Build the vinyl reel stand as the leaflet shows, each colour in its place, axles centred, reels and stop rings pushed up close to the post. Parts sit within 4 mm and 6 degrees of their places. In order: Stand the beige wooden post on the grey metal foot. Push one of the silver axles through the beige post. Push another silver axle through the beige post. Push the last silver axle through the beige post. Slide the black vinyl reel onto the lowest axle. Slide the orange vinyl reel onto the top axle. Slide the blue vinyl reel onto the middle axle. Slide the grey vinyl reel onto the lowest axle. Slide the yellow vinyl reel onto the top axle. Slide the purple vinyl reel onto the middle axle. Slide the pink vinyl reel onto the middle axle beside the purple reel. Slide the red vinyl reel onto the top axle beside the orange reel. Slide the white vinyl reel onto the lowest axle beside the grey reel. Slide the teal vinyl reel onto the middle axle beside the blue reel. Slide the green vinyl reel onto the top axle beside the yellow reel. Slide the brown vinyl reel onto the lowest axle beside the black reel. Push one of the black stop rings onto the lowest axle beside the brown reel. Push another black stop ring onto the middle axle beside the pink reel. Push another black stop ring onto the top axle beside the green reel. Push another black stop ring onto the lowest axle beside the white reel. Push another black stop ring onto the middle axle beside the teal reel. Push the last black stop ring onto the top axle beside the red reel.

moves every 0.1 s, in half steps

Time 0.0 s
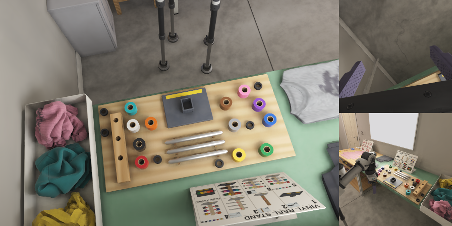C570 R447720465500600501599500483110e429699545

hold
B502498502
B506493508
B512486516
B518478524
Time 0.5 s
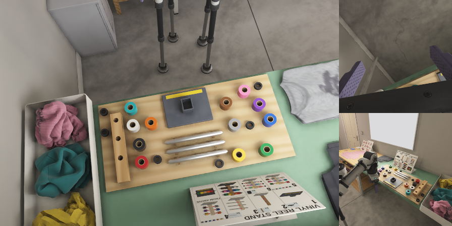C570 R446720461500600501599500486110e427699541

B524472530
B529467536
B533463541
B535460544
B536459545
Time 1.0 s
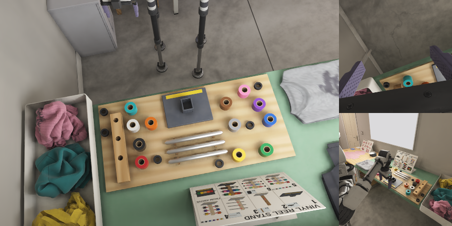C570 R441720438500600501600500500110e412699516

B535460544
B534462543
B531465540
B528469535
B523474528
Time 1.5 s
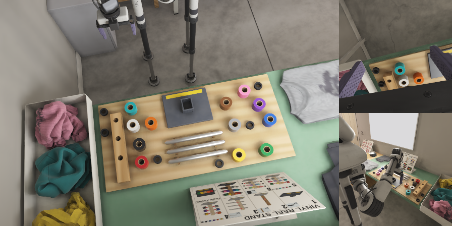C570 R440720414500600501599500515110e400699487

B517480521
B510488514
B504495507
hold
hold
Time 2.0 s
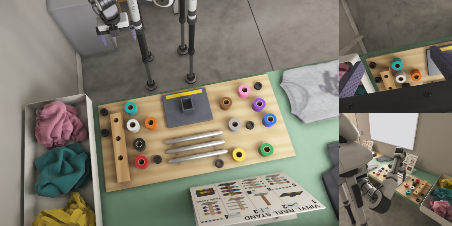C570 R441720409500600501598500518110e397699477

hold
hold
hold
R504502491501500502462e501488494
R511506476501498502500e508468486
R522514453505496504500e517432475
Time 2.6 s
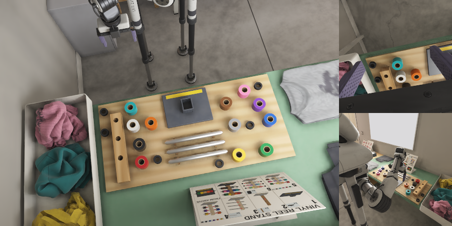C570 R442720407499600501598501518110e398696476

R533522432508496505500e524420447
R541528411509496506500e523438408
R544532397506494506500e523466382
R545538391506494506500e526484373
R544540390503496505500e533496373
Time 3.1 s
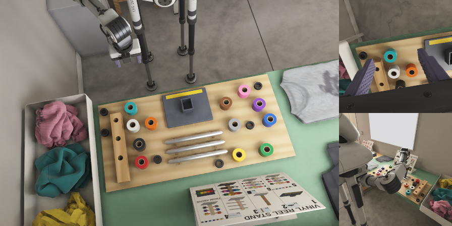C570 R451728384494599509597504523072e404683452

R543542388503498505500e536506381
R539544388e540514387
R533550387497500499500e539524400
R522556389493502497500e533534418
R496566399485508491500e509548454
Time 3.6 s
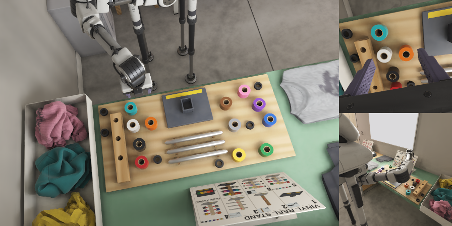C570 R459740356493599510597505523072e413687425

R466572415476512484500e479572492
R430570445471510483500e453580534
R409566468473506486500e450570555
R413564455483498496500
R434566428493492504500
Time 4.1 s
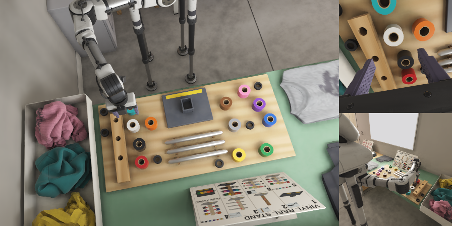C570 R443757341503600491598499517072e406703429

R459568405498490508500
R470570399496492509500
R470570403489498502500e537540442
R468568416482504495500
R468554445480508491500
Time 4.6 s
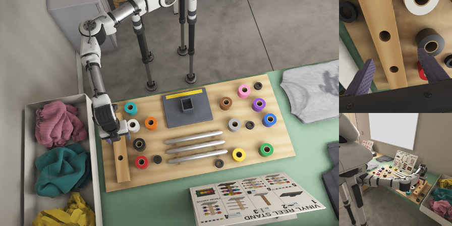C570 R433775317501599485598502521072e414714415

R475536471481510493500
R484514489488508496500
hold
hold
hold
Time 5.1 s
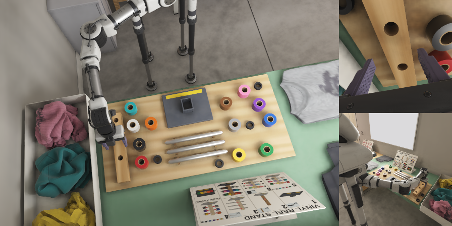C570 R430779314504597476599500517072e413719416

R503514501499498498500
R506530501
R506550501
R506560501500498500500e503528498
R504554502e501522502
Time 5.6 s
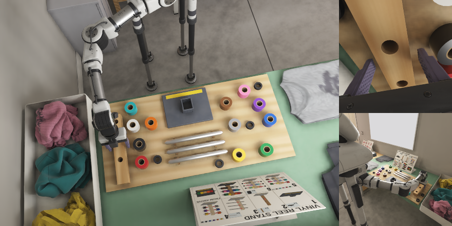C570 R431790314505597476598500518072e413724416

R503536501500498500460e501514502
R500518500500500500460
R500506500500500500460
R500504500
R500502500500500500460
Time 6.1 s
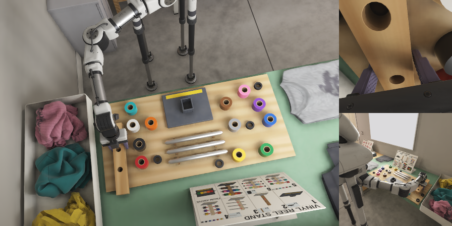C570 R430793314504597476598500518051e413726416

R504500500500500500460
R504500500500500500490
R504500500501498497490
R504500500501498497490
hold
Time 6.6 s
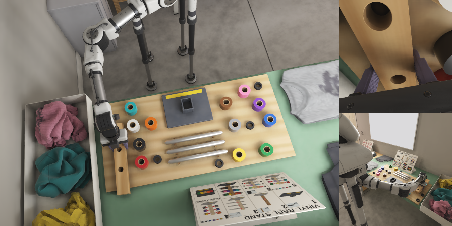C570 R431793314504597476598500518050e413726416

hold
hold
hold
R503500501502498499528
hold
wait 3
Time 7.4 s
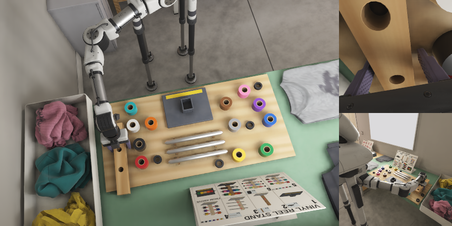C570 R431793314505597476598500518078e413726416

hold
R500494500
R500480500
R500460500
R500440500
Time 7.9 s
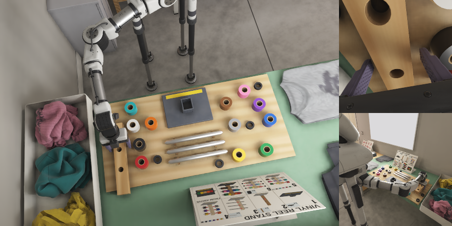C570 R431789314505597476598500518078e413724416

R500440500e496466505
R500454500
R498474501500500500500
hold
hold
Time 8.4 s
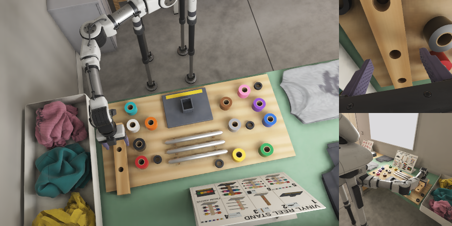C570 R431779314505597476598500518078e412719417

hold
R503502489500500500494
R503500479
R508500460500502500500
R510502444500504500500
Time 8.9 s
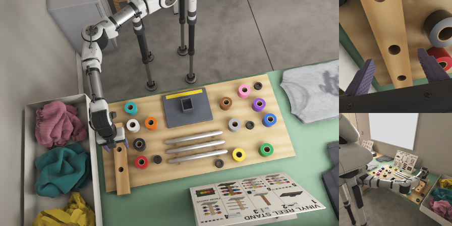C570 R432779310505597476598500518072e415720413

R509502447500504500500
R506502461501504502500
R502500480
hold
hold
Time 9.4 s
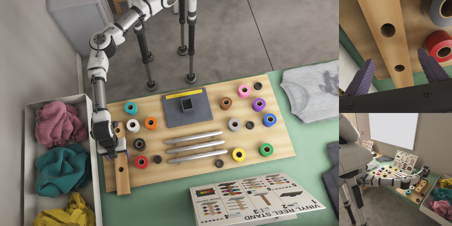C570 R433780301504597477599500515072e423720405

hold
R500512500
R500526500
R500548500e501518502
R499558498497500499500e500522500
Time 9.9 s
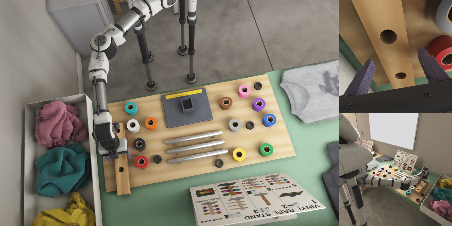C570 R433786301504597476599500515072e423723405

R500552500
R498534501498500501460
R500518500500500500460
R500508500500500500460
R500502500500500500460
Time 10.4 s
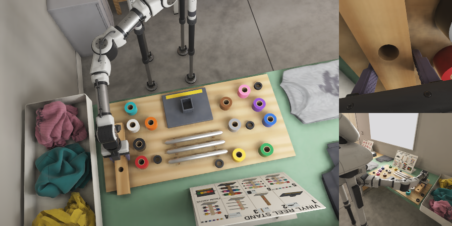C570 R433793301504597475599500515050e423727405

R500500500500500500460
R500500500500500500490
R500500500500500500490
R500500500500500500490
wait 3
R500488500
R501472502500502500500
R509440506503506498500
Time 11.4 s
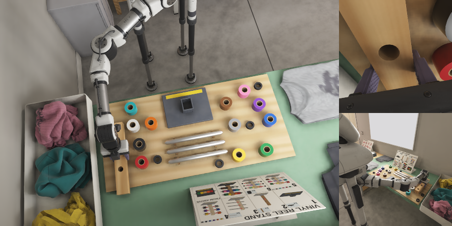C570 R433790302503597476599500514050e423726405

R522418519507512493500
R552412545517524482500e486454511
R581422569524538471500
R599432582528544461500
R605440585527542457500
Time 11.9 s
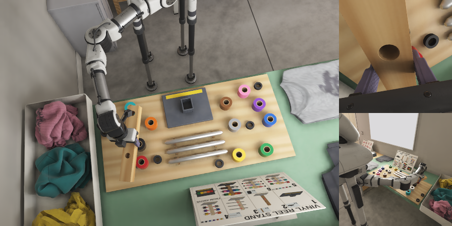C570 R451771316520597489596479484050e419718409

R607440584525542454500
R606436582527542452500
R600434581532540454500
R598436580540538454500e480492524
R590442576548534456500e486492518
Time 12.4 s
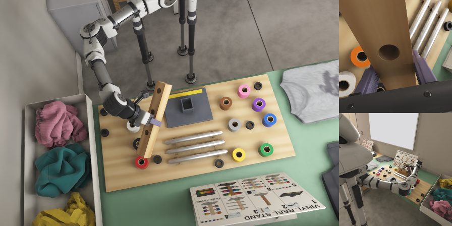C570 R477755336554584502569457442050e412721417

R582448571553532460500e491510513
R580456568555530460500e493528511
R578460564557528459500e492536514
R577464563557528459500e491548520
R578466560555528460500e490554525
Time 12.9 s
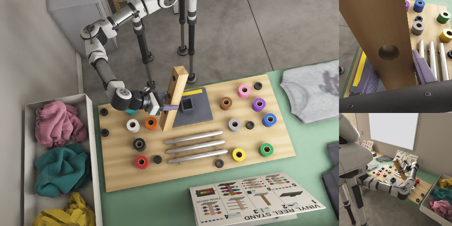C570 R497745353581555519537476410050e410727421

R580470556553526460500e490560530
R575472552548526460500e493576535
R560478540538520467500e502582529
R539484525524512478500e506564520
R519492512511506488500e505532508
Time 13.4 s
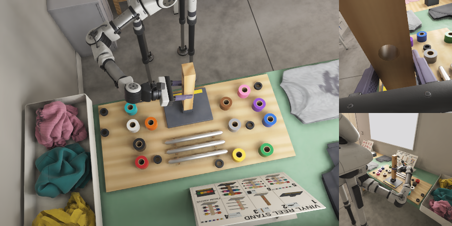C570 R513740363595526517518500402050e410743427

hold
hold
R500498500
hold
R498502504
R497506507500498500500
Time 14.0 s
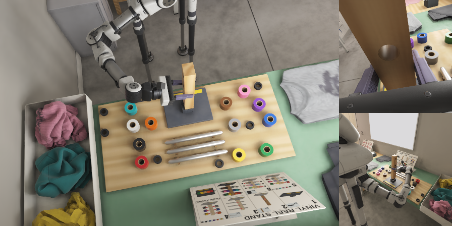C570 R513740364596525516517500401050e410745428

R495508508501496502500
R497508507
R498508504
R500510500
R500510500
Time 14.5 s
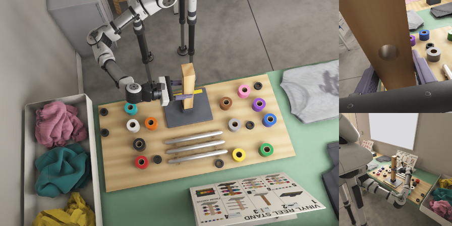C570 R512743365595525518519501402050e410746429

R500510500
R500512500
R500510500
R500510500
R500510500
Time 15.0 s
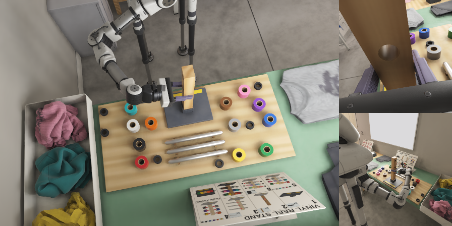C570 R512746365595526518519501402050e410748429

R500510500
R500510500
R500510500
R500510500
R500510500
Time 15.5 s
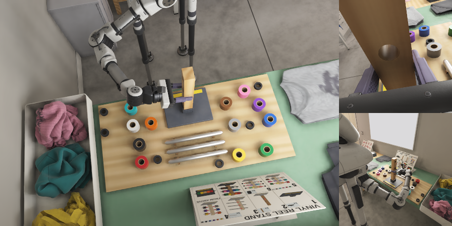C570 R512749365595526518519501402050e410749430

R500510500
R500510500
R500510500
R500510500
R500510500
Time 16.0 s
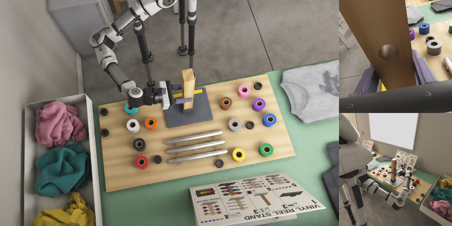C570 R512752364595526518519501402050e411751430

R500508500e499500503
hold
hold
hold
R500500500500500500522
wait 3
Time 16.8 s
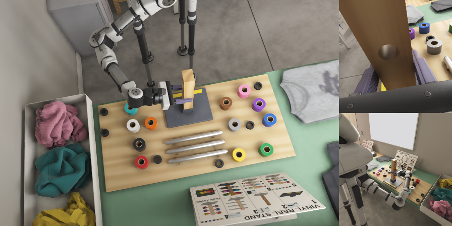C570 R512753365595525518519501402052e411751430

hold
hold
hold
hold
R496500500
R487496499
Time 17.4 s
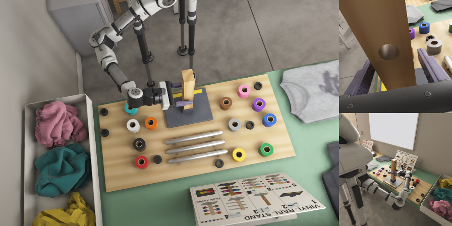C570 R512753365595525518519501402072e411751430

R465490493
R438484487
R437492467499500506463
R466518431496498517500e511458450
R502544402495496527500e534446410
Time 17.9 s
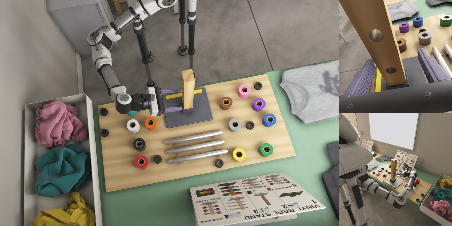C570 R501754355593532519519501402072e410747428

R521558387494496532500e553444393
R528562386493496535500
R525562385492498536500
R524562384492500536500
R525562383490502537500e602454410
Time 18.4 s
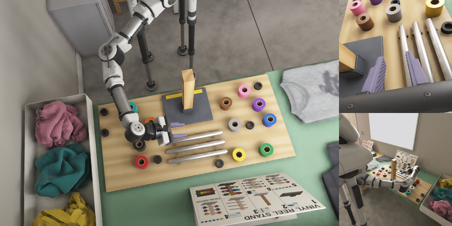C570 R506769325579559519522502403035e428735402

R528562386490504537500
R525558390489506535500
R521550409490506532500
R515534437492506524500
R507518465494504513500
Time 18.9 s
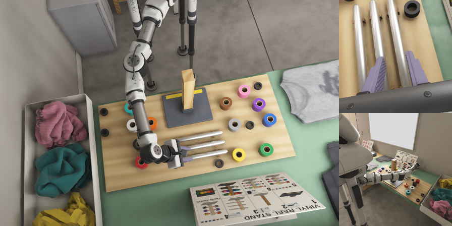C570 R510781303562578512518500402035e457728385

R502508485
hold
hold
hold
R499512498
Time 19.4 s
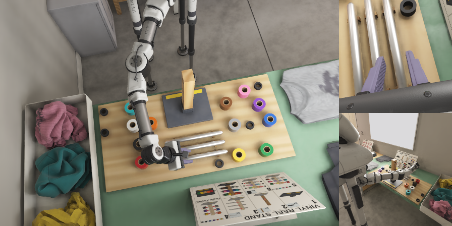C570 R511781302561579511518500402035e459728384

R499524498501500502500
R500542500
R500550500
R498544501
R500528500498500501465
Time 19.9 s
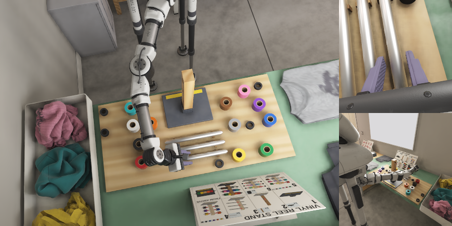C570 R510791302560579511518500402035e462733384

R500514500
R500508500
hold
R500502500
hold
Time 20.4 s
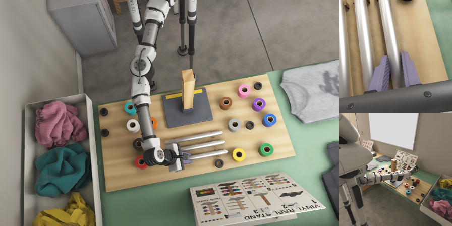C570 R510793302560579511518500402021e463734384

hold
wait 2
R500488500
R497476502e487480499
R481454512502500499500
R462440526
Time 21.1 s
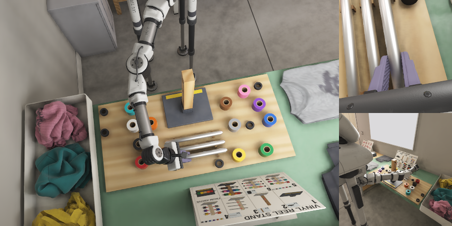C570 R508787303560579511518500402021e459731385

R435446550503500498500
R414460573506500499500
R402468585e374486570
R403466587503502498500e382484579
R402462585503508498500e390484588
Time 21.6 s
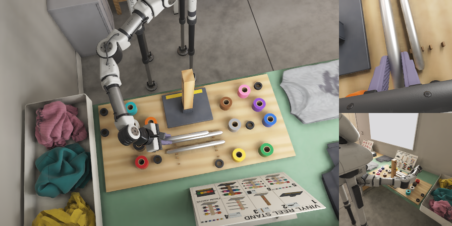C570 R486777323561578512516503401021e429726400

R401460579501514497500e399484594
R401462579499514498500e409482600
R405468586497508499500e419484605
R415470594498498501500e436488597
R429472594498490501500e449490588
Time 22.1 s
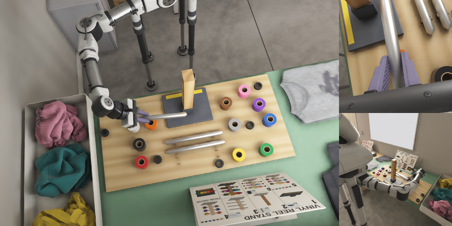C570 R463768345562579507510501401021e407722426

R451480576498486501500e467486563
R471490551500486500500e482492539
R487492525e495496510
R496496509500496500500
hold
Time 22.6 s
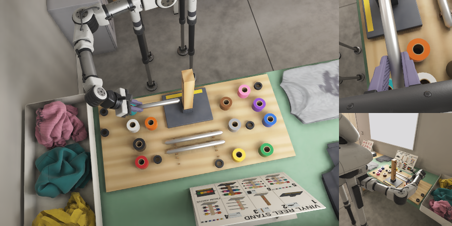C570 R458766355561579511518500402021e402720436

hold
R503502498
R509506499500498500500
R518506503
R527502505
R530498507
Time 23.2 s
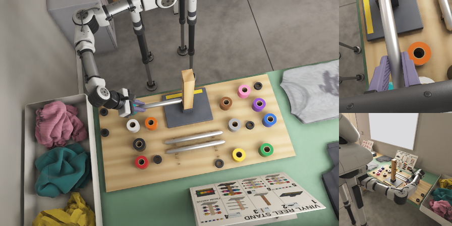C570 R461767355560579512519500402021e402721435

R532498506
R539500509
R549500510
R561500511e506494487
R574500513e509492480
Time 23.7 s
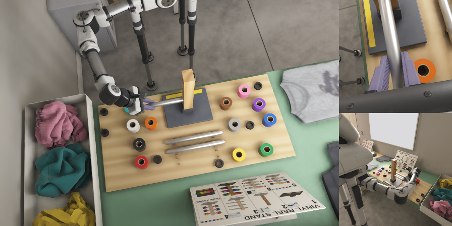C570 R472767357560579512519500402021e403721433

R589500517e511492476
R600500520e511498472
R586498517e514494473
R565500513e511496479
R541500509
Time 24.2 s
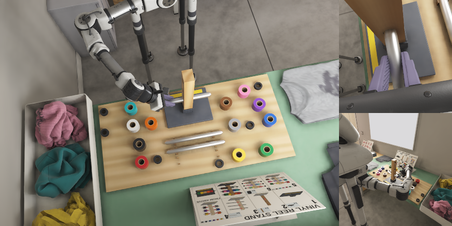C570 R494767361560579511519500402021e406719427

R529500505
R518500503
R514500503
R508500502
hold
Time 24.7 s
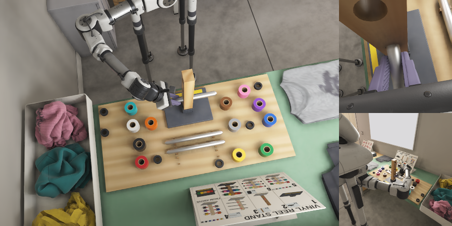C570 R499767362560579511518500402021e407719425

hold
hold
R503500501
R504500500
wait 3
R500500500500500500514
hold
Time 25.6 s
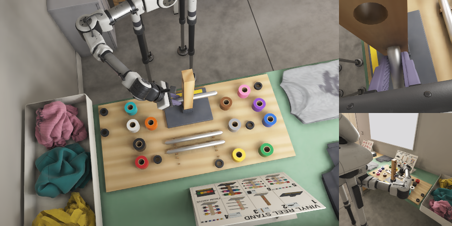C570 R499767362560579512519500402021e407719425

hold
hold
hold
hold
R497496499
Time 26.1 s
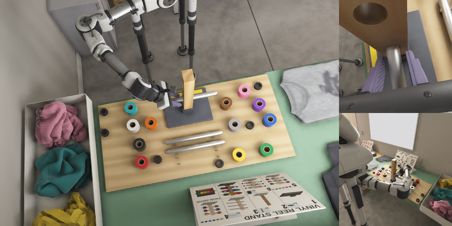C570 R499767362560579512519500402035e407719425

R492488498
R485476491502500499500
R478460476
R488464451502500496500
R511488420502502496500e540498440
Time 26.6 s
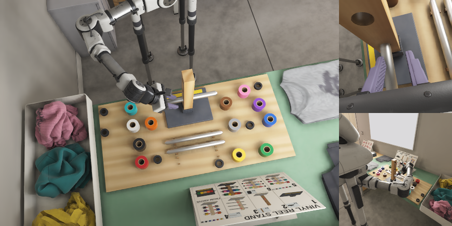C570 R496760355562578513519501402035e408717423

R529520399502500496500e556514420
R533544394e565520419
R531558398e572530422
R530564401498500501500e576528426
R531562403497502502500
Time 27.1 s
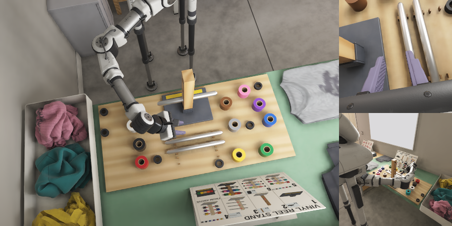C570 R504772329562577514519502402035e425722403

R531562403
R526548417497502502500
R519538443497502502500
R509522469
R503512486497502502500
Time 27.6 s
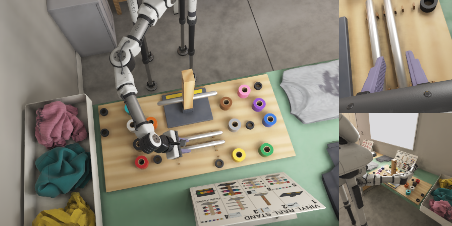C570 R509781313561578512518501402035e443728391

R500504496
hold
hold
R498510501
R498524501
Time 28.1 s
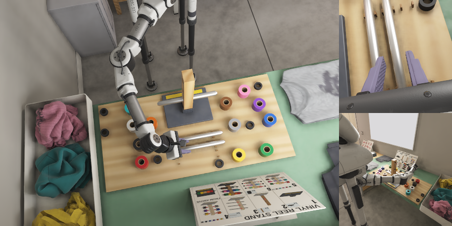C570 R508783313561579511518500402035e443729391

R498542501
R498550501e506518499
R498544501501500502500
R500528500501500502465
R500514500
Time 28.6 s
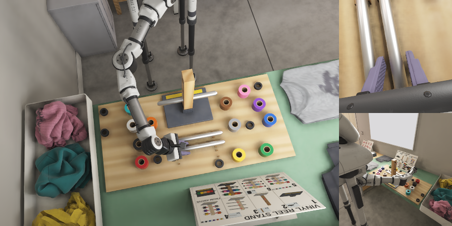C570 R508793313560579512518501402035e444733391

R500506500
R500502500
hold
hold
hold
R500500500500500500500
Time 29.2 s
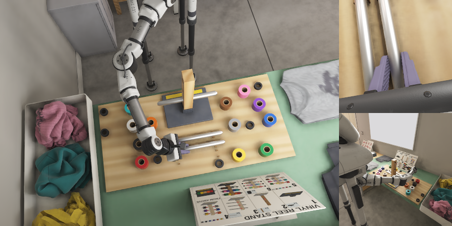C570 R508793313560579511518500402021e444733391

hold
hold
R501490502
R498476504
R485448510500504500500
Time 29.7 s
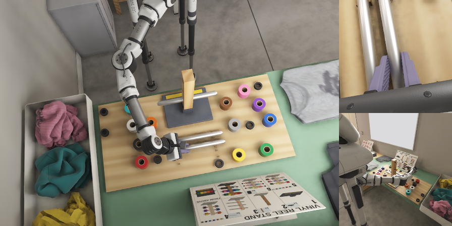C570 R508790314560579511518501402021e444733391

R464430518501506497500
R436424538e427466541
R417430557502502496500e413464557
R409428566503502498500e413464564
R409428569e420468569
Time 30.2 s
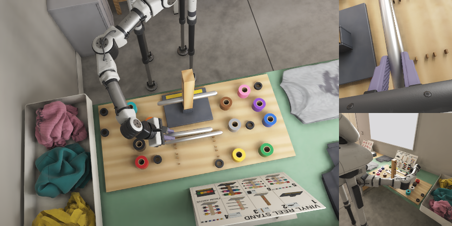C570 R490771326562578510514501401021e425724403

R408426565502506499500e423464577
R407424558500514500500e427462586
R406426561500514500500e435464585
R409428566500510500500e444466584
R419434574500498500500e456468580
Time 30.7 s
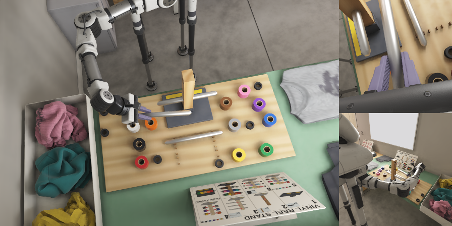C570 R467753343562578503505501400021e407715425

R431438579498486501500
R453454567498480501500
R472470546498482501500
R489486524
hold
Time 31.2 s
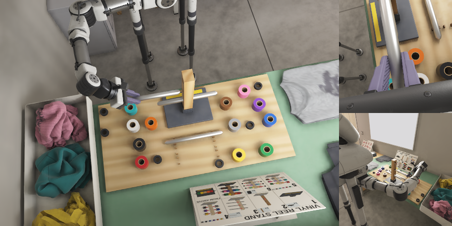C570 R458744355561579510517499401021e402711436

R498498501502498499500
R499500498
hold
hold
R503500498
R510502496500498500500
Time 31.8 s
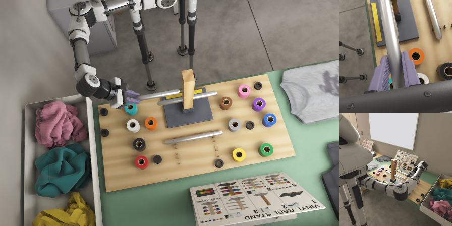C570 R458744355561579511518500402021e402711435

R519502497
R527500502
R529500505
R530500507e499492503
R539500509
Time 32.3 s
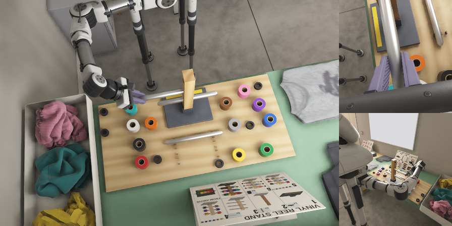C570 R464744355561579511518500402021e403711434

R548498508
R559500510
R567500512
R571500515e508492486
R572500514e509486485
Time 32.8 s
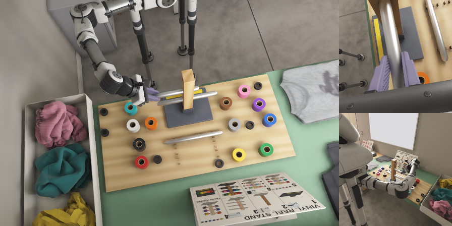C570 R480744358561579511518500402021e404709431

R571500512
R570500513
R559500510
R545500507
R529502505
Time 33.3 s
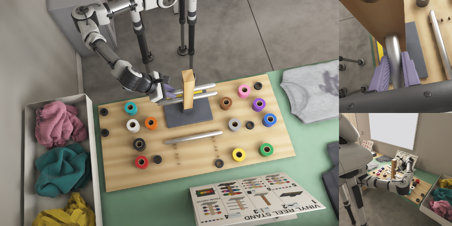C570 R495744361561579511518500402021e407708427

R521502503
R514502503
R511502503
R507502500
hold
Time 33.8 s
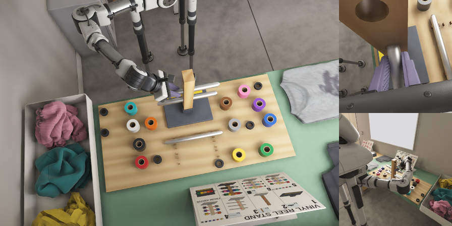C570 R499744362561579511518500402021e408708425

hold
R500502500
R500502500500500500515
R500502500500500500514
hold
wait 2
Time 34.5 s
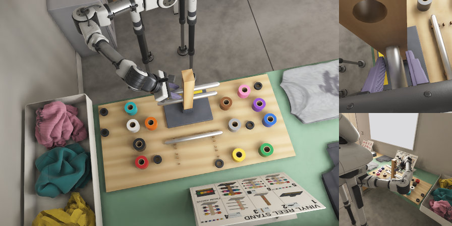C570 R499744362561579511518500402035e408708425

hold
R500498500
R494490499
R487480494
R479464478502500499500e507482493
R482460457504500500500e519482474
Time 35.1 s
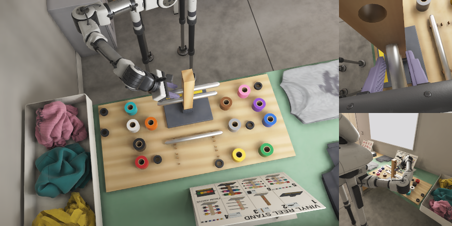C570 R497740360561578511518500402035e408706425

R504490427508500497500e538498443
R526532406508500497500e557518417
R534576403504500500500e559538418
R530602415499500503500e551548435
R522616430495500503500e544550449
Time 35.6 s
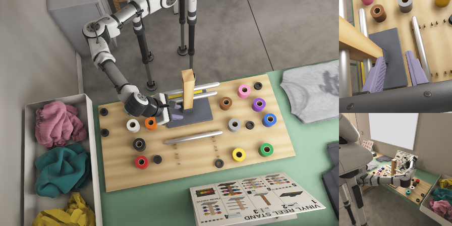C570 R501750339561577515519505402035e420711408

R520620438492500503500
R519622443492502503500
R518614449
R514588463496502500500e529542479
R511558476
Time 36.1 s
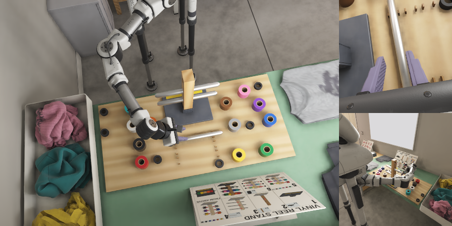C570 R506778325561579512519501402035e430725399

R505528490498502501500
hold
hold
hold
R500510500
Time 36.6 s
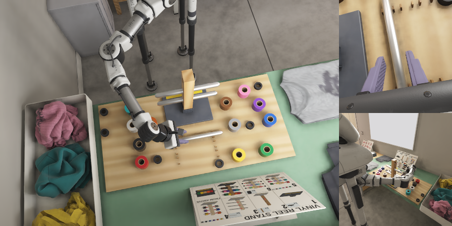C570 R506782324560579511518500402035e431727398

R500524500
R501540502
R501550502
R501544502
R500530500499500498465
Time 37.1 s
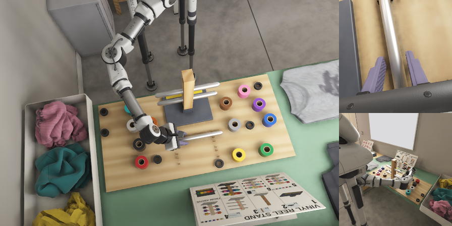C570 R506792324560579511518500402035e432732398

R500514500
R500506500
hold
hold
hold
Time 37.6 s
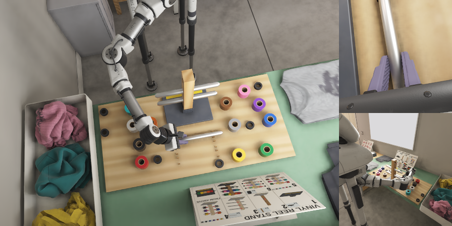C570 R506793324561579511518500402021e432734398

hold
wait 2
R500490500e499488498
R498474501e494478501
R489448505501500502500
R474426511501498502500
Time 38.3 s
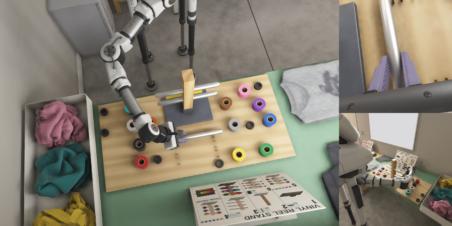C570 R505786325560579511518500402021e431730399

R453410523501498502500
R435406531504498502500e454448536
R424404536e450446541
R423404539504500500500e451448550
R419408537503506501500e452454551
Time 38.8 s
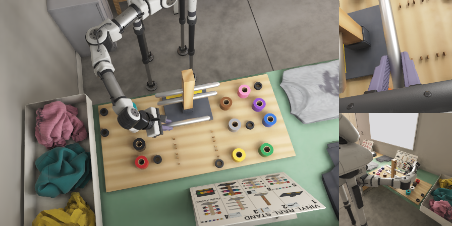C570 R488762334559580513518502402021e420717408

R417406533501510502500e456450554
R416406532499514503500e457446560
R415412534498514504500e461450562
R417410538498510504500e467450561
R424410545499504503500e474454556
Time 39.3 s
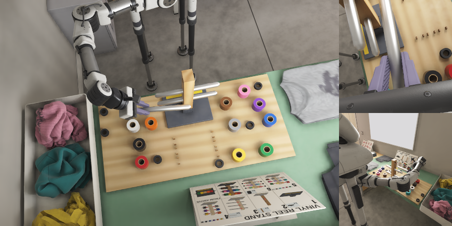C570 R466738343558582505507501400021e409704424

R439410553499494498500e480462550
R455414559500486496500
R473434550500484493500
R486456535500486493500
R496480517
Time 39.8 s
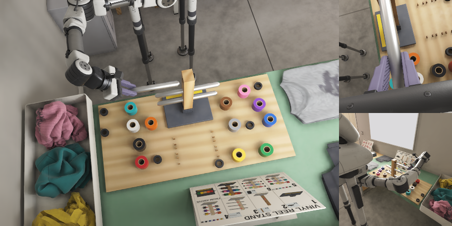C570 R458721354560579510517500401021e405698433

R501492506
hold
R500500500
hold
R503504498499498498500
R510506496501498497500
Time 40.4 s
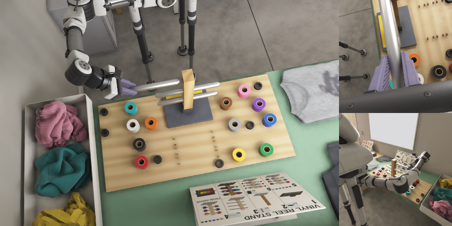C570 R458721354561579511518499402021e405698433

R519504500
R525500503
R530498507
R532500506
R539500506e503490501
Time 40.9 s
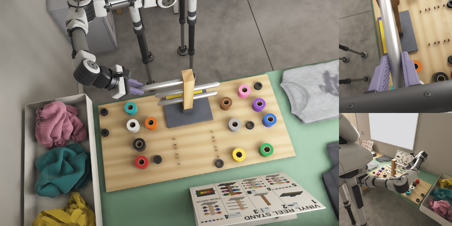C570 R466722355561578511518500402021e406699432

R546500509
R550498511
R550500511
R549500510
R550500509
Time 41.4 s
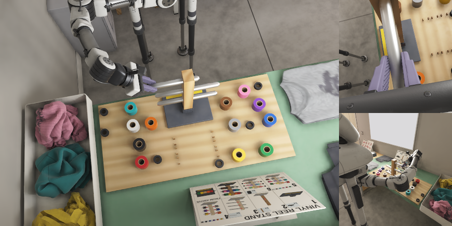C570 R478722358561578511518500402021e407697431

R550500509
R551500510e508488490
R549500510e509484492
R549500510
R549500510
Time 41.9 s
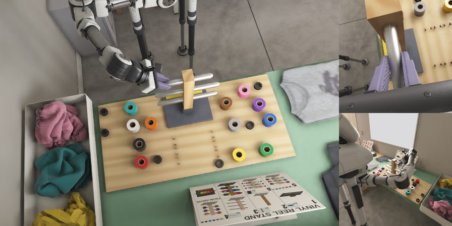C570 R491722360561578511518500402021e409695429

R549500510
R538500507
R527500505
R517500504
R514500503
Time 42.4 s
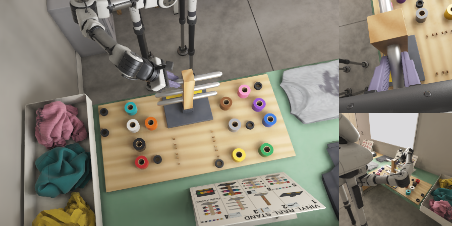C570 R499722362561578511518500402021e411694426

hold
hold
R500500500
hold
R500500500500500500515
R500500500500500500514
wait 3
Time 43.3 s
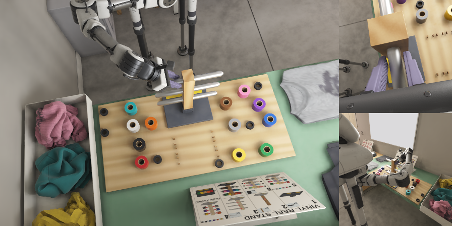C570 R500722362561578511518500402034e411694426

hold
R499498498
R494492499
R486482497502500499532e499506498
R474466485504506495500
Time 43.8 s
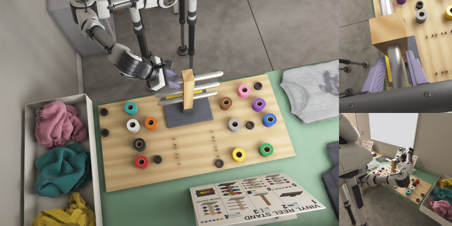C570 R498719361561578512518501402035e411694426

R465456470510516489500
R466464446517532482500e496532490
R472486425523546476500e494550487
R470518410523556476500e491544496
R463542407519562481500e486528511
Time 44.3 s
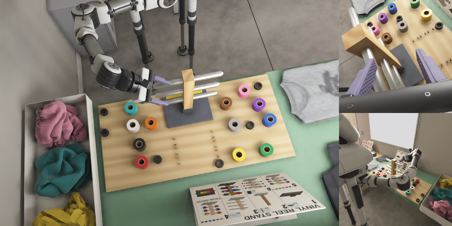C570 R489716344576565498483516403067e410701424

R454568415514560491500e484520520
R448590424510554501500e485516521
R443606439505548508500e484512524
R442612453501542513500e485500528
R441614466498536515500e486494530
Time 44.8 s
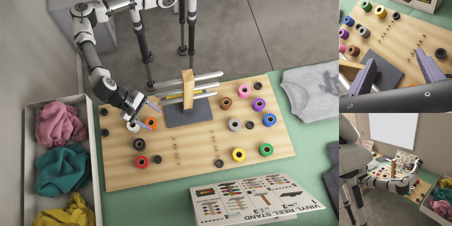C570 R476740328566569471444520420067e406705429

R437614471496534517500e489496524
R435614472496532519500e492498517
R435612472497532521500e497496507
R439608467497530521500e506488491
R443600465498528523500
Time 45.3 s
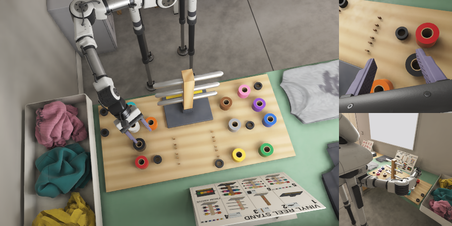C570 R460769321544577453422507438067e405705432

R456576471500522519500
R471548480500514514500
R485522491
hold
hold
hold
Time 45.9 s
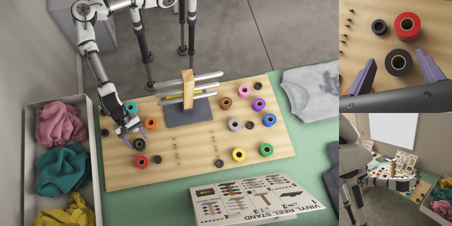C570 R454778317533580450416500445067e407702428

R500514500500502500500
R500530500
R498550501
R498560501
R498554501e503522489
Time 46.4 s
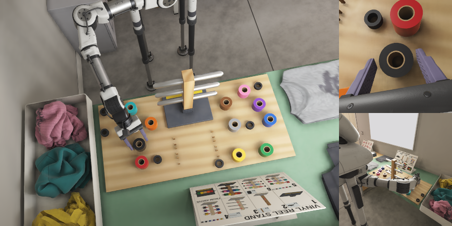C570 R454788318533580450416500446067e407707427

R500536500500502500460
R500518500501500502460
R500508500500500500460
hold
R498500501500500500460
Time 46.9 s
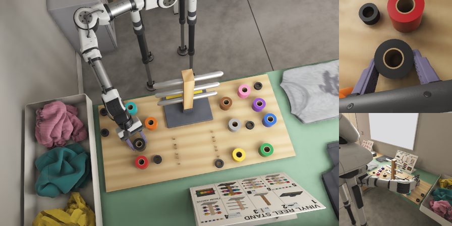C570 R454792318533580449416500446055e408709425

R500502500501500502490
R500502500500500500490
R500502500500500500490
hold
hold
hold
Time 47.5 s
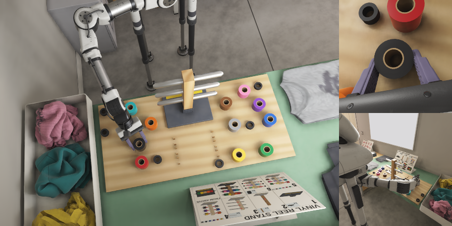C570 R454792318533580449416500446054e408709425

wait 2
R500490500
R501478502498498504500
R501460506487484513500
R502452511476468522500
R502458515470458531500
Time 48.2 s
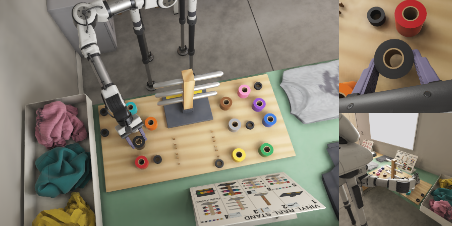C570 R454785319531578446423488438054e406705428

R503470517466454536500e489478531
R503476517462452538500e489482531
R503480517462452538500e489490528
R502482515462452538500
R503484517461454539500
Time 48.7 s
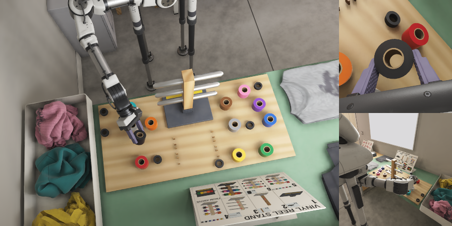C570 R455779323532570436465446424054e403701436

R503484517461454539500
R503484517460454537500e493488526
R502484515460456537500e497484521
R503484517458456538500
R506484517458456538500
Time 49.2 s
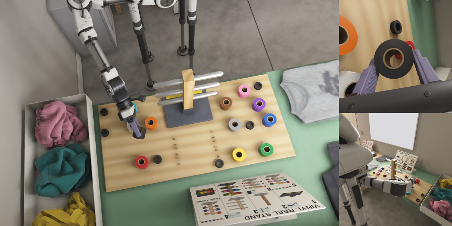C570 R456775327538556427517418446054e402698443

R506482517457456537500
R505482516457456537500
R503482517457456537500
R504482518458456538500
R506484520458458538500
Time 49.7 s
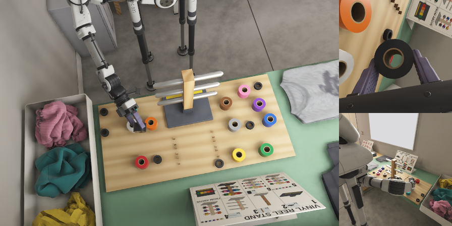C570 R457770332552542426558419494054e402694446

R504484518456460539500
R503486519454462540500
R504486521454464540500
R505488523454466540500
R504488521453468541500
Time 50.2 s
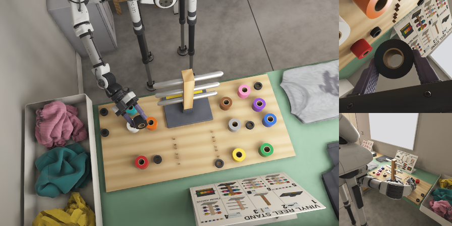C570 R458766337563534430576452544054e400697451

R506490520450468541500
R507492522450470541500
R507494522447472540500
R505496523446474538500
R505498523446474538500
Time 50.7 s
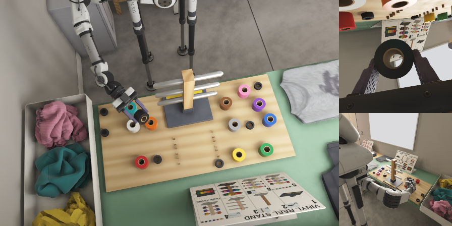C570 R460765342569527433567508573054e396707458

R508500524445474537500
R509500522444474535500
R509502522443474533500
R508504524443472533500
R510506524443472533500
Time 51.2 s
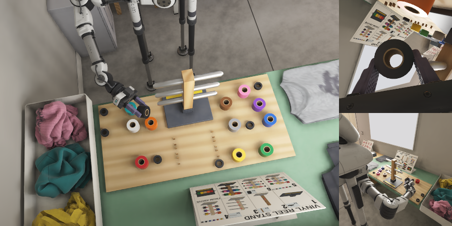C570 R462765348578518440538563568054e395721465

R510506524442474532500
R512506523441474530500
R515508524442472527500e505546504
R519508523445474525500e506540501
R522506519453478523500e507540503
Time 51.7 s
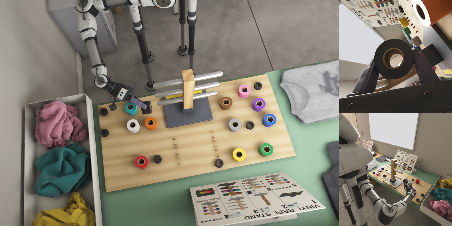C570 R466767355587512452504595531054e396734467

R518504514471486514500e504524500
R514502508489494505500e502508499
Re500502500
hold
hold
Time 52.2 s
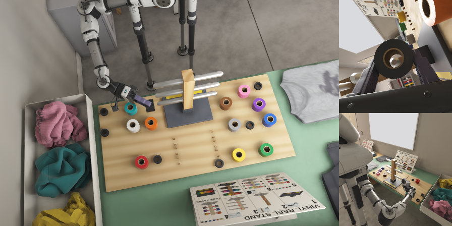C570 R469767356589511456497598518054e397737467

R500498500
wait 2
R504494500
R511488498
R511490498
R512496500
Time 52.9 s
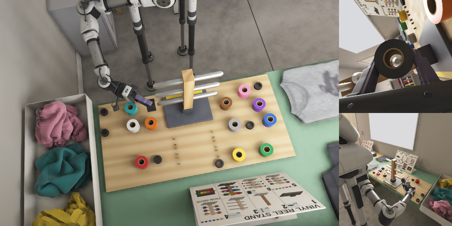C570 R470766356589511456497598518054e396736466

R519500504
R532500506
R538500507
R542500507
R551500510
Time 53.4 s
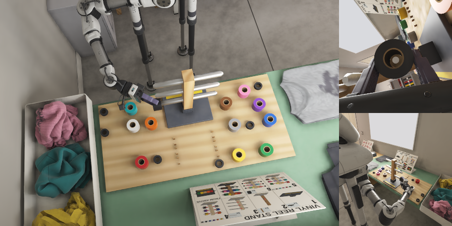C570 R478766357589511456497598518054e397737466

R564500512
R575500514
R578500515
R562500513
R543500508
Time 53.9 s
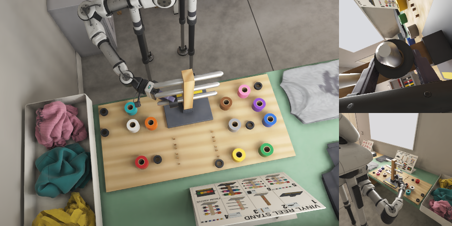C570 R496765361589511456497598518054e397739461

R527500505
R518500503
R511500503
R508500502
R506500501
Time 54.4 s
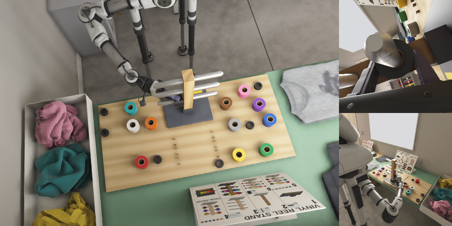C570 R500766362589511456497598518054e398739460

hold
hold
hold
R500498500498500501519
hold
R500500500500500500500
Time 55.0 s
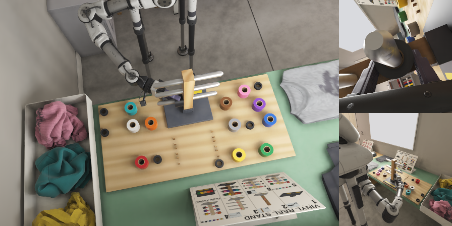C570 R501765362589511456496598518054e398739459

hold
hold
hold
hold
hold
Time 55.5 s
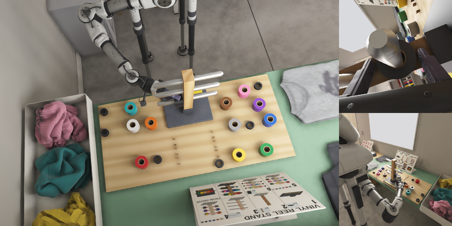C570 R501766362589511456496598518073e398740459

R495498503
R485498507
R467496516498498501500
R445496525498496504500
R442500524494484513500
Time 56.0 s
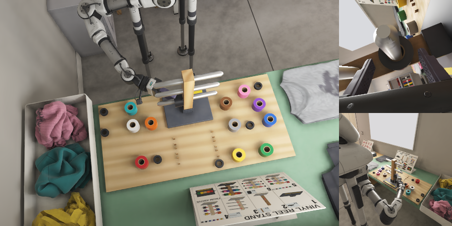C570 R494765365589512457495598517073e397738465

R461508513485468528500
R478516499478456540500
R484518493474452545500
R481516493472454546500
R477512493468458546500
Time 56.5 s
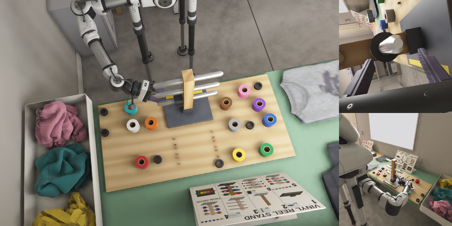C570 R487768366592537485462592491073e396722453

R472514494462460545500
R466514495459462544500
R460518492458466545500e510440482
R453520489458470545500
R451526479456474547500
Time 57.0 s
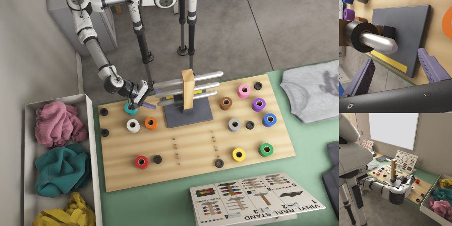C570 R477773364573568493440560447073e399707447

R452530464454476548500
R457528442452482544500
R466520420449490539500
R478508417453496527500
R492496432465500515500
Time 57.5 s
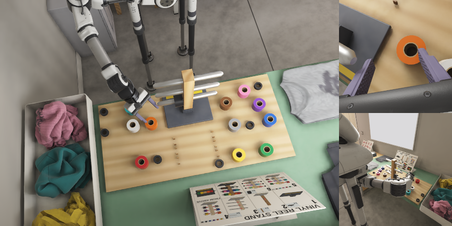C570 R467778348548582469437509423073e402698442

R496492455477504505500
R499494479
hold
hold
R500514500
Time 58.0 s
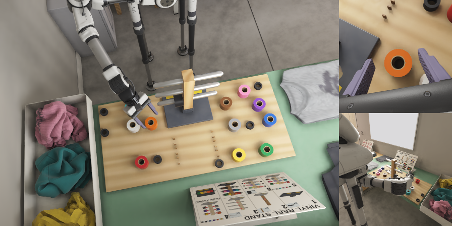C570 R467777343546580461435499424073e403697441

R498530501
R498550501
R498562501
R500554500
R500536500500502500460
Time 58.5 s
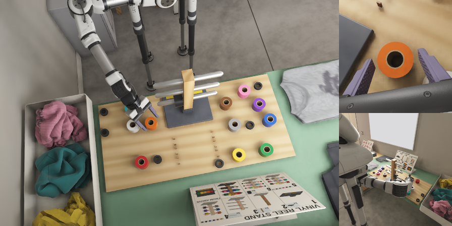C570 R467789343546580461435500424073e402703438

R500518500500502500460
R498510501500500500460
hold
R500500500500500500460
R500498500500500500490
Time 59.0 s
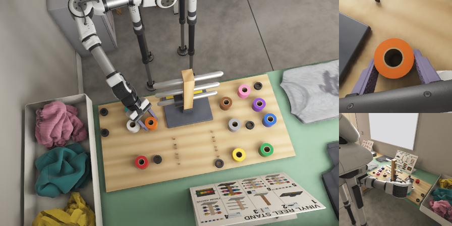C570 R466792343546580460435500424056e402705437

R500498500500500500490
R500500500500500500490
R500500500
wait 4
R500488500
R500472500
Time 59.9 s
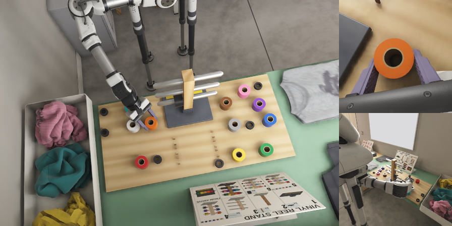C570 R467790343546580461435500424056e402704438

R500442493496496493500
R501412483489492486500
R501386478483490473500
R506370480478488464500
R510362486476488454500
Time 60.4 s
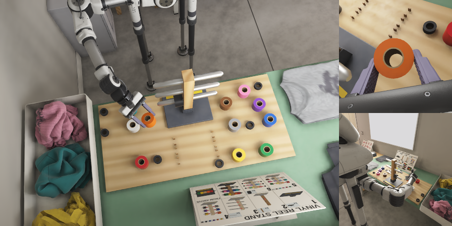C570 R467764339563563455441502419056e398712447

R515358493476488447500
R518356503479488440500
R520356513481488436500
R524360523486486433500e515598502
R527366528491486430500e522592493
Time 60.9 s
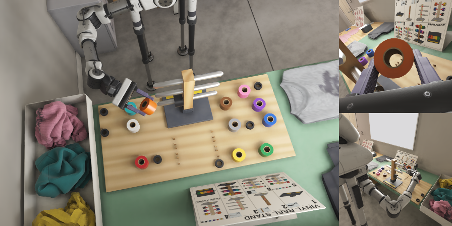C570 R473728341589514457455517412056e398737452

R528372534498484428500e528590487
R530380540500482429500e533590484
R530386545505480429500e538586481
R530394547509478431500
R532402551512474433500
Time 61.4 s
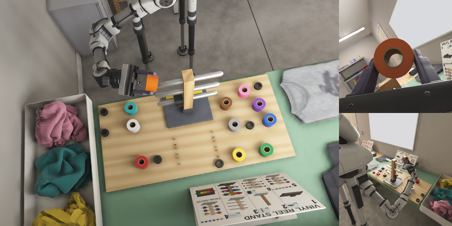C570 R480698352587460471487538409056e406757448

R533410553516470436500
R537416555517466437500
R537424555518464439500
R537432555520460442500
R538438554520456445500e575564465
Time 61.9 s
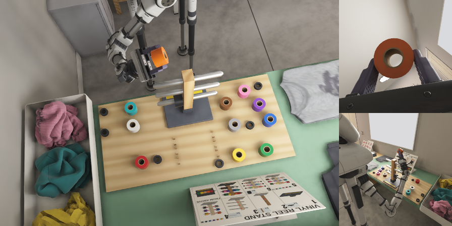C570 R488677366562423484537547420056e421776441

R541446554518452449500
R542452552516452450500
R544460551515450453500
R544466548513448454500
R545474545511446453500
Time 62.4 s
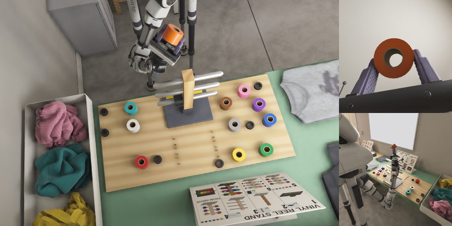C570 R499666379529405493583529453056e447791431

R545480542509446454500
R548490539506448454500
R550496535504448453500
R551504529502448451500e606510492
R553512524501450450500e590500489
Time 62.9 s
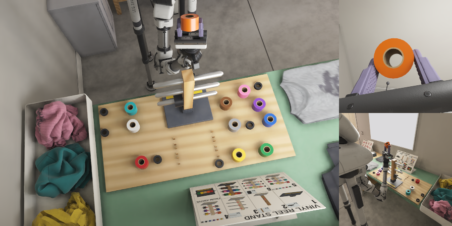C570 R511664388490401494599490498056e480798427

R555522515500454448500e582492484
R557532509500456448500e577484480
R558542502501458445500
R558552494504460443500
R560566483508462441500
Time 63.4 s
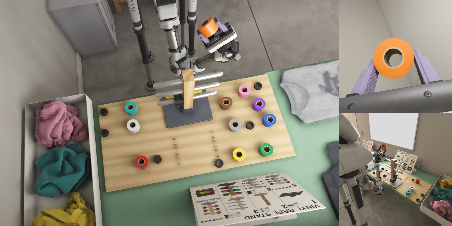C570 R526675388449416480577445532056e500794422

R562578475512464440500
R561588466518466442500
R561596462523466443500e572474502
R559604456531466445500e563478510
R558608454537468451500e556482517
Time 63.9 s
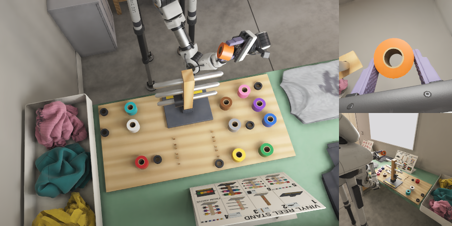C570 R542699378427457448529410534056e520788422

R553604460541472456500e551492532
R543594466540474463500e550502546
R527576476534478472500e539508551
R514556484528484480500e527508542
R499530491517492489500e513506528
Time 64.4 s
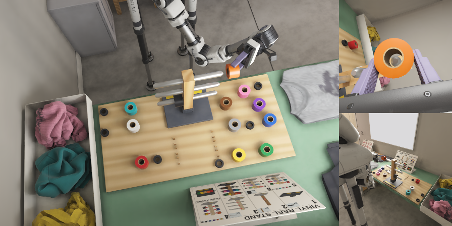C570 R550719371432495427499400507056e530788433

R492510495e505506516
R493502497e500504507
hold
hold
hold
R492496498500498500500
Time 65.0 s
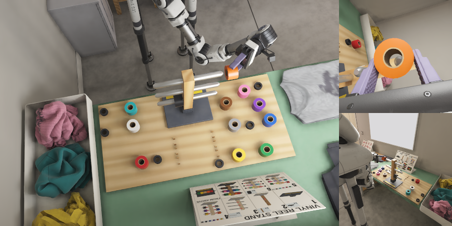C570 R549720371432496427499400506056e531789435

R482492497
R472494496
R468498494
R462500493
R459500491
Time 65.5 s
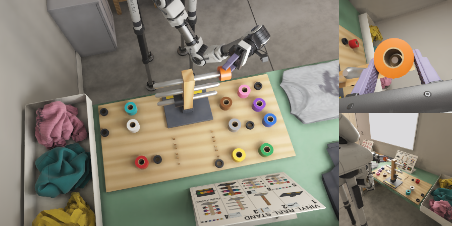C570 R541719369433496426499400506056e528791435

R449500490
R436498488
R425500486
R422500485
R436500488
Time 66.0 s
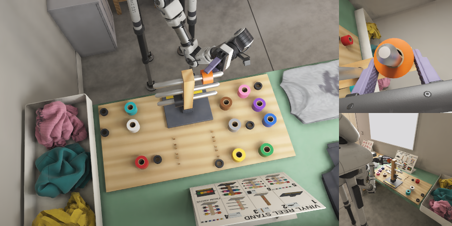C570 R523719366433497426498400506056e520795436

R455500493
R473500495
R483500496
R489500497
R490500499
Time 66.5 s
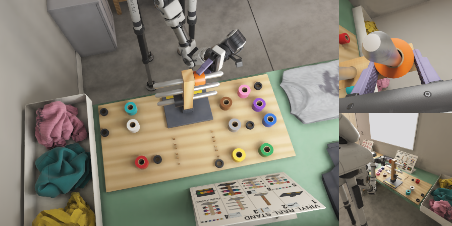C570 R517719365433496426499400506056e517797437

hold
R497500499
hold
hold
R500500500500500500518
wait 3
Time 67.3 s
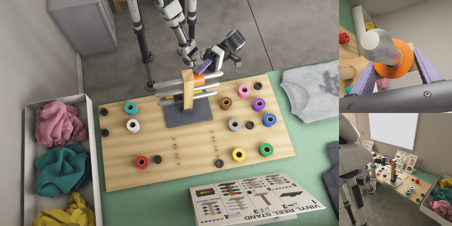C570 R517719365433496426499400506067e516797437

hold
hold
R505500504
R510500512
R526500526
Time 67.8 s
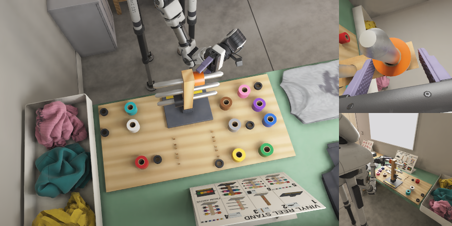C570 R518719367433496426499400506074e517797437

R546500540502500499500
R571502524508498490500
R593506482518492477500
R605516449526484462500e589434472
R609532436528476454500e591440502
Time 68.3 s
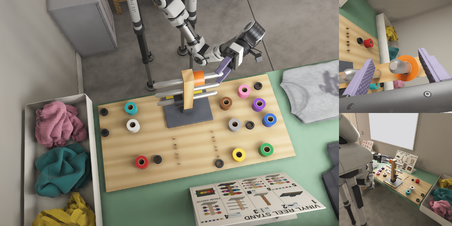C570 R539722364440518422480402492074e530788434

R604550440525468449500e580456530
R599560447523464446500e554472530
R590566455522464444500
R584568464522464444500
R581574471524466445500
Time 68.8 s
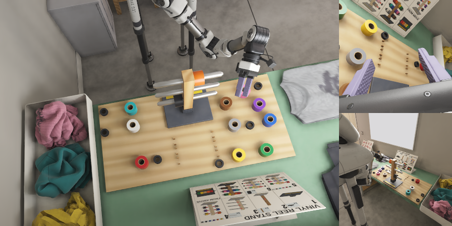C570 R563737352482554418445425463074e543781439

R579578479530470446500
R579584483536474449500e517492515
R582590488543480452500e537476529
R586594491545492455500e555460543
R589598491541504460500e551458536
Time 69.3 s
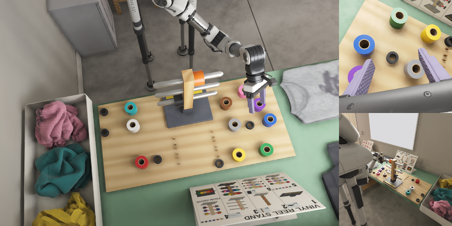C570 R584759348521578441429470436074e550777445

R591596490534512464500
R588588485525518468500
R572572483516516473500
R551550487509512480500
R528528492503508489500
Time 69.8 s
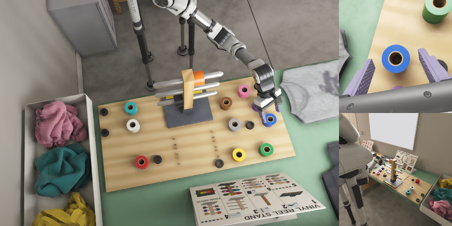C570 R602777345533581451418499442074e555772448

R511512495
R502504499499500498500
hold
hold
R499512498
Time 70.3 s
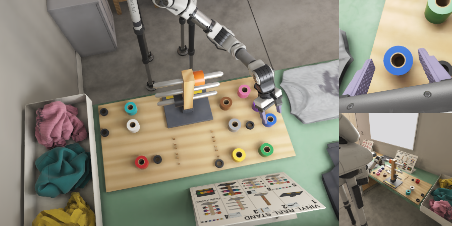C570 R603778344534580451418499443074e555773449

R498524497
R498542497
R499550498501502497500
R499546498
R500528500499500498460
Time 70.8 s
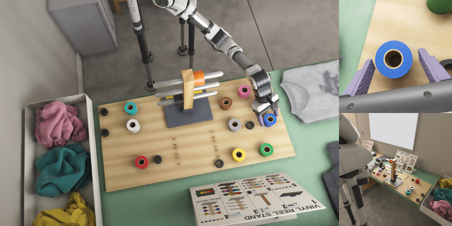C570 R603788344534580450418500443074e552777450

R500514500500500500460
R500508500500500500460
hold
R500502500500500500460
R500500500500500500490
R500500500500500500490
R500500500500500500490
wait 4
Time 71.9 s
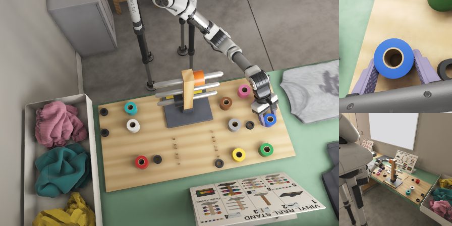C570 R603790344535580450418500443056e551778450

hold
R500490500
R496476500499500503500
R481456507492502514500
R460444516485504528500
R442442524477508545500
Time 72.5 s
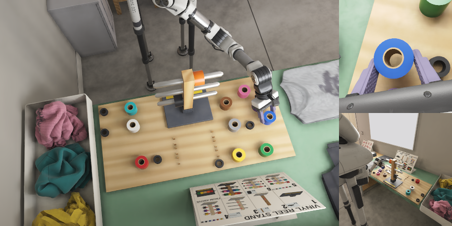C570 R599782345526580446417490445056e552777451

R428448531471510556500
R422448534472510560500
R419446537473512562500
R419438537473514562500
R417434538471516563500
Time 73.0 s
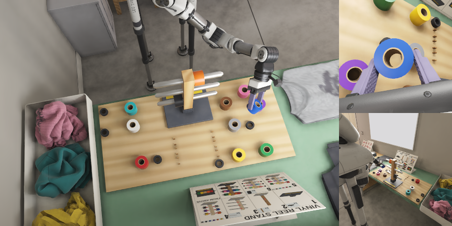C570 R580768354482566427432438461056e547783456

R418432539471516563500
R420432541473516562500
R422434542474518564500
R427436541473520562500
R434438541475520558500
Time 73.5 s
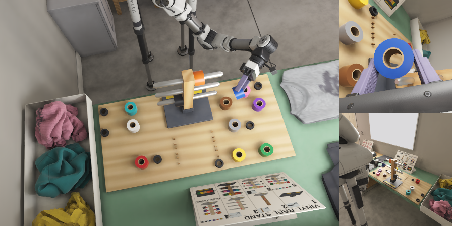C570 R560751365444527422472405487056e539791458

R442442539479518553500
R450456526484514538500
R458474512490508522500
R471488502496504509500
R484496501
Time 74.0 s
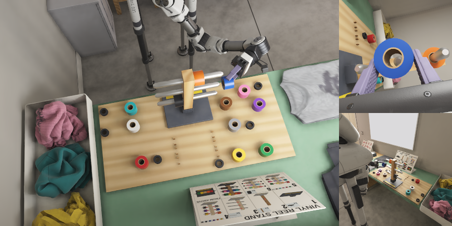C570 R548742371432501426499400500056e531796458

R494500499
hold
hold
hold
R493498500
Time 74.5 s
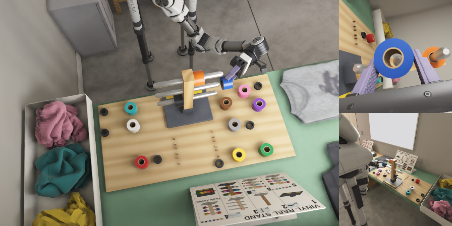C570 R547742371432500426500400500056e530797458

R485496498
R475498494
R472500494
R465500493
R460498492
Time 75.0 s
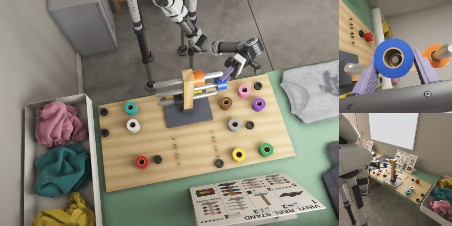C570 R540742369432500426500400500056e527798458

R449500490
R436500488
R425500486
R425498486
R439500489
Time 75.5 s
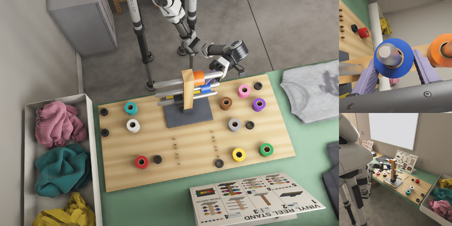C570 R523741366432500426500400500056e518802458

R457500492
R473500495
R485500498
R489500497
R492498498
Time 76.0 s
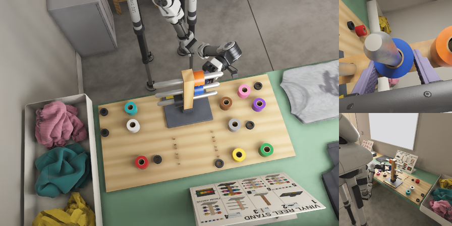C570 R517742365432500426500400500056e514804458

R494498499
hold
hold
hold
R500500500498500501518
hold
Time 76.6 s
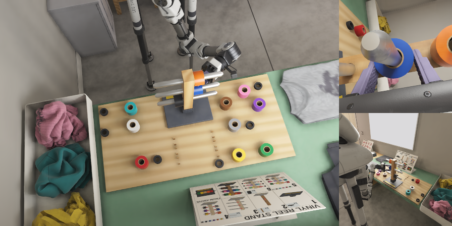C570 R517742365432500426500400500056e514804458

R500500500500500500500
hold
hold
hold
R503500505
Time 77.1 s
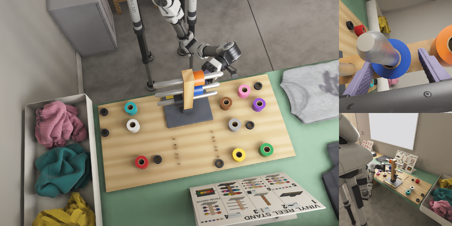C570 R517741365432500426500400500074e514804458

R510500512
R528500525
R549500540
R573506523504498495500
R593512479509494485500
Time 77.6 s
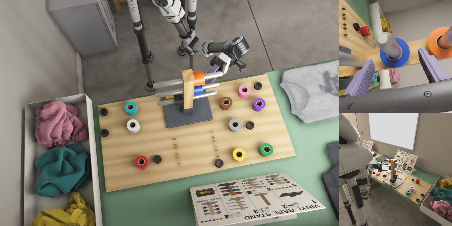C570 R529742370433503426498400498074e517803459

R599522443512494471500
R595532429512494455500
R578540432510498444500
R559548444509502435500
R544556458507508432500
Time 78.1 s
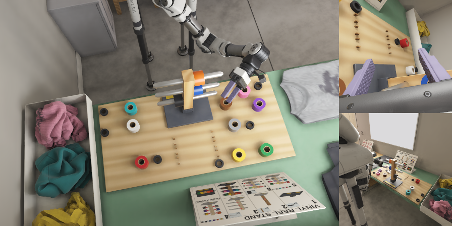C570 R549752354443537426455411490074e539790452

R536564470507512432500
R533570477507514432500
R533572477507514432500
R532568473508512434500
R533562465508510434500
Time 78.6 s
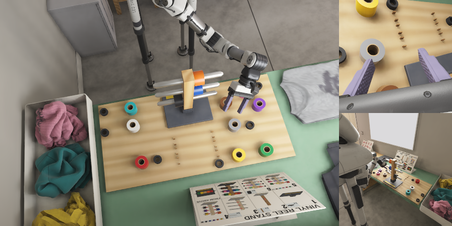C570 R558769347467569435412453495074e545784450

R529552463508508434500
R525542461507506436500
R516530466506504446500
R508518476504502462500
R503508486502500477500
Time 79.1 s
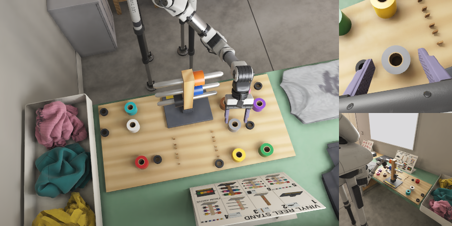C570 R562777339499580440400497497074e547781448

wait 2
R500500500
hold
R500506500
R500516500
R500534500499500498500
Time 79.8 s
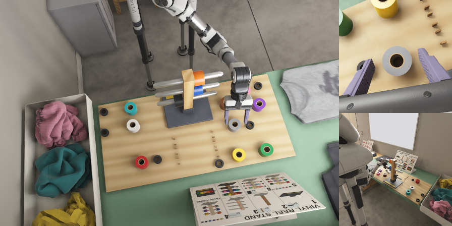C570 R562779339501580440400499497074e546782448

R502548499
R502550499
R500538500
R500524500500500500460
R500510500500500500460
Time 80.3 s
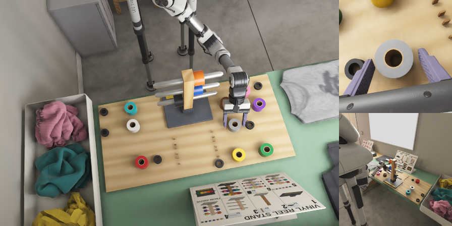C570 R562789338502580439400500497074e542787451

R500504500500500500460
hold
R500500500500500500460
R500500500500500500460
R500500500500500500490
R500500500500500500490
R500500500500500500490
hold
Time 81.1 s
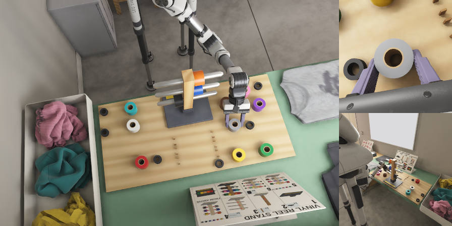C570 R562790338502580440400500497055e542787451

hold
R500488500
R499476503499500503500
R492460514496498519500
R488452529494496539500
R483456541490492556500
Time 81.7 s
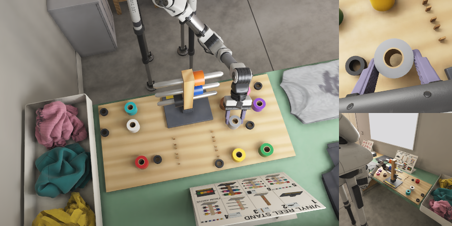C570 R561783341492578438401487496055e543786451

R479466546489492566500
R476472548490492570500
R476470548491494572500
R477466550491496572500
R478462552492496574500
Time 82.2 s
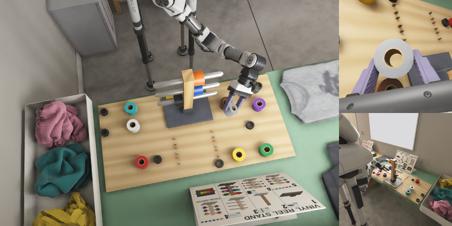C570 R556774354455556430427432494055e538791456

R479464553494496573500
R482466554492498571500
R486468553491498572500
R489470550491500569500
R482476539493502556500
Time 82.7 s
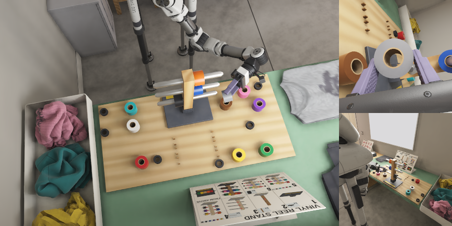C570 R552766368434514426481402498055e527799461

R477482527495502541500
R479490511498500523500
R485496502
R492498498
hold
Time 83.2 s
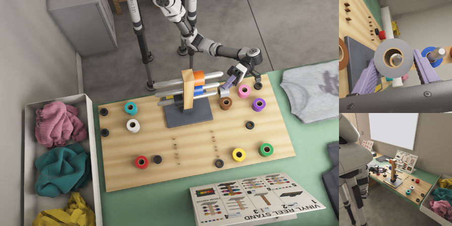C570 R547763371432500427500400500055e521802462

hold
hold
R494502499501500497500
R488502496501500494500
R478500495
R472498494499500498500
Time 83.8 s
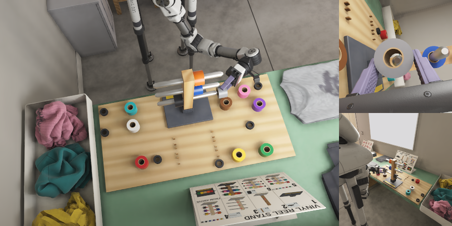C570 R545763370432502427498400499055e520802462

R467500492
R460502492
R449502490
R436502488
R425502486
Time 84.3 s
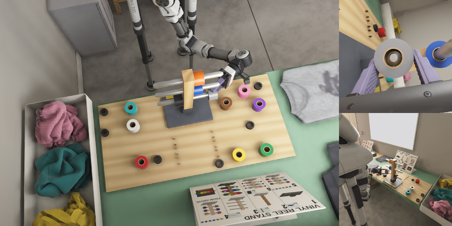C570 R533764368432502427497400500055e512805462

R423500487
R439500489
R457500492
R475500494
R483500496
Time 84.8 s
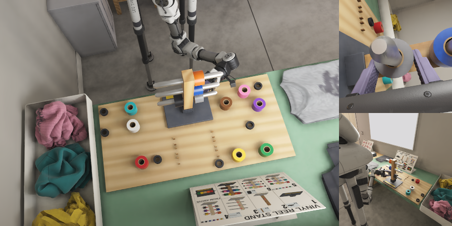C570 R519764365432502427498400500055e502808462

R487500499
R490500499
hold
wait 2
R500500500500500500518
hold
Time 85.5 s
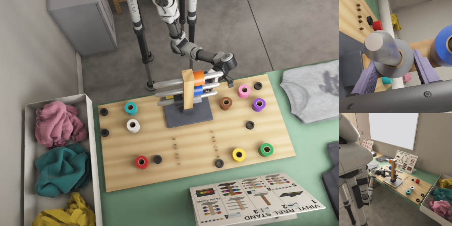C570 R517764365432502427498400500055e501808463

hold
hold
hold
hold
R502500503
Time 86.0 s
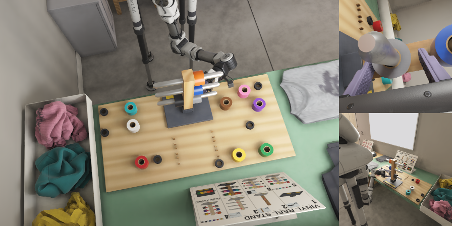C570 R517764365432502427498400500073e501808463

R509500511
R526500526
R547500541501500497500
R569502527501502490500
R588508485503506479500
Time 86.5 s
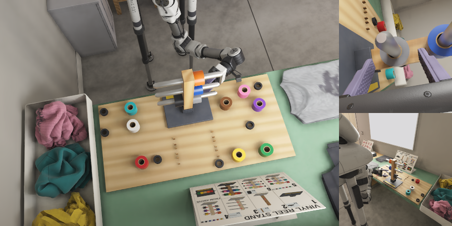C570 R528764371432505427493400499073e505807463

R591514443505506466500e629454476
R586518418506506456500
R573520405505504447500
R559520395505502440500
R546522393506500435500
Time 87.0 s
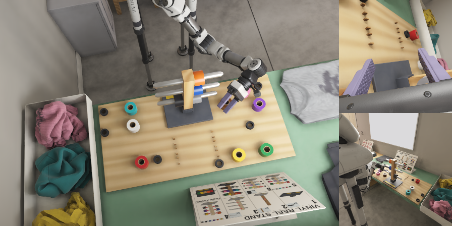C570 R548769348438537431452413497073e535792453

R535522398510498433500
R529522404510498433500
R529522406510498433500
R531520407510500433500
R534518408510502433500
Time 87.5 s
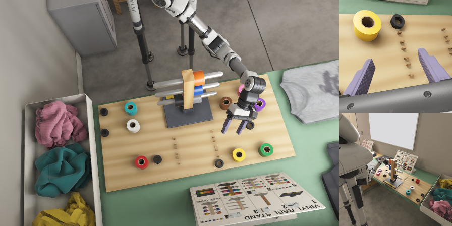C570 R556774323470571436411454491073e548776439

R538518410508502434500
R539516412507504436500
R535512424505504445500
R526508444503502460500
R515506467500502477500
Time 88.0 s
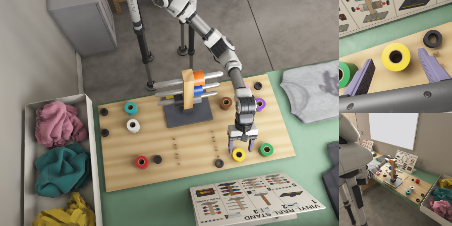C570 R564777305503580441400498493073e551761425

R505502485
hold
hold
hold
hold
R500512500
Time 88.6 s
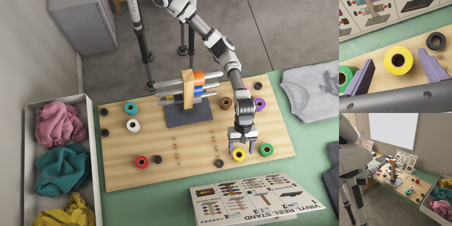C570 R564777304504580440400500493073e551761424

R499526498
R499544498
R497554499
R497548499500498500500
R500534500500498500460
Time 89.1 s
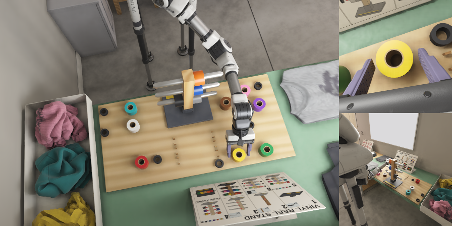C570 R564788303505580440400500493073e549765425

R500516500500500500460
R500508500500500500460
hold
R500500500500500500460
R500500500500500500460
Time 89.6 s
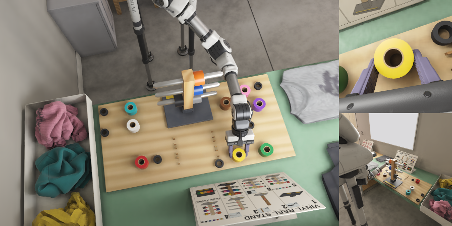C570 R564790303505580440400500493056e548766425

R500500500500500500490
R500500500500500500490
R500500500500500500490
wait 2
R500490500
R498474501
R492440503497498507500
R483412506493498516500
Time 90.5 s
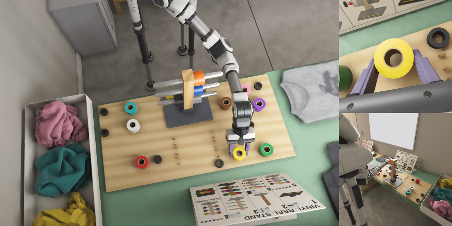C570 R563782304503579439400497492056e549764425

R470388509493496526500e509478492
R461378513491494534500
R451374516489494540500
R448374523486494542500
R442376527487492546500
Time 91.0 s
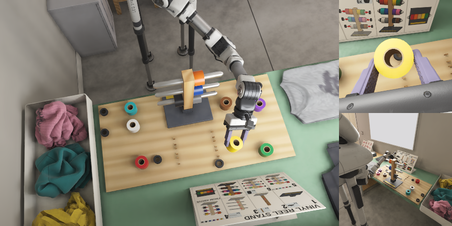C570 R551750309482570431407465489056e552759424

R435380529486492549500
R430382532485494552500
R428384536484494553500
R425386538485494555500e483518492
R421388540484496557500
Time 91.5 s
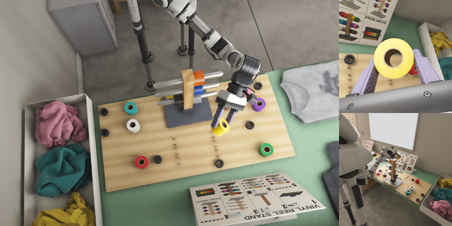C570 R533720318459547422434426491056e550761423

R418392542482498558500
R415394546482498561500
R413398550482498561500
R411400554480500562500
R407406556479502565500
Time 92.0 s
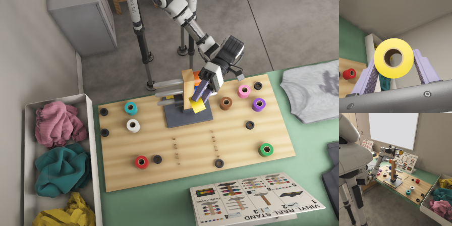C570 R512694331445507417482402504056e542769421

R406410557478506566500
R407416558475508565500
R410422559472510565500
R412432555470512566500
R415440553469514564500
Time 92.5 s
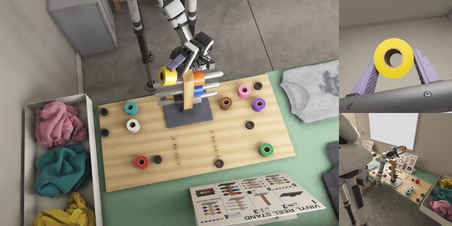C570 R489674346449457426540412524056e524783420

R420450550468516562500
R428460547467518561500
R437472542466518559500
R443484538466520559500
R453496530467520561500
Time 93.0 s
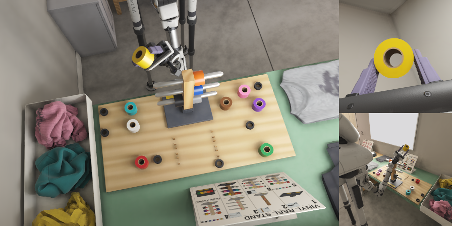C570 R472666358473417451582454533056e498796424

R461506524470520561500
R468514517473520562500
R477524512476522563500
R483534506478522563500
R488542503481522564500e450494496
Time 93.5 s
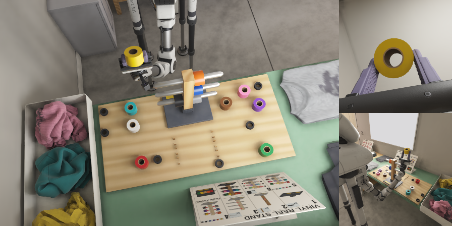C570 R466672362517406472597512519056e483799428

R493550497487522565500
R499558494490520567500
R502564492495520567500
R503568489496520569500
R504574488499518569500
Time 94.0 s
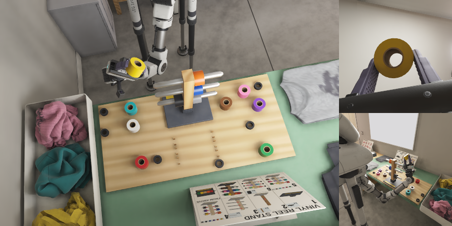C570 R466689360563428471575566500056e470796426

R504578488501518570500
R505584490504516571500
R505586490506514570500
R506588491506512567500
R507584493505512565500
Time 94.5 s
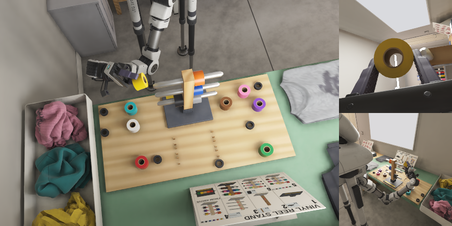C570 R467711357588477458523597497056e459792424

R512570497505510553500
R516548499505506537500
R517526501503502519500
R514508503
R508500502
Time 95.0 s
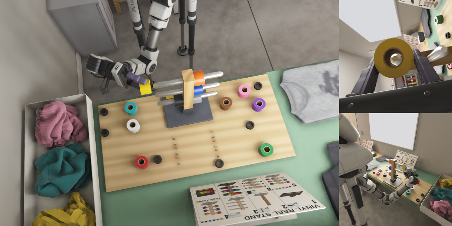C570 R471720357589499455500600499056e457791424

hold
hold
hold
R505496497498498501500
R509492492498498504500
R510492494
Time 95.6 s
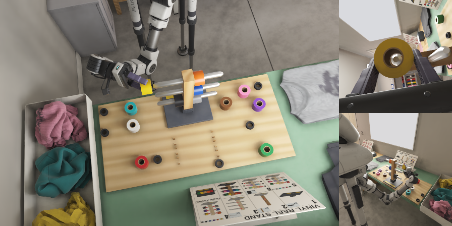C570 R472719356590500456499600498056e457790423

R509496499
R514500503
R524502504
R532502506
R540500508
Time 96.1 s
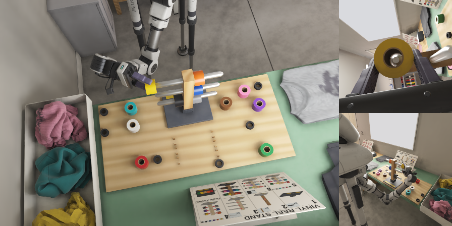C570 R477719357590500455498600498056e459792423

R551500510
R564502512
R573502515
R576500516
R562500513
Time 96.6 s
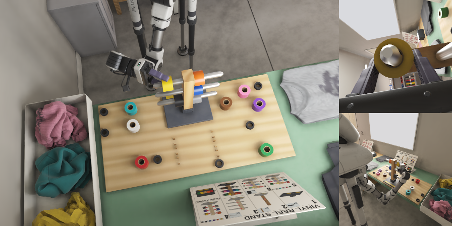C570 R493719360590500455498600498056e466796427

R542502507
R525500506
R517500504
R511500503
R510500501
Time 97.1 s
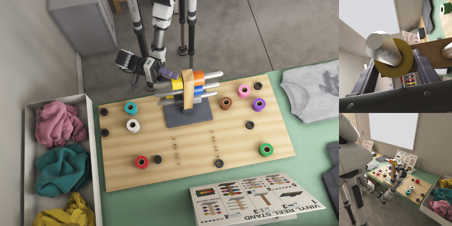C570 R500719361590500456499600498056e469797428

R506500501
R503500501501500502500
hold
hold
R500500500500500500518
hold
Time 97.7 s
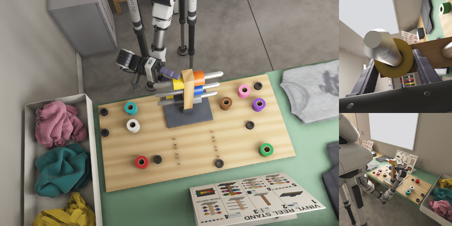C570 R501719362590501456498600498056e469797428

hold
hold
hold
hold
R498500501
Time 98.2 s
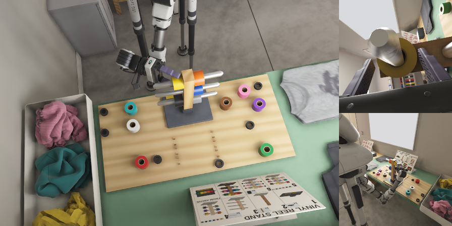C570 R501719362590501456498600498074e469797428

R489500505
R477500512
R459504526499498498500
R454510543495494496500
R492528566487484491500
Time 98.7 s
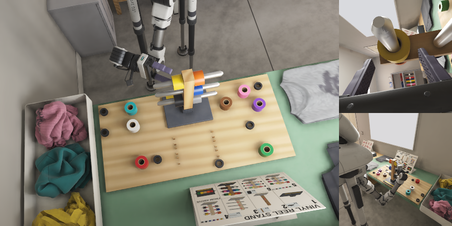C570 R493721368591498458500600496074e467798431

R540546586479472485500
R573554594476464480500
R581554595477460479500
R586552595479458482500
R587550594480456484500
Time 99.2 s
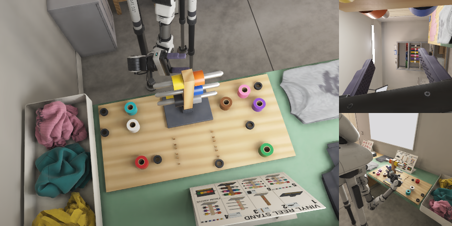C570 R512734392597478491520596480074e480808456

R592546594481454488500
R593544592481454493500
R597544588480456498500
R602542580478460507500
R611544565473466517500
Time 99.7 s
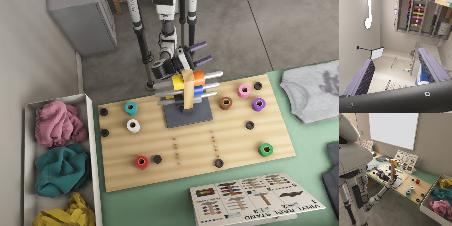C570 R536745414593478531531591473074e486809470

R615544548468474527500
R618546518462490541500
R613546493457504548500
R603546464454514550500
R591544443455522549500
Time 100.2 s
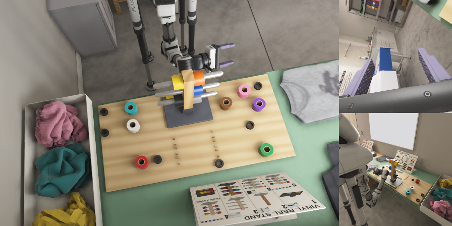C570 R564757413591525532498582443074e488808455

R581542426455528549500e519478410
R573542417457530548500
R565542407457532548500
R563540401459532547500
R559540395459534547500
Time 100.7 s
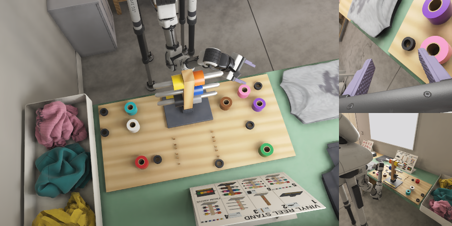C570 R581767390575566493453547426074e495801433

R557540391459534547500e534454419
R553536389460532546500e520442407
R546534393464528544500e516434409
R534526415471522532500e517446437
R523516446479514520500
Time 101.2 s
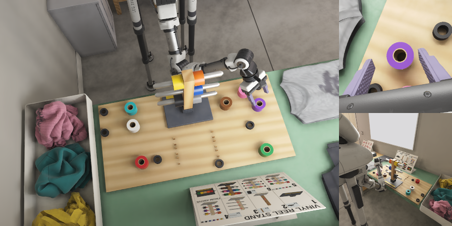C570 R592776366543580458427504432074e501787413

R511506472489506509500
hold
hold
hold
hold
R501514502500502500500
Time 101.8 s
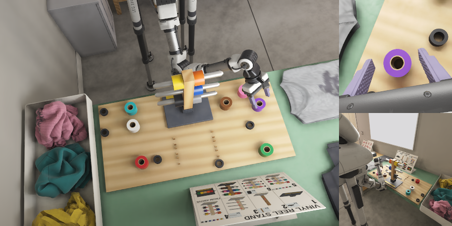C570 R593777363541580455426500433074e502785411

R501530502
R499550503
R499560503
R500554504
R501536502501502502460
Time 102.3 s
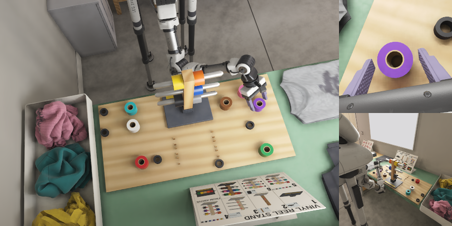C570 R593788364540580455425500434074e499791417

R500520500501502502460
R499508498500500500460
hold
R500500500500500500460
R500500500500500500460
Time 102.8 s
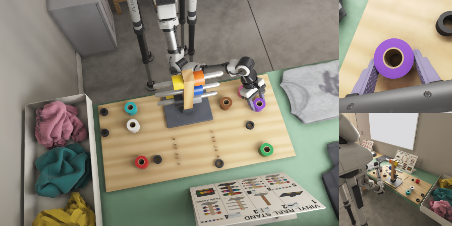C570 R593791364540580455425500434056e499792418

R500500500500500500490
R500500500500500500490
R500500500500500500490
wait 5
R500488500
R499474503
R493450519500492493500
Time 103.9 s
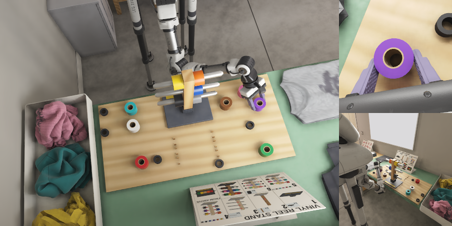C570 R593788364540580455425500434056e499791417

R482432539503484486500
R467416561507476477500e465506501
R457410574511470472500e438498487
R448408580514468470500e420490477
R442408581519466469500e417482474
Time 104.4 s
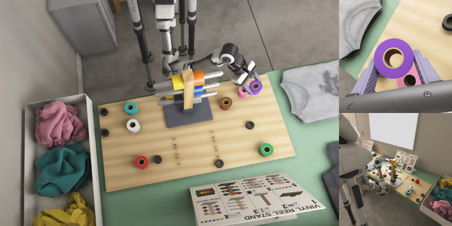C570 R585768379563572470442518421056e488790415

R436410578522464472500e434486485
R430412572525464475500
R422414563524464478500
R414416554524468482500
R403418542524472485500
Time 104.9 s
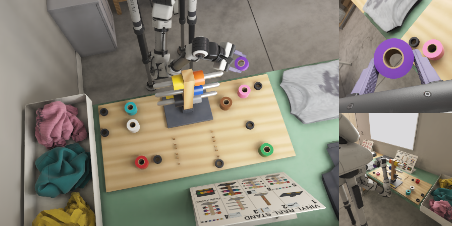C570 R566746397581559505473544414056e475788413

R394422531524478485500
R389430518521486484500
R385438508520496483500
R380448497520504483500
R378456489521512480500
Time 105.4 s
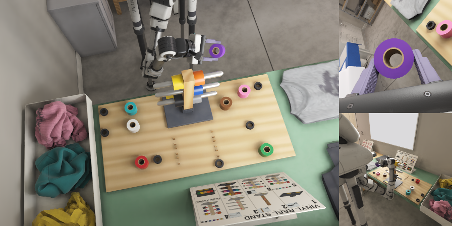C570 R538729401587545521487561422056e463786414

R376466479520522476500e452522551
R375476470521528473500e458530562
R374486461524534471500e471534567
R377494454529536470500e483534567
R379506443532540468500e494532565
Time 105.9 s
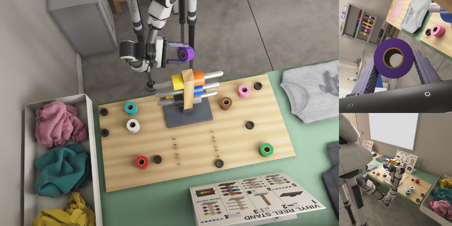C570 R506723393598520503486578439056e454793429

R383516434533540470500
R389528425536540470500
R397536418539538471500
R407544412542536473500
R418552407543534478500
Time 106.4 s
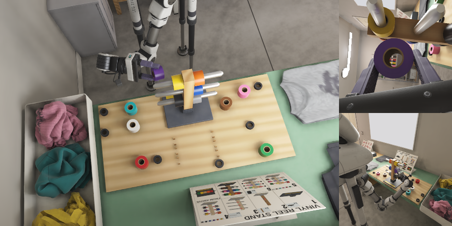C570 R479730374596499473493596472056e456799440

R436552410539528483500
R456550422533522489500
R478538443525516494500
R497528462515510498500
R507514481507506500500
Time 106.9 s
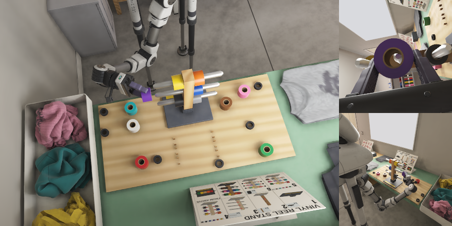C570 R469741357590499456500600497056e456799440

R510504494
R507500500
hold
hold
hold
R507498500
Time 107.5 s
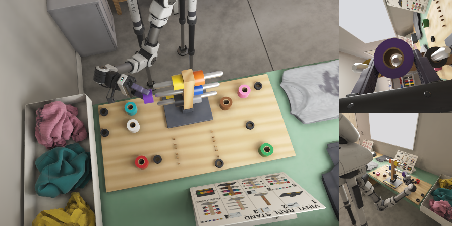C570 R470742356589500455500600499056e457800440

R515496498499498503500
R522496501
R527498505
R533500508
R540500508
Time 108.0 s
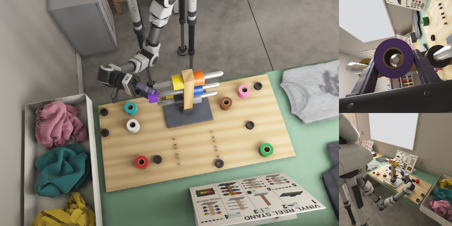C570 R476741357590501456498600498056e459800441

R552500508
R564502512
R575502514
R578502515
R564500512
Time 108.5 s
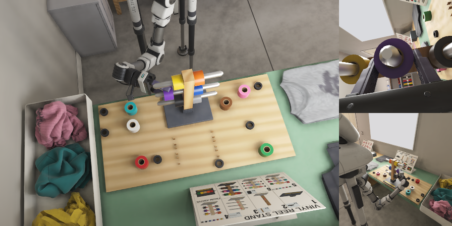C570 R493742360590501456498600498056e467804445

R543500508
R528500506
R518500503
R511500503
R508500502
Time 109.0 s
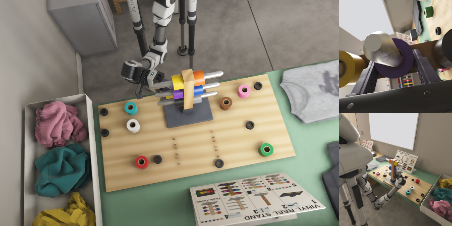C570 R501742361590501456498600498056e470805447

hold
hold
R500500500
hold
R500500500500500500518
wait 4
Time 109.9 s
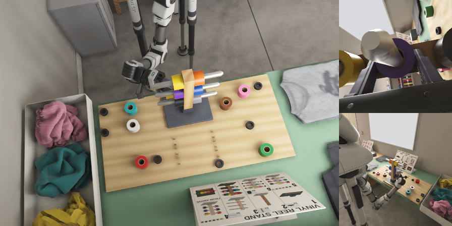C570 R501742362590501456498600498067e471805447

hold
R498500501
R489500505
R478500514
R461498529497498499500
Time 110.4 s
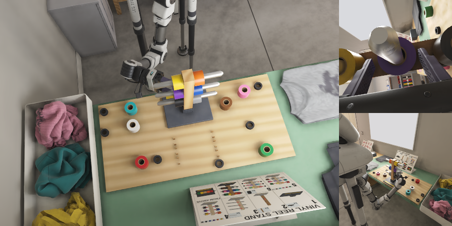C570 R499742363590501456498600498074e470805448

R458496550492492495500
R497494582478480488500
R545492609467466481500
R577492622461456480500
R586492623461452480500
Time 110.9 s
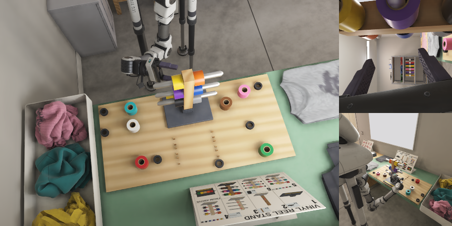C570 R502740384596483477512597479074e478808459

R592496617462448484500
R599502613463444490500
R604510605467444500500
R609518595467446511500
R616528571468454527500
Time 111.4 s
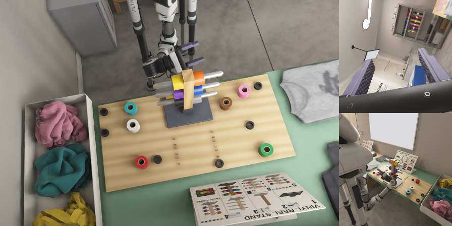C570 R528741412594479528531587461074e486809465

R622538544466464540500
R619548508465482553500e473484404
R608552477463502558500
R593556449462520559500
R582556435459528554500
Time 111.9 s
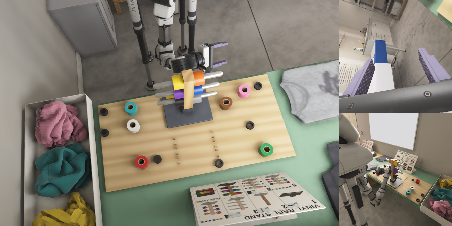C570 R555753412588531537498579438074e480805443

R570556420455534549500
R563556416452534547500e496466422
R557556414448530545500e481454413
R554556417445522544500e467440403
R548556425447512543500e461422397
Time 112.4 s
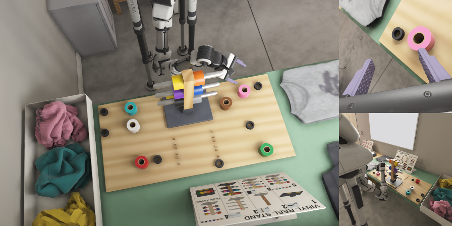C570 R571768391570571494455537419074e477794421

R541552437447504540500e464410397
R529540456460498530500e473422420
R517526475474494519500e489450453
R510512489486494509500
hold
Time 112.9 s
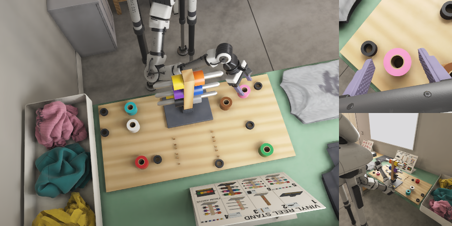C570 R578777381553580472452501413074e471779404

R500502500498500501500
hold
R500502500
R501512502
R499528503
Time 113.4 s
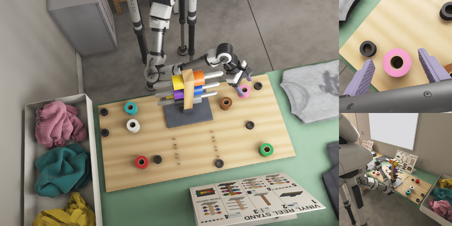C570 R578778382552580471452500413074e471779404

R499548503
R499560503e477520524
R499552503e475506513
R498534501500502500460e478496502
R500518500500502500460e488496500
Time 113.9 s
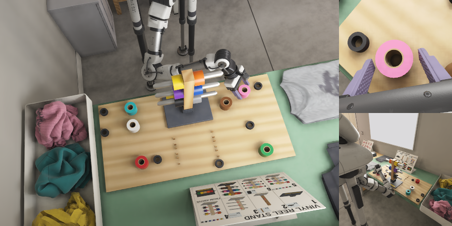C570 R578790382552580471451500413074e466782409

R500510500500500500460
hold
R500500500500500500460
R500500500500500500490
R500500500500500500490
R500500500500500500490
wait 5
R500490500
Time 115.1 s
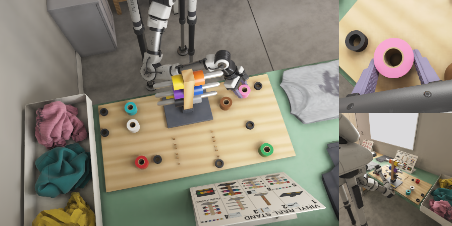C570 R578791382552580471451500413055e466782409

R498478504502500499500
R480468524514496496500
R457466548529494494500
R433474570547492489500
R415484586559488484500
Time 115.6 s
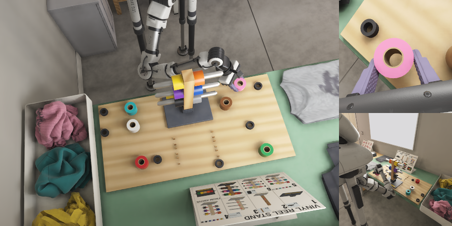C570 R570784391557581487454518413055e461784412

R404486591564488481500
R399482587564488478500
R394476576563490477500
R389472565561496476500
R388468547552502477500
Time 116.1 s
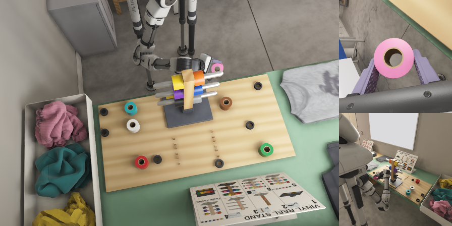C570 R544779411571562532469569434055e451798442

R389466530542508476500e467514598
R387464507534518479500e423482584
R384464488526528481500e425474580
R384464466518536484500e457484574
R387466448510542486500e482494561
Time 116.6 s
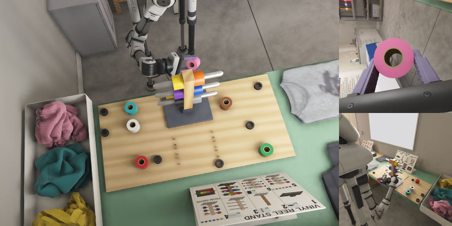C570 R515770412587538530475588461055e439797465

R392468433506546487500e488494541
R396468421503548486500e489494528
R404464414504546483500e489492512
R408462406505546482500e497498495
R415458402508546479500e495496484
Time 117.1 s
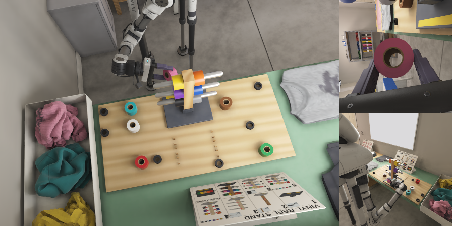C570 R489761392596526494473593476055e436795470

R419454397508544476500e486490481
R424448394511540472500e475482475
R431446394512538471500e474480469
R447448404514532473500e478482469
R461454418513526475500e482484471
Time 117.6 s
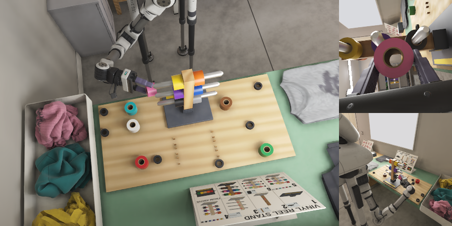C570 R471749366593507464490599492055e430790463

R481464439511518479500e489488479
R498474459508514486500
R508486479505508492500
R510496494
hold
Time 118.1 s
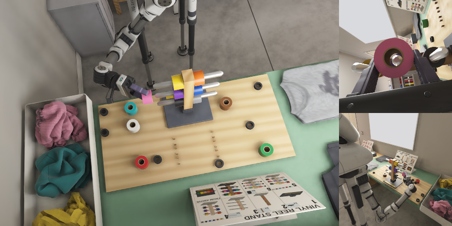C570 R470743357589500455500600499055e429789460

R504500500
hold
hold
R507498500
R514496500499498498500
R524496501
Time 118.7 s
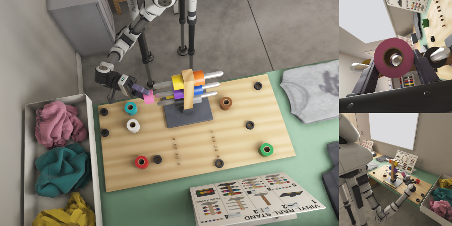C570 R472743357589499455500600499055e430789460

R528498504
R535500507
R540500508e508508505
R551500510
R559500510
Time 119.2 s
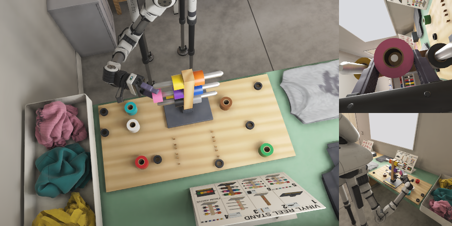C570 R481742358590499456501600498055e432792460

R551500510
R538500507
R522500505
R515500502
R511500503
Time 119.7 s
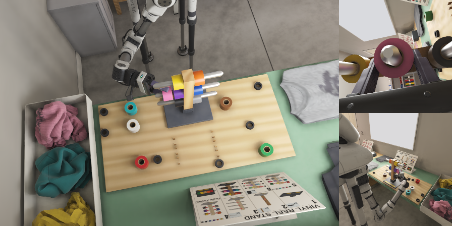C570 R490742360590499456501600498055e437795460

R508500502
R506500501
hold
hold
hold
R500500500501500502519
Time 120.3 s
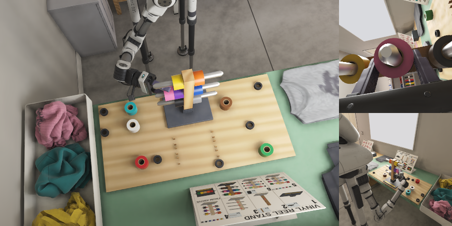C570 R492742360590499456501600498055e437795460

hold
hold
hold
hold
hold
R495500503
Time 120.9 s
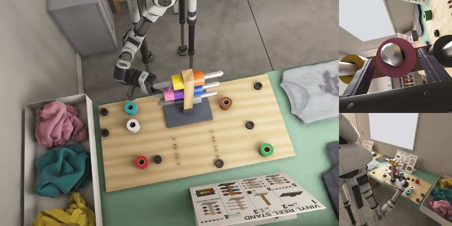C570 R492742360590499456500600499074e437795460

R485500507e495498510
R466500514500500500493e491496515
R446500522501500502500e488494522
R440506495510502512500e452466502
R451516444524504535500e401412458
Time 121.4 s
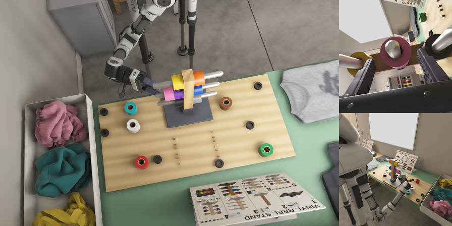C570 R481743361589507455494600504066e433792463

R465526404529508550500e381376423
R474532394526514560500e402368415
R475538400518518562500e429378421
R473542408512520564500e452386427
R471552412510520565500
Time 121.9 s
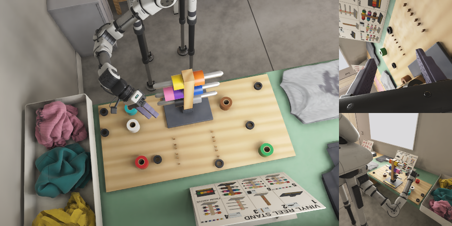C570 R473753336565558451447581525067e410761443

R468558416510522565500
R467560417512522564500
R466560415514522564500
R465558414513522565500
R465554414508520566500e545420406
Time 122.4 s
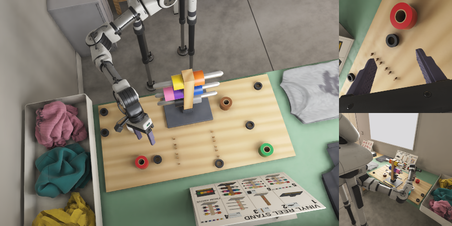C570 R464768314514587452419538545067e412739421

R466548415501516566500
R466542420495510564500
R471534435492508555500
R481522458491504539500
R489512479493502523500
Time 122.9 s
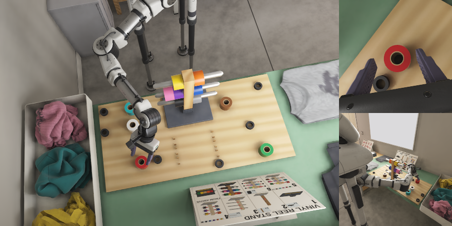C570 R457776298472581449413501550067e424728404

R496506490
hold
hold
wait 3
R501502502
hold
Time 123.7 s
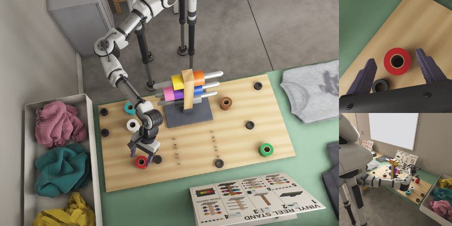C570 R457777297470580448414500550067e425728403

hold
hold
R499514498
R499530498
R499552498498502501500
R501564497
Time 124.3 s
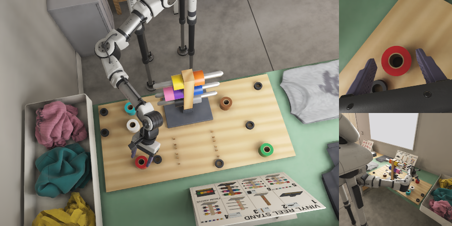C570 R456783297469580448414500551067e426731403

R501556497
R500536500500500500460
R498518501500500500460
R500508500500500500460
hold
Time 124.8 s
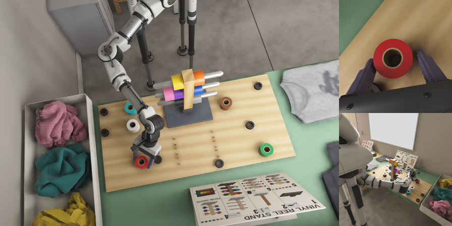C570 R457792297469580448414500551066e427736403

hold
R498500501500500500490
R498500501500500500490
R500500500500500500490
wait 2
R500488500e497488499
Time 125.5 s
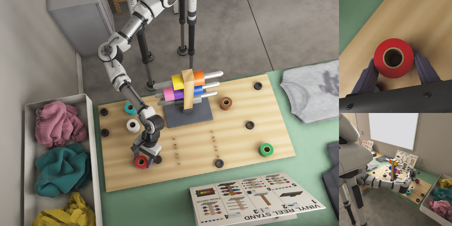C570 R457792297469580448414500551056e427736403

R502472499498500497500e494484501
R513442501495496484500e481478512
R529414505493492469500
R543390513489486453500
R554378518484484441500
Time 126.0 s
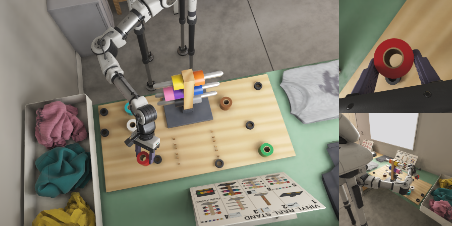C570 R463772299493581442414525545056e421732408

R554372525483482435500
R554372530484482432500e466526547
R549374537484482430500e472536546
R548374543484482430500e482548539
R544376548484480430500e492560536
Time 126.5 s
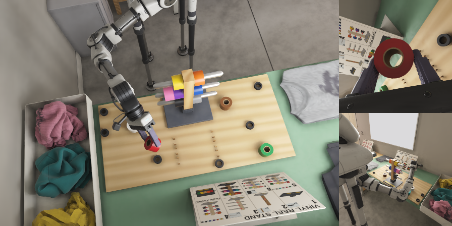C570 R477739308546560434439575526056e413739419

R540376553484480430500e501562528
R536378558486482429500e509566525
R532380562487482430500e519570519
R530382566487480430500e526572515
R526386568489480429500e532574510
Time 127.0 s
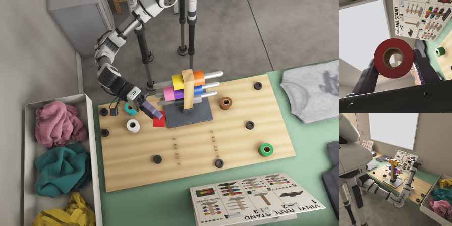C570 R485708323579512440492599509056e416755425

R526388571489480429500e541574505
R523390575489480429500e549574502
R521396579490480428500e554574504
R519402580492480427500e559570501
R519408580495480428500
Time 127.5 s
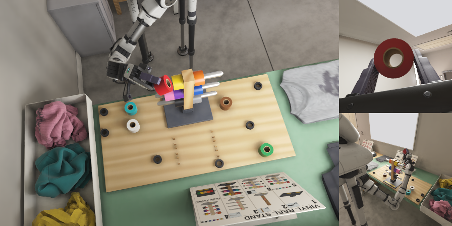C570 R491681343578457455551586505056e427773427

R520414577496478429500
R522422576496478429500
R526430571500478429500e580550492
R531442565503478430500e581544489
R537452559505478429500
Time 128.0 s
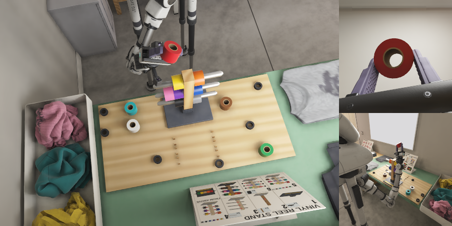C570 R497663361545417467589541518056e445786425

R542466549508480429500
R551478539511480432500
R557492528513480435500e640526483
R564504519517480437500e634516487
R570518510519482436500e625502488
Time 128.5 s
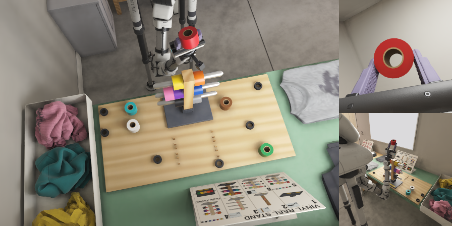C570 R511660369499409460592483536056e477793420

R578530503522484434500
R585544496525486435500
R587558492526488436500
R590572489529490437500
R590586489531492436500
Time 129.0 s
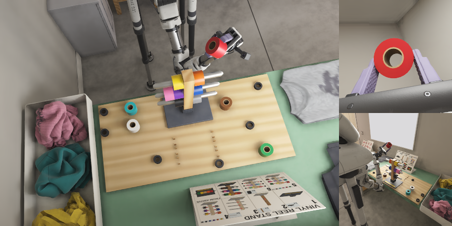C570 R532674367457434438561429534056e506789417

R586602493532494438500
R579614498532496438500
R569624504531500440500
R557628512530502443500
R536622520525502454500e547506553
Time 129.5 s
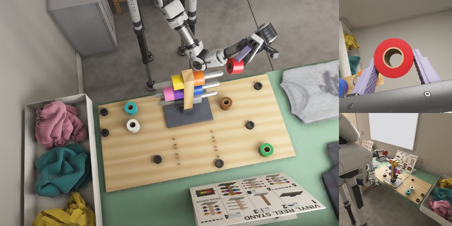C570 R549704368435481426515402512056e528783423

R517606523520504464500e535520568
R498578520514504477500e520524563
R487550513508502486500e510520546
R484522505503500493500e501514528
R487508499e501508516
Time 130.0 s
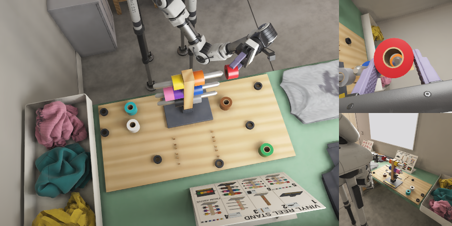C570 R548719371432498426499400504056e532788436

R492500498
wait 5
R500498500
hold
hold
hold
R494500499
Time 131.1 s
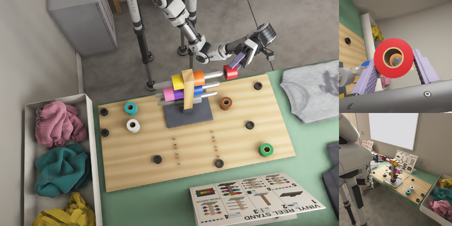C570 R547719371432498426499400504056e532789437

R486502497
R478502495502500499500
R473500495
R466498495
R460500492
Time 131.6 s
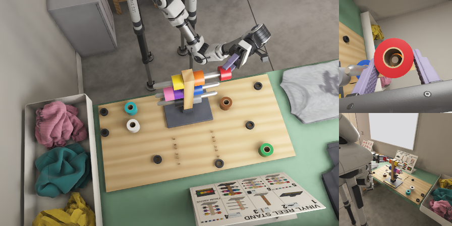C570 R541719370432499426499400503056e530790437

R448500488
R441502485
R448500488
R464500495
R479500497
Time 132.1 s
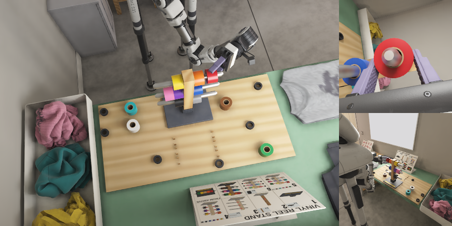C570 R529719367433499426499400503056e524794437

R486500497
R489500497
R492500498
R494500499
hold
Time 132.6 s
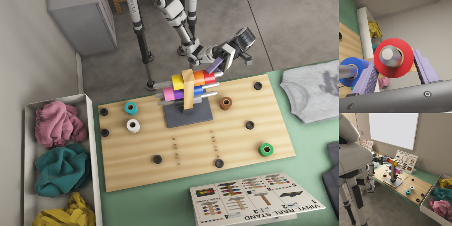C570 R527720367432499426499400503056e523795438

hold
hold
R501500502500500500518
hold
hold
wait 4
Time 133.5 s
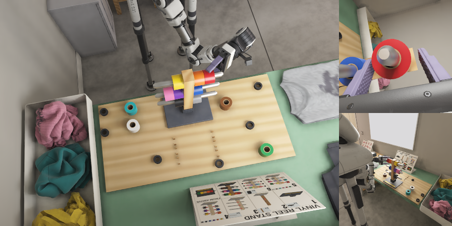C570 R527720367432499426499400503074e523795438

hold
R504500502
R511500510
R520498528
R526494550500504500500
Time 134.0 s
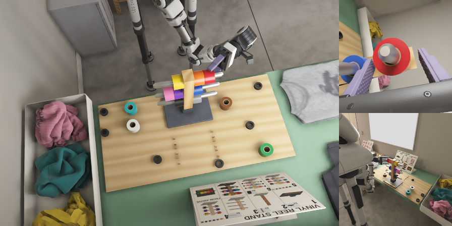C570 R529719369432499426499400503074e524794438

R497486556503512501500
R441474544509526499500
R389472527513534494500
R369478514514534489500
R368488505513530480500e496478453
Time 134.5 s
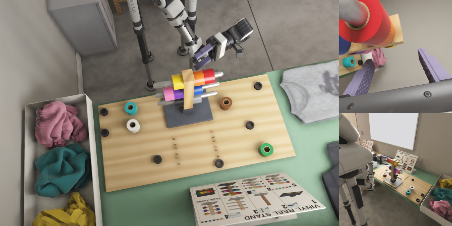C570 R512714379419507442495400496074e526791435

R371496494511526472500e505472452
R373504485505522464500e519464459
R377510480502518458500e537454465
R379512477496512453500e547438461
R382518470490508447500e552420455
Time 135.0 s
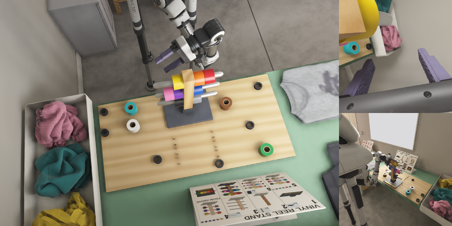C570 R479715375417537458462408495074e532781424

R384522466484508441500e547404442
R388528464480506437500e538390433
R395538460477506437500e513392426
R403552455475506438500e505390433
R420570448476508439500e497410446
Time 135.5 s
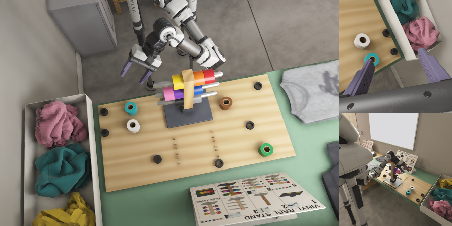C570 R451724366443568453420441512074e539754407

R442590445477508444500
R461604442482510452500
R478612443484510460500
R494616442488508465500
R505618445490508469500
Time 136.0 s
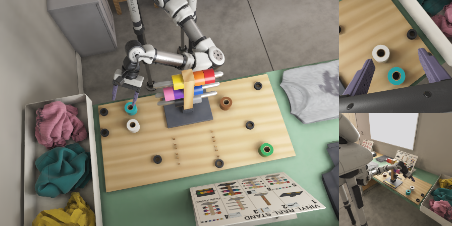C570 R441750352470578445405481525074e536749402

R514616447493508474500
R520614450493506478500
R523596457494504483500
R519568469497502488500
R510538482499502494500
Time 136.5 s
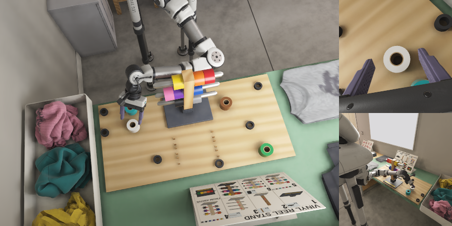C570 R445775341481580443405499530074e537755405

R505516492
hold
hold
hold
R499510498
R497524499
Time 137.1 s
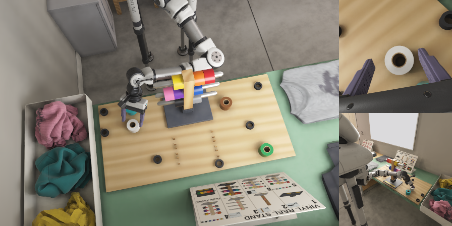C570 R445778340482580442405500531074e537756406

R497542499
R496554500
R497548499
R498532501500500500460
R501516502500500500460
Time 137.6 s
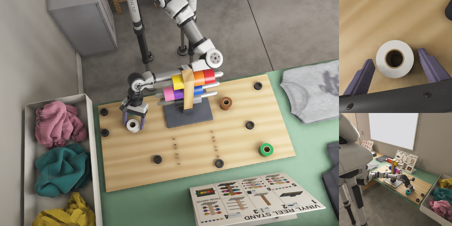C570 R444788339482580442405500531074e537761409

R500508500500500500460
hold
R500500500500500500460
R500500500500500500460
R500498500500500500490
R500500500500500500490
R500500500500500500490
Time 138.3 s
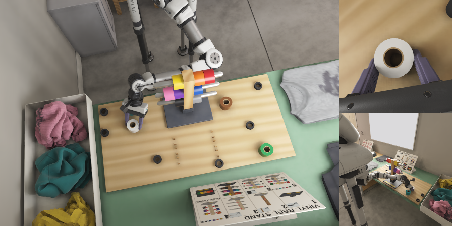C570 R444789340482580442405500531055e537761409

hold
hold
R500488500
R499474503501502502500
R494456525507506507500
R489444554513510518500
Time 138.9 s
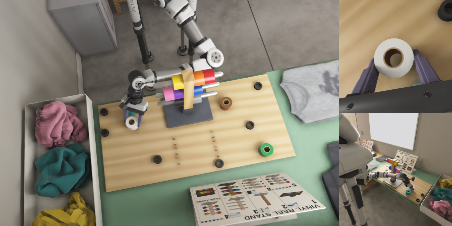C570 R444783343477581445406496533055e537759409

R489440587521520529500
R495446612527530540500
R512456625529538546500
R529462626525540551500e547568631
R552468614517538550500e536576655
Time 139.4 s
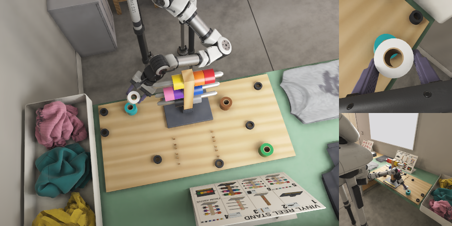C570 R447771372437573474427456553055e549768429

R573472598511534547500e518572664
R592474579503526543500e501562660
R606478563498516539500e484554647
R614482546498506534500e476542628
R620482533498498530500e473530607
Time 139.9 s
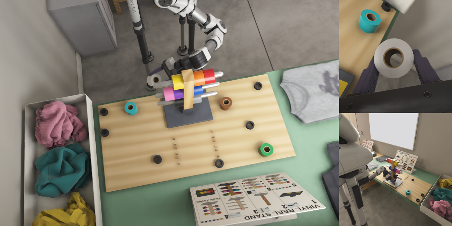C570 R473765388413548486454436561055e548784468

R625482523497488525500e473520588
R628482516500480523500e474514575
R628482509503474524500e479508560
R629482502505470523500e483504548
R632484493510464524500e488500538
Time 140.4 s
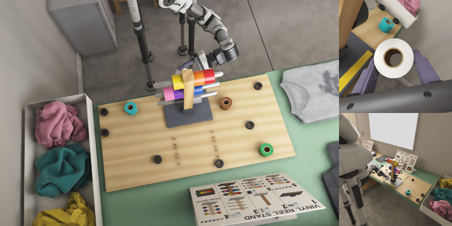C570 R506761391410529467457426551055e542788487

R632486485514460526500
R632490476519456533500
R629494469523454537500
R621502460527456542500
R610512450526458545500
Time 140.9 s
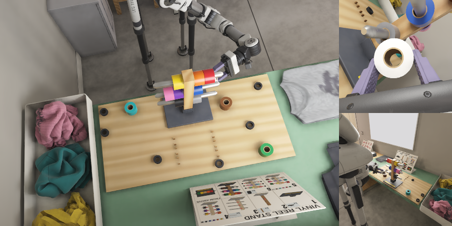C570 R538759383421511439471406520055e542786492

R589522442525464548500
R564528441524472546500
R532524449518482536500
R505518464510490524500
R491510478
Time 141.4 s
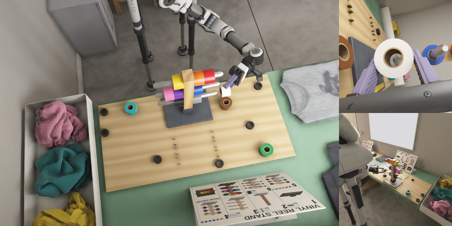C570 R549764371432499427500400502055e541788488

R489506490
R492502498
hold
hold
hold
R493496497
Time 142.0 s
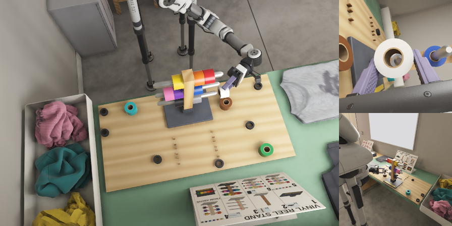C570 R548765371432499427500400502055e540789487

R485492495500498500500
R477494493
R471498495
R465500493
R460500492
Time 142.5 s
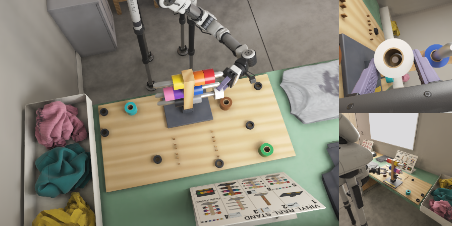C570 R541764369433499426500400502055e538791488

R449500490
R440500488
R449500490
R462500493
R476500496
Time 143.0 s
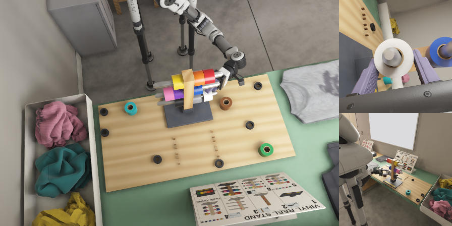C570 R529764367433499426500400502055e532794488

R481500496
R489500497
hold
hold
R500498500500500500519
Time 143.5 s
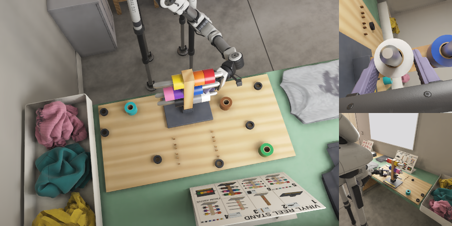C570 R527764366433499426500400502055e531795488

hold
hold
hold
hold
hold
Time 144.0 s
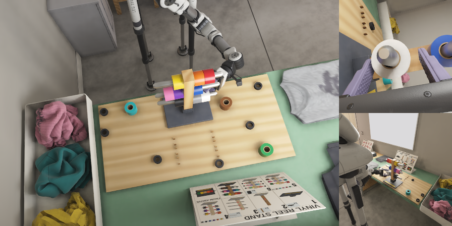C570 R527764366433499426500400502074e531795488

hold
R504500507
R512502516
R521502534498504497500
R523500552496508490500
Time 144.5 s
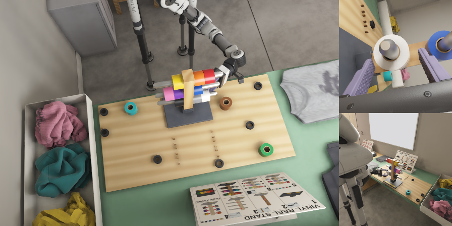C570 R530764371432499427498400503074e531795490

R487500555489518479500
R431500548478532464500
R390498539469542454500
R379498533465544451500e505502482
R375496534464546454500e508502476
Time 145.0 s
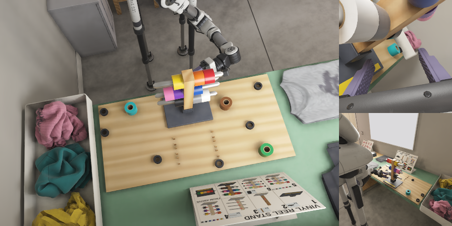C570 R509764382415512449469410530074e531794491

R371494531465548459500
R367496529465548463500
R365498526468546468500
R366502516474542469500e523494436
R366510501478536469500
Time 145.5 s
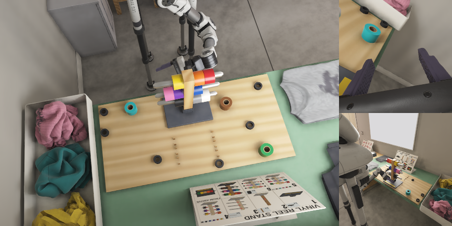C570 R475763388407531480464435567074e536793479

R374520480484526463500
R380530460484516456500
R396538440480506446500
R410544424476496439500e527430339
R432542415472490437500e506424340
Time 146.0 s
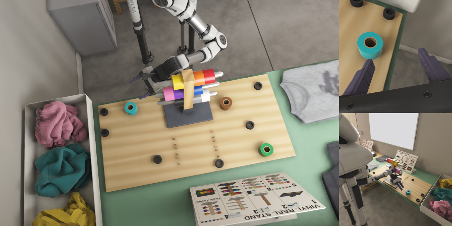C570 R447772375428566480448468579074e547781445

R451534415469488439500
R471524431472488452500
R485514450480490468500
R496506472489494483500
hold
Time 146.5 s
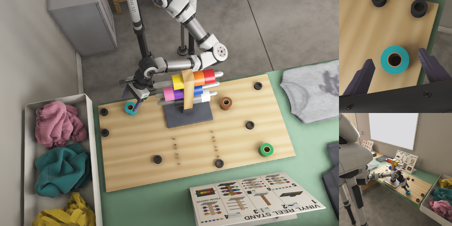C570 R440777363453580463438500579074e543767420

hold
hold
R501514497
R500528496
R499544494
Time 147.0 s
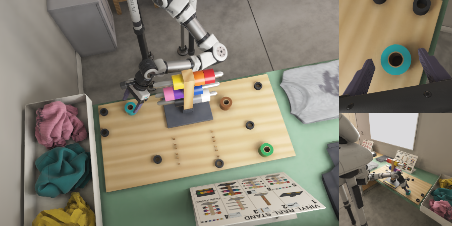C570 R441781362453580463438500578074e543768421

R500554496
R501548497500498500500
R502532499498498501460
R500516500500500500460
R500508500500500500460
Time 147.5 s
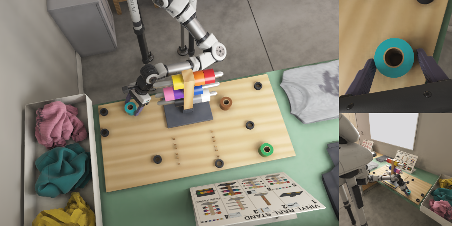C570 R441789361453580462437500578062e543772426

R500502500500500500460
R500500500500500500460
R500500500500500500490
R500500500500500500490
R500500500500500500490
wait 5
R500490500
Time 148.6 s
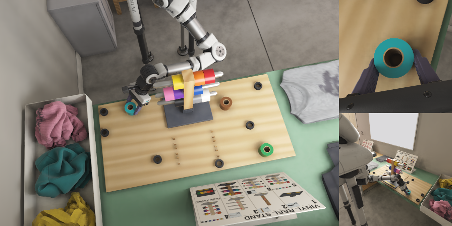C570 R441790361453580462437500578054e543772426

R501476506503500501500
R512460530513500509500
R528452560525502517500
R551450586538502530500e532524581
R567454600543504542500
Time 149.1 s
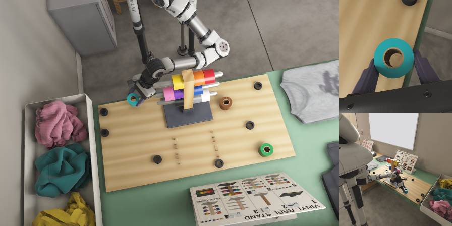C570 R446780372444579475439481577054e547773432

R583456592539500551500
R597454576532496555500
R610452551521486553500e481554654
R618454530513476546500e465546636
R626458513507468538500e462532613
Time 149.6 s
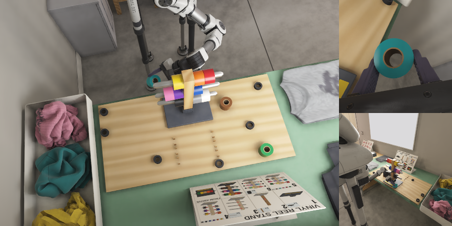C570 R472769389416551485452439563054e546786471

R631460503505462530500e468518591
R634464499508458524500e477508573
R634466496512456523500
R636466495515456524500
R638466494518456524500
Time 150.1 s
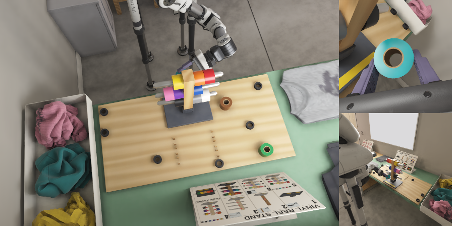C570 R506759388416534457449423539054e542787490

R636464490520458528500
R635460486521460534500
R629454473520462544500
R619450461520466551500
R596448447515470554500
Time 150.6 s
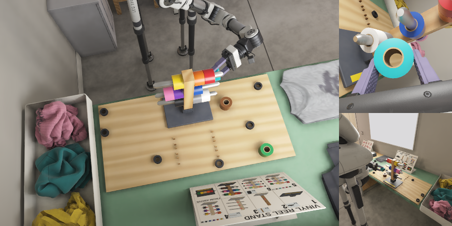C570 R540748383426518435470405507054e548780493

R569452438509476551500
R533464444503482538500
R504478457500490523500
R487490475500496512500
R486496490
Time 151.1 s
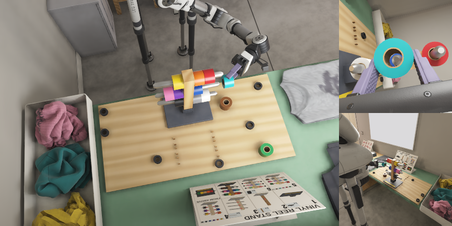C570 R548740371432500427499400501054e550780487

R492500498
R497500499
hold
hold
R493502497499498498500
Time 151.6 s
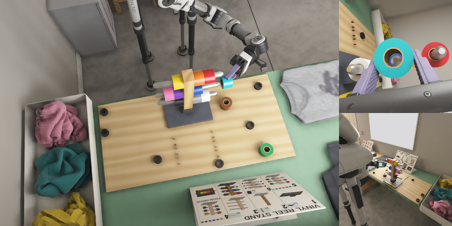C570 R547740371432500426499400501054e550780487

R487502494500498496500
R478502495
R472500494
R467500492
R460500492
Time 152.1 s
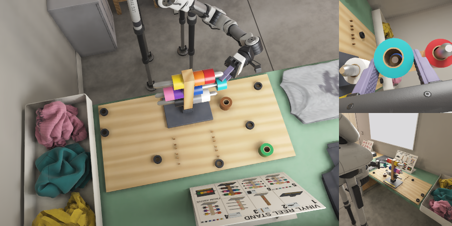C570 R540740369433501426498400501054e548782487

R449502490
R440502488
R449502490
R465500493
R476500496
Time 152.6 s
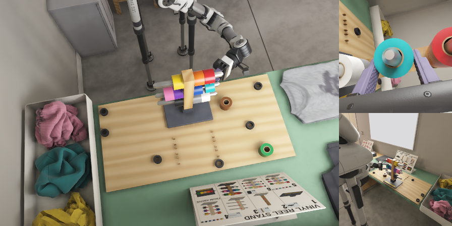C570 R528741367433501426498400501054e546785486

R482500497
R489500497
hold
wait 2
R500500500500500500519
hold
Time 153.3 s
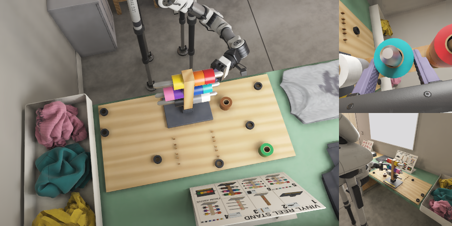C570 R526741366433501426498400501054e545785486

hold
hold
hold
hold
R505500504
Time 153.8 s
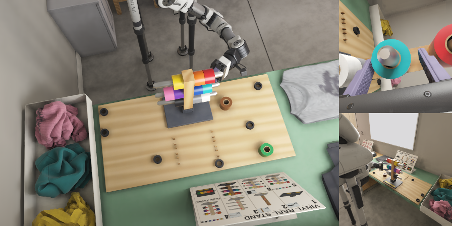C570 R526741366433501426498400501073e545785486

R511500514
R529502524501500497500
R552504531502498492500
R572514502504494476500
R584528450510486456500
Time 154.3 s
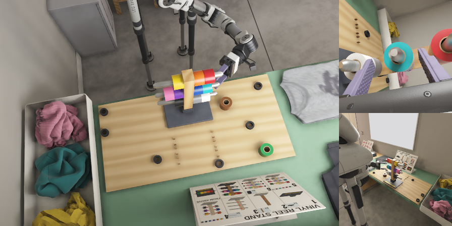C570 R538743369436510424486401499073e547782489

R585542406514484439500
R588550395514482432500
R590556399515482429500
R593562404516482428500
R594564405520484431500
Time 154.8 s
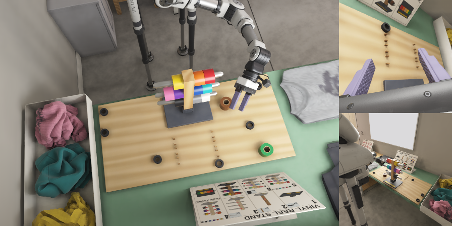C570 R561757343466551421435427481073e566759476

R597564406523482436500
R597562406527480441500
R597560406531480445500
R595554407534478445500
R591548412536478444500
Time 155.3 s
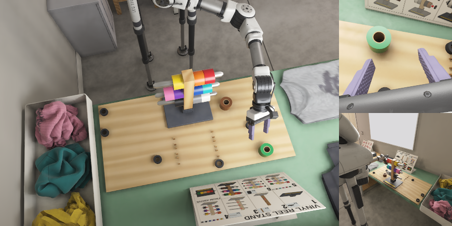C570 R585772319510576436414474455073e571738450

R577538428531482452500
R555524449523488465500
R532514473512492478500
hold
hold
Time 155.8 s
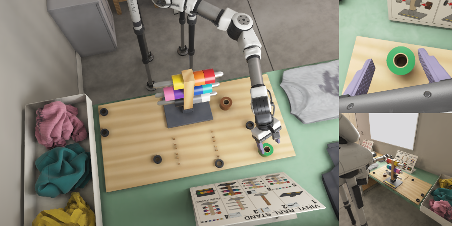C570 R595777310532580449415500447073e565730430

hold
hold
R499502498502500499500
hold
R497502499
hold
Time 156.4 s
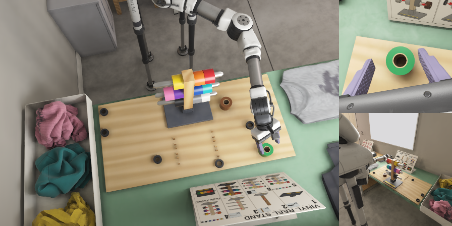C570 R595777309532580449415501447073e565730429

hold
hold
R499512498
R498526497
R497544495498500501500
R498554497
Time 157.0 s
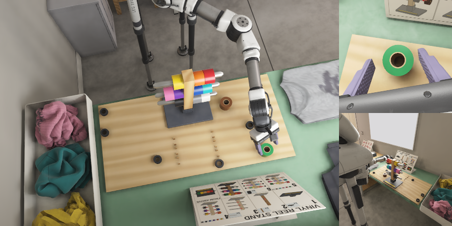C570 R594782309532580449415500447073e564732429

R499548498
R498534501500498500460
R498516501500500500460
R500508500500500500460
hold
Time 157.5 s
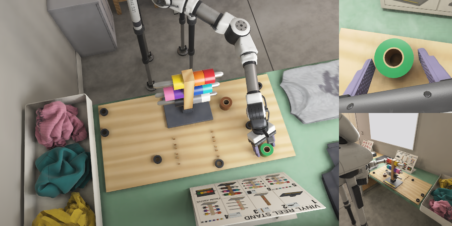C570 R594790309532580449415500447073e563736428

hold
R500500500500500500460
R500500500500500500490
R500500500500500500490
R500500500500500500490
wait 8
R501498502
hold
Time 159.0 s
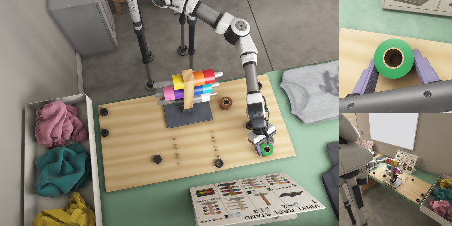C570 R594790309532580449416500446055e563736428

hold
hold
R500488500
R497474502498500501500
R484446512494504509500
R470422524486510518500
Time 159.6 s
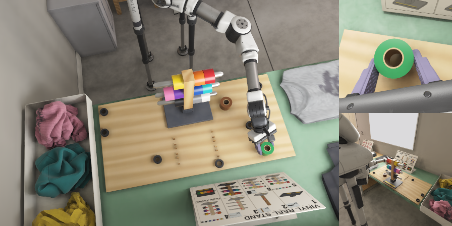C570 R593784310530580447415497447055e565734431

R453400539476514529500
R441392549470516538500
R432388554466518543500
R431386555463518547500
R429386556463518549500
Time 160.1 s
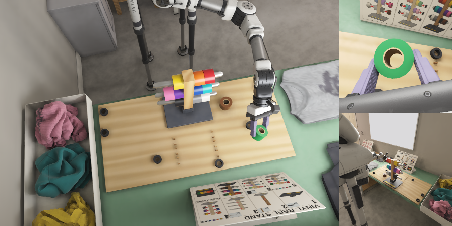C570 R578757322498567426416458465055e572737454

R429384556462518552500
R428380555461516555500
R428378555460516556500
R429378556461516558500
R431378555463516561500
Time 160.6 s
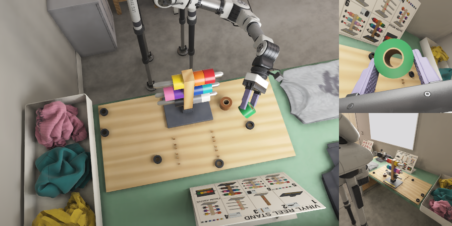C570 R561727337463530412444417496055e569752468

R431378555465516565500
R432378554465516565500
R433382551466516566500
R434386549469518567500
R436390545470520569500
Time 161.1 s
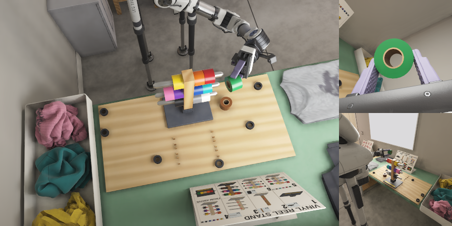C570 R544697351448478417498403526055e561768468

R439394543471520567500
R440402540474520568500
R441408537476520567500
R440416533476522567500
R440422528476524567500
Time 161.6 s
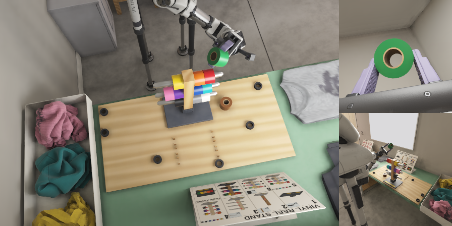C570 R529672361461434435556427540055e552779459

R439432524477524569500
R439442519479524568500
R439456515478524566500
R440466509478524563500e391542391
R440482502481524564500e383534401
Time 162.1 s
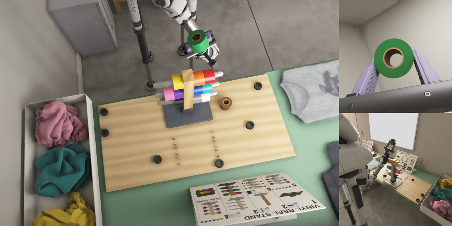C570 R514659366496411455592479532055e535787438

R440492502481524564500e383522411
R437508497482522566500e382516421
R434522492482522566500e390504430
R432540489483522567500e395498438
R430554487486520568500e400490447
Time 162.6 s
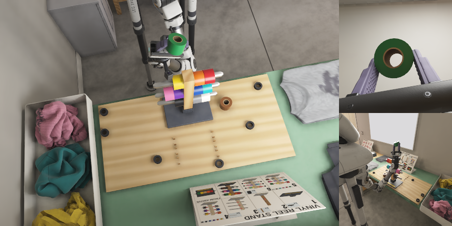C570 R498662365540415465592538511055e507790419

R428572484489520568500e403486455
R427586482490518570500
R431604480492516571500
R432614479497514570500
R438626480499512569500
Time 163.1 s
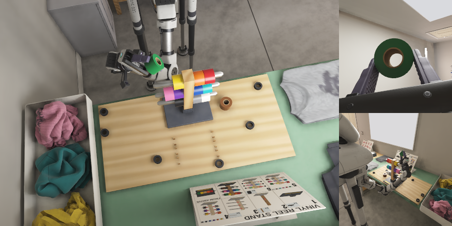C570 R480686360577450460552585494055e483787411

R442630482501508566500
R454624487501506558500
R465610489503504550500e438510529
R482584495503504538500e445516537
R494558499502502525500e462516533
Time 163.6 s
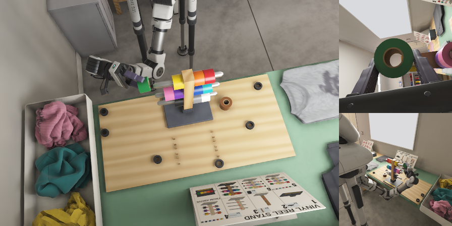C570 R469716356589491456507600494055e466789416

R507530500501500513500e486512518
R510510501
R508500502
hold
hold
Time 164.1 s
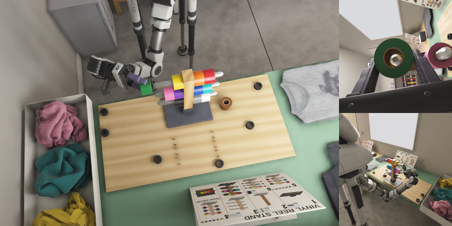C570 R471720357589497456501600495055e465790419

hold
R503494498499500503500
R508492495e490496499
R510492496499500503500e486498504
R507498500e489502509
R514500503
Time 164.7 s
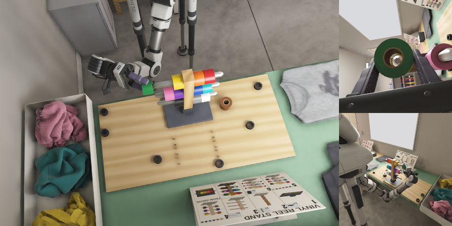C570 R473718356590498456499600494055e463790419

R521500503
R532500506
R540500508
R551500510
R559502510
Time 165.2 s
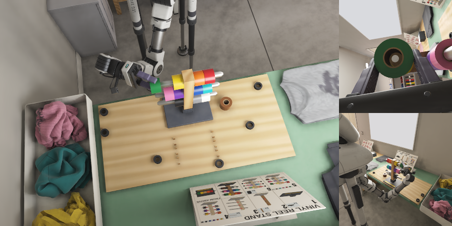C570 R481719358590498455499600494055e466793422

R550502509
R535500507
R524500504
R518500503
R511500503
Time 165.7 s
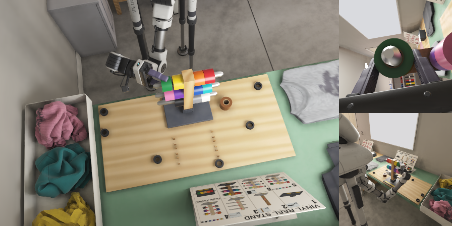C570 R491719359590498456499600494055e470795424

hold
hold
hold
R500500500500500500519
hold
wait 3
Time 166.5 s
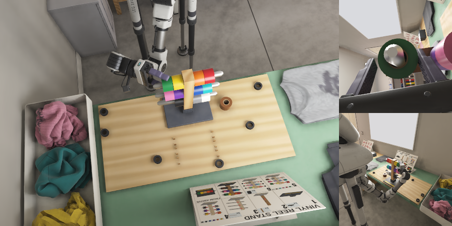C570 R491719360590498456499600494073e470795424

hold
hold
hold
R495500503
R485500507
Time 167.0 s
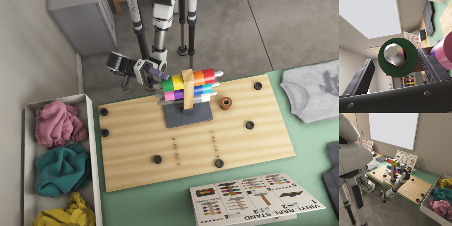C570 R491719360590498456499600494074e470795424

R471498521
R458496538501498502500
R481482559501492506500
R532464577504482510500
R576448580504478518500
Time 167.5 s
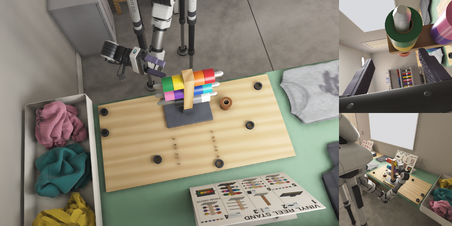C570 R490714374593503463495600496074e466794423

R596438567502480529500e460446440
R603436544494484539500e426418431
R606440518484488550500e406386422
R614454504476492555500e415366421
R620474500470492557500e435360430
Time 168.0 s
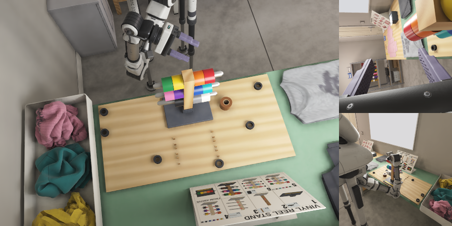C570 R517700381588538470456588483074e450770405

R625500504472492553500e478376436
R625522511476492548500e504390443
R623544515482494542500e517404452
R614562516486498542500e535422454
R603580513488502541500e535424462
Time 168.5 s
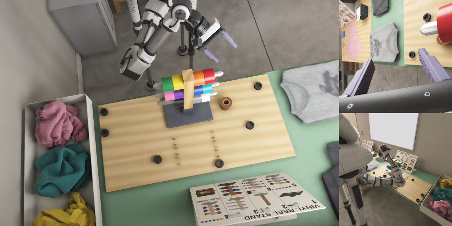C570 R547710384567565466426559467074e450743390

R591594509489506540500e535426469
R573608499488510538500e539444476
R556618491490514537500e537446479
R537626479491518534500e534454486
R520630468490522532500e538476488
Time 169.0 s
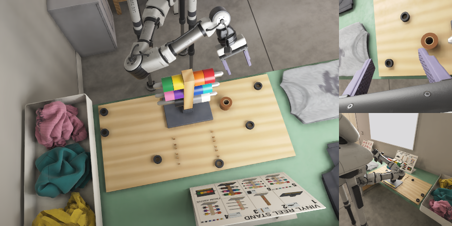C570 R562740382538580453408529474074e459727384

R503628460490526530500e534500490
R489628453490528530500e528494492
R477620448491528527500e517482494
R468612445492526524500e514492496
R467592452493522519500
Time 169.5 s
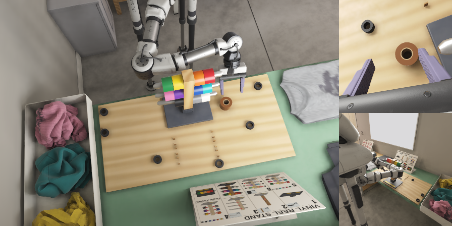C570 R557771369506581442400504495074e466725382

R475566464494516513500
R484534479497510507500
hold
R497502499
hold
hold
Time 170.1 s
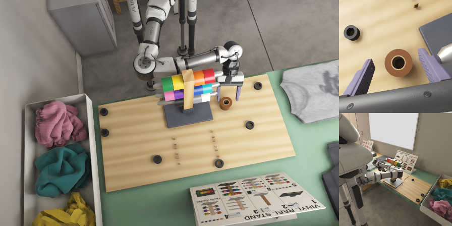C570 R554777366499580440400500501074e467727382

R500514500
R499530503
R499552503
R499562503
R501554502
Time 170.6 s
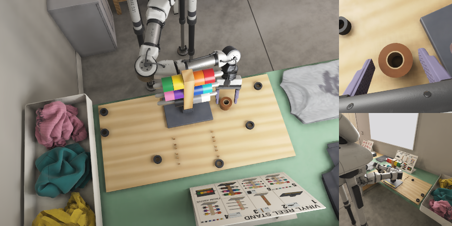C570 R554788366499580440400500501074e467732383

R500536500497500499460
R500520500497500499460
R500510500500500500460
hold
R500500500500500500460
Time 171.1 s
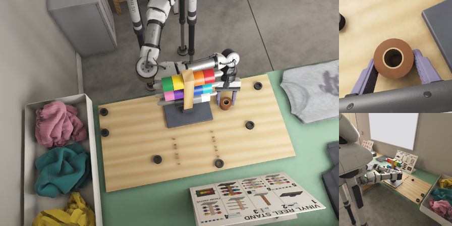C570 R554792366499580439400500501055e467735383

R500498500500500500460
R500498500500500500490
R500498500500500500490
R500500500500500500490
hold
hold
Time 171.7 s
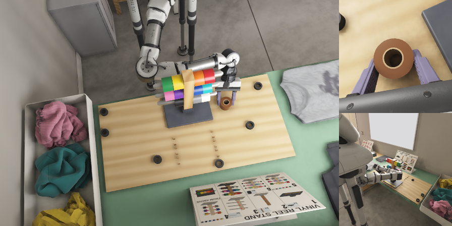C570 R554792366499580440400500501055e467735383

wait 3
R500488500
R499474506501498502500
R494454525509488506500
R490438549517474513500
R483424570526460519500
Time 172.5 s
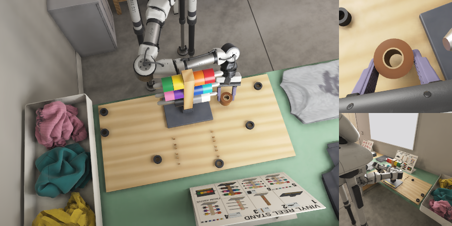C570 R553783371501583444400496492055e465730383

R474418583531450523500
R461414584535444523500e455440507
R452408577536444520500
R439404564533448515500e423424527
R429404552531454509500e415440537
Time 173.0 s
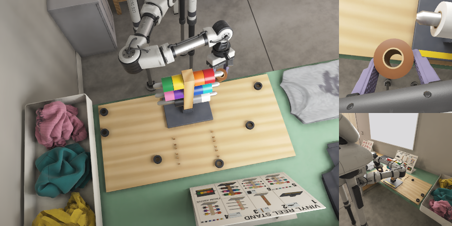C570 R543761390505596472416488446055e453714386

R416406536528464499500e399476549
R407414521527474490500e383488569
R398426503522488479500e368510590
R393438491519500469500e369550603
R388458480517514459500e379598619
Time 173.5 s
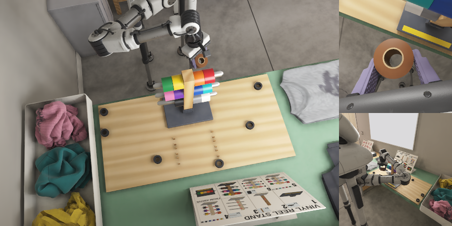C570 R519740395521598493428511431055e423715405

R387478470514526451500e395628634
R391498465513536445500e422646646
R398512465512538443500e454652645
R409526465510540444500e487652638
R418538464510540444500e518650626
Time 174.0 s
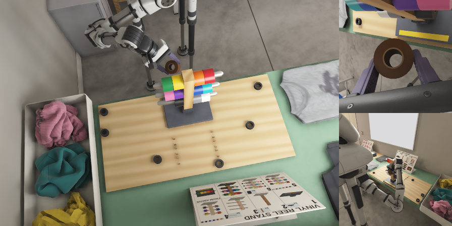C570 R493740387562578490427553456055e406751441

R426544464510538444500e543644614
R429548462510536441500e565634601
R434554459510536441500e583622583
R439556451512534440500e601616555
R445560442514532439500
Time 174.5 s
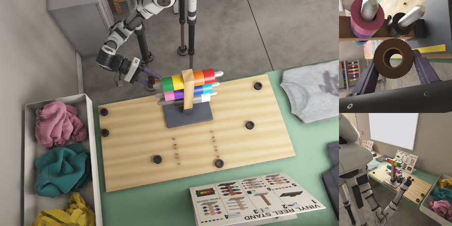C570 R475752376588538471456588483055e424785465

R453560433515528441500
R466552427515524445500
R482540426515518455500
R501524441511512469500
R513510461505506482500e512506490
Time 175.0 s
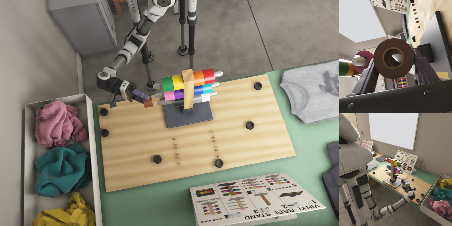C570 R468764359590503456497600500055e442798463

R517502482503504493500
R513500494
R507498500500500500500
hold
hold
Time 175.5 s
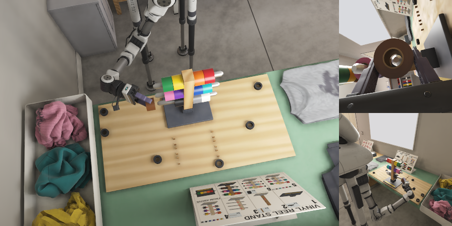C570 R470764357589500455500600501055e443799463

hold
R505498497499500503500
R511496495499498506500
R511496495
R509498499
R515500505
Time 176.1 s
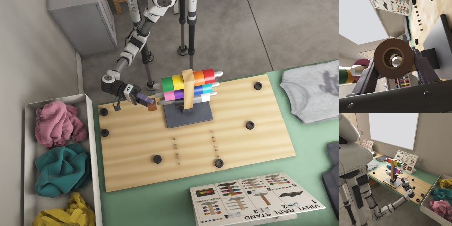C570 R472764356590503456497600500055e442798462

R526502507
R535502507
R539500506
R551500510e533516508
R561502511e541518509
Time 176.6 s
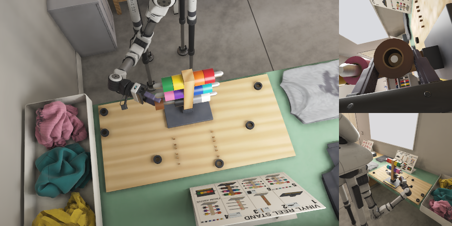C570 R482764358590502456497600500055e449801463

R553502509e539516506
R536500505e530512502
R519500504e518508503
R514500503e511504503
R511500503
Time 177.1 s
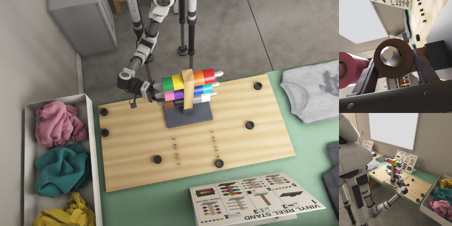C570 R491764360590502456498600500055e456804464

R508500502
R506500501
hold
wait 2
R498500501500500500519
hold
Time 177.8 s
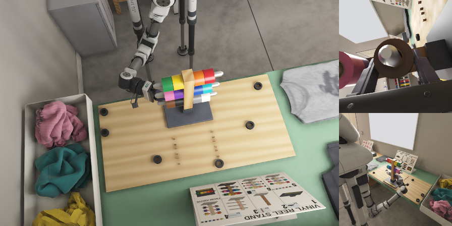C570 R492764360590502456497600500055e457805464

hold
hold
hold
hold
R496500500
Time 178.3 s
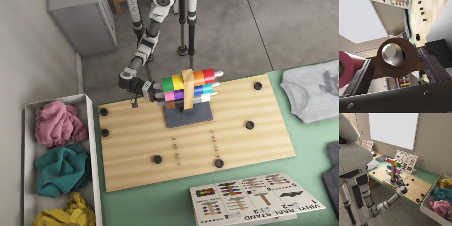C570 R492764360590502456497600500074e457805464

R487500506
R467500516500502500482
R442500527499502503500
R425506523498510515500e478494521
R418518509495522536500e465490524
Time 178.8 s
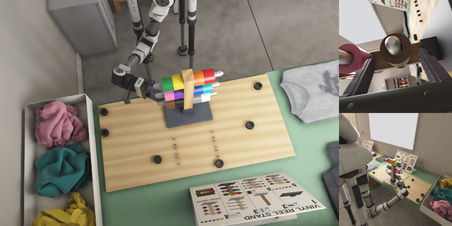C570 R481765364588506453493600500074e456804467

R419526494492530552500e462488522
R419526487494532558500e461484520
R415526485497532559500e452478518
R412526484504532559500e447474517
R407524483508532558500
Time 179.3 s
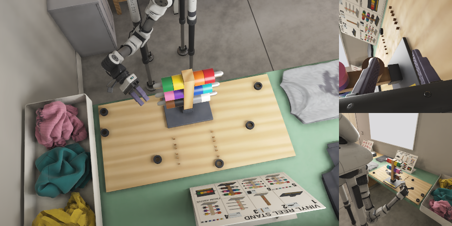C570 R460771361560542432447585505056e444800472

R402520483513530558500
R397520487515530557500
R395516488517530558500
R393514491521530556500
R391512495523530556500
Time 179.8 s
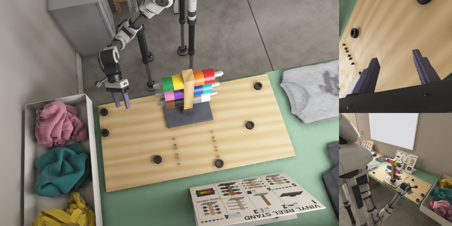C570 R433776358512571430417546533056e427788472

R390512501526530552500
R392508504528530548500
R409506505524526539500
R435502505520518528500
R464502506512510516500
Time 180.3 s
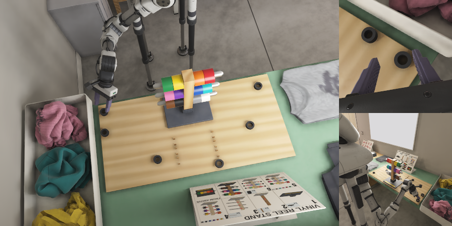C570 R408778359468580449418504557056e414775467

hold
R498502501501502502500
hold
hold
R501512497
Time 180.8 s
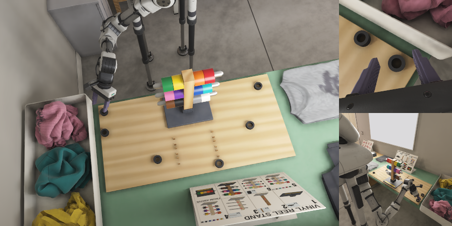C570 R407778359465580452419500559056e413773466

R504528495
R504548495
R505560497
R503554498
R502536499500500500460
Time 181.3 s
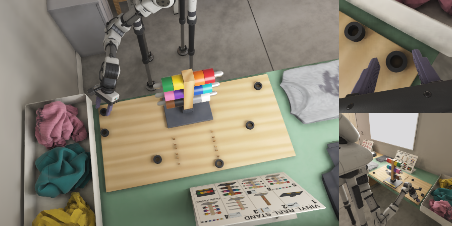C570 R408790358465580452419500559056e417779469

R500518500500500500460
R500508500500500500460
R500504500500500500460
R500502500500500500463
hold
hold
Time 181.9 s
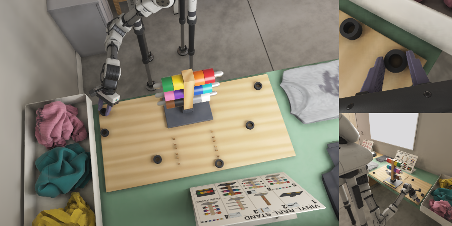C570 R408792358465580451419500559037e418780469

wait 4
R500490500
R504478500501500497500
R527466497497494483500
R552460493490486466500
R575468491487480449500
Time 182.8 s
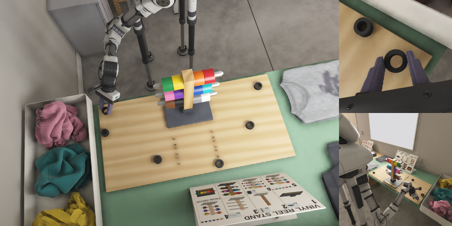C570 R413786358476582448417511555037e418779468

R586478491486476440500
R591482490486474436500
R592478492485474434500
R591472495485474434500
R592466496486472436500
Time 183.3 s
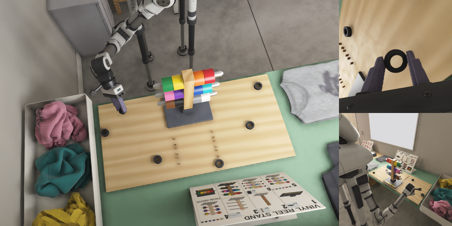C570 R436780356533572439428561533037e426787467

R592466496486472436500
R588466497486474436500e544532487
R583468497485476434500e549534488
R580468499486474436500
R577466502487474437500
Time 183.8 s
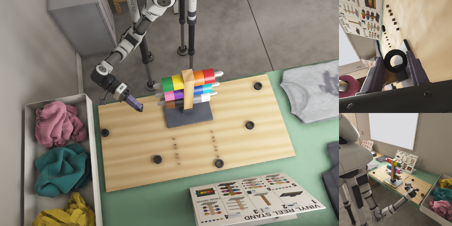C570 R458771355578531445469595510037e437795463

R572466502487476442500
R560474502491484459500
R545486505495492477500
R529494505
R518498503499498498500
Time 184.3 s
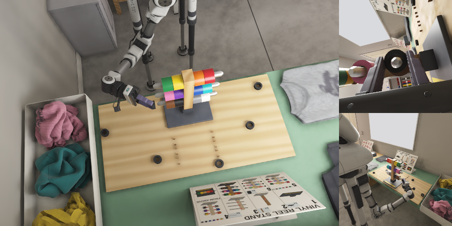C570 R472765356589501455499600501037e448801460

R507500500
R503502501
hold
hold
hold
R504498500501500497500
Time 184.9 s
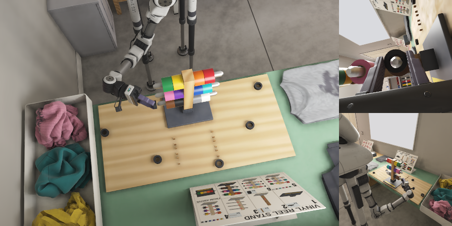C570 R473765356589501455499600501037e449801460

R507496500e498500504
R510496501
R508498502
R511500503
R511500503
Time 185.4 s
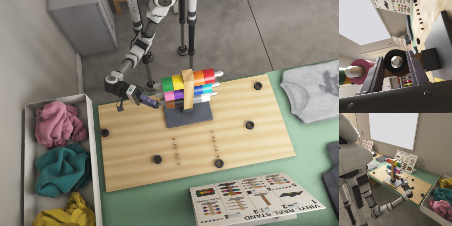C570 R475765356589500455500600501037e450802460

R511500503
R510500501
R510500501
R511500503
R511500503
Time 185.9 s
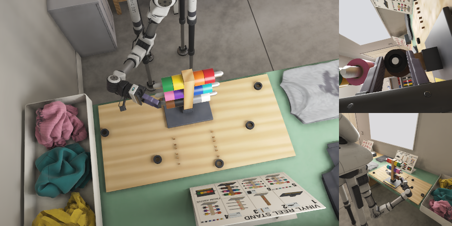C570 R478765357589500455500600501037e452803461

R511500503
R510500501
R510500501
R510500501
R511500503
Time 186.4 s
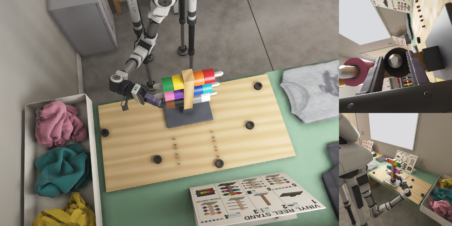C570 R481765357589500455500600501037e454803461

R511500503
R511500503
hold
hold
hold
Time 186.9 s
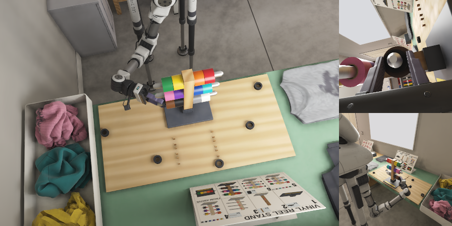C570 R483765358589500455500600501037e456804461

R500500500500498500519
hold
hold
hold
hold
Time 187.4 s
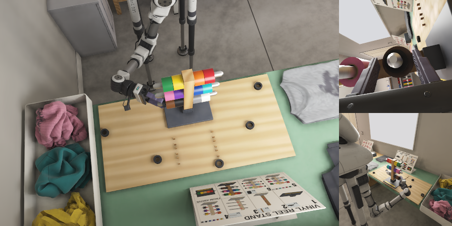C570 R483765358590500456500600501056e455804461

hold
R494500501
R485500507
R466500514499502503500
R447500517499500506500
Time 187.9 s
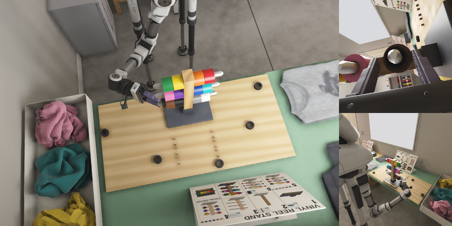C570 R478765359589501455499600501056e455804461

R450504491499500522500e433470495
R476512442498500546500e391442465
R502516405495498564500e379418432
R512520391494496570500e393408409
R510520392492498571500e419404405
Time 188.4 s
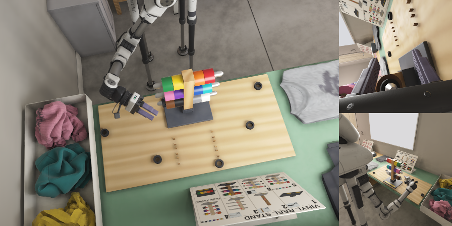C570 R474769341581540457455589498056e431788450

R507522399492500571500e442406407
R504522405490500570500e459412412
R504524412487500570500e475420419
R503522415484498569500e488426425
R502520416480496567500e499428427
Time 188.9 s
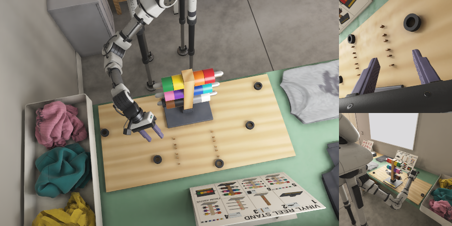C570 R475774318546575452412546489056e421766427

R501518415479490565500
R499518416477486562500
R500514429480484550500
R500510451485488536500
R500506469489492521500
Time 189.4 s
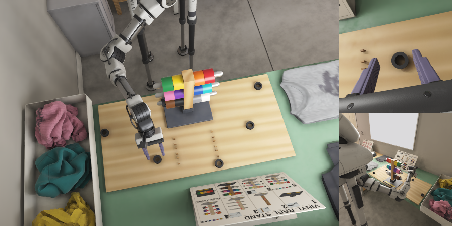C570 R474778301518580443403503474056e424753413

hold
hold
hold
R501514502
R501530502
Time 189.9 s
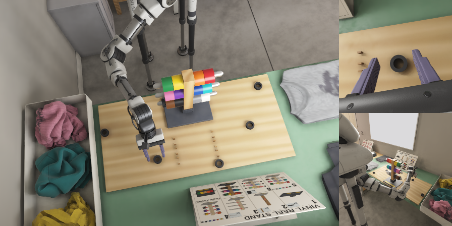C570 R475780300517580442404501473056e425753412

R501552502
R500562500501502502500
R500556500
R500536500498500501460
R500518500500500500460
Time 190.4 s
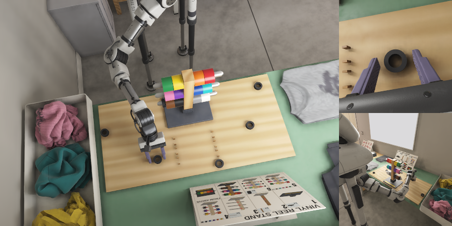C570 R475792300516580442404500474056e426759414

R500508500500500500460
hold
R500502500500500500460
R500500500500500500463
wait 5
R500490500
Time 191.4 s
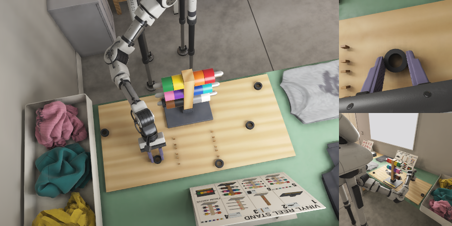C570 R475793300516580442404500474036e427760415

R499476503501502497500
R496456517499506484500
R492444533498510466500
R487444551500514448500
R485450563504514439500
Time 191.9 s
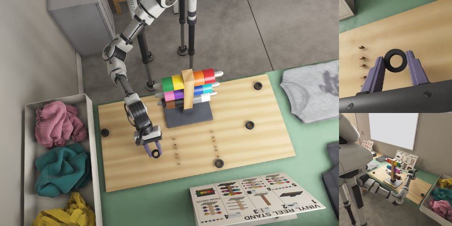C570 R473782307528575440404521480036e423763421

R488448576511510434500e485548573
R493442582513502435500e489544568
R499432588515496434500e496542561
R501428592517494433500e506544558
R500426590516496431500e515546557
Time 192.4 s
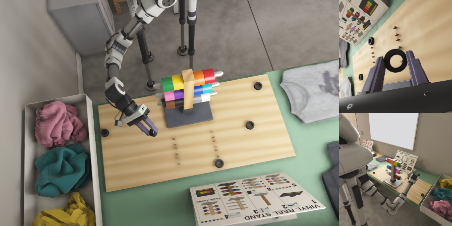C570 R472766328564554446431571489036e421775439

R495430586514498432500
R488434583512498433500
R484436581512496433500
R487438577510492437500e539548544
R493442568508490445500e536538534
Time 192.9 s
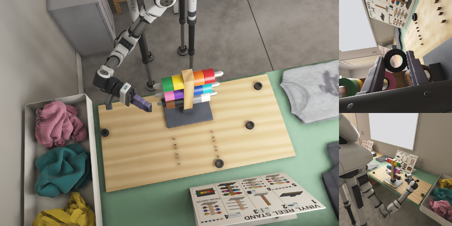C570 R469749349586515451482598498036e430789452

R506460548505492464500
R519478530504494481500
R521492515502496492500
R515496505
R507500500
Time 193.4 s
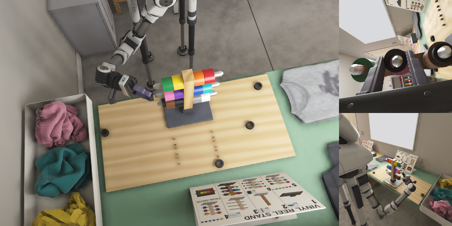C570 R472742356589500455500600500036e435793455

hold
hold
R500500500
R502500499
R506500499
R509500499
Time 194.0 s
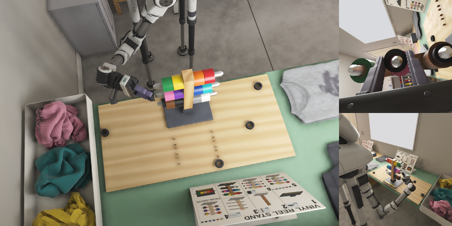C570 R473743356589500455500600500036e436793455

R510500501
R511500503
R511500503
R511500503
R511500503
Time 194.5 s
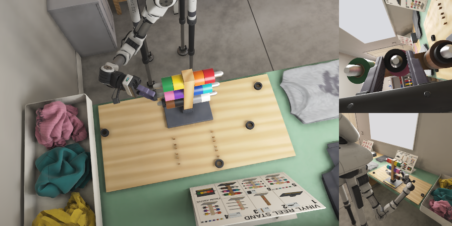C570 R476743357589500455500600500036e437794455

R511500503
R510500501
R510500501
R511500503
R511500503
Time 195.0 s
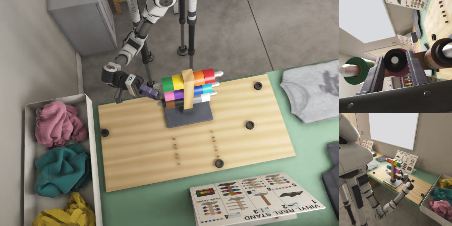C570 R479742357589500455500600500036e438795455

R511500503e499500503
R511500503
R510500501
R510500501
R513500501
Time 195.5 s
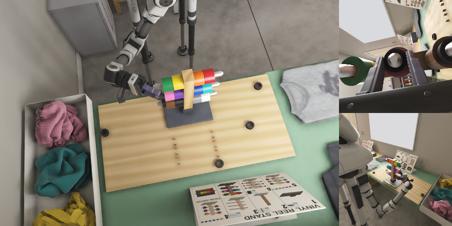C570 R482743357589500455500600500036e439796456

R511500503
R508500502
hold
R500500500
hold
R500500500500500500520
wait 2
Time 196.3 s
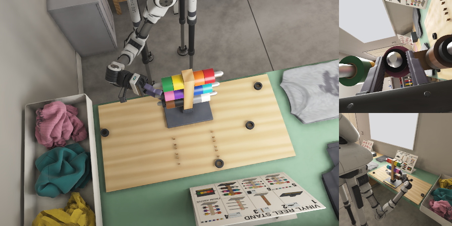C570 R483742358589500455500600500036e440796456

hold
hold
hold
R497500499
R489500505
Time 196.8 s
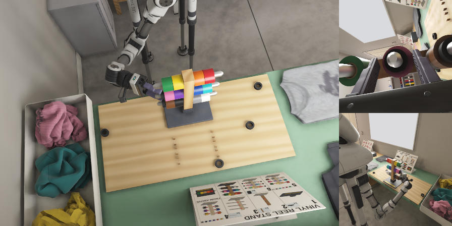C570 R483742358589500455500600500056e440796456

R476502510
R450504517500502504500
R426510518501504513500e468484520
R415528497503512536500e441462516
R417548469506518555500e425446505
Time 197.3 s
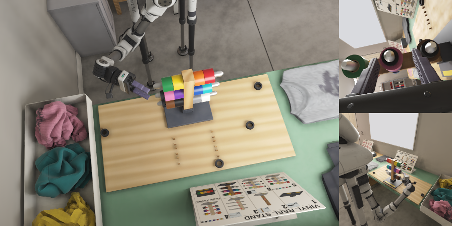C570 R467747359585516450483599502056e434793459

R419558454508522566500e424438496
R415558452508524568500e430438494
R411556452508522568500e439438493
R405556454508522568500e446438489
R402556453509520567500e452440488
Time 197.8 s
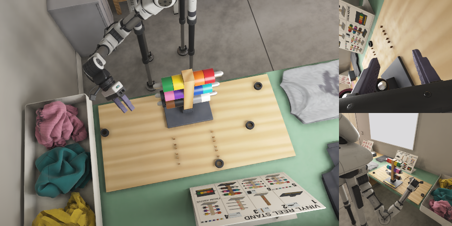C570 R444762347550562440432572517056e417777458

R400554454509520570500e459442483
R400552454509520570500e465444482
R403550455509518570500
R404546456509516567500
R412540461507516564500
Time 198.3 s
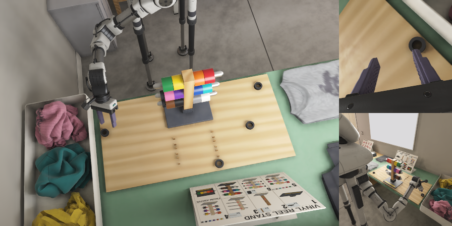C570 R418775336497582442408519533056e408763452

R433530471505512549500
R458520482503508531500
R480510491501504516500
hold
hold
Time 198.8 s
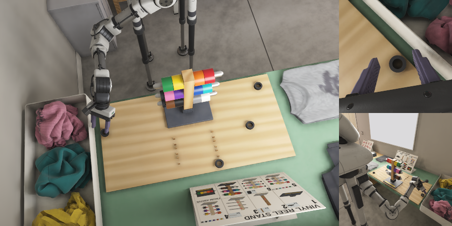C570 R410778333477580444407500538056e407759449

R500500500
R500502500
R502514499
R504530500
R504550500
R503562498
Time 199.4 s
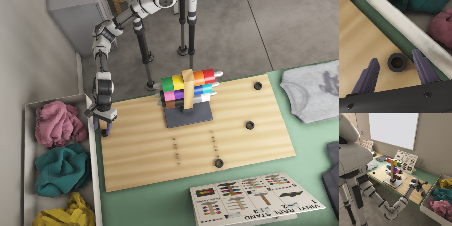C570 R411785332477580444407500538056e408762450

R503554498
R503536501500498500460
R501518502500500500460
R498508501500500500460
R500504500500500500460
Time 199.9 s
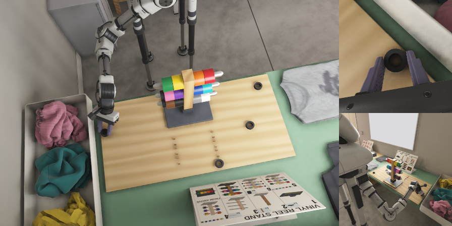C570 R411792332478580444407500537037e410766452

R500502500500500500463
hold
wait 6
R500490500
R503476501500500496500
R520450506498498485500
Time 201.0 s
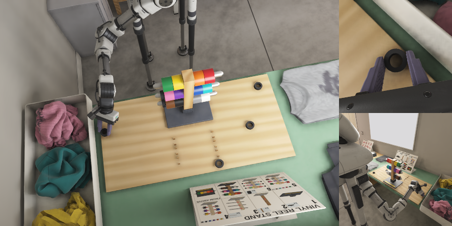C570 R411790332478580444407501537037e410766451

R543430513495494470500
R567418520491490451500
R583414526490486438500
R590410531490484431500
R591404532489482429500e510518505
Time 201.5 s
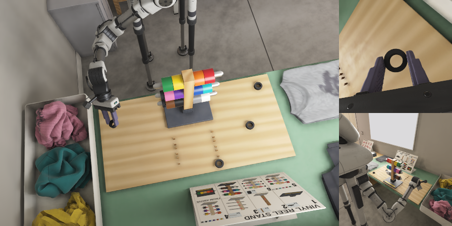C570 R428770338517577438414542528037e410767453

R594398533490480428500e513520501
R593392536491480430500e517522494
R593394536491478430500e523528488
R589396536490478431500e528534487
R582398536491476430500e533538484
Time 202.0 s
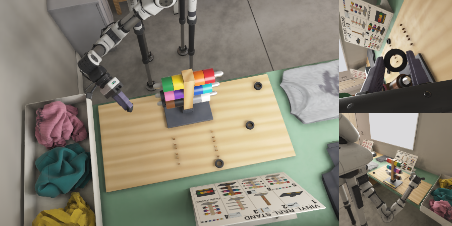C570 R452743347566545440451586511037e415773452

R577400537492474432500e538538481
R569406535494476438500e538534478
R561416530494478445500e535532480
R552442522495484463500
R542470514498490478500
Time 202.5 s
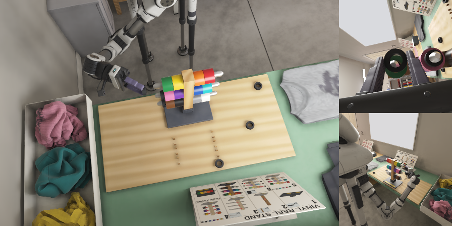C570 R468722355589504454496600501037e423781447

R529488508
R518496505
hold
hold
hold
R503502498
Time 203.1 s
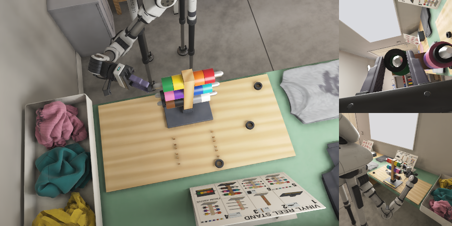C570 R473720356590500455501600501037e425783447

R508502497
R512502500499500503500
R510502501
R509500504
R511500503
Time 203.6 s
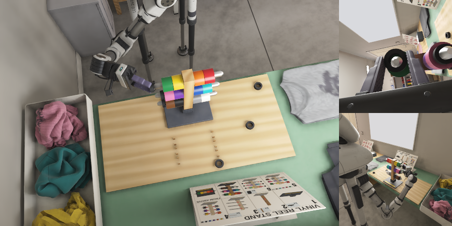C570 R475720356589501455499600500037e426783447

R511500503
R511500503
R510500501
R510500501
R511500503
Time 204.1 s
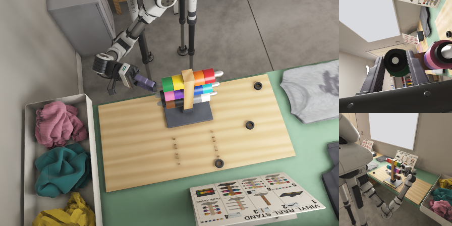C570 R478720356590501456499600500037e426784446

R511500503
R511500503
R511500503e498498504
R511500503
R508500502
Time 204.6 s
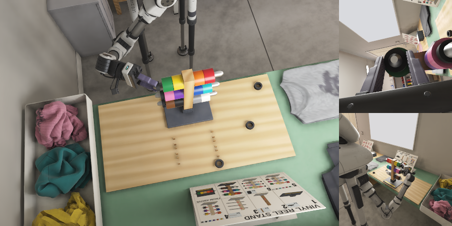C570 R480720357590501455499600500037e427784447

R510500501
R511500503
R509500504
hold
hold
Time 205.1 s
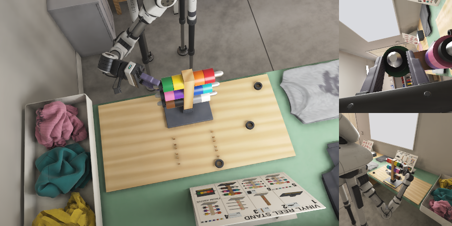C570 R483720358590501455499600500037e427784447

hold
R500500500500500500519
hold
hold
hold
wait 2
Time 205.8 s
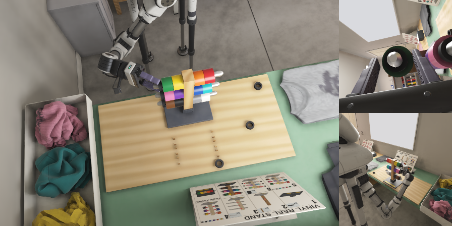C570 R483720358590501455499600500056e427784447

R496500500
R487500506
R473498517501498497500
R455492533501498494500
R455476549502492485500e503510527
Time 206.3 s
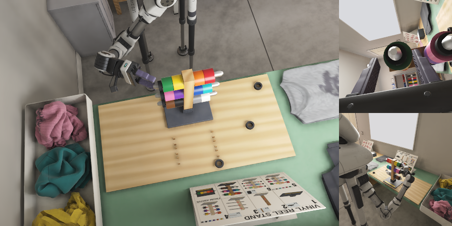C570 R477720361590499456501600501056e427785449

R484442564504484462500e517520520
R515412569509476443500e534528505
R531398561512472436500e540530492
R533392548512472436500e539524480
R531388535512472433500e538518474
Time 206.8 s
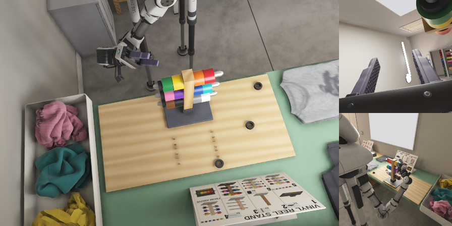C570 R479699376588461471543589512056e434791450

R531388523514472432500e537514469
R529392512515472434500e538510462
R527396505516474436500e540508454
R527400495518474434500e548506441
R528408485521474435500e570508430
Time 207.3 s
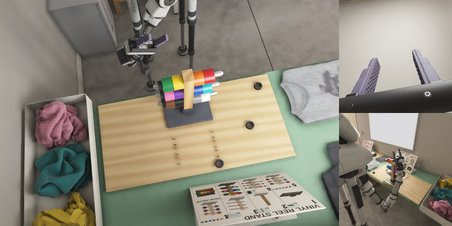C570 R486671379559421481579550537056e443793439

R527418476522474434500e589506423
R525430472522476437500e600502426
R524444471522480444500
R522458467520482450500
R523470465521482454500
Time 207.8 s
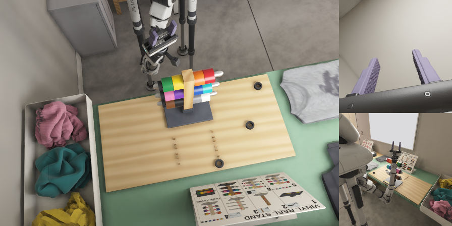C570 R492654372518406473582499558056e466792421

R524480463520484457500
R524486463520484457500
R527492460522484456500
R529500456525482454500e607480482
R531512452529482451500
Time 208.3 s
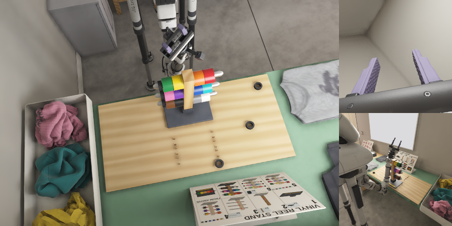C570 R498651362488411456564459565056e494789414

R536526444531480448500
R542542438533480444500e611472508
R546560434534480441500e607472516
R548576434536482440500
R550592433537484439500
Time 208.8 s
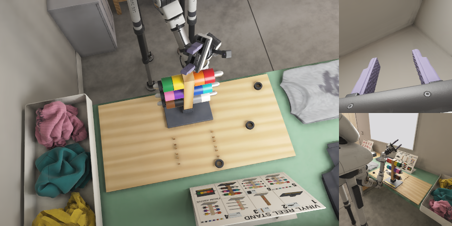C570 R508663346461441430522420555056e519783416

R551604435538486441500
R551616438537490442500
R547624442535494443500
R544626446531496445500
R544628449530500446500
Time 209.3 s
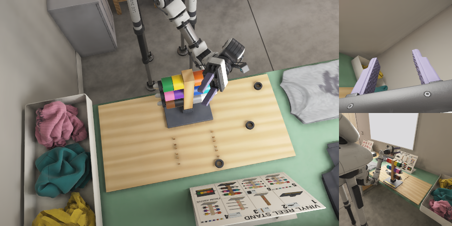C570 R520692330449488415472408529056e533778421

R543628452528504447500
R542628455526506448500
R538630455524510447500
R536630456522512448500e514482496
R537630458521516447500
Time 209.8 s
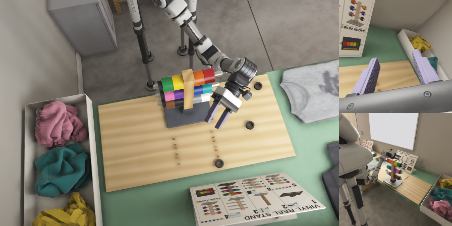C570 R530726318448531420434426514056e539774422

R534628457518518446500
R534628457517522444500
R532628454514526444500
R531626452513528442500
R530618450509530440500
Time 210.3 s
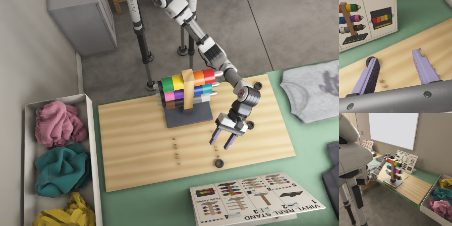C570 R539759306458565437410464523056e542766418

R526604451506532442500
R521584454501530450500
R513556464500522462500
R507530477498514475500
R503510489
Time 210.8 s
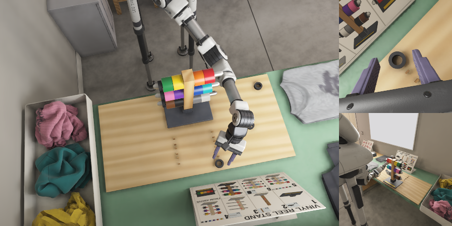C570 R543778296473580447410499544056e541759412

R500502496e493504497
hold
hold
hold
R499512498
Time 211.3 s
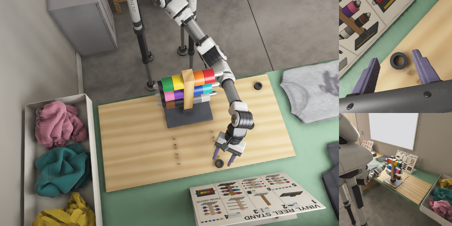C570 R543778295474580446410500544056e541759411

R498526497
R495544496
R495554496
R498548497
R500532500498500501460
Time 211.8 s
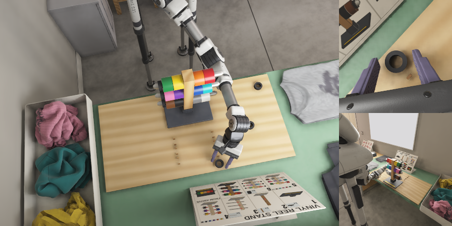C570 R542789294474580446410500544056e539763412

R501516502498500501460
R501506502500500500460
hold
hold
R500500500500500500460
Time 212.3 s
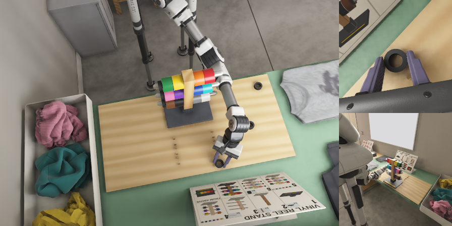C570 R542791295474580446410500544037e539764413

hold
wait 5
R500490500
R502478503498500501500
R509460522490500514500
R521452548481500531500
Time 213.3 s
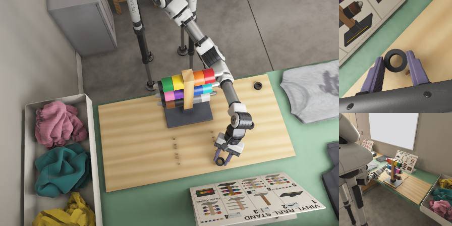C570 R544785298469576442410497544037e540764414

R533452576472500546500
R540456593467498556500e497578585
R538462606469494564500
R533466609478490566500
R520472608495490564500
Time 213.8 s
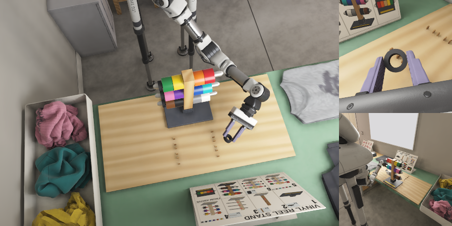C570 R553775323444538426418462543037e539782435

R502478600516492563500
R480484588534496559500
R467486580541500554500
R476482581532494558500
R494478591520486563500
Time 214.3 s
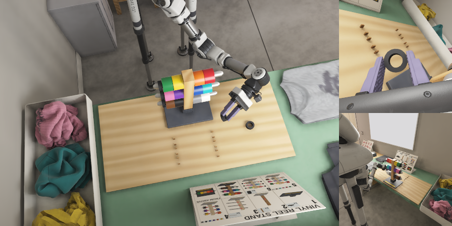C570 R549770345433524430448418522037e534791446

R509474598511482566500
R512472599509486567500
R506476593514492564500
R494480584521500556500
R479488553521504537500
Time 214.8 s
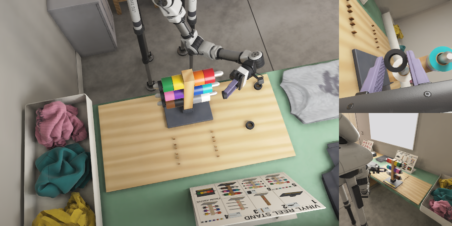C570 R550764369434499425495400506037e521801457

R467496523516504518500
R469500503
R480500498
R492500498500502500500
hold
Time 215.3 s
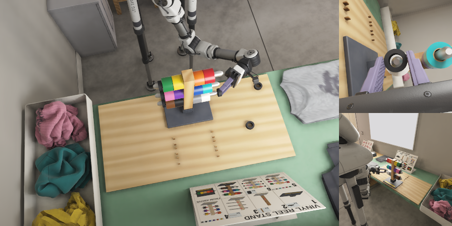C570 R545764370432500427500400501037e517803459

hold
hold
R497500499
R494500499
R490500499500498500500
R488500500
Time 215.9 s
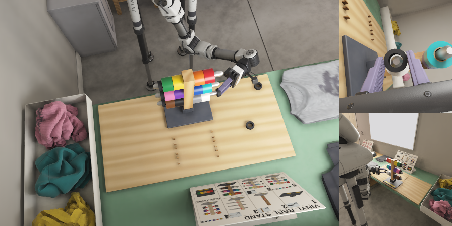C570 R544764370433500426500400501037e516803459

R489500497
R489500497
R489500497
R489500497
R489500497
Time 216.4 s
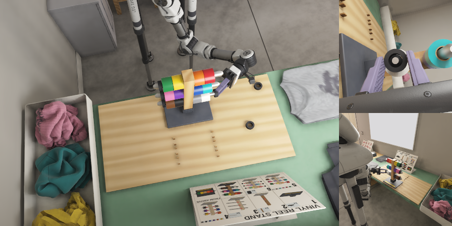C570 R541764369433500426499400501037e514804459

R489500497
R489500497
R489500497
R490500499
R489500497
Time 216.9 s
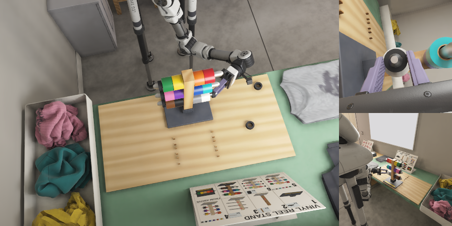C570 R538764368433500426500400501037e512805459

R489500497
R489500497
R492500498
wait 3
R500500500500500500519
hold
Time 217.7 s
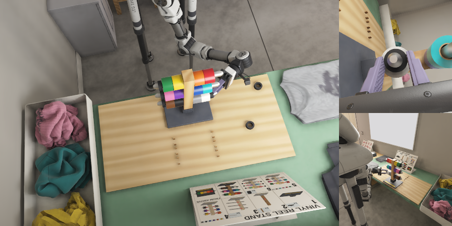C570 R536764368433500426500400501037e511805460

hold
hold
hold
hold
R505500504
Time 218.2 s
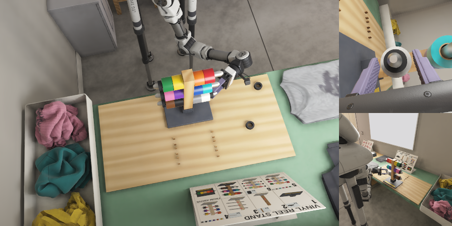C570 R536764368433500426500400501056e511805460

R512500511
R528498525503500501500
R549496540504500500500
R574484527516498492500
R591470490538492481500
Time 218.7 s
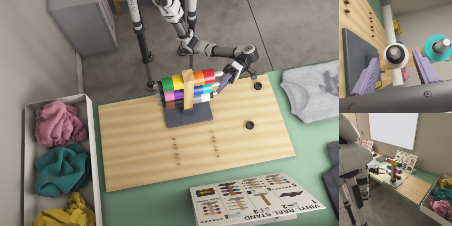C570 R545763374433505426498400496056e517803460

R599466466551488468500
R597476467553484460500
R591494483550480455500e606424500
R583510500546478450500e591430532
R576526519544476449500e577440558
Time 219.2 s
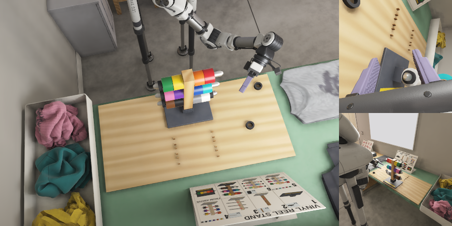C570 R569759368455556431469417453056e546784458

R566536530542474450500e560446569
R558544539541472448500e548450576
R554544544539474445500e542450578
R554546549535476443500e528464563
R554542549532480442500e513478551
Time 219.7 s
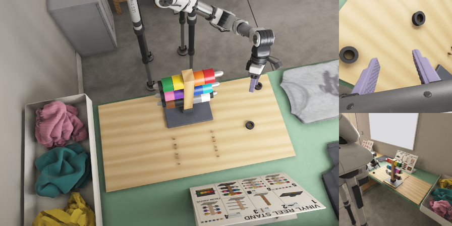C570 R585769378505587451454459421056e559772476

R551540548528484440500e511474555
R550536549526490439500e515460569
R544530543519494448500e513460563
R531520530513496464500e505476542
R517512515506498480500
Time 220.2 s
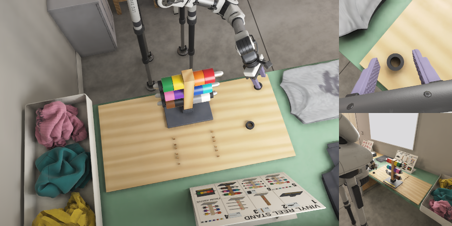C570 R596778389549582470452497412056e561765490

hold
hold
hold
R499512498
R497526499
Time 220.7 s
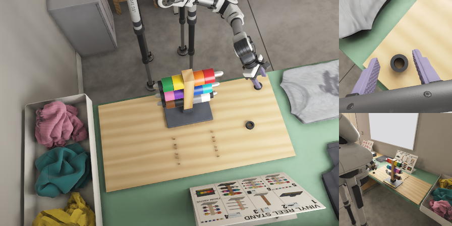C570 R597780389552580471452500412056e561765490

R497544499499500498500
R499554498
R499548498
R500532500500500500460
R498516501500500500460
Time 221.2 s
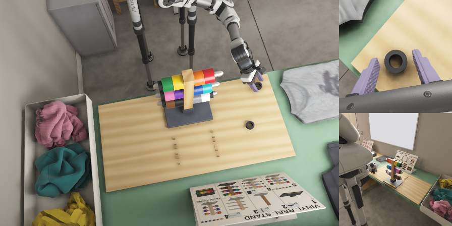C570 R597790389553580471452500412056e557770492

R498508501500500500460
R500502500
hold
R500500500500500500460
R500500500500500500490
R500500500500500500490
R500500500500500500490
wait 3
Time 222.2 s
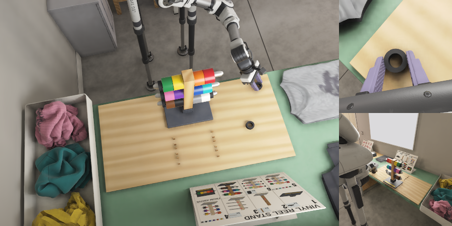C570 R597791389553580471452500412036e556770492

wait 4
R500488500
R496474498499502503500
R481456488491506515500
R461446480479512530500
R445444473470520542500
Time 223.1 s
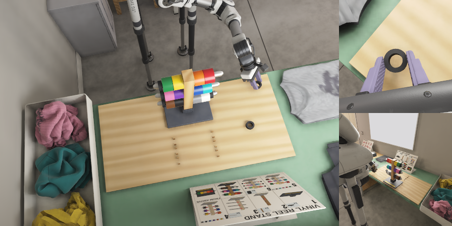C570 R593783387543582463449489415036e557769492

R437448467463526549500
R431450465460528553500
R431446465461528555500
R429438466461528555500
R429434469460528556500
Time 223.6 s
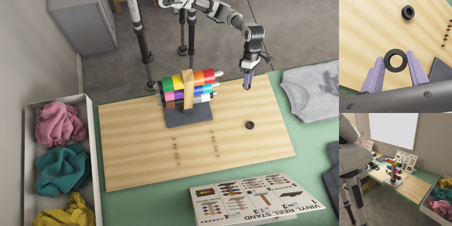C570 R575769379494574433448440439036e553775490

R428434472459528554500
R429434474459528554500
R435436475460528553500
R438436477460528553500
R441436481460528553500
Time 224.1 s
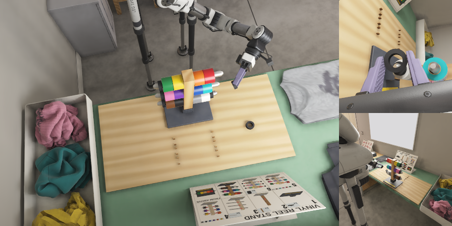C570 R558752373448533421475406477036e547784482

R443440481463526549500
R450456484473520536500
R458476489485512521500
R470490493
R481498496
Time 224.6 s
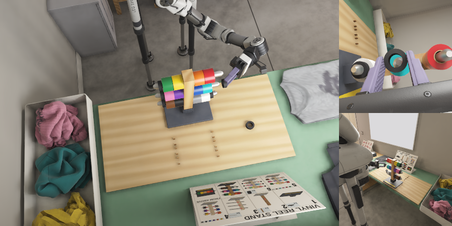C570 R546742370432501426500400499036e541790475

R492500498500500500500
hold
hold
hold
R496498500
R491498501
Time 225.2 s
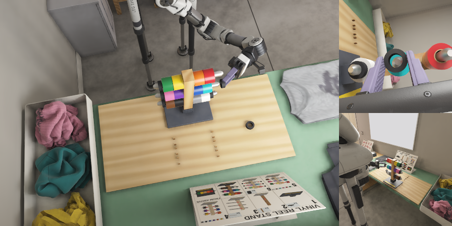C570 R545742370432501426500400499036e540790475

R488498500
R490498499
R492500498
R489500497
R489500497
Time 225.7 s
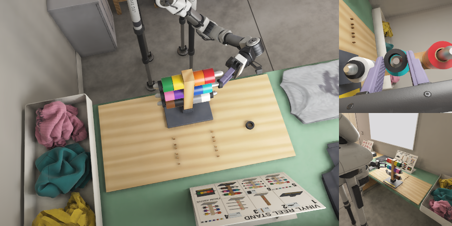C570 R542741369432501426500400499036e539791475

R489500497
R490500499
R489500497
R489500497
R489500497
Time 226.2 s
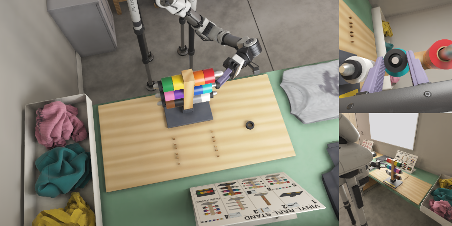C570 R539741369432501426500400499036e538792474

R489500497
R489500497
R489500497
R489500497
R489500497
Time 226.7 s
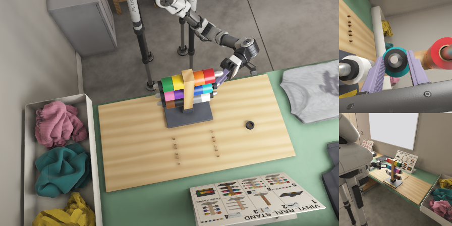C570 R536742368432501426500400499036e537793474

R491500496
R494500499
R497500499
hold
hold
R500500500500498500519
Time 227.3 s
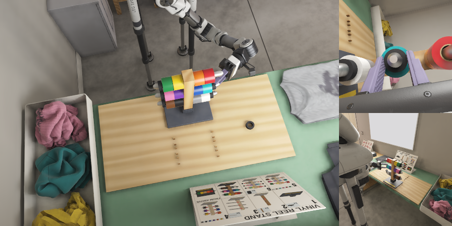C570 R535742368432501426500400499036e536794474

hold
hold
hold
hold
hold
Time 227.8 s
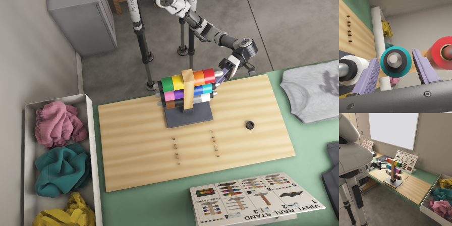C570 R535741368433501426500400499055e536794474

hold
R507500507
R514500515
R532502529501500497500
R551508539504498491500
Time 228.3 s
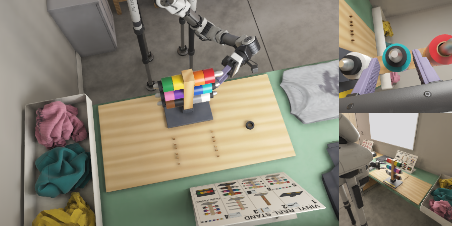C570 R540742372433502426499400498055e536793475

R559526515511494472500
R557546474520490452500
R551558446524488440500
R553560441526486436500
R557560443525488435500
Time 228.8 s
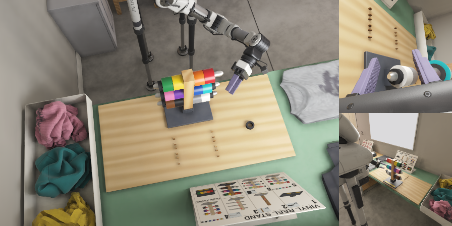C570 R554754363451542424457412479055e550782476

R560560446525488435500
R562560445525490435500
R563558446524492433500
R563556446524492433500
R563554446524492433500
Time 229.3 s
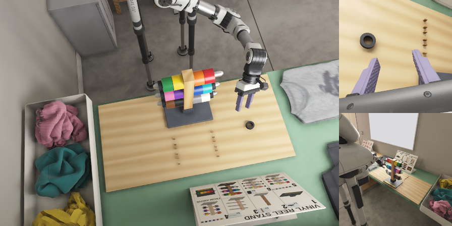C570 R570769349491575435420456460055e562766469

R560548446523494436500
R558544449520494438500
R547534461516496450500
R532522475511498465500
R516510488504498481500
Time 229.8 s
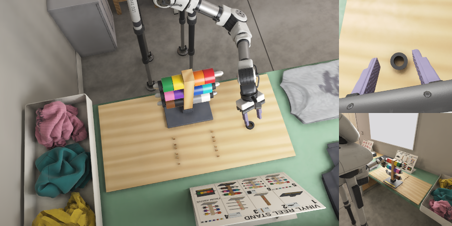C570 R582778339527580446411499454055e567756458

hold
hold
hold
R499514498
R496528498
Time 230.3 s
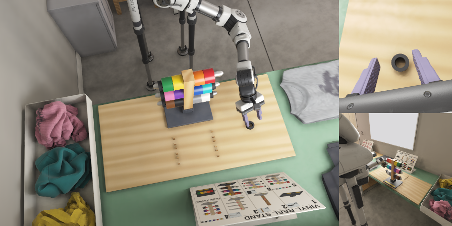C570 R582779339528579446412500453055e567756458

R496546498503502501500
R496556498
R497550499
R497534499500500500460
R500516500500500500460
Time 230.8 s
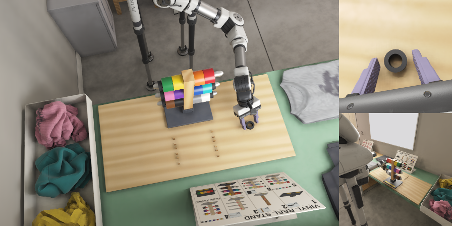C570 R581790339528580447411500454055e564761459

R500508500500500500460
hold
hold
R500500500500500500460
R500500500500500500490
R500500500500500500490
R500500500500500500490
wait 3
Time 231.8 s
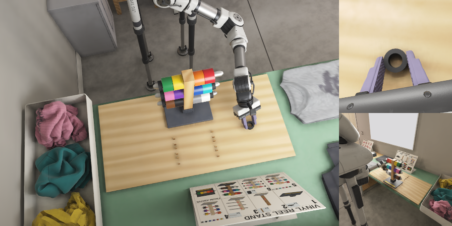C570 R581791339528580447411500454037e564762459

R500490500
R498474501499500503500
R489450509493500516500
R477430519488500529500
R463418531481502545500
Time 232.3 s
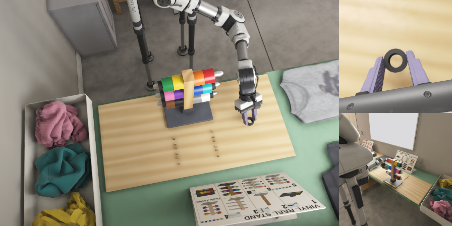C570 R578779341517580442412485454037e565760461

R452416537478504559500
R449412544477506564500
R449406544475506565500
R448400545475508565500
R448396545475510565500
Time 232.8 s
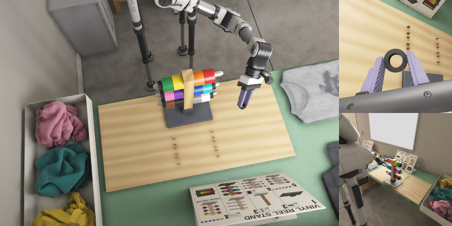C570 R565755353472563427434433468037e562766470

R449394546475510565500
R450396548475512565500
R455398549475514565500
R460400549474514564500
R465408546476514560500
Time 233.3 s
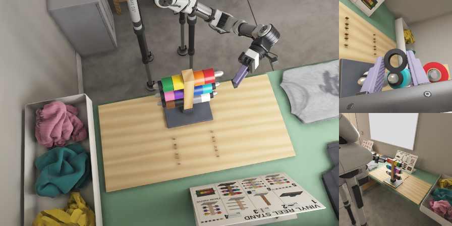C570 R554729366440521423479403491037e557774472

R466418540480514550500
R465442524485512536500
R466468510491508520500
R474488500
R485496498
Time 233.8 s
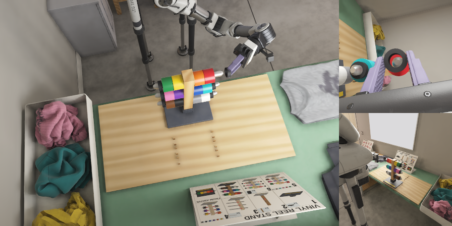C570 R546719370432500426500400500037e552780471

hold
R497502499
hold
R500500500
hold
R496500500500498500500
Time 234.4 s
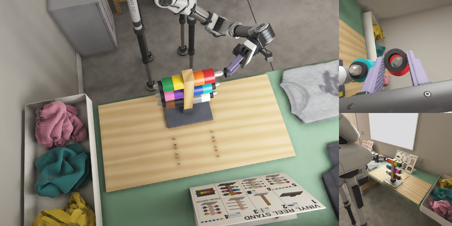C570 R546719370432500426500400500037e552780471

R491500501
R488500500
R489500497
R491500496
R489500497
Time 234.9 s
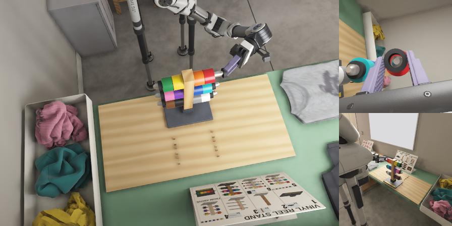C570 R543719370433500426500400500037e551781471

R489500497
R489500497
R489500497
R490500499
R490500499
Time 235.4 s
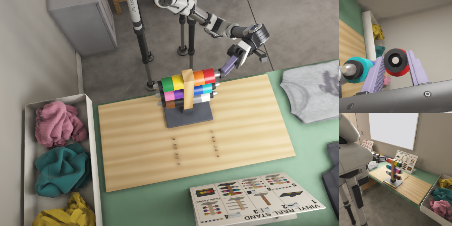C570 R540719369433500426500400500037e550782471

R489500497
R489500497
R489500497
R491500496
R491500496
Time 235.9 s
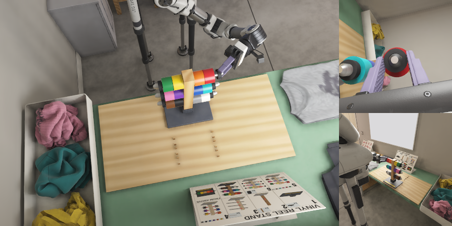C570 R538719369433500426500400500037e549783470

R491500496
R489500497
R489500497
R491500496
hold
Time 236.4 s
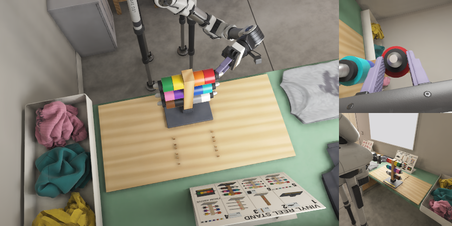C570 R535719368433500426500400500037e549783470

hold
R500500500
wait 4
R500500500499500498519
hold
hold
hold
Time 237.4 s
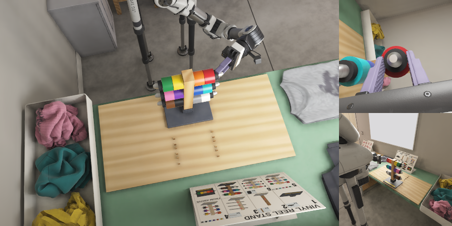C570 R535719368433500426499400500037e549783470

hold
hold
R501500502
R508500509
R520498521
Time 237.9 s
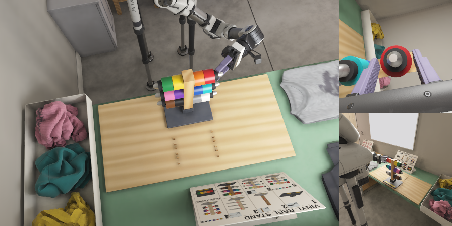C570 R535719368433500426499400500056e549783470

R536496534
R546492547
R552486550
R554482549
R555478546
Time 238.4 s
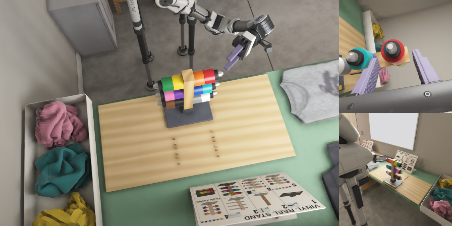C570 R547717379433500426499400500056e551781476

R554474541
R552472538
R549470533
R537476524
R523484514
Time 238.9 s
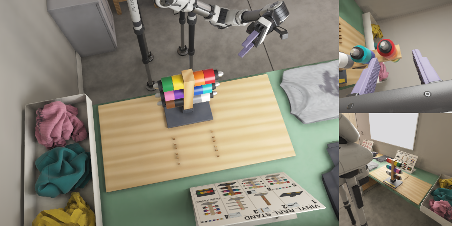C570 R560710389433500426499400500056e556774479

R509494506
hold
R500500500
hold
hold
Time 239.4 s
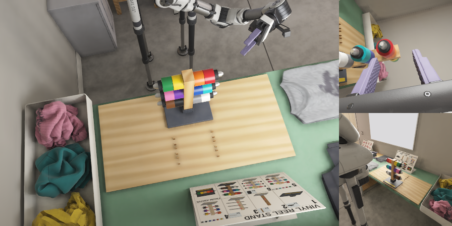C570 R561709389433500426499400500056e557773479

hold
hold
hold
hold
hold
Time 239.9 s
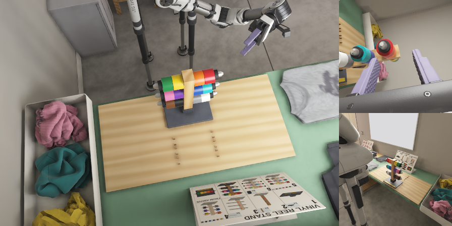C570 R561709389433500426499400500056e557773479

done
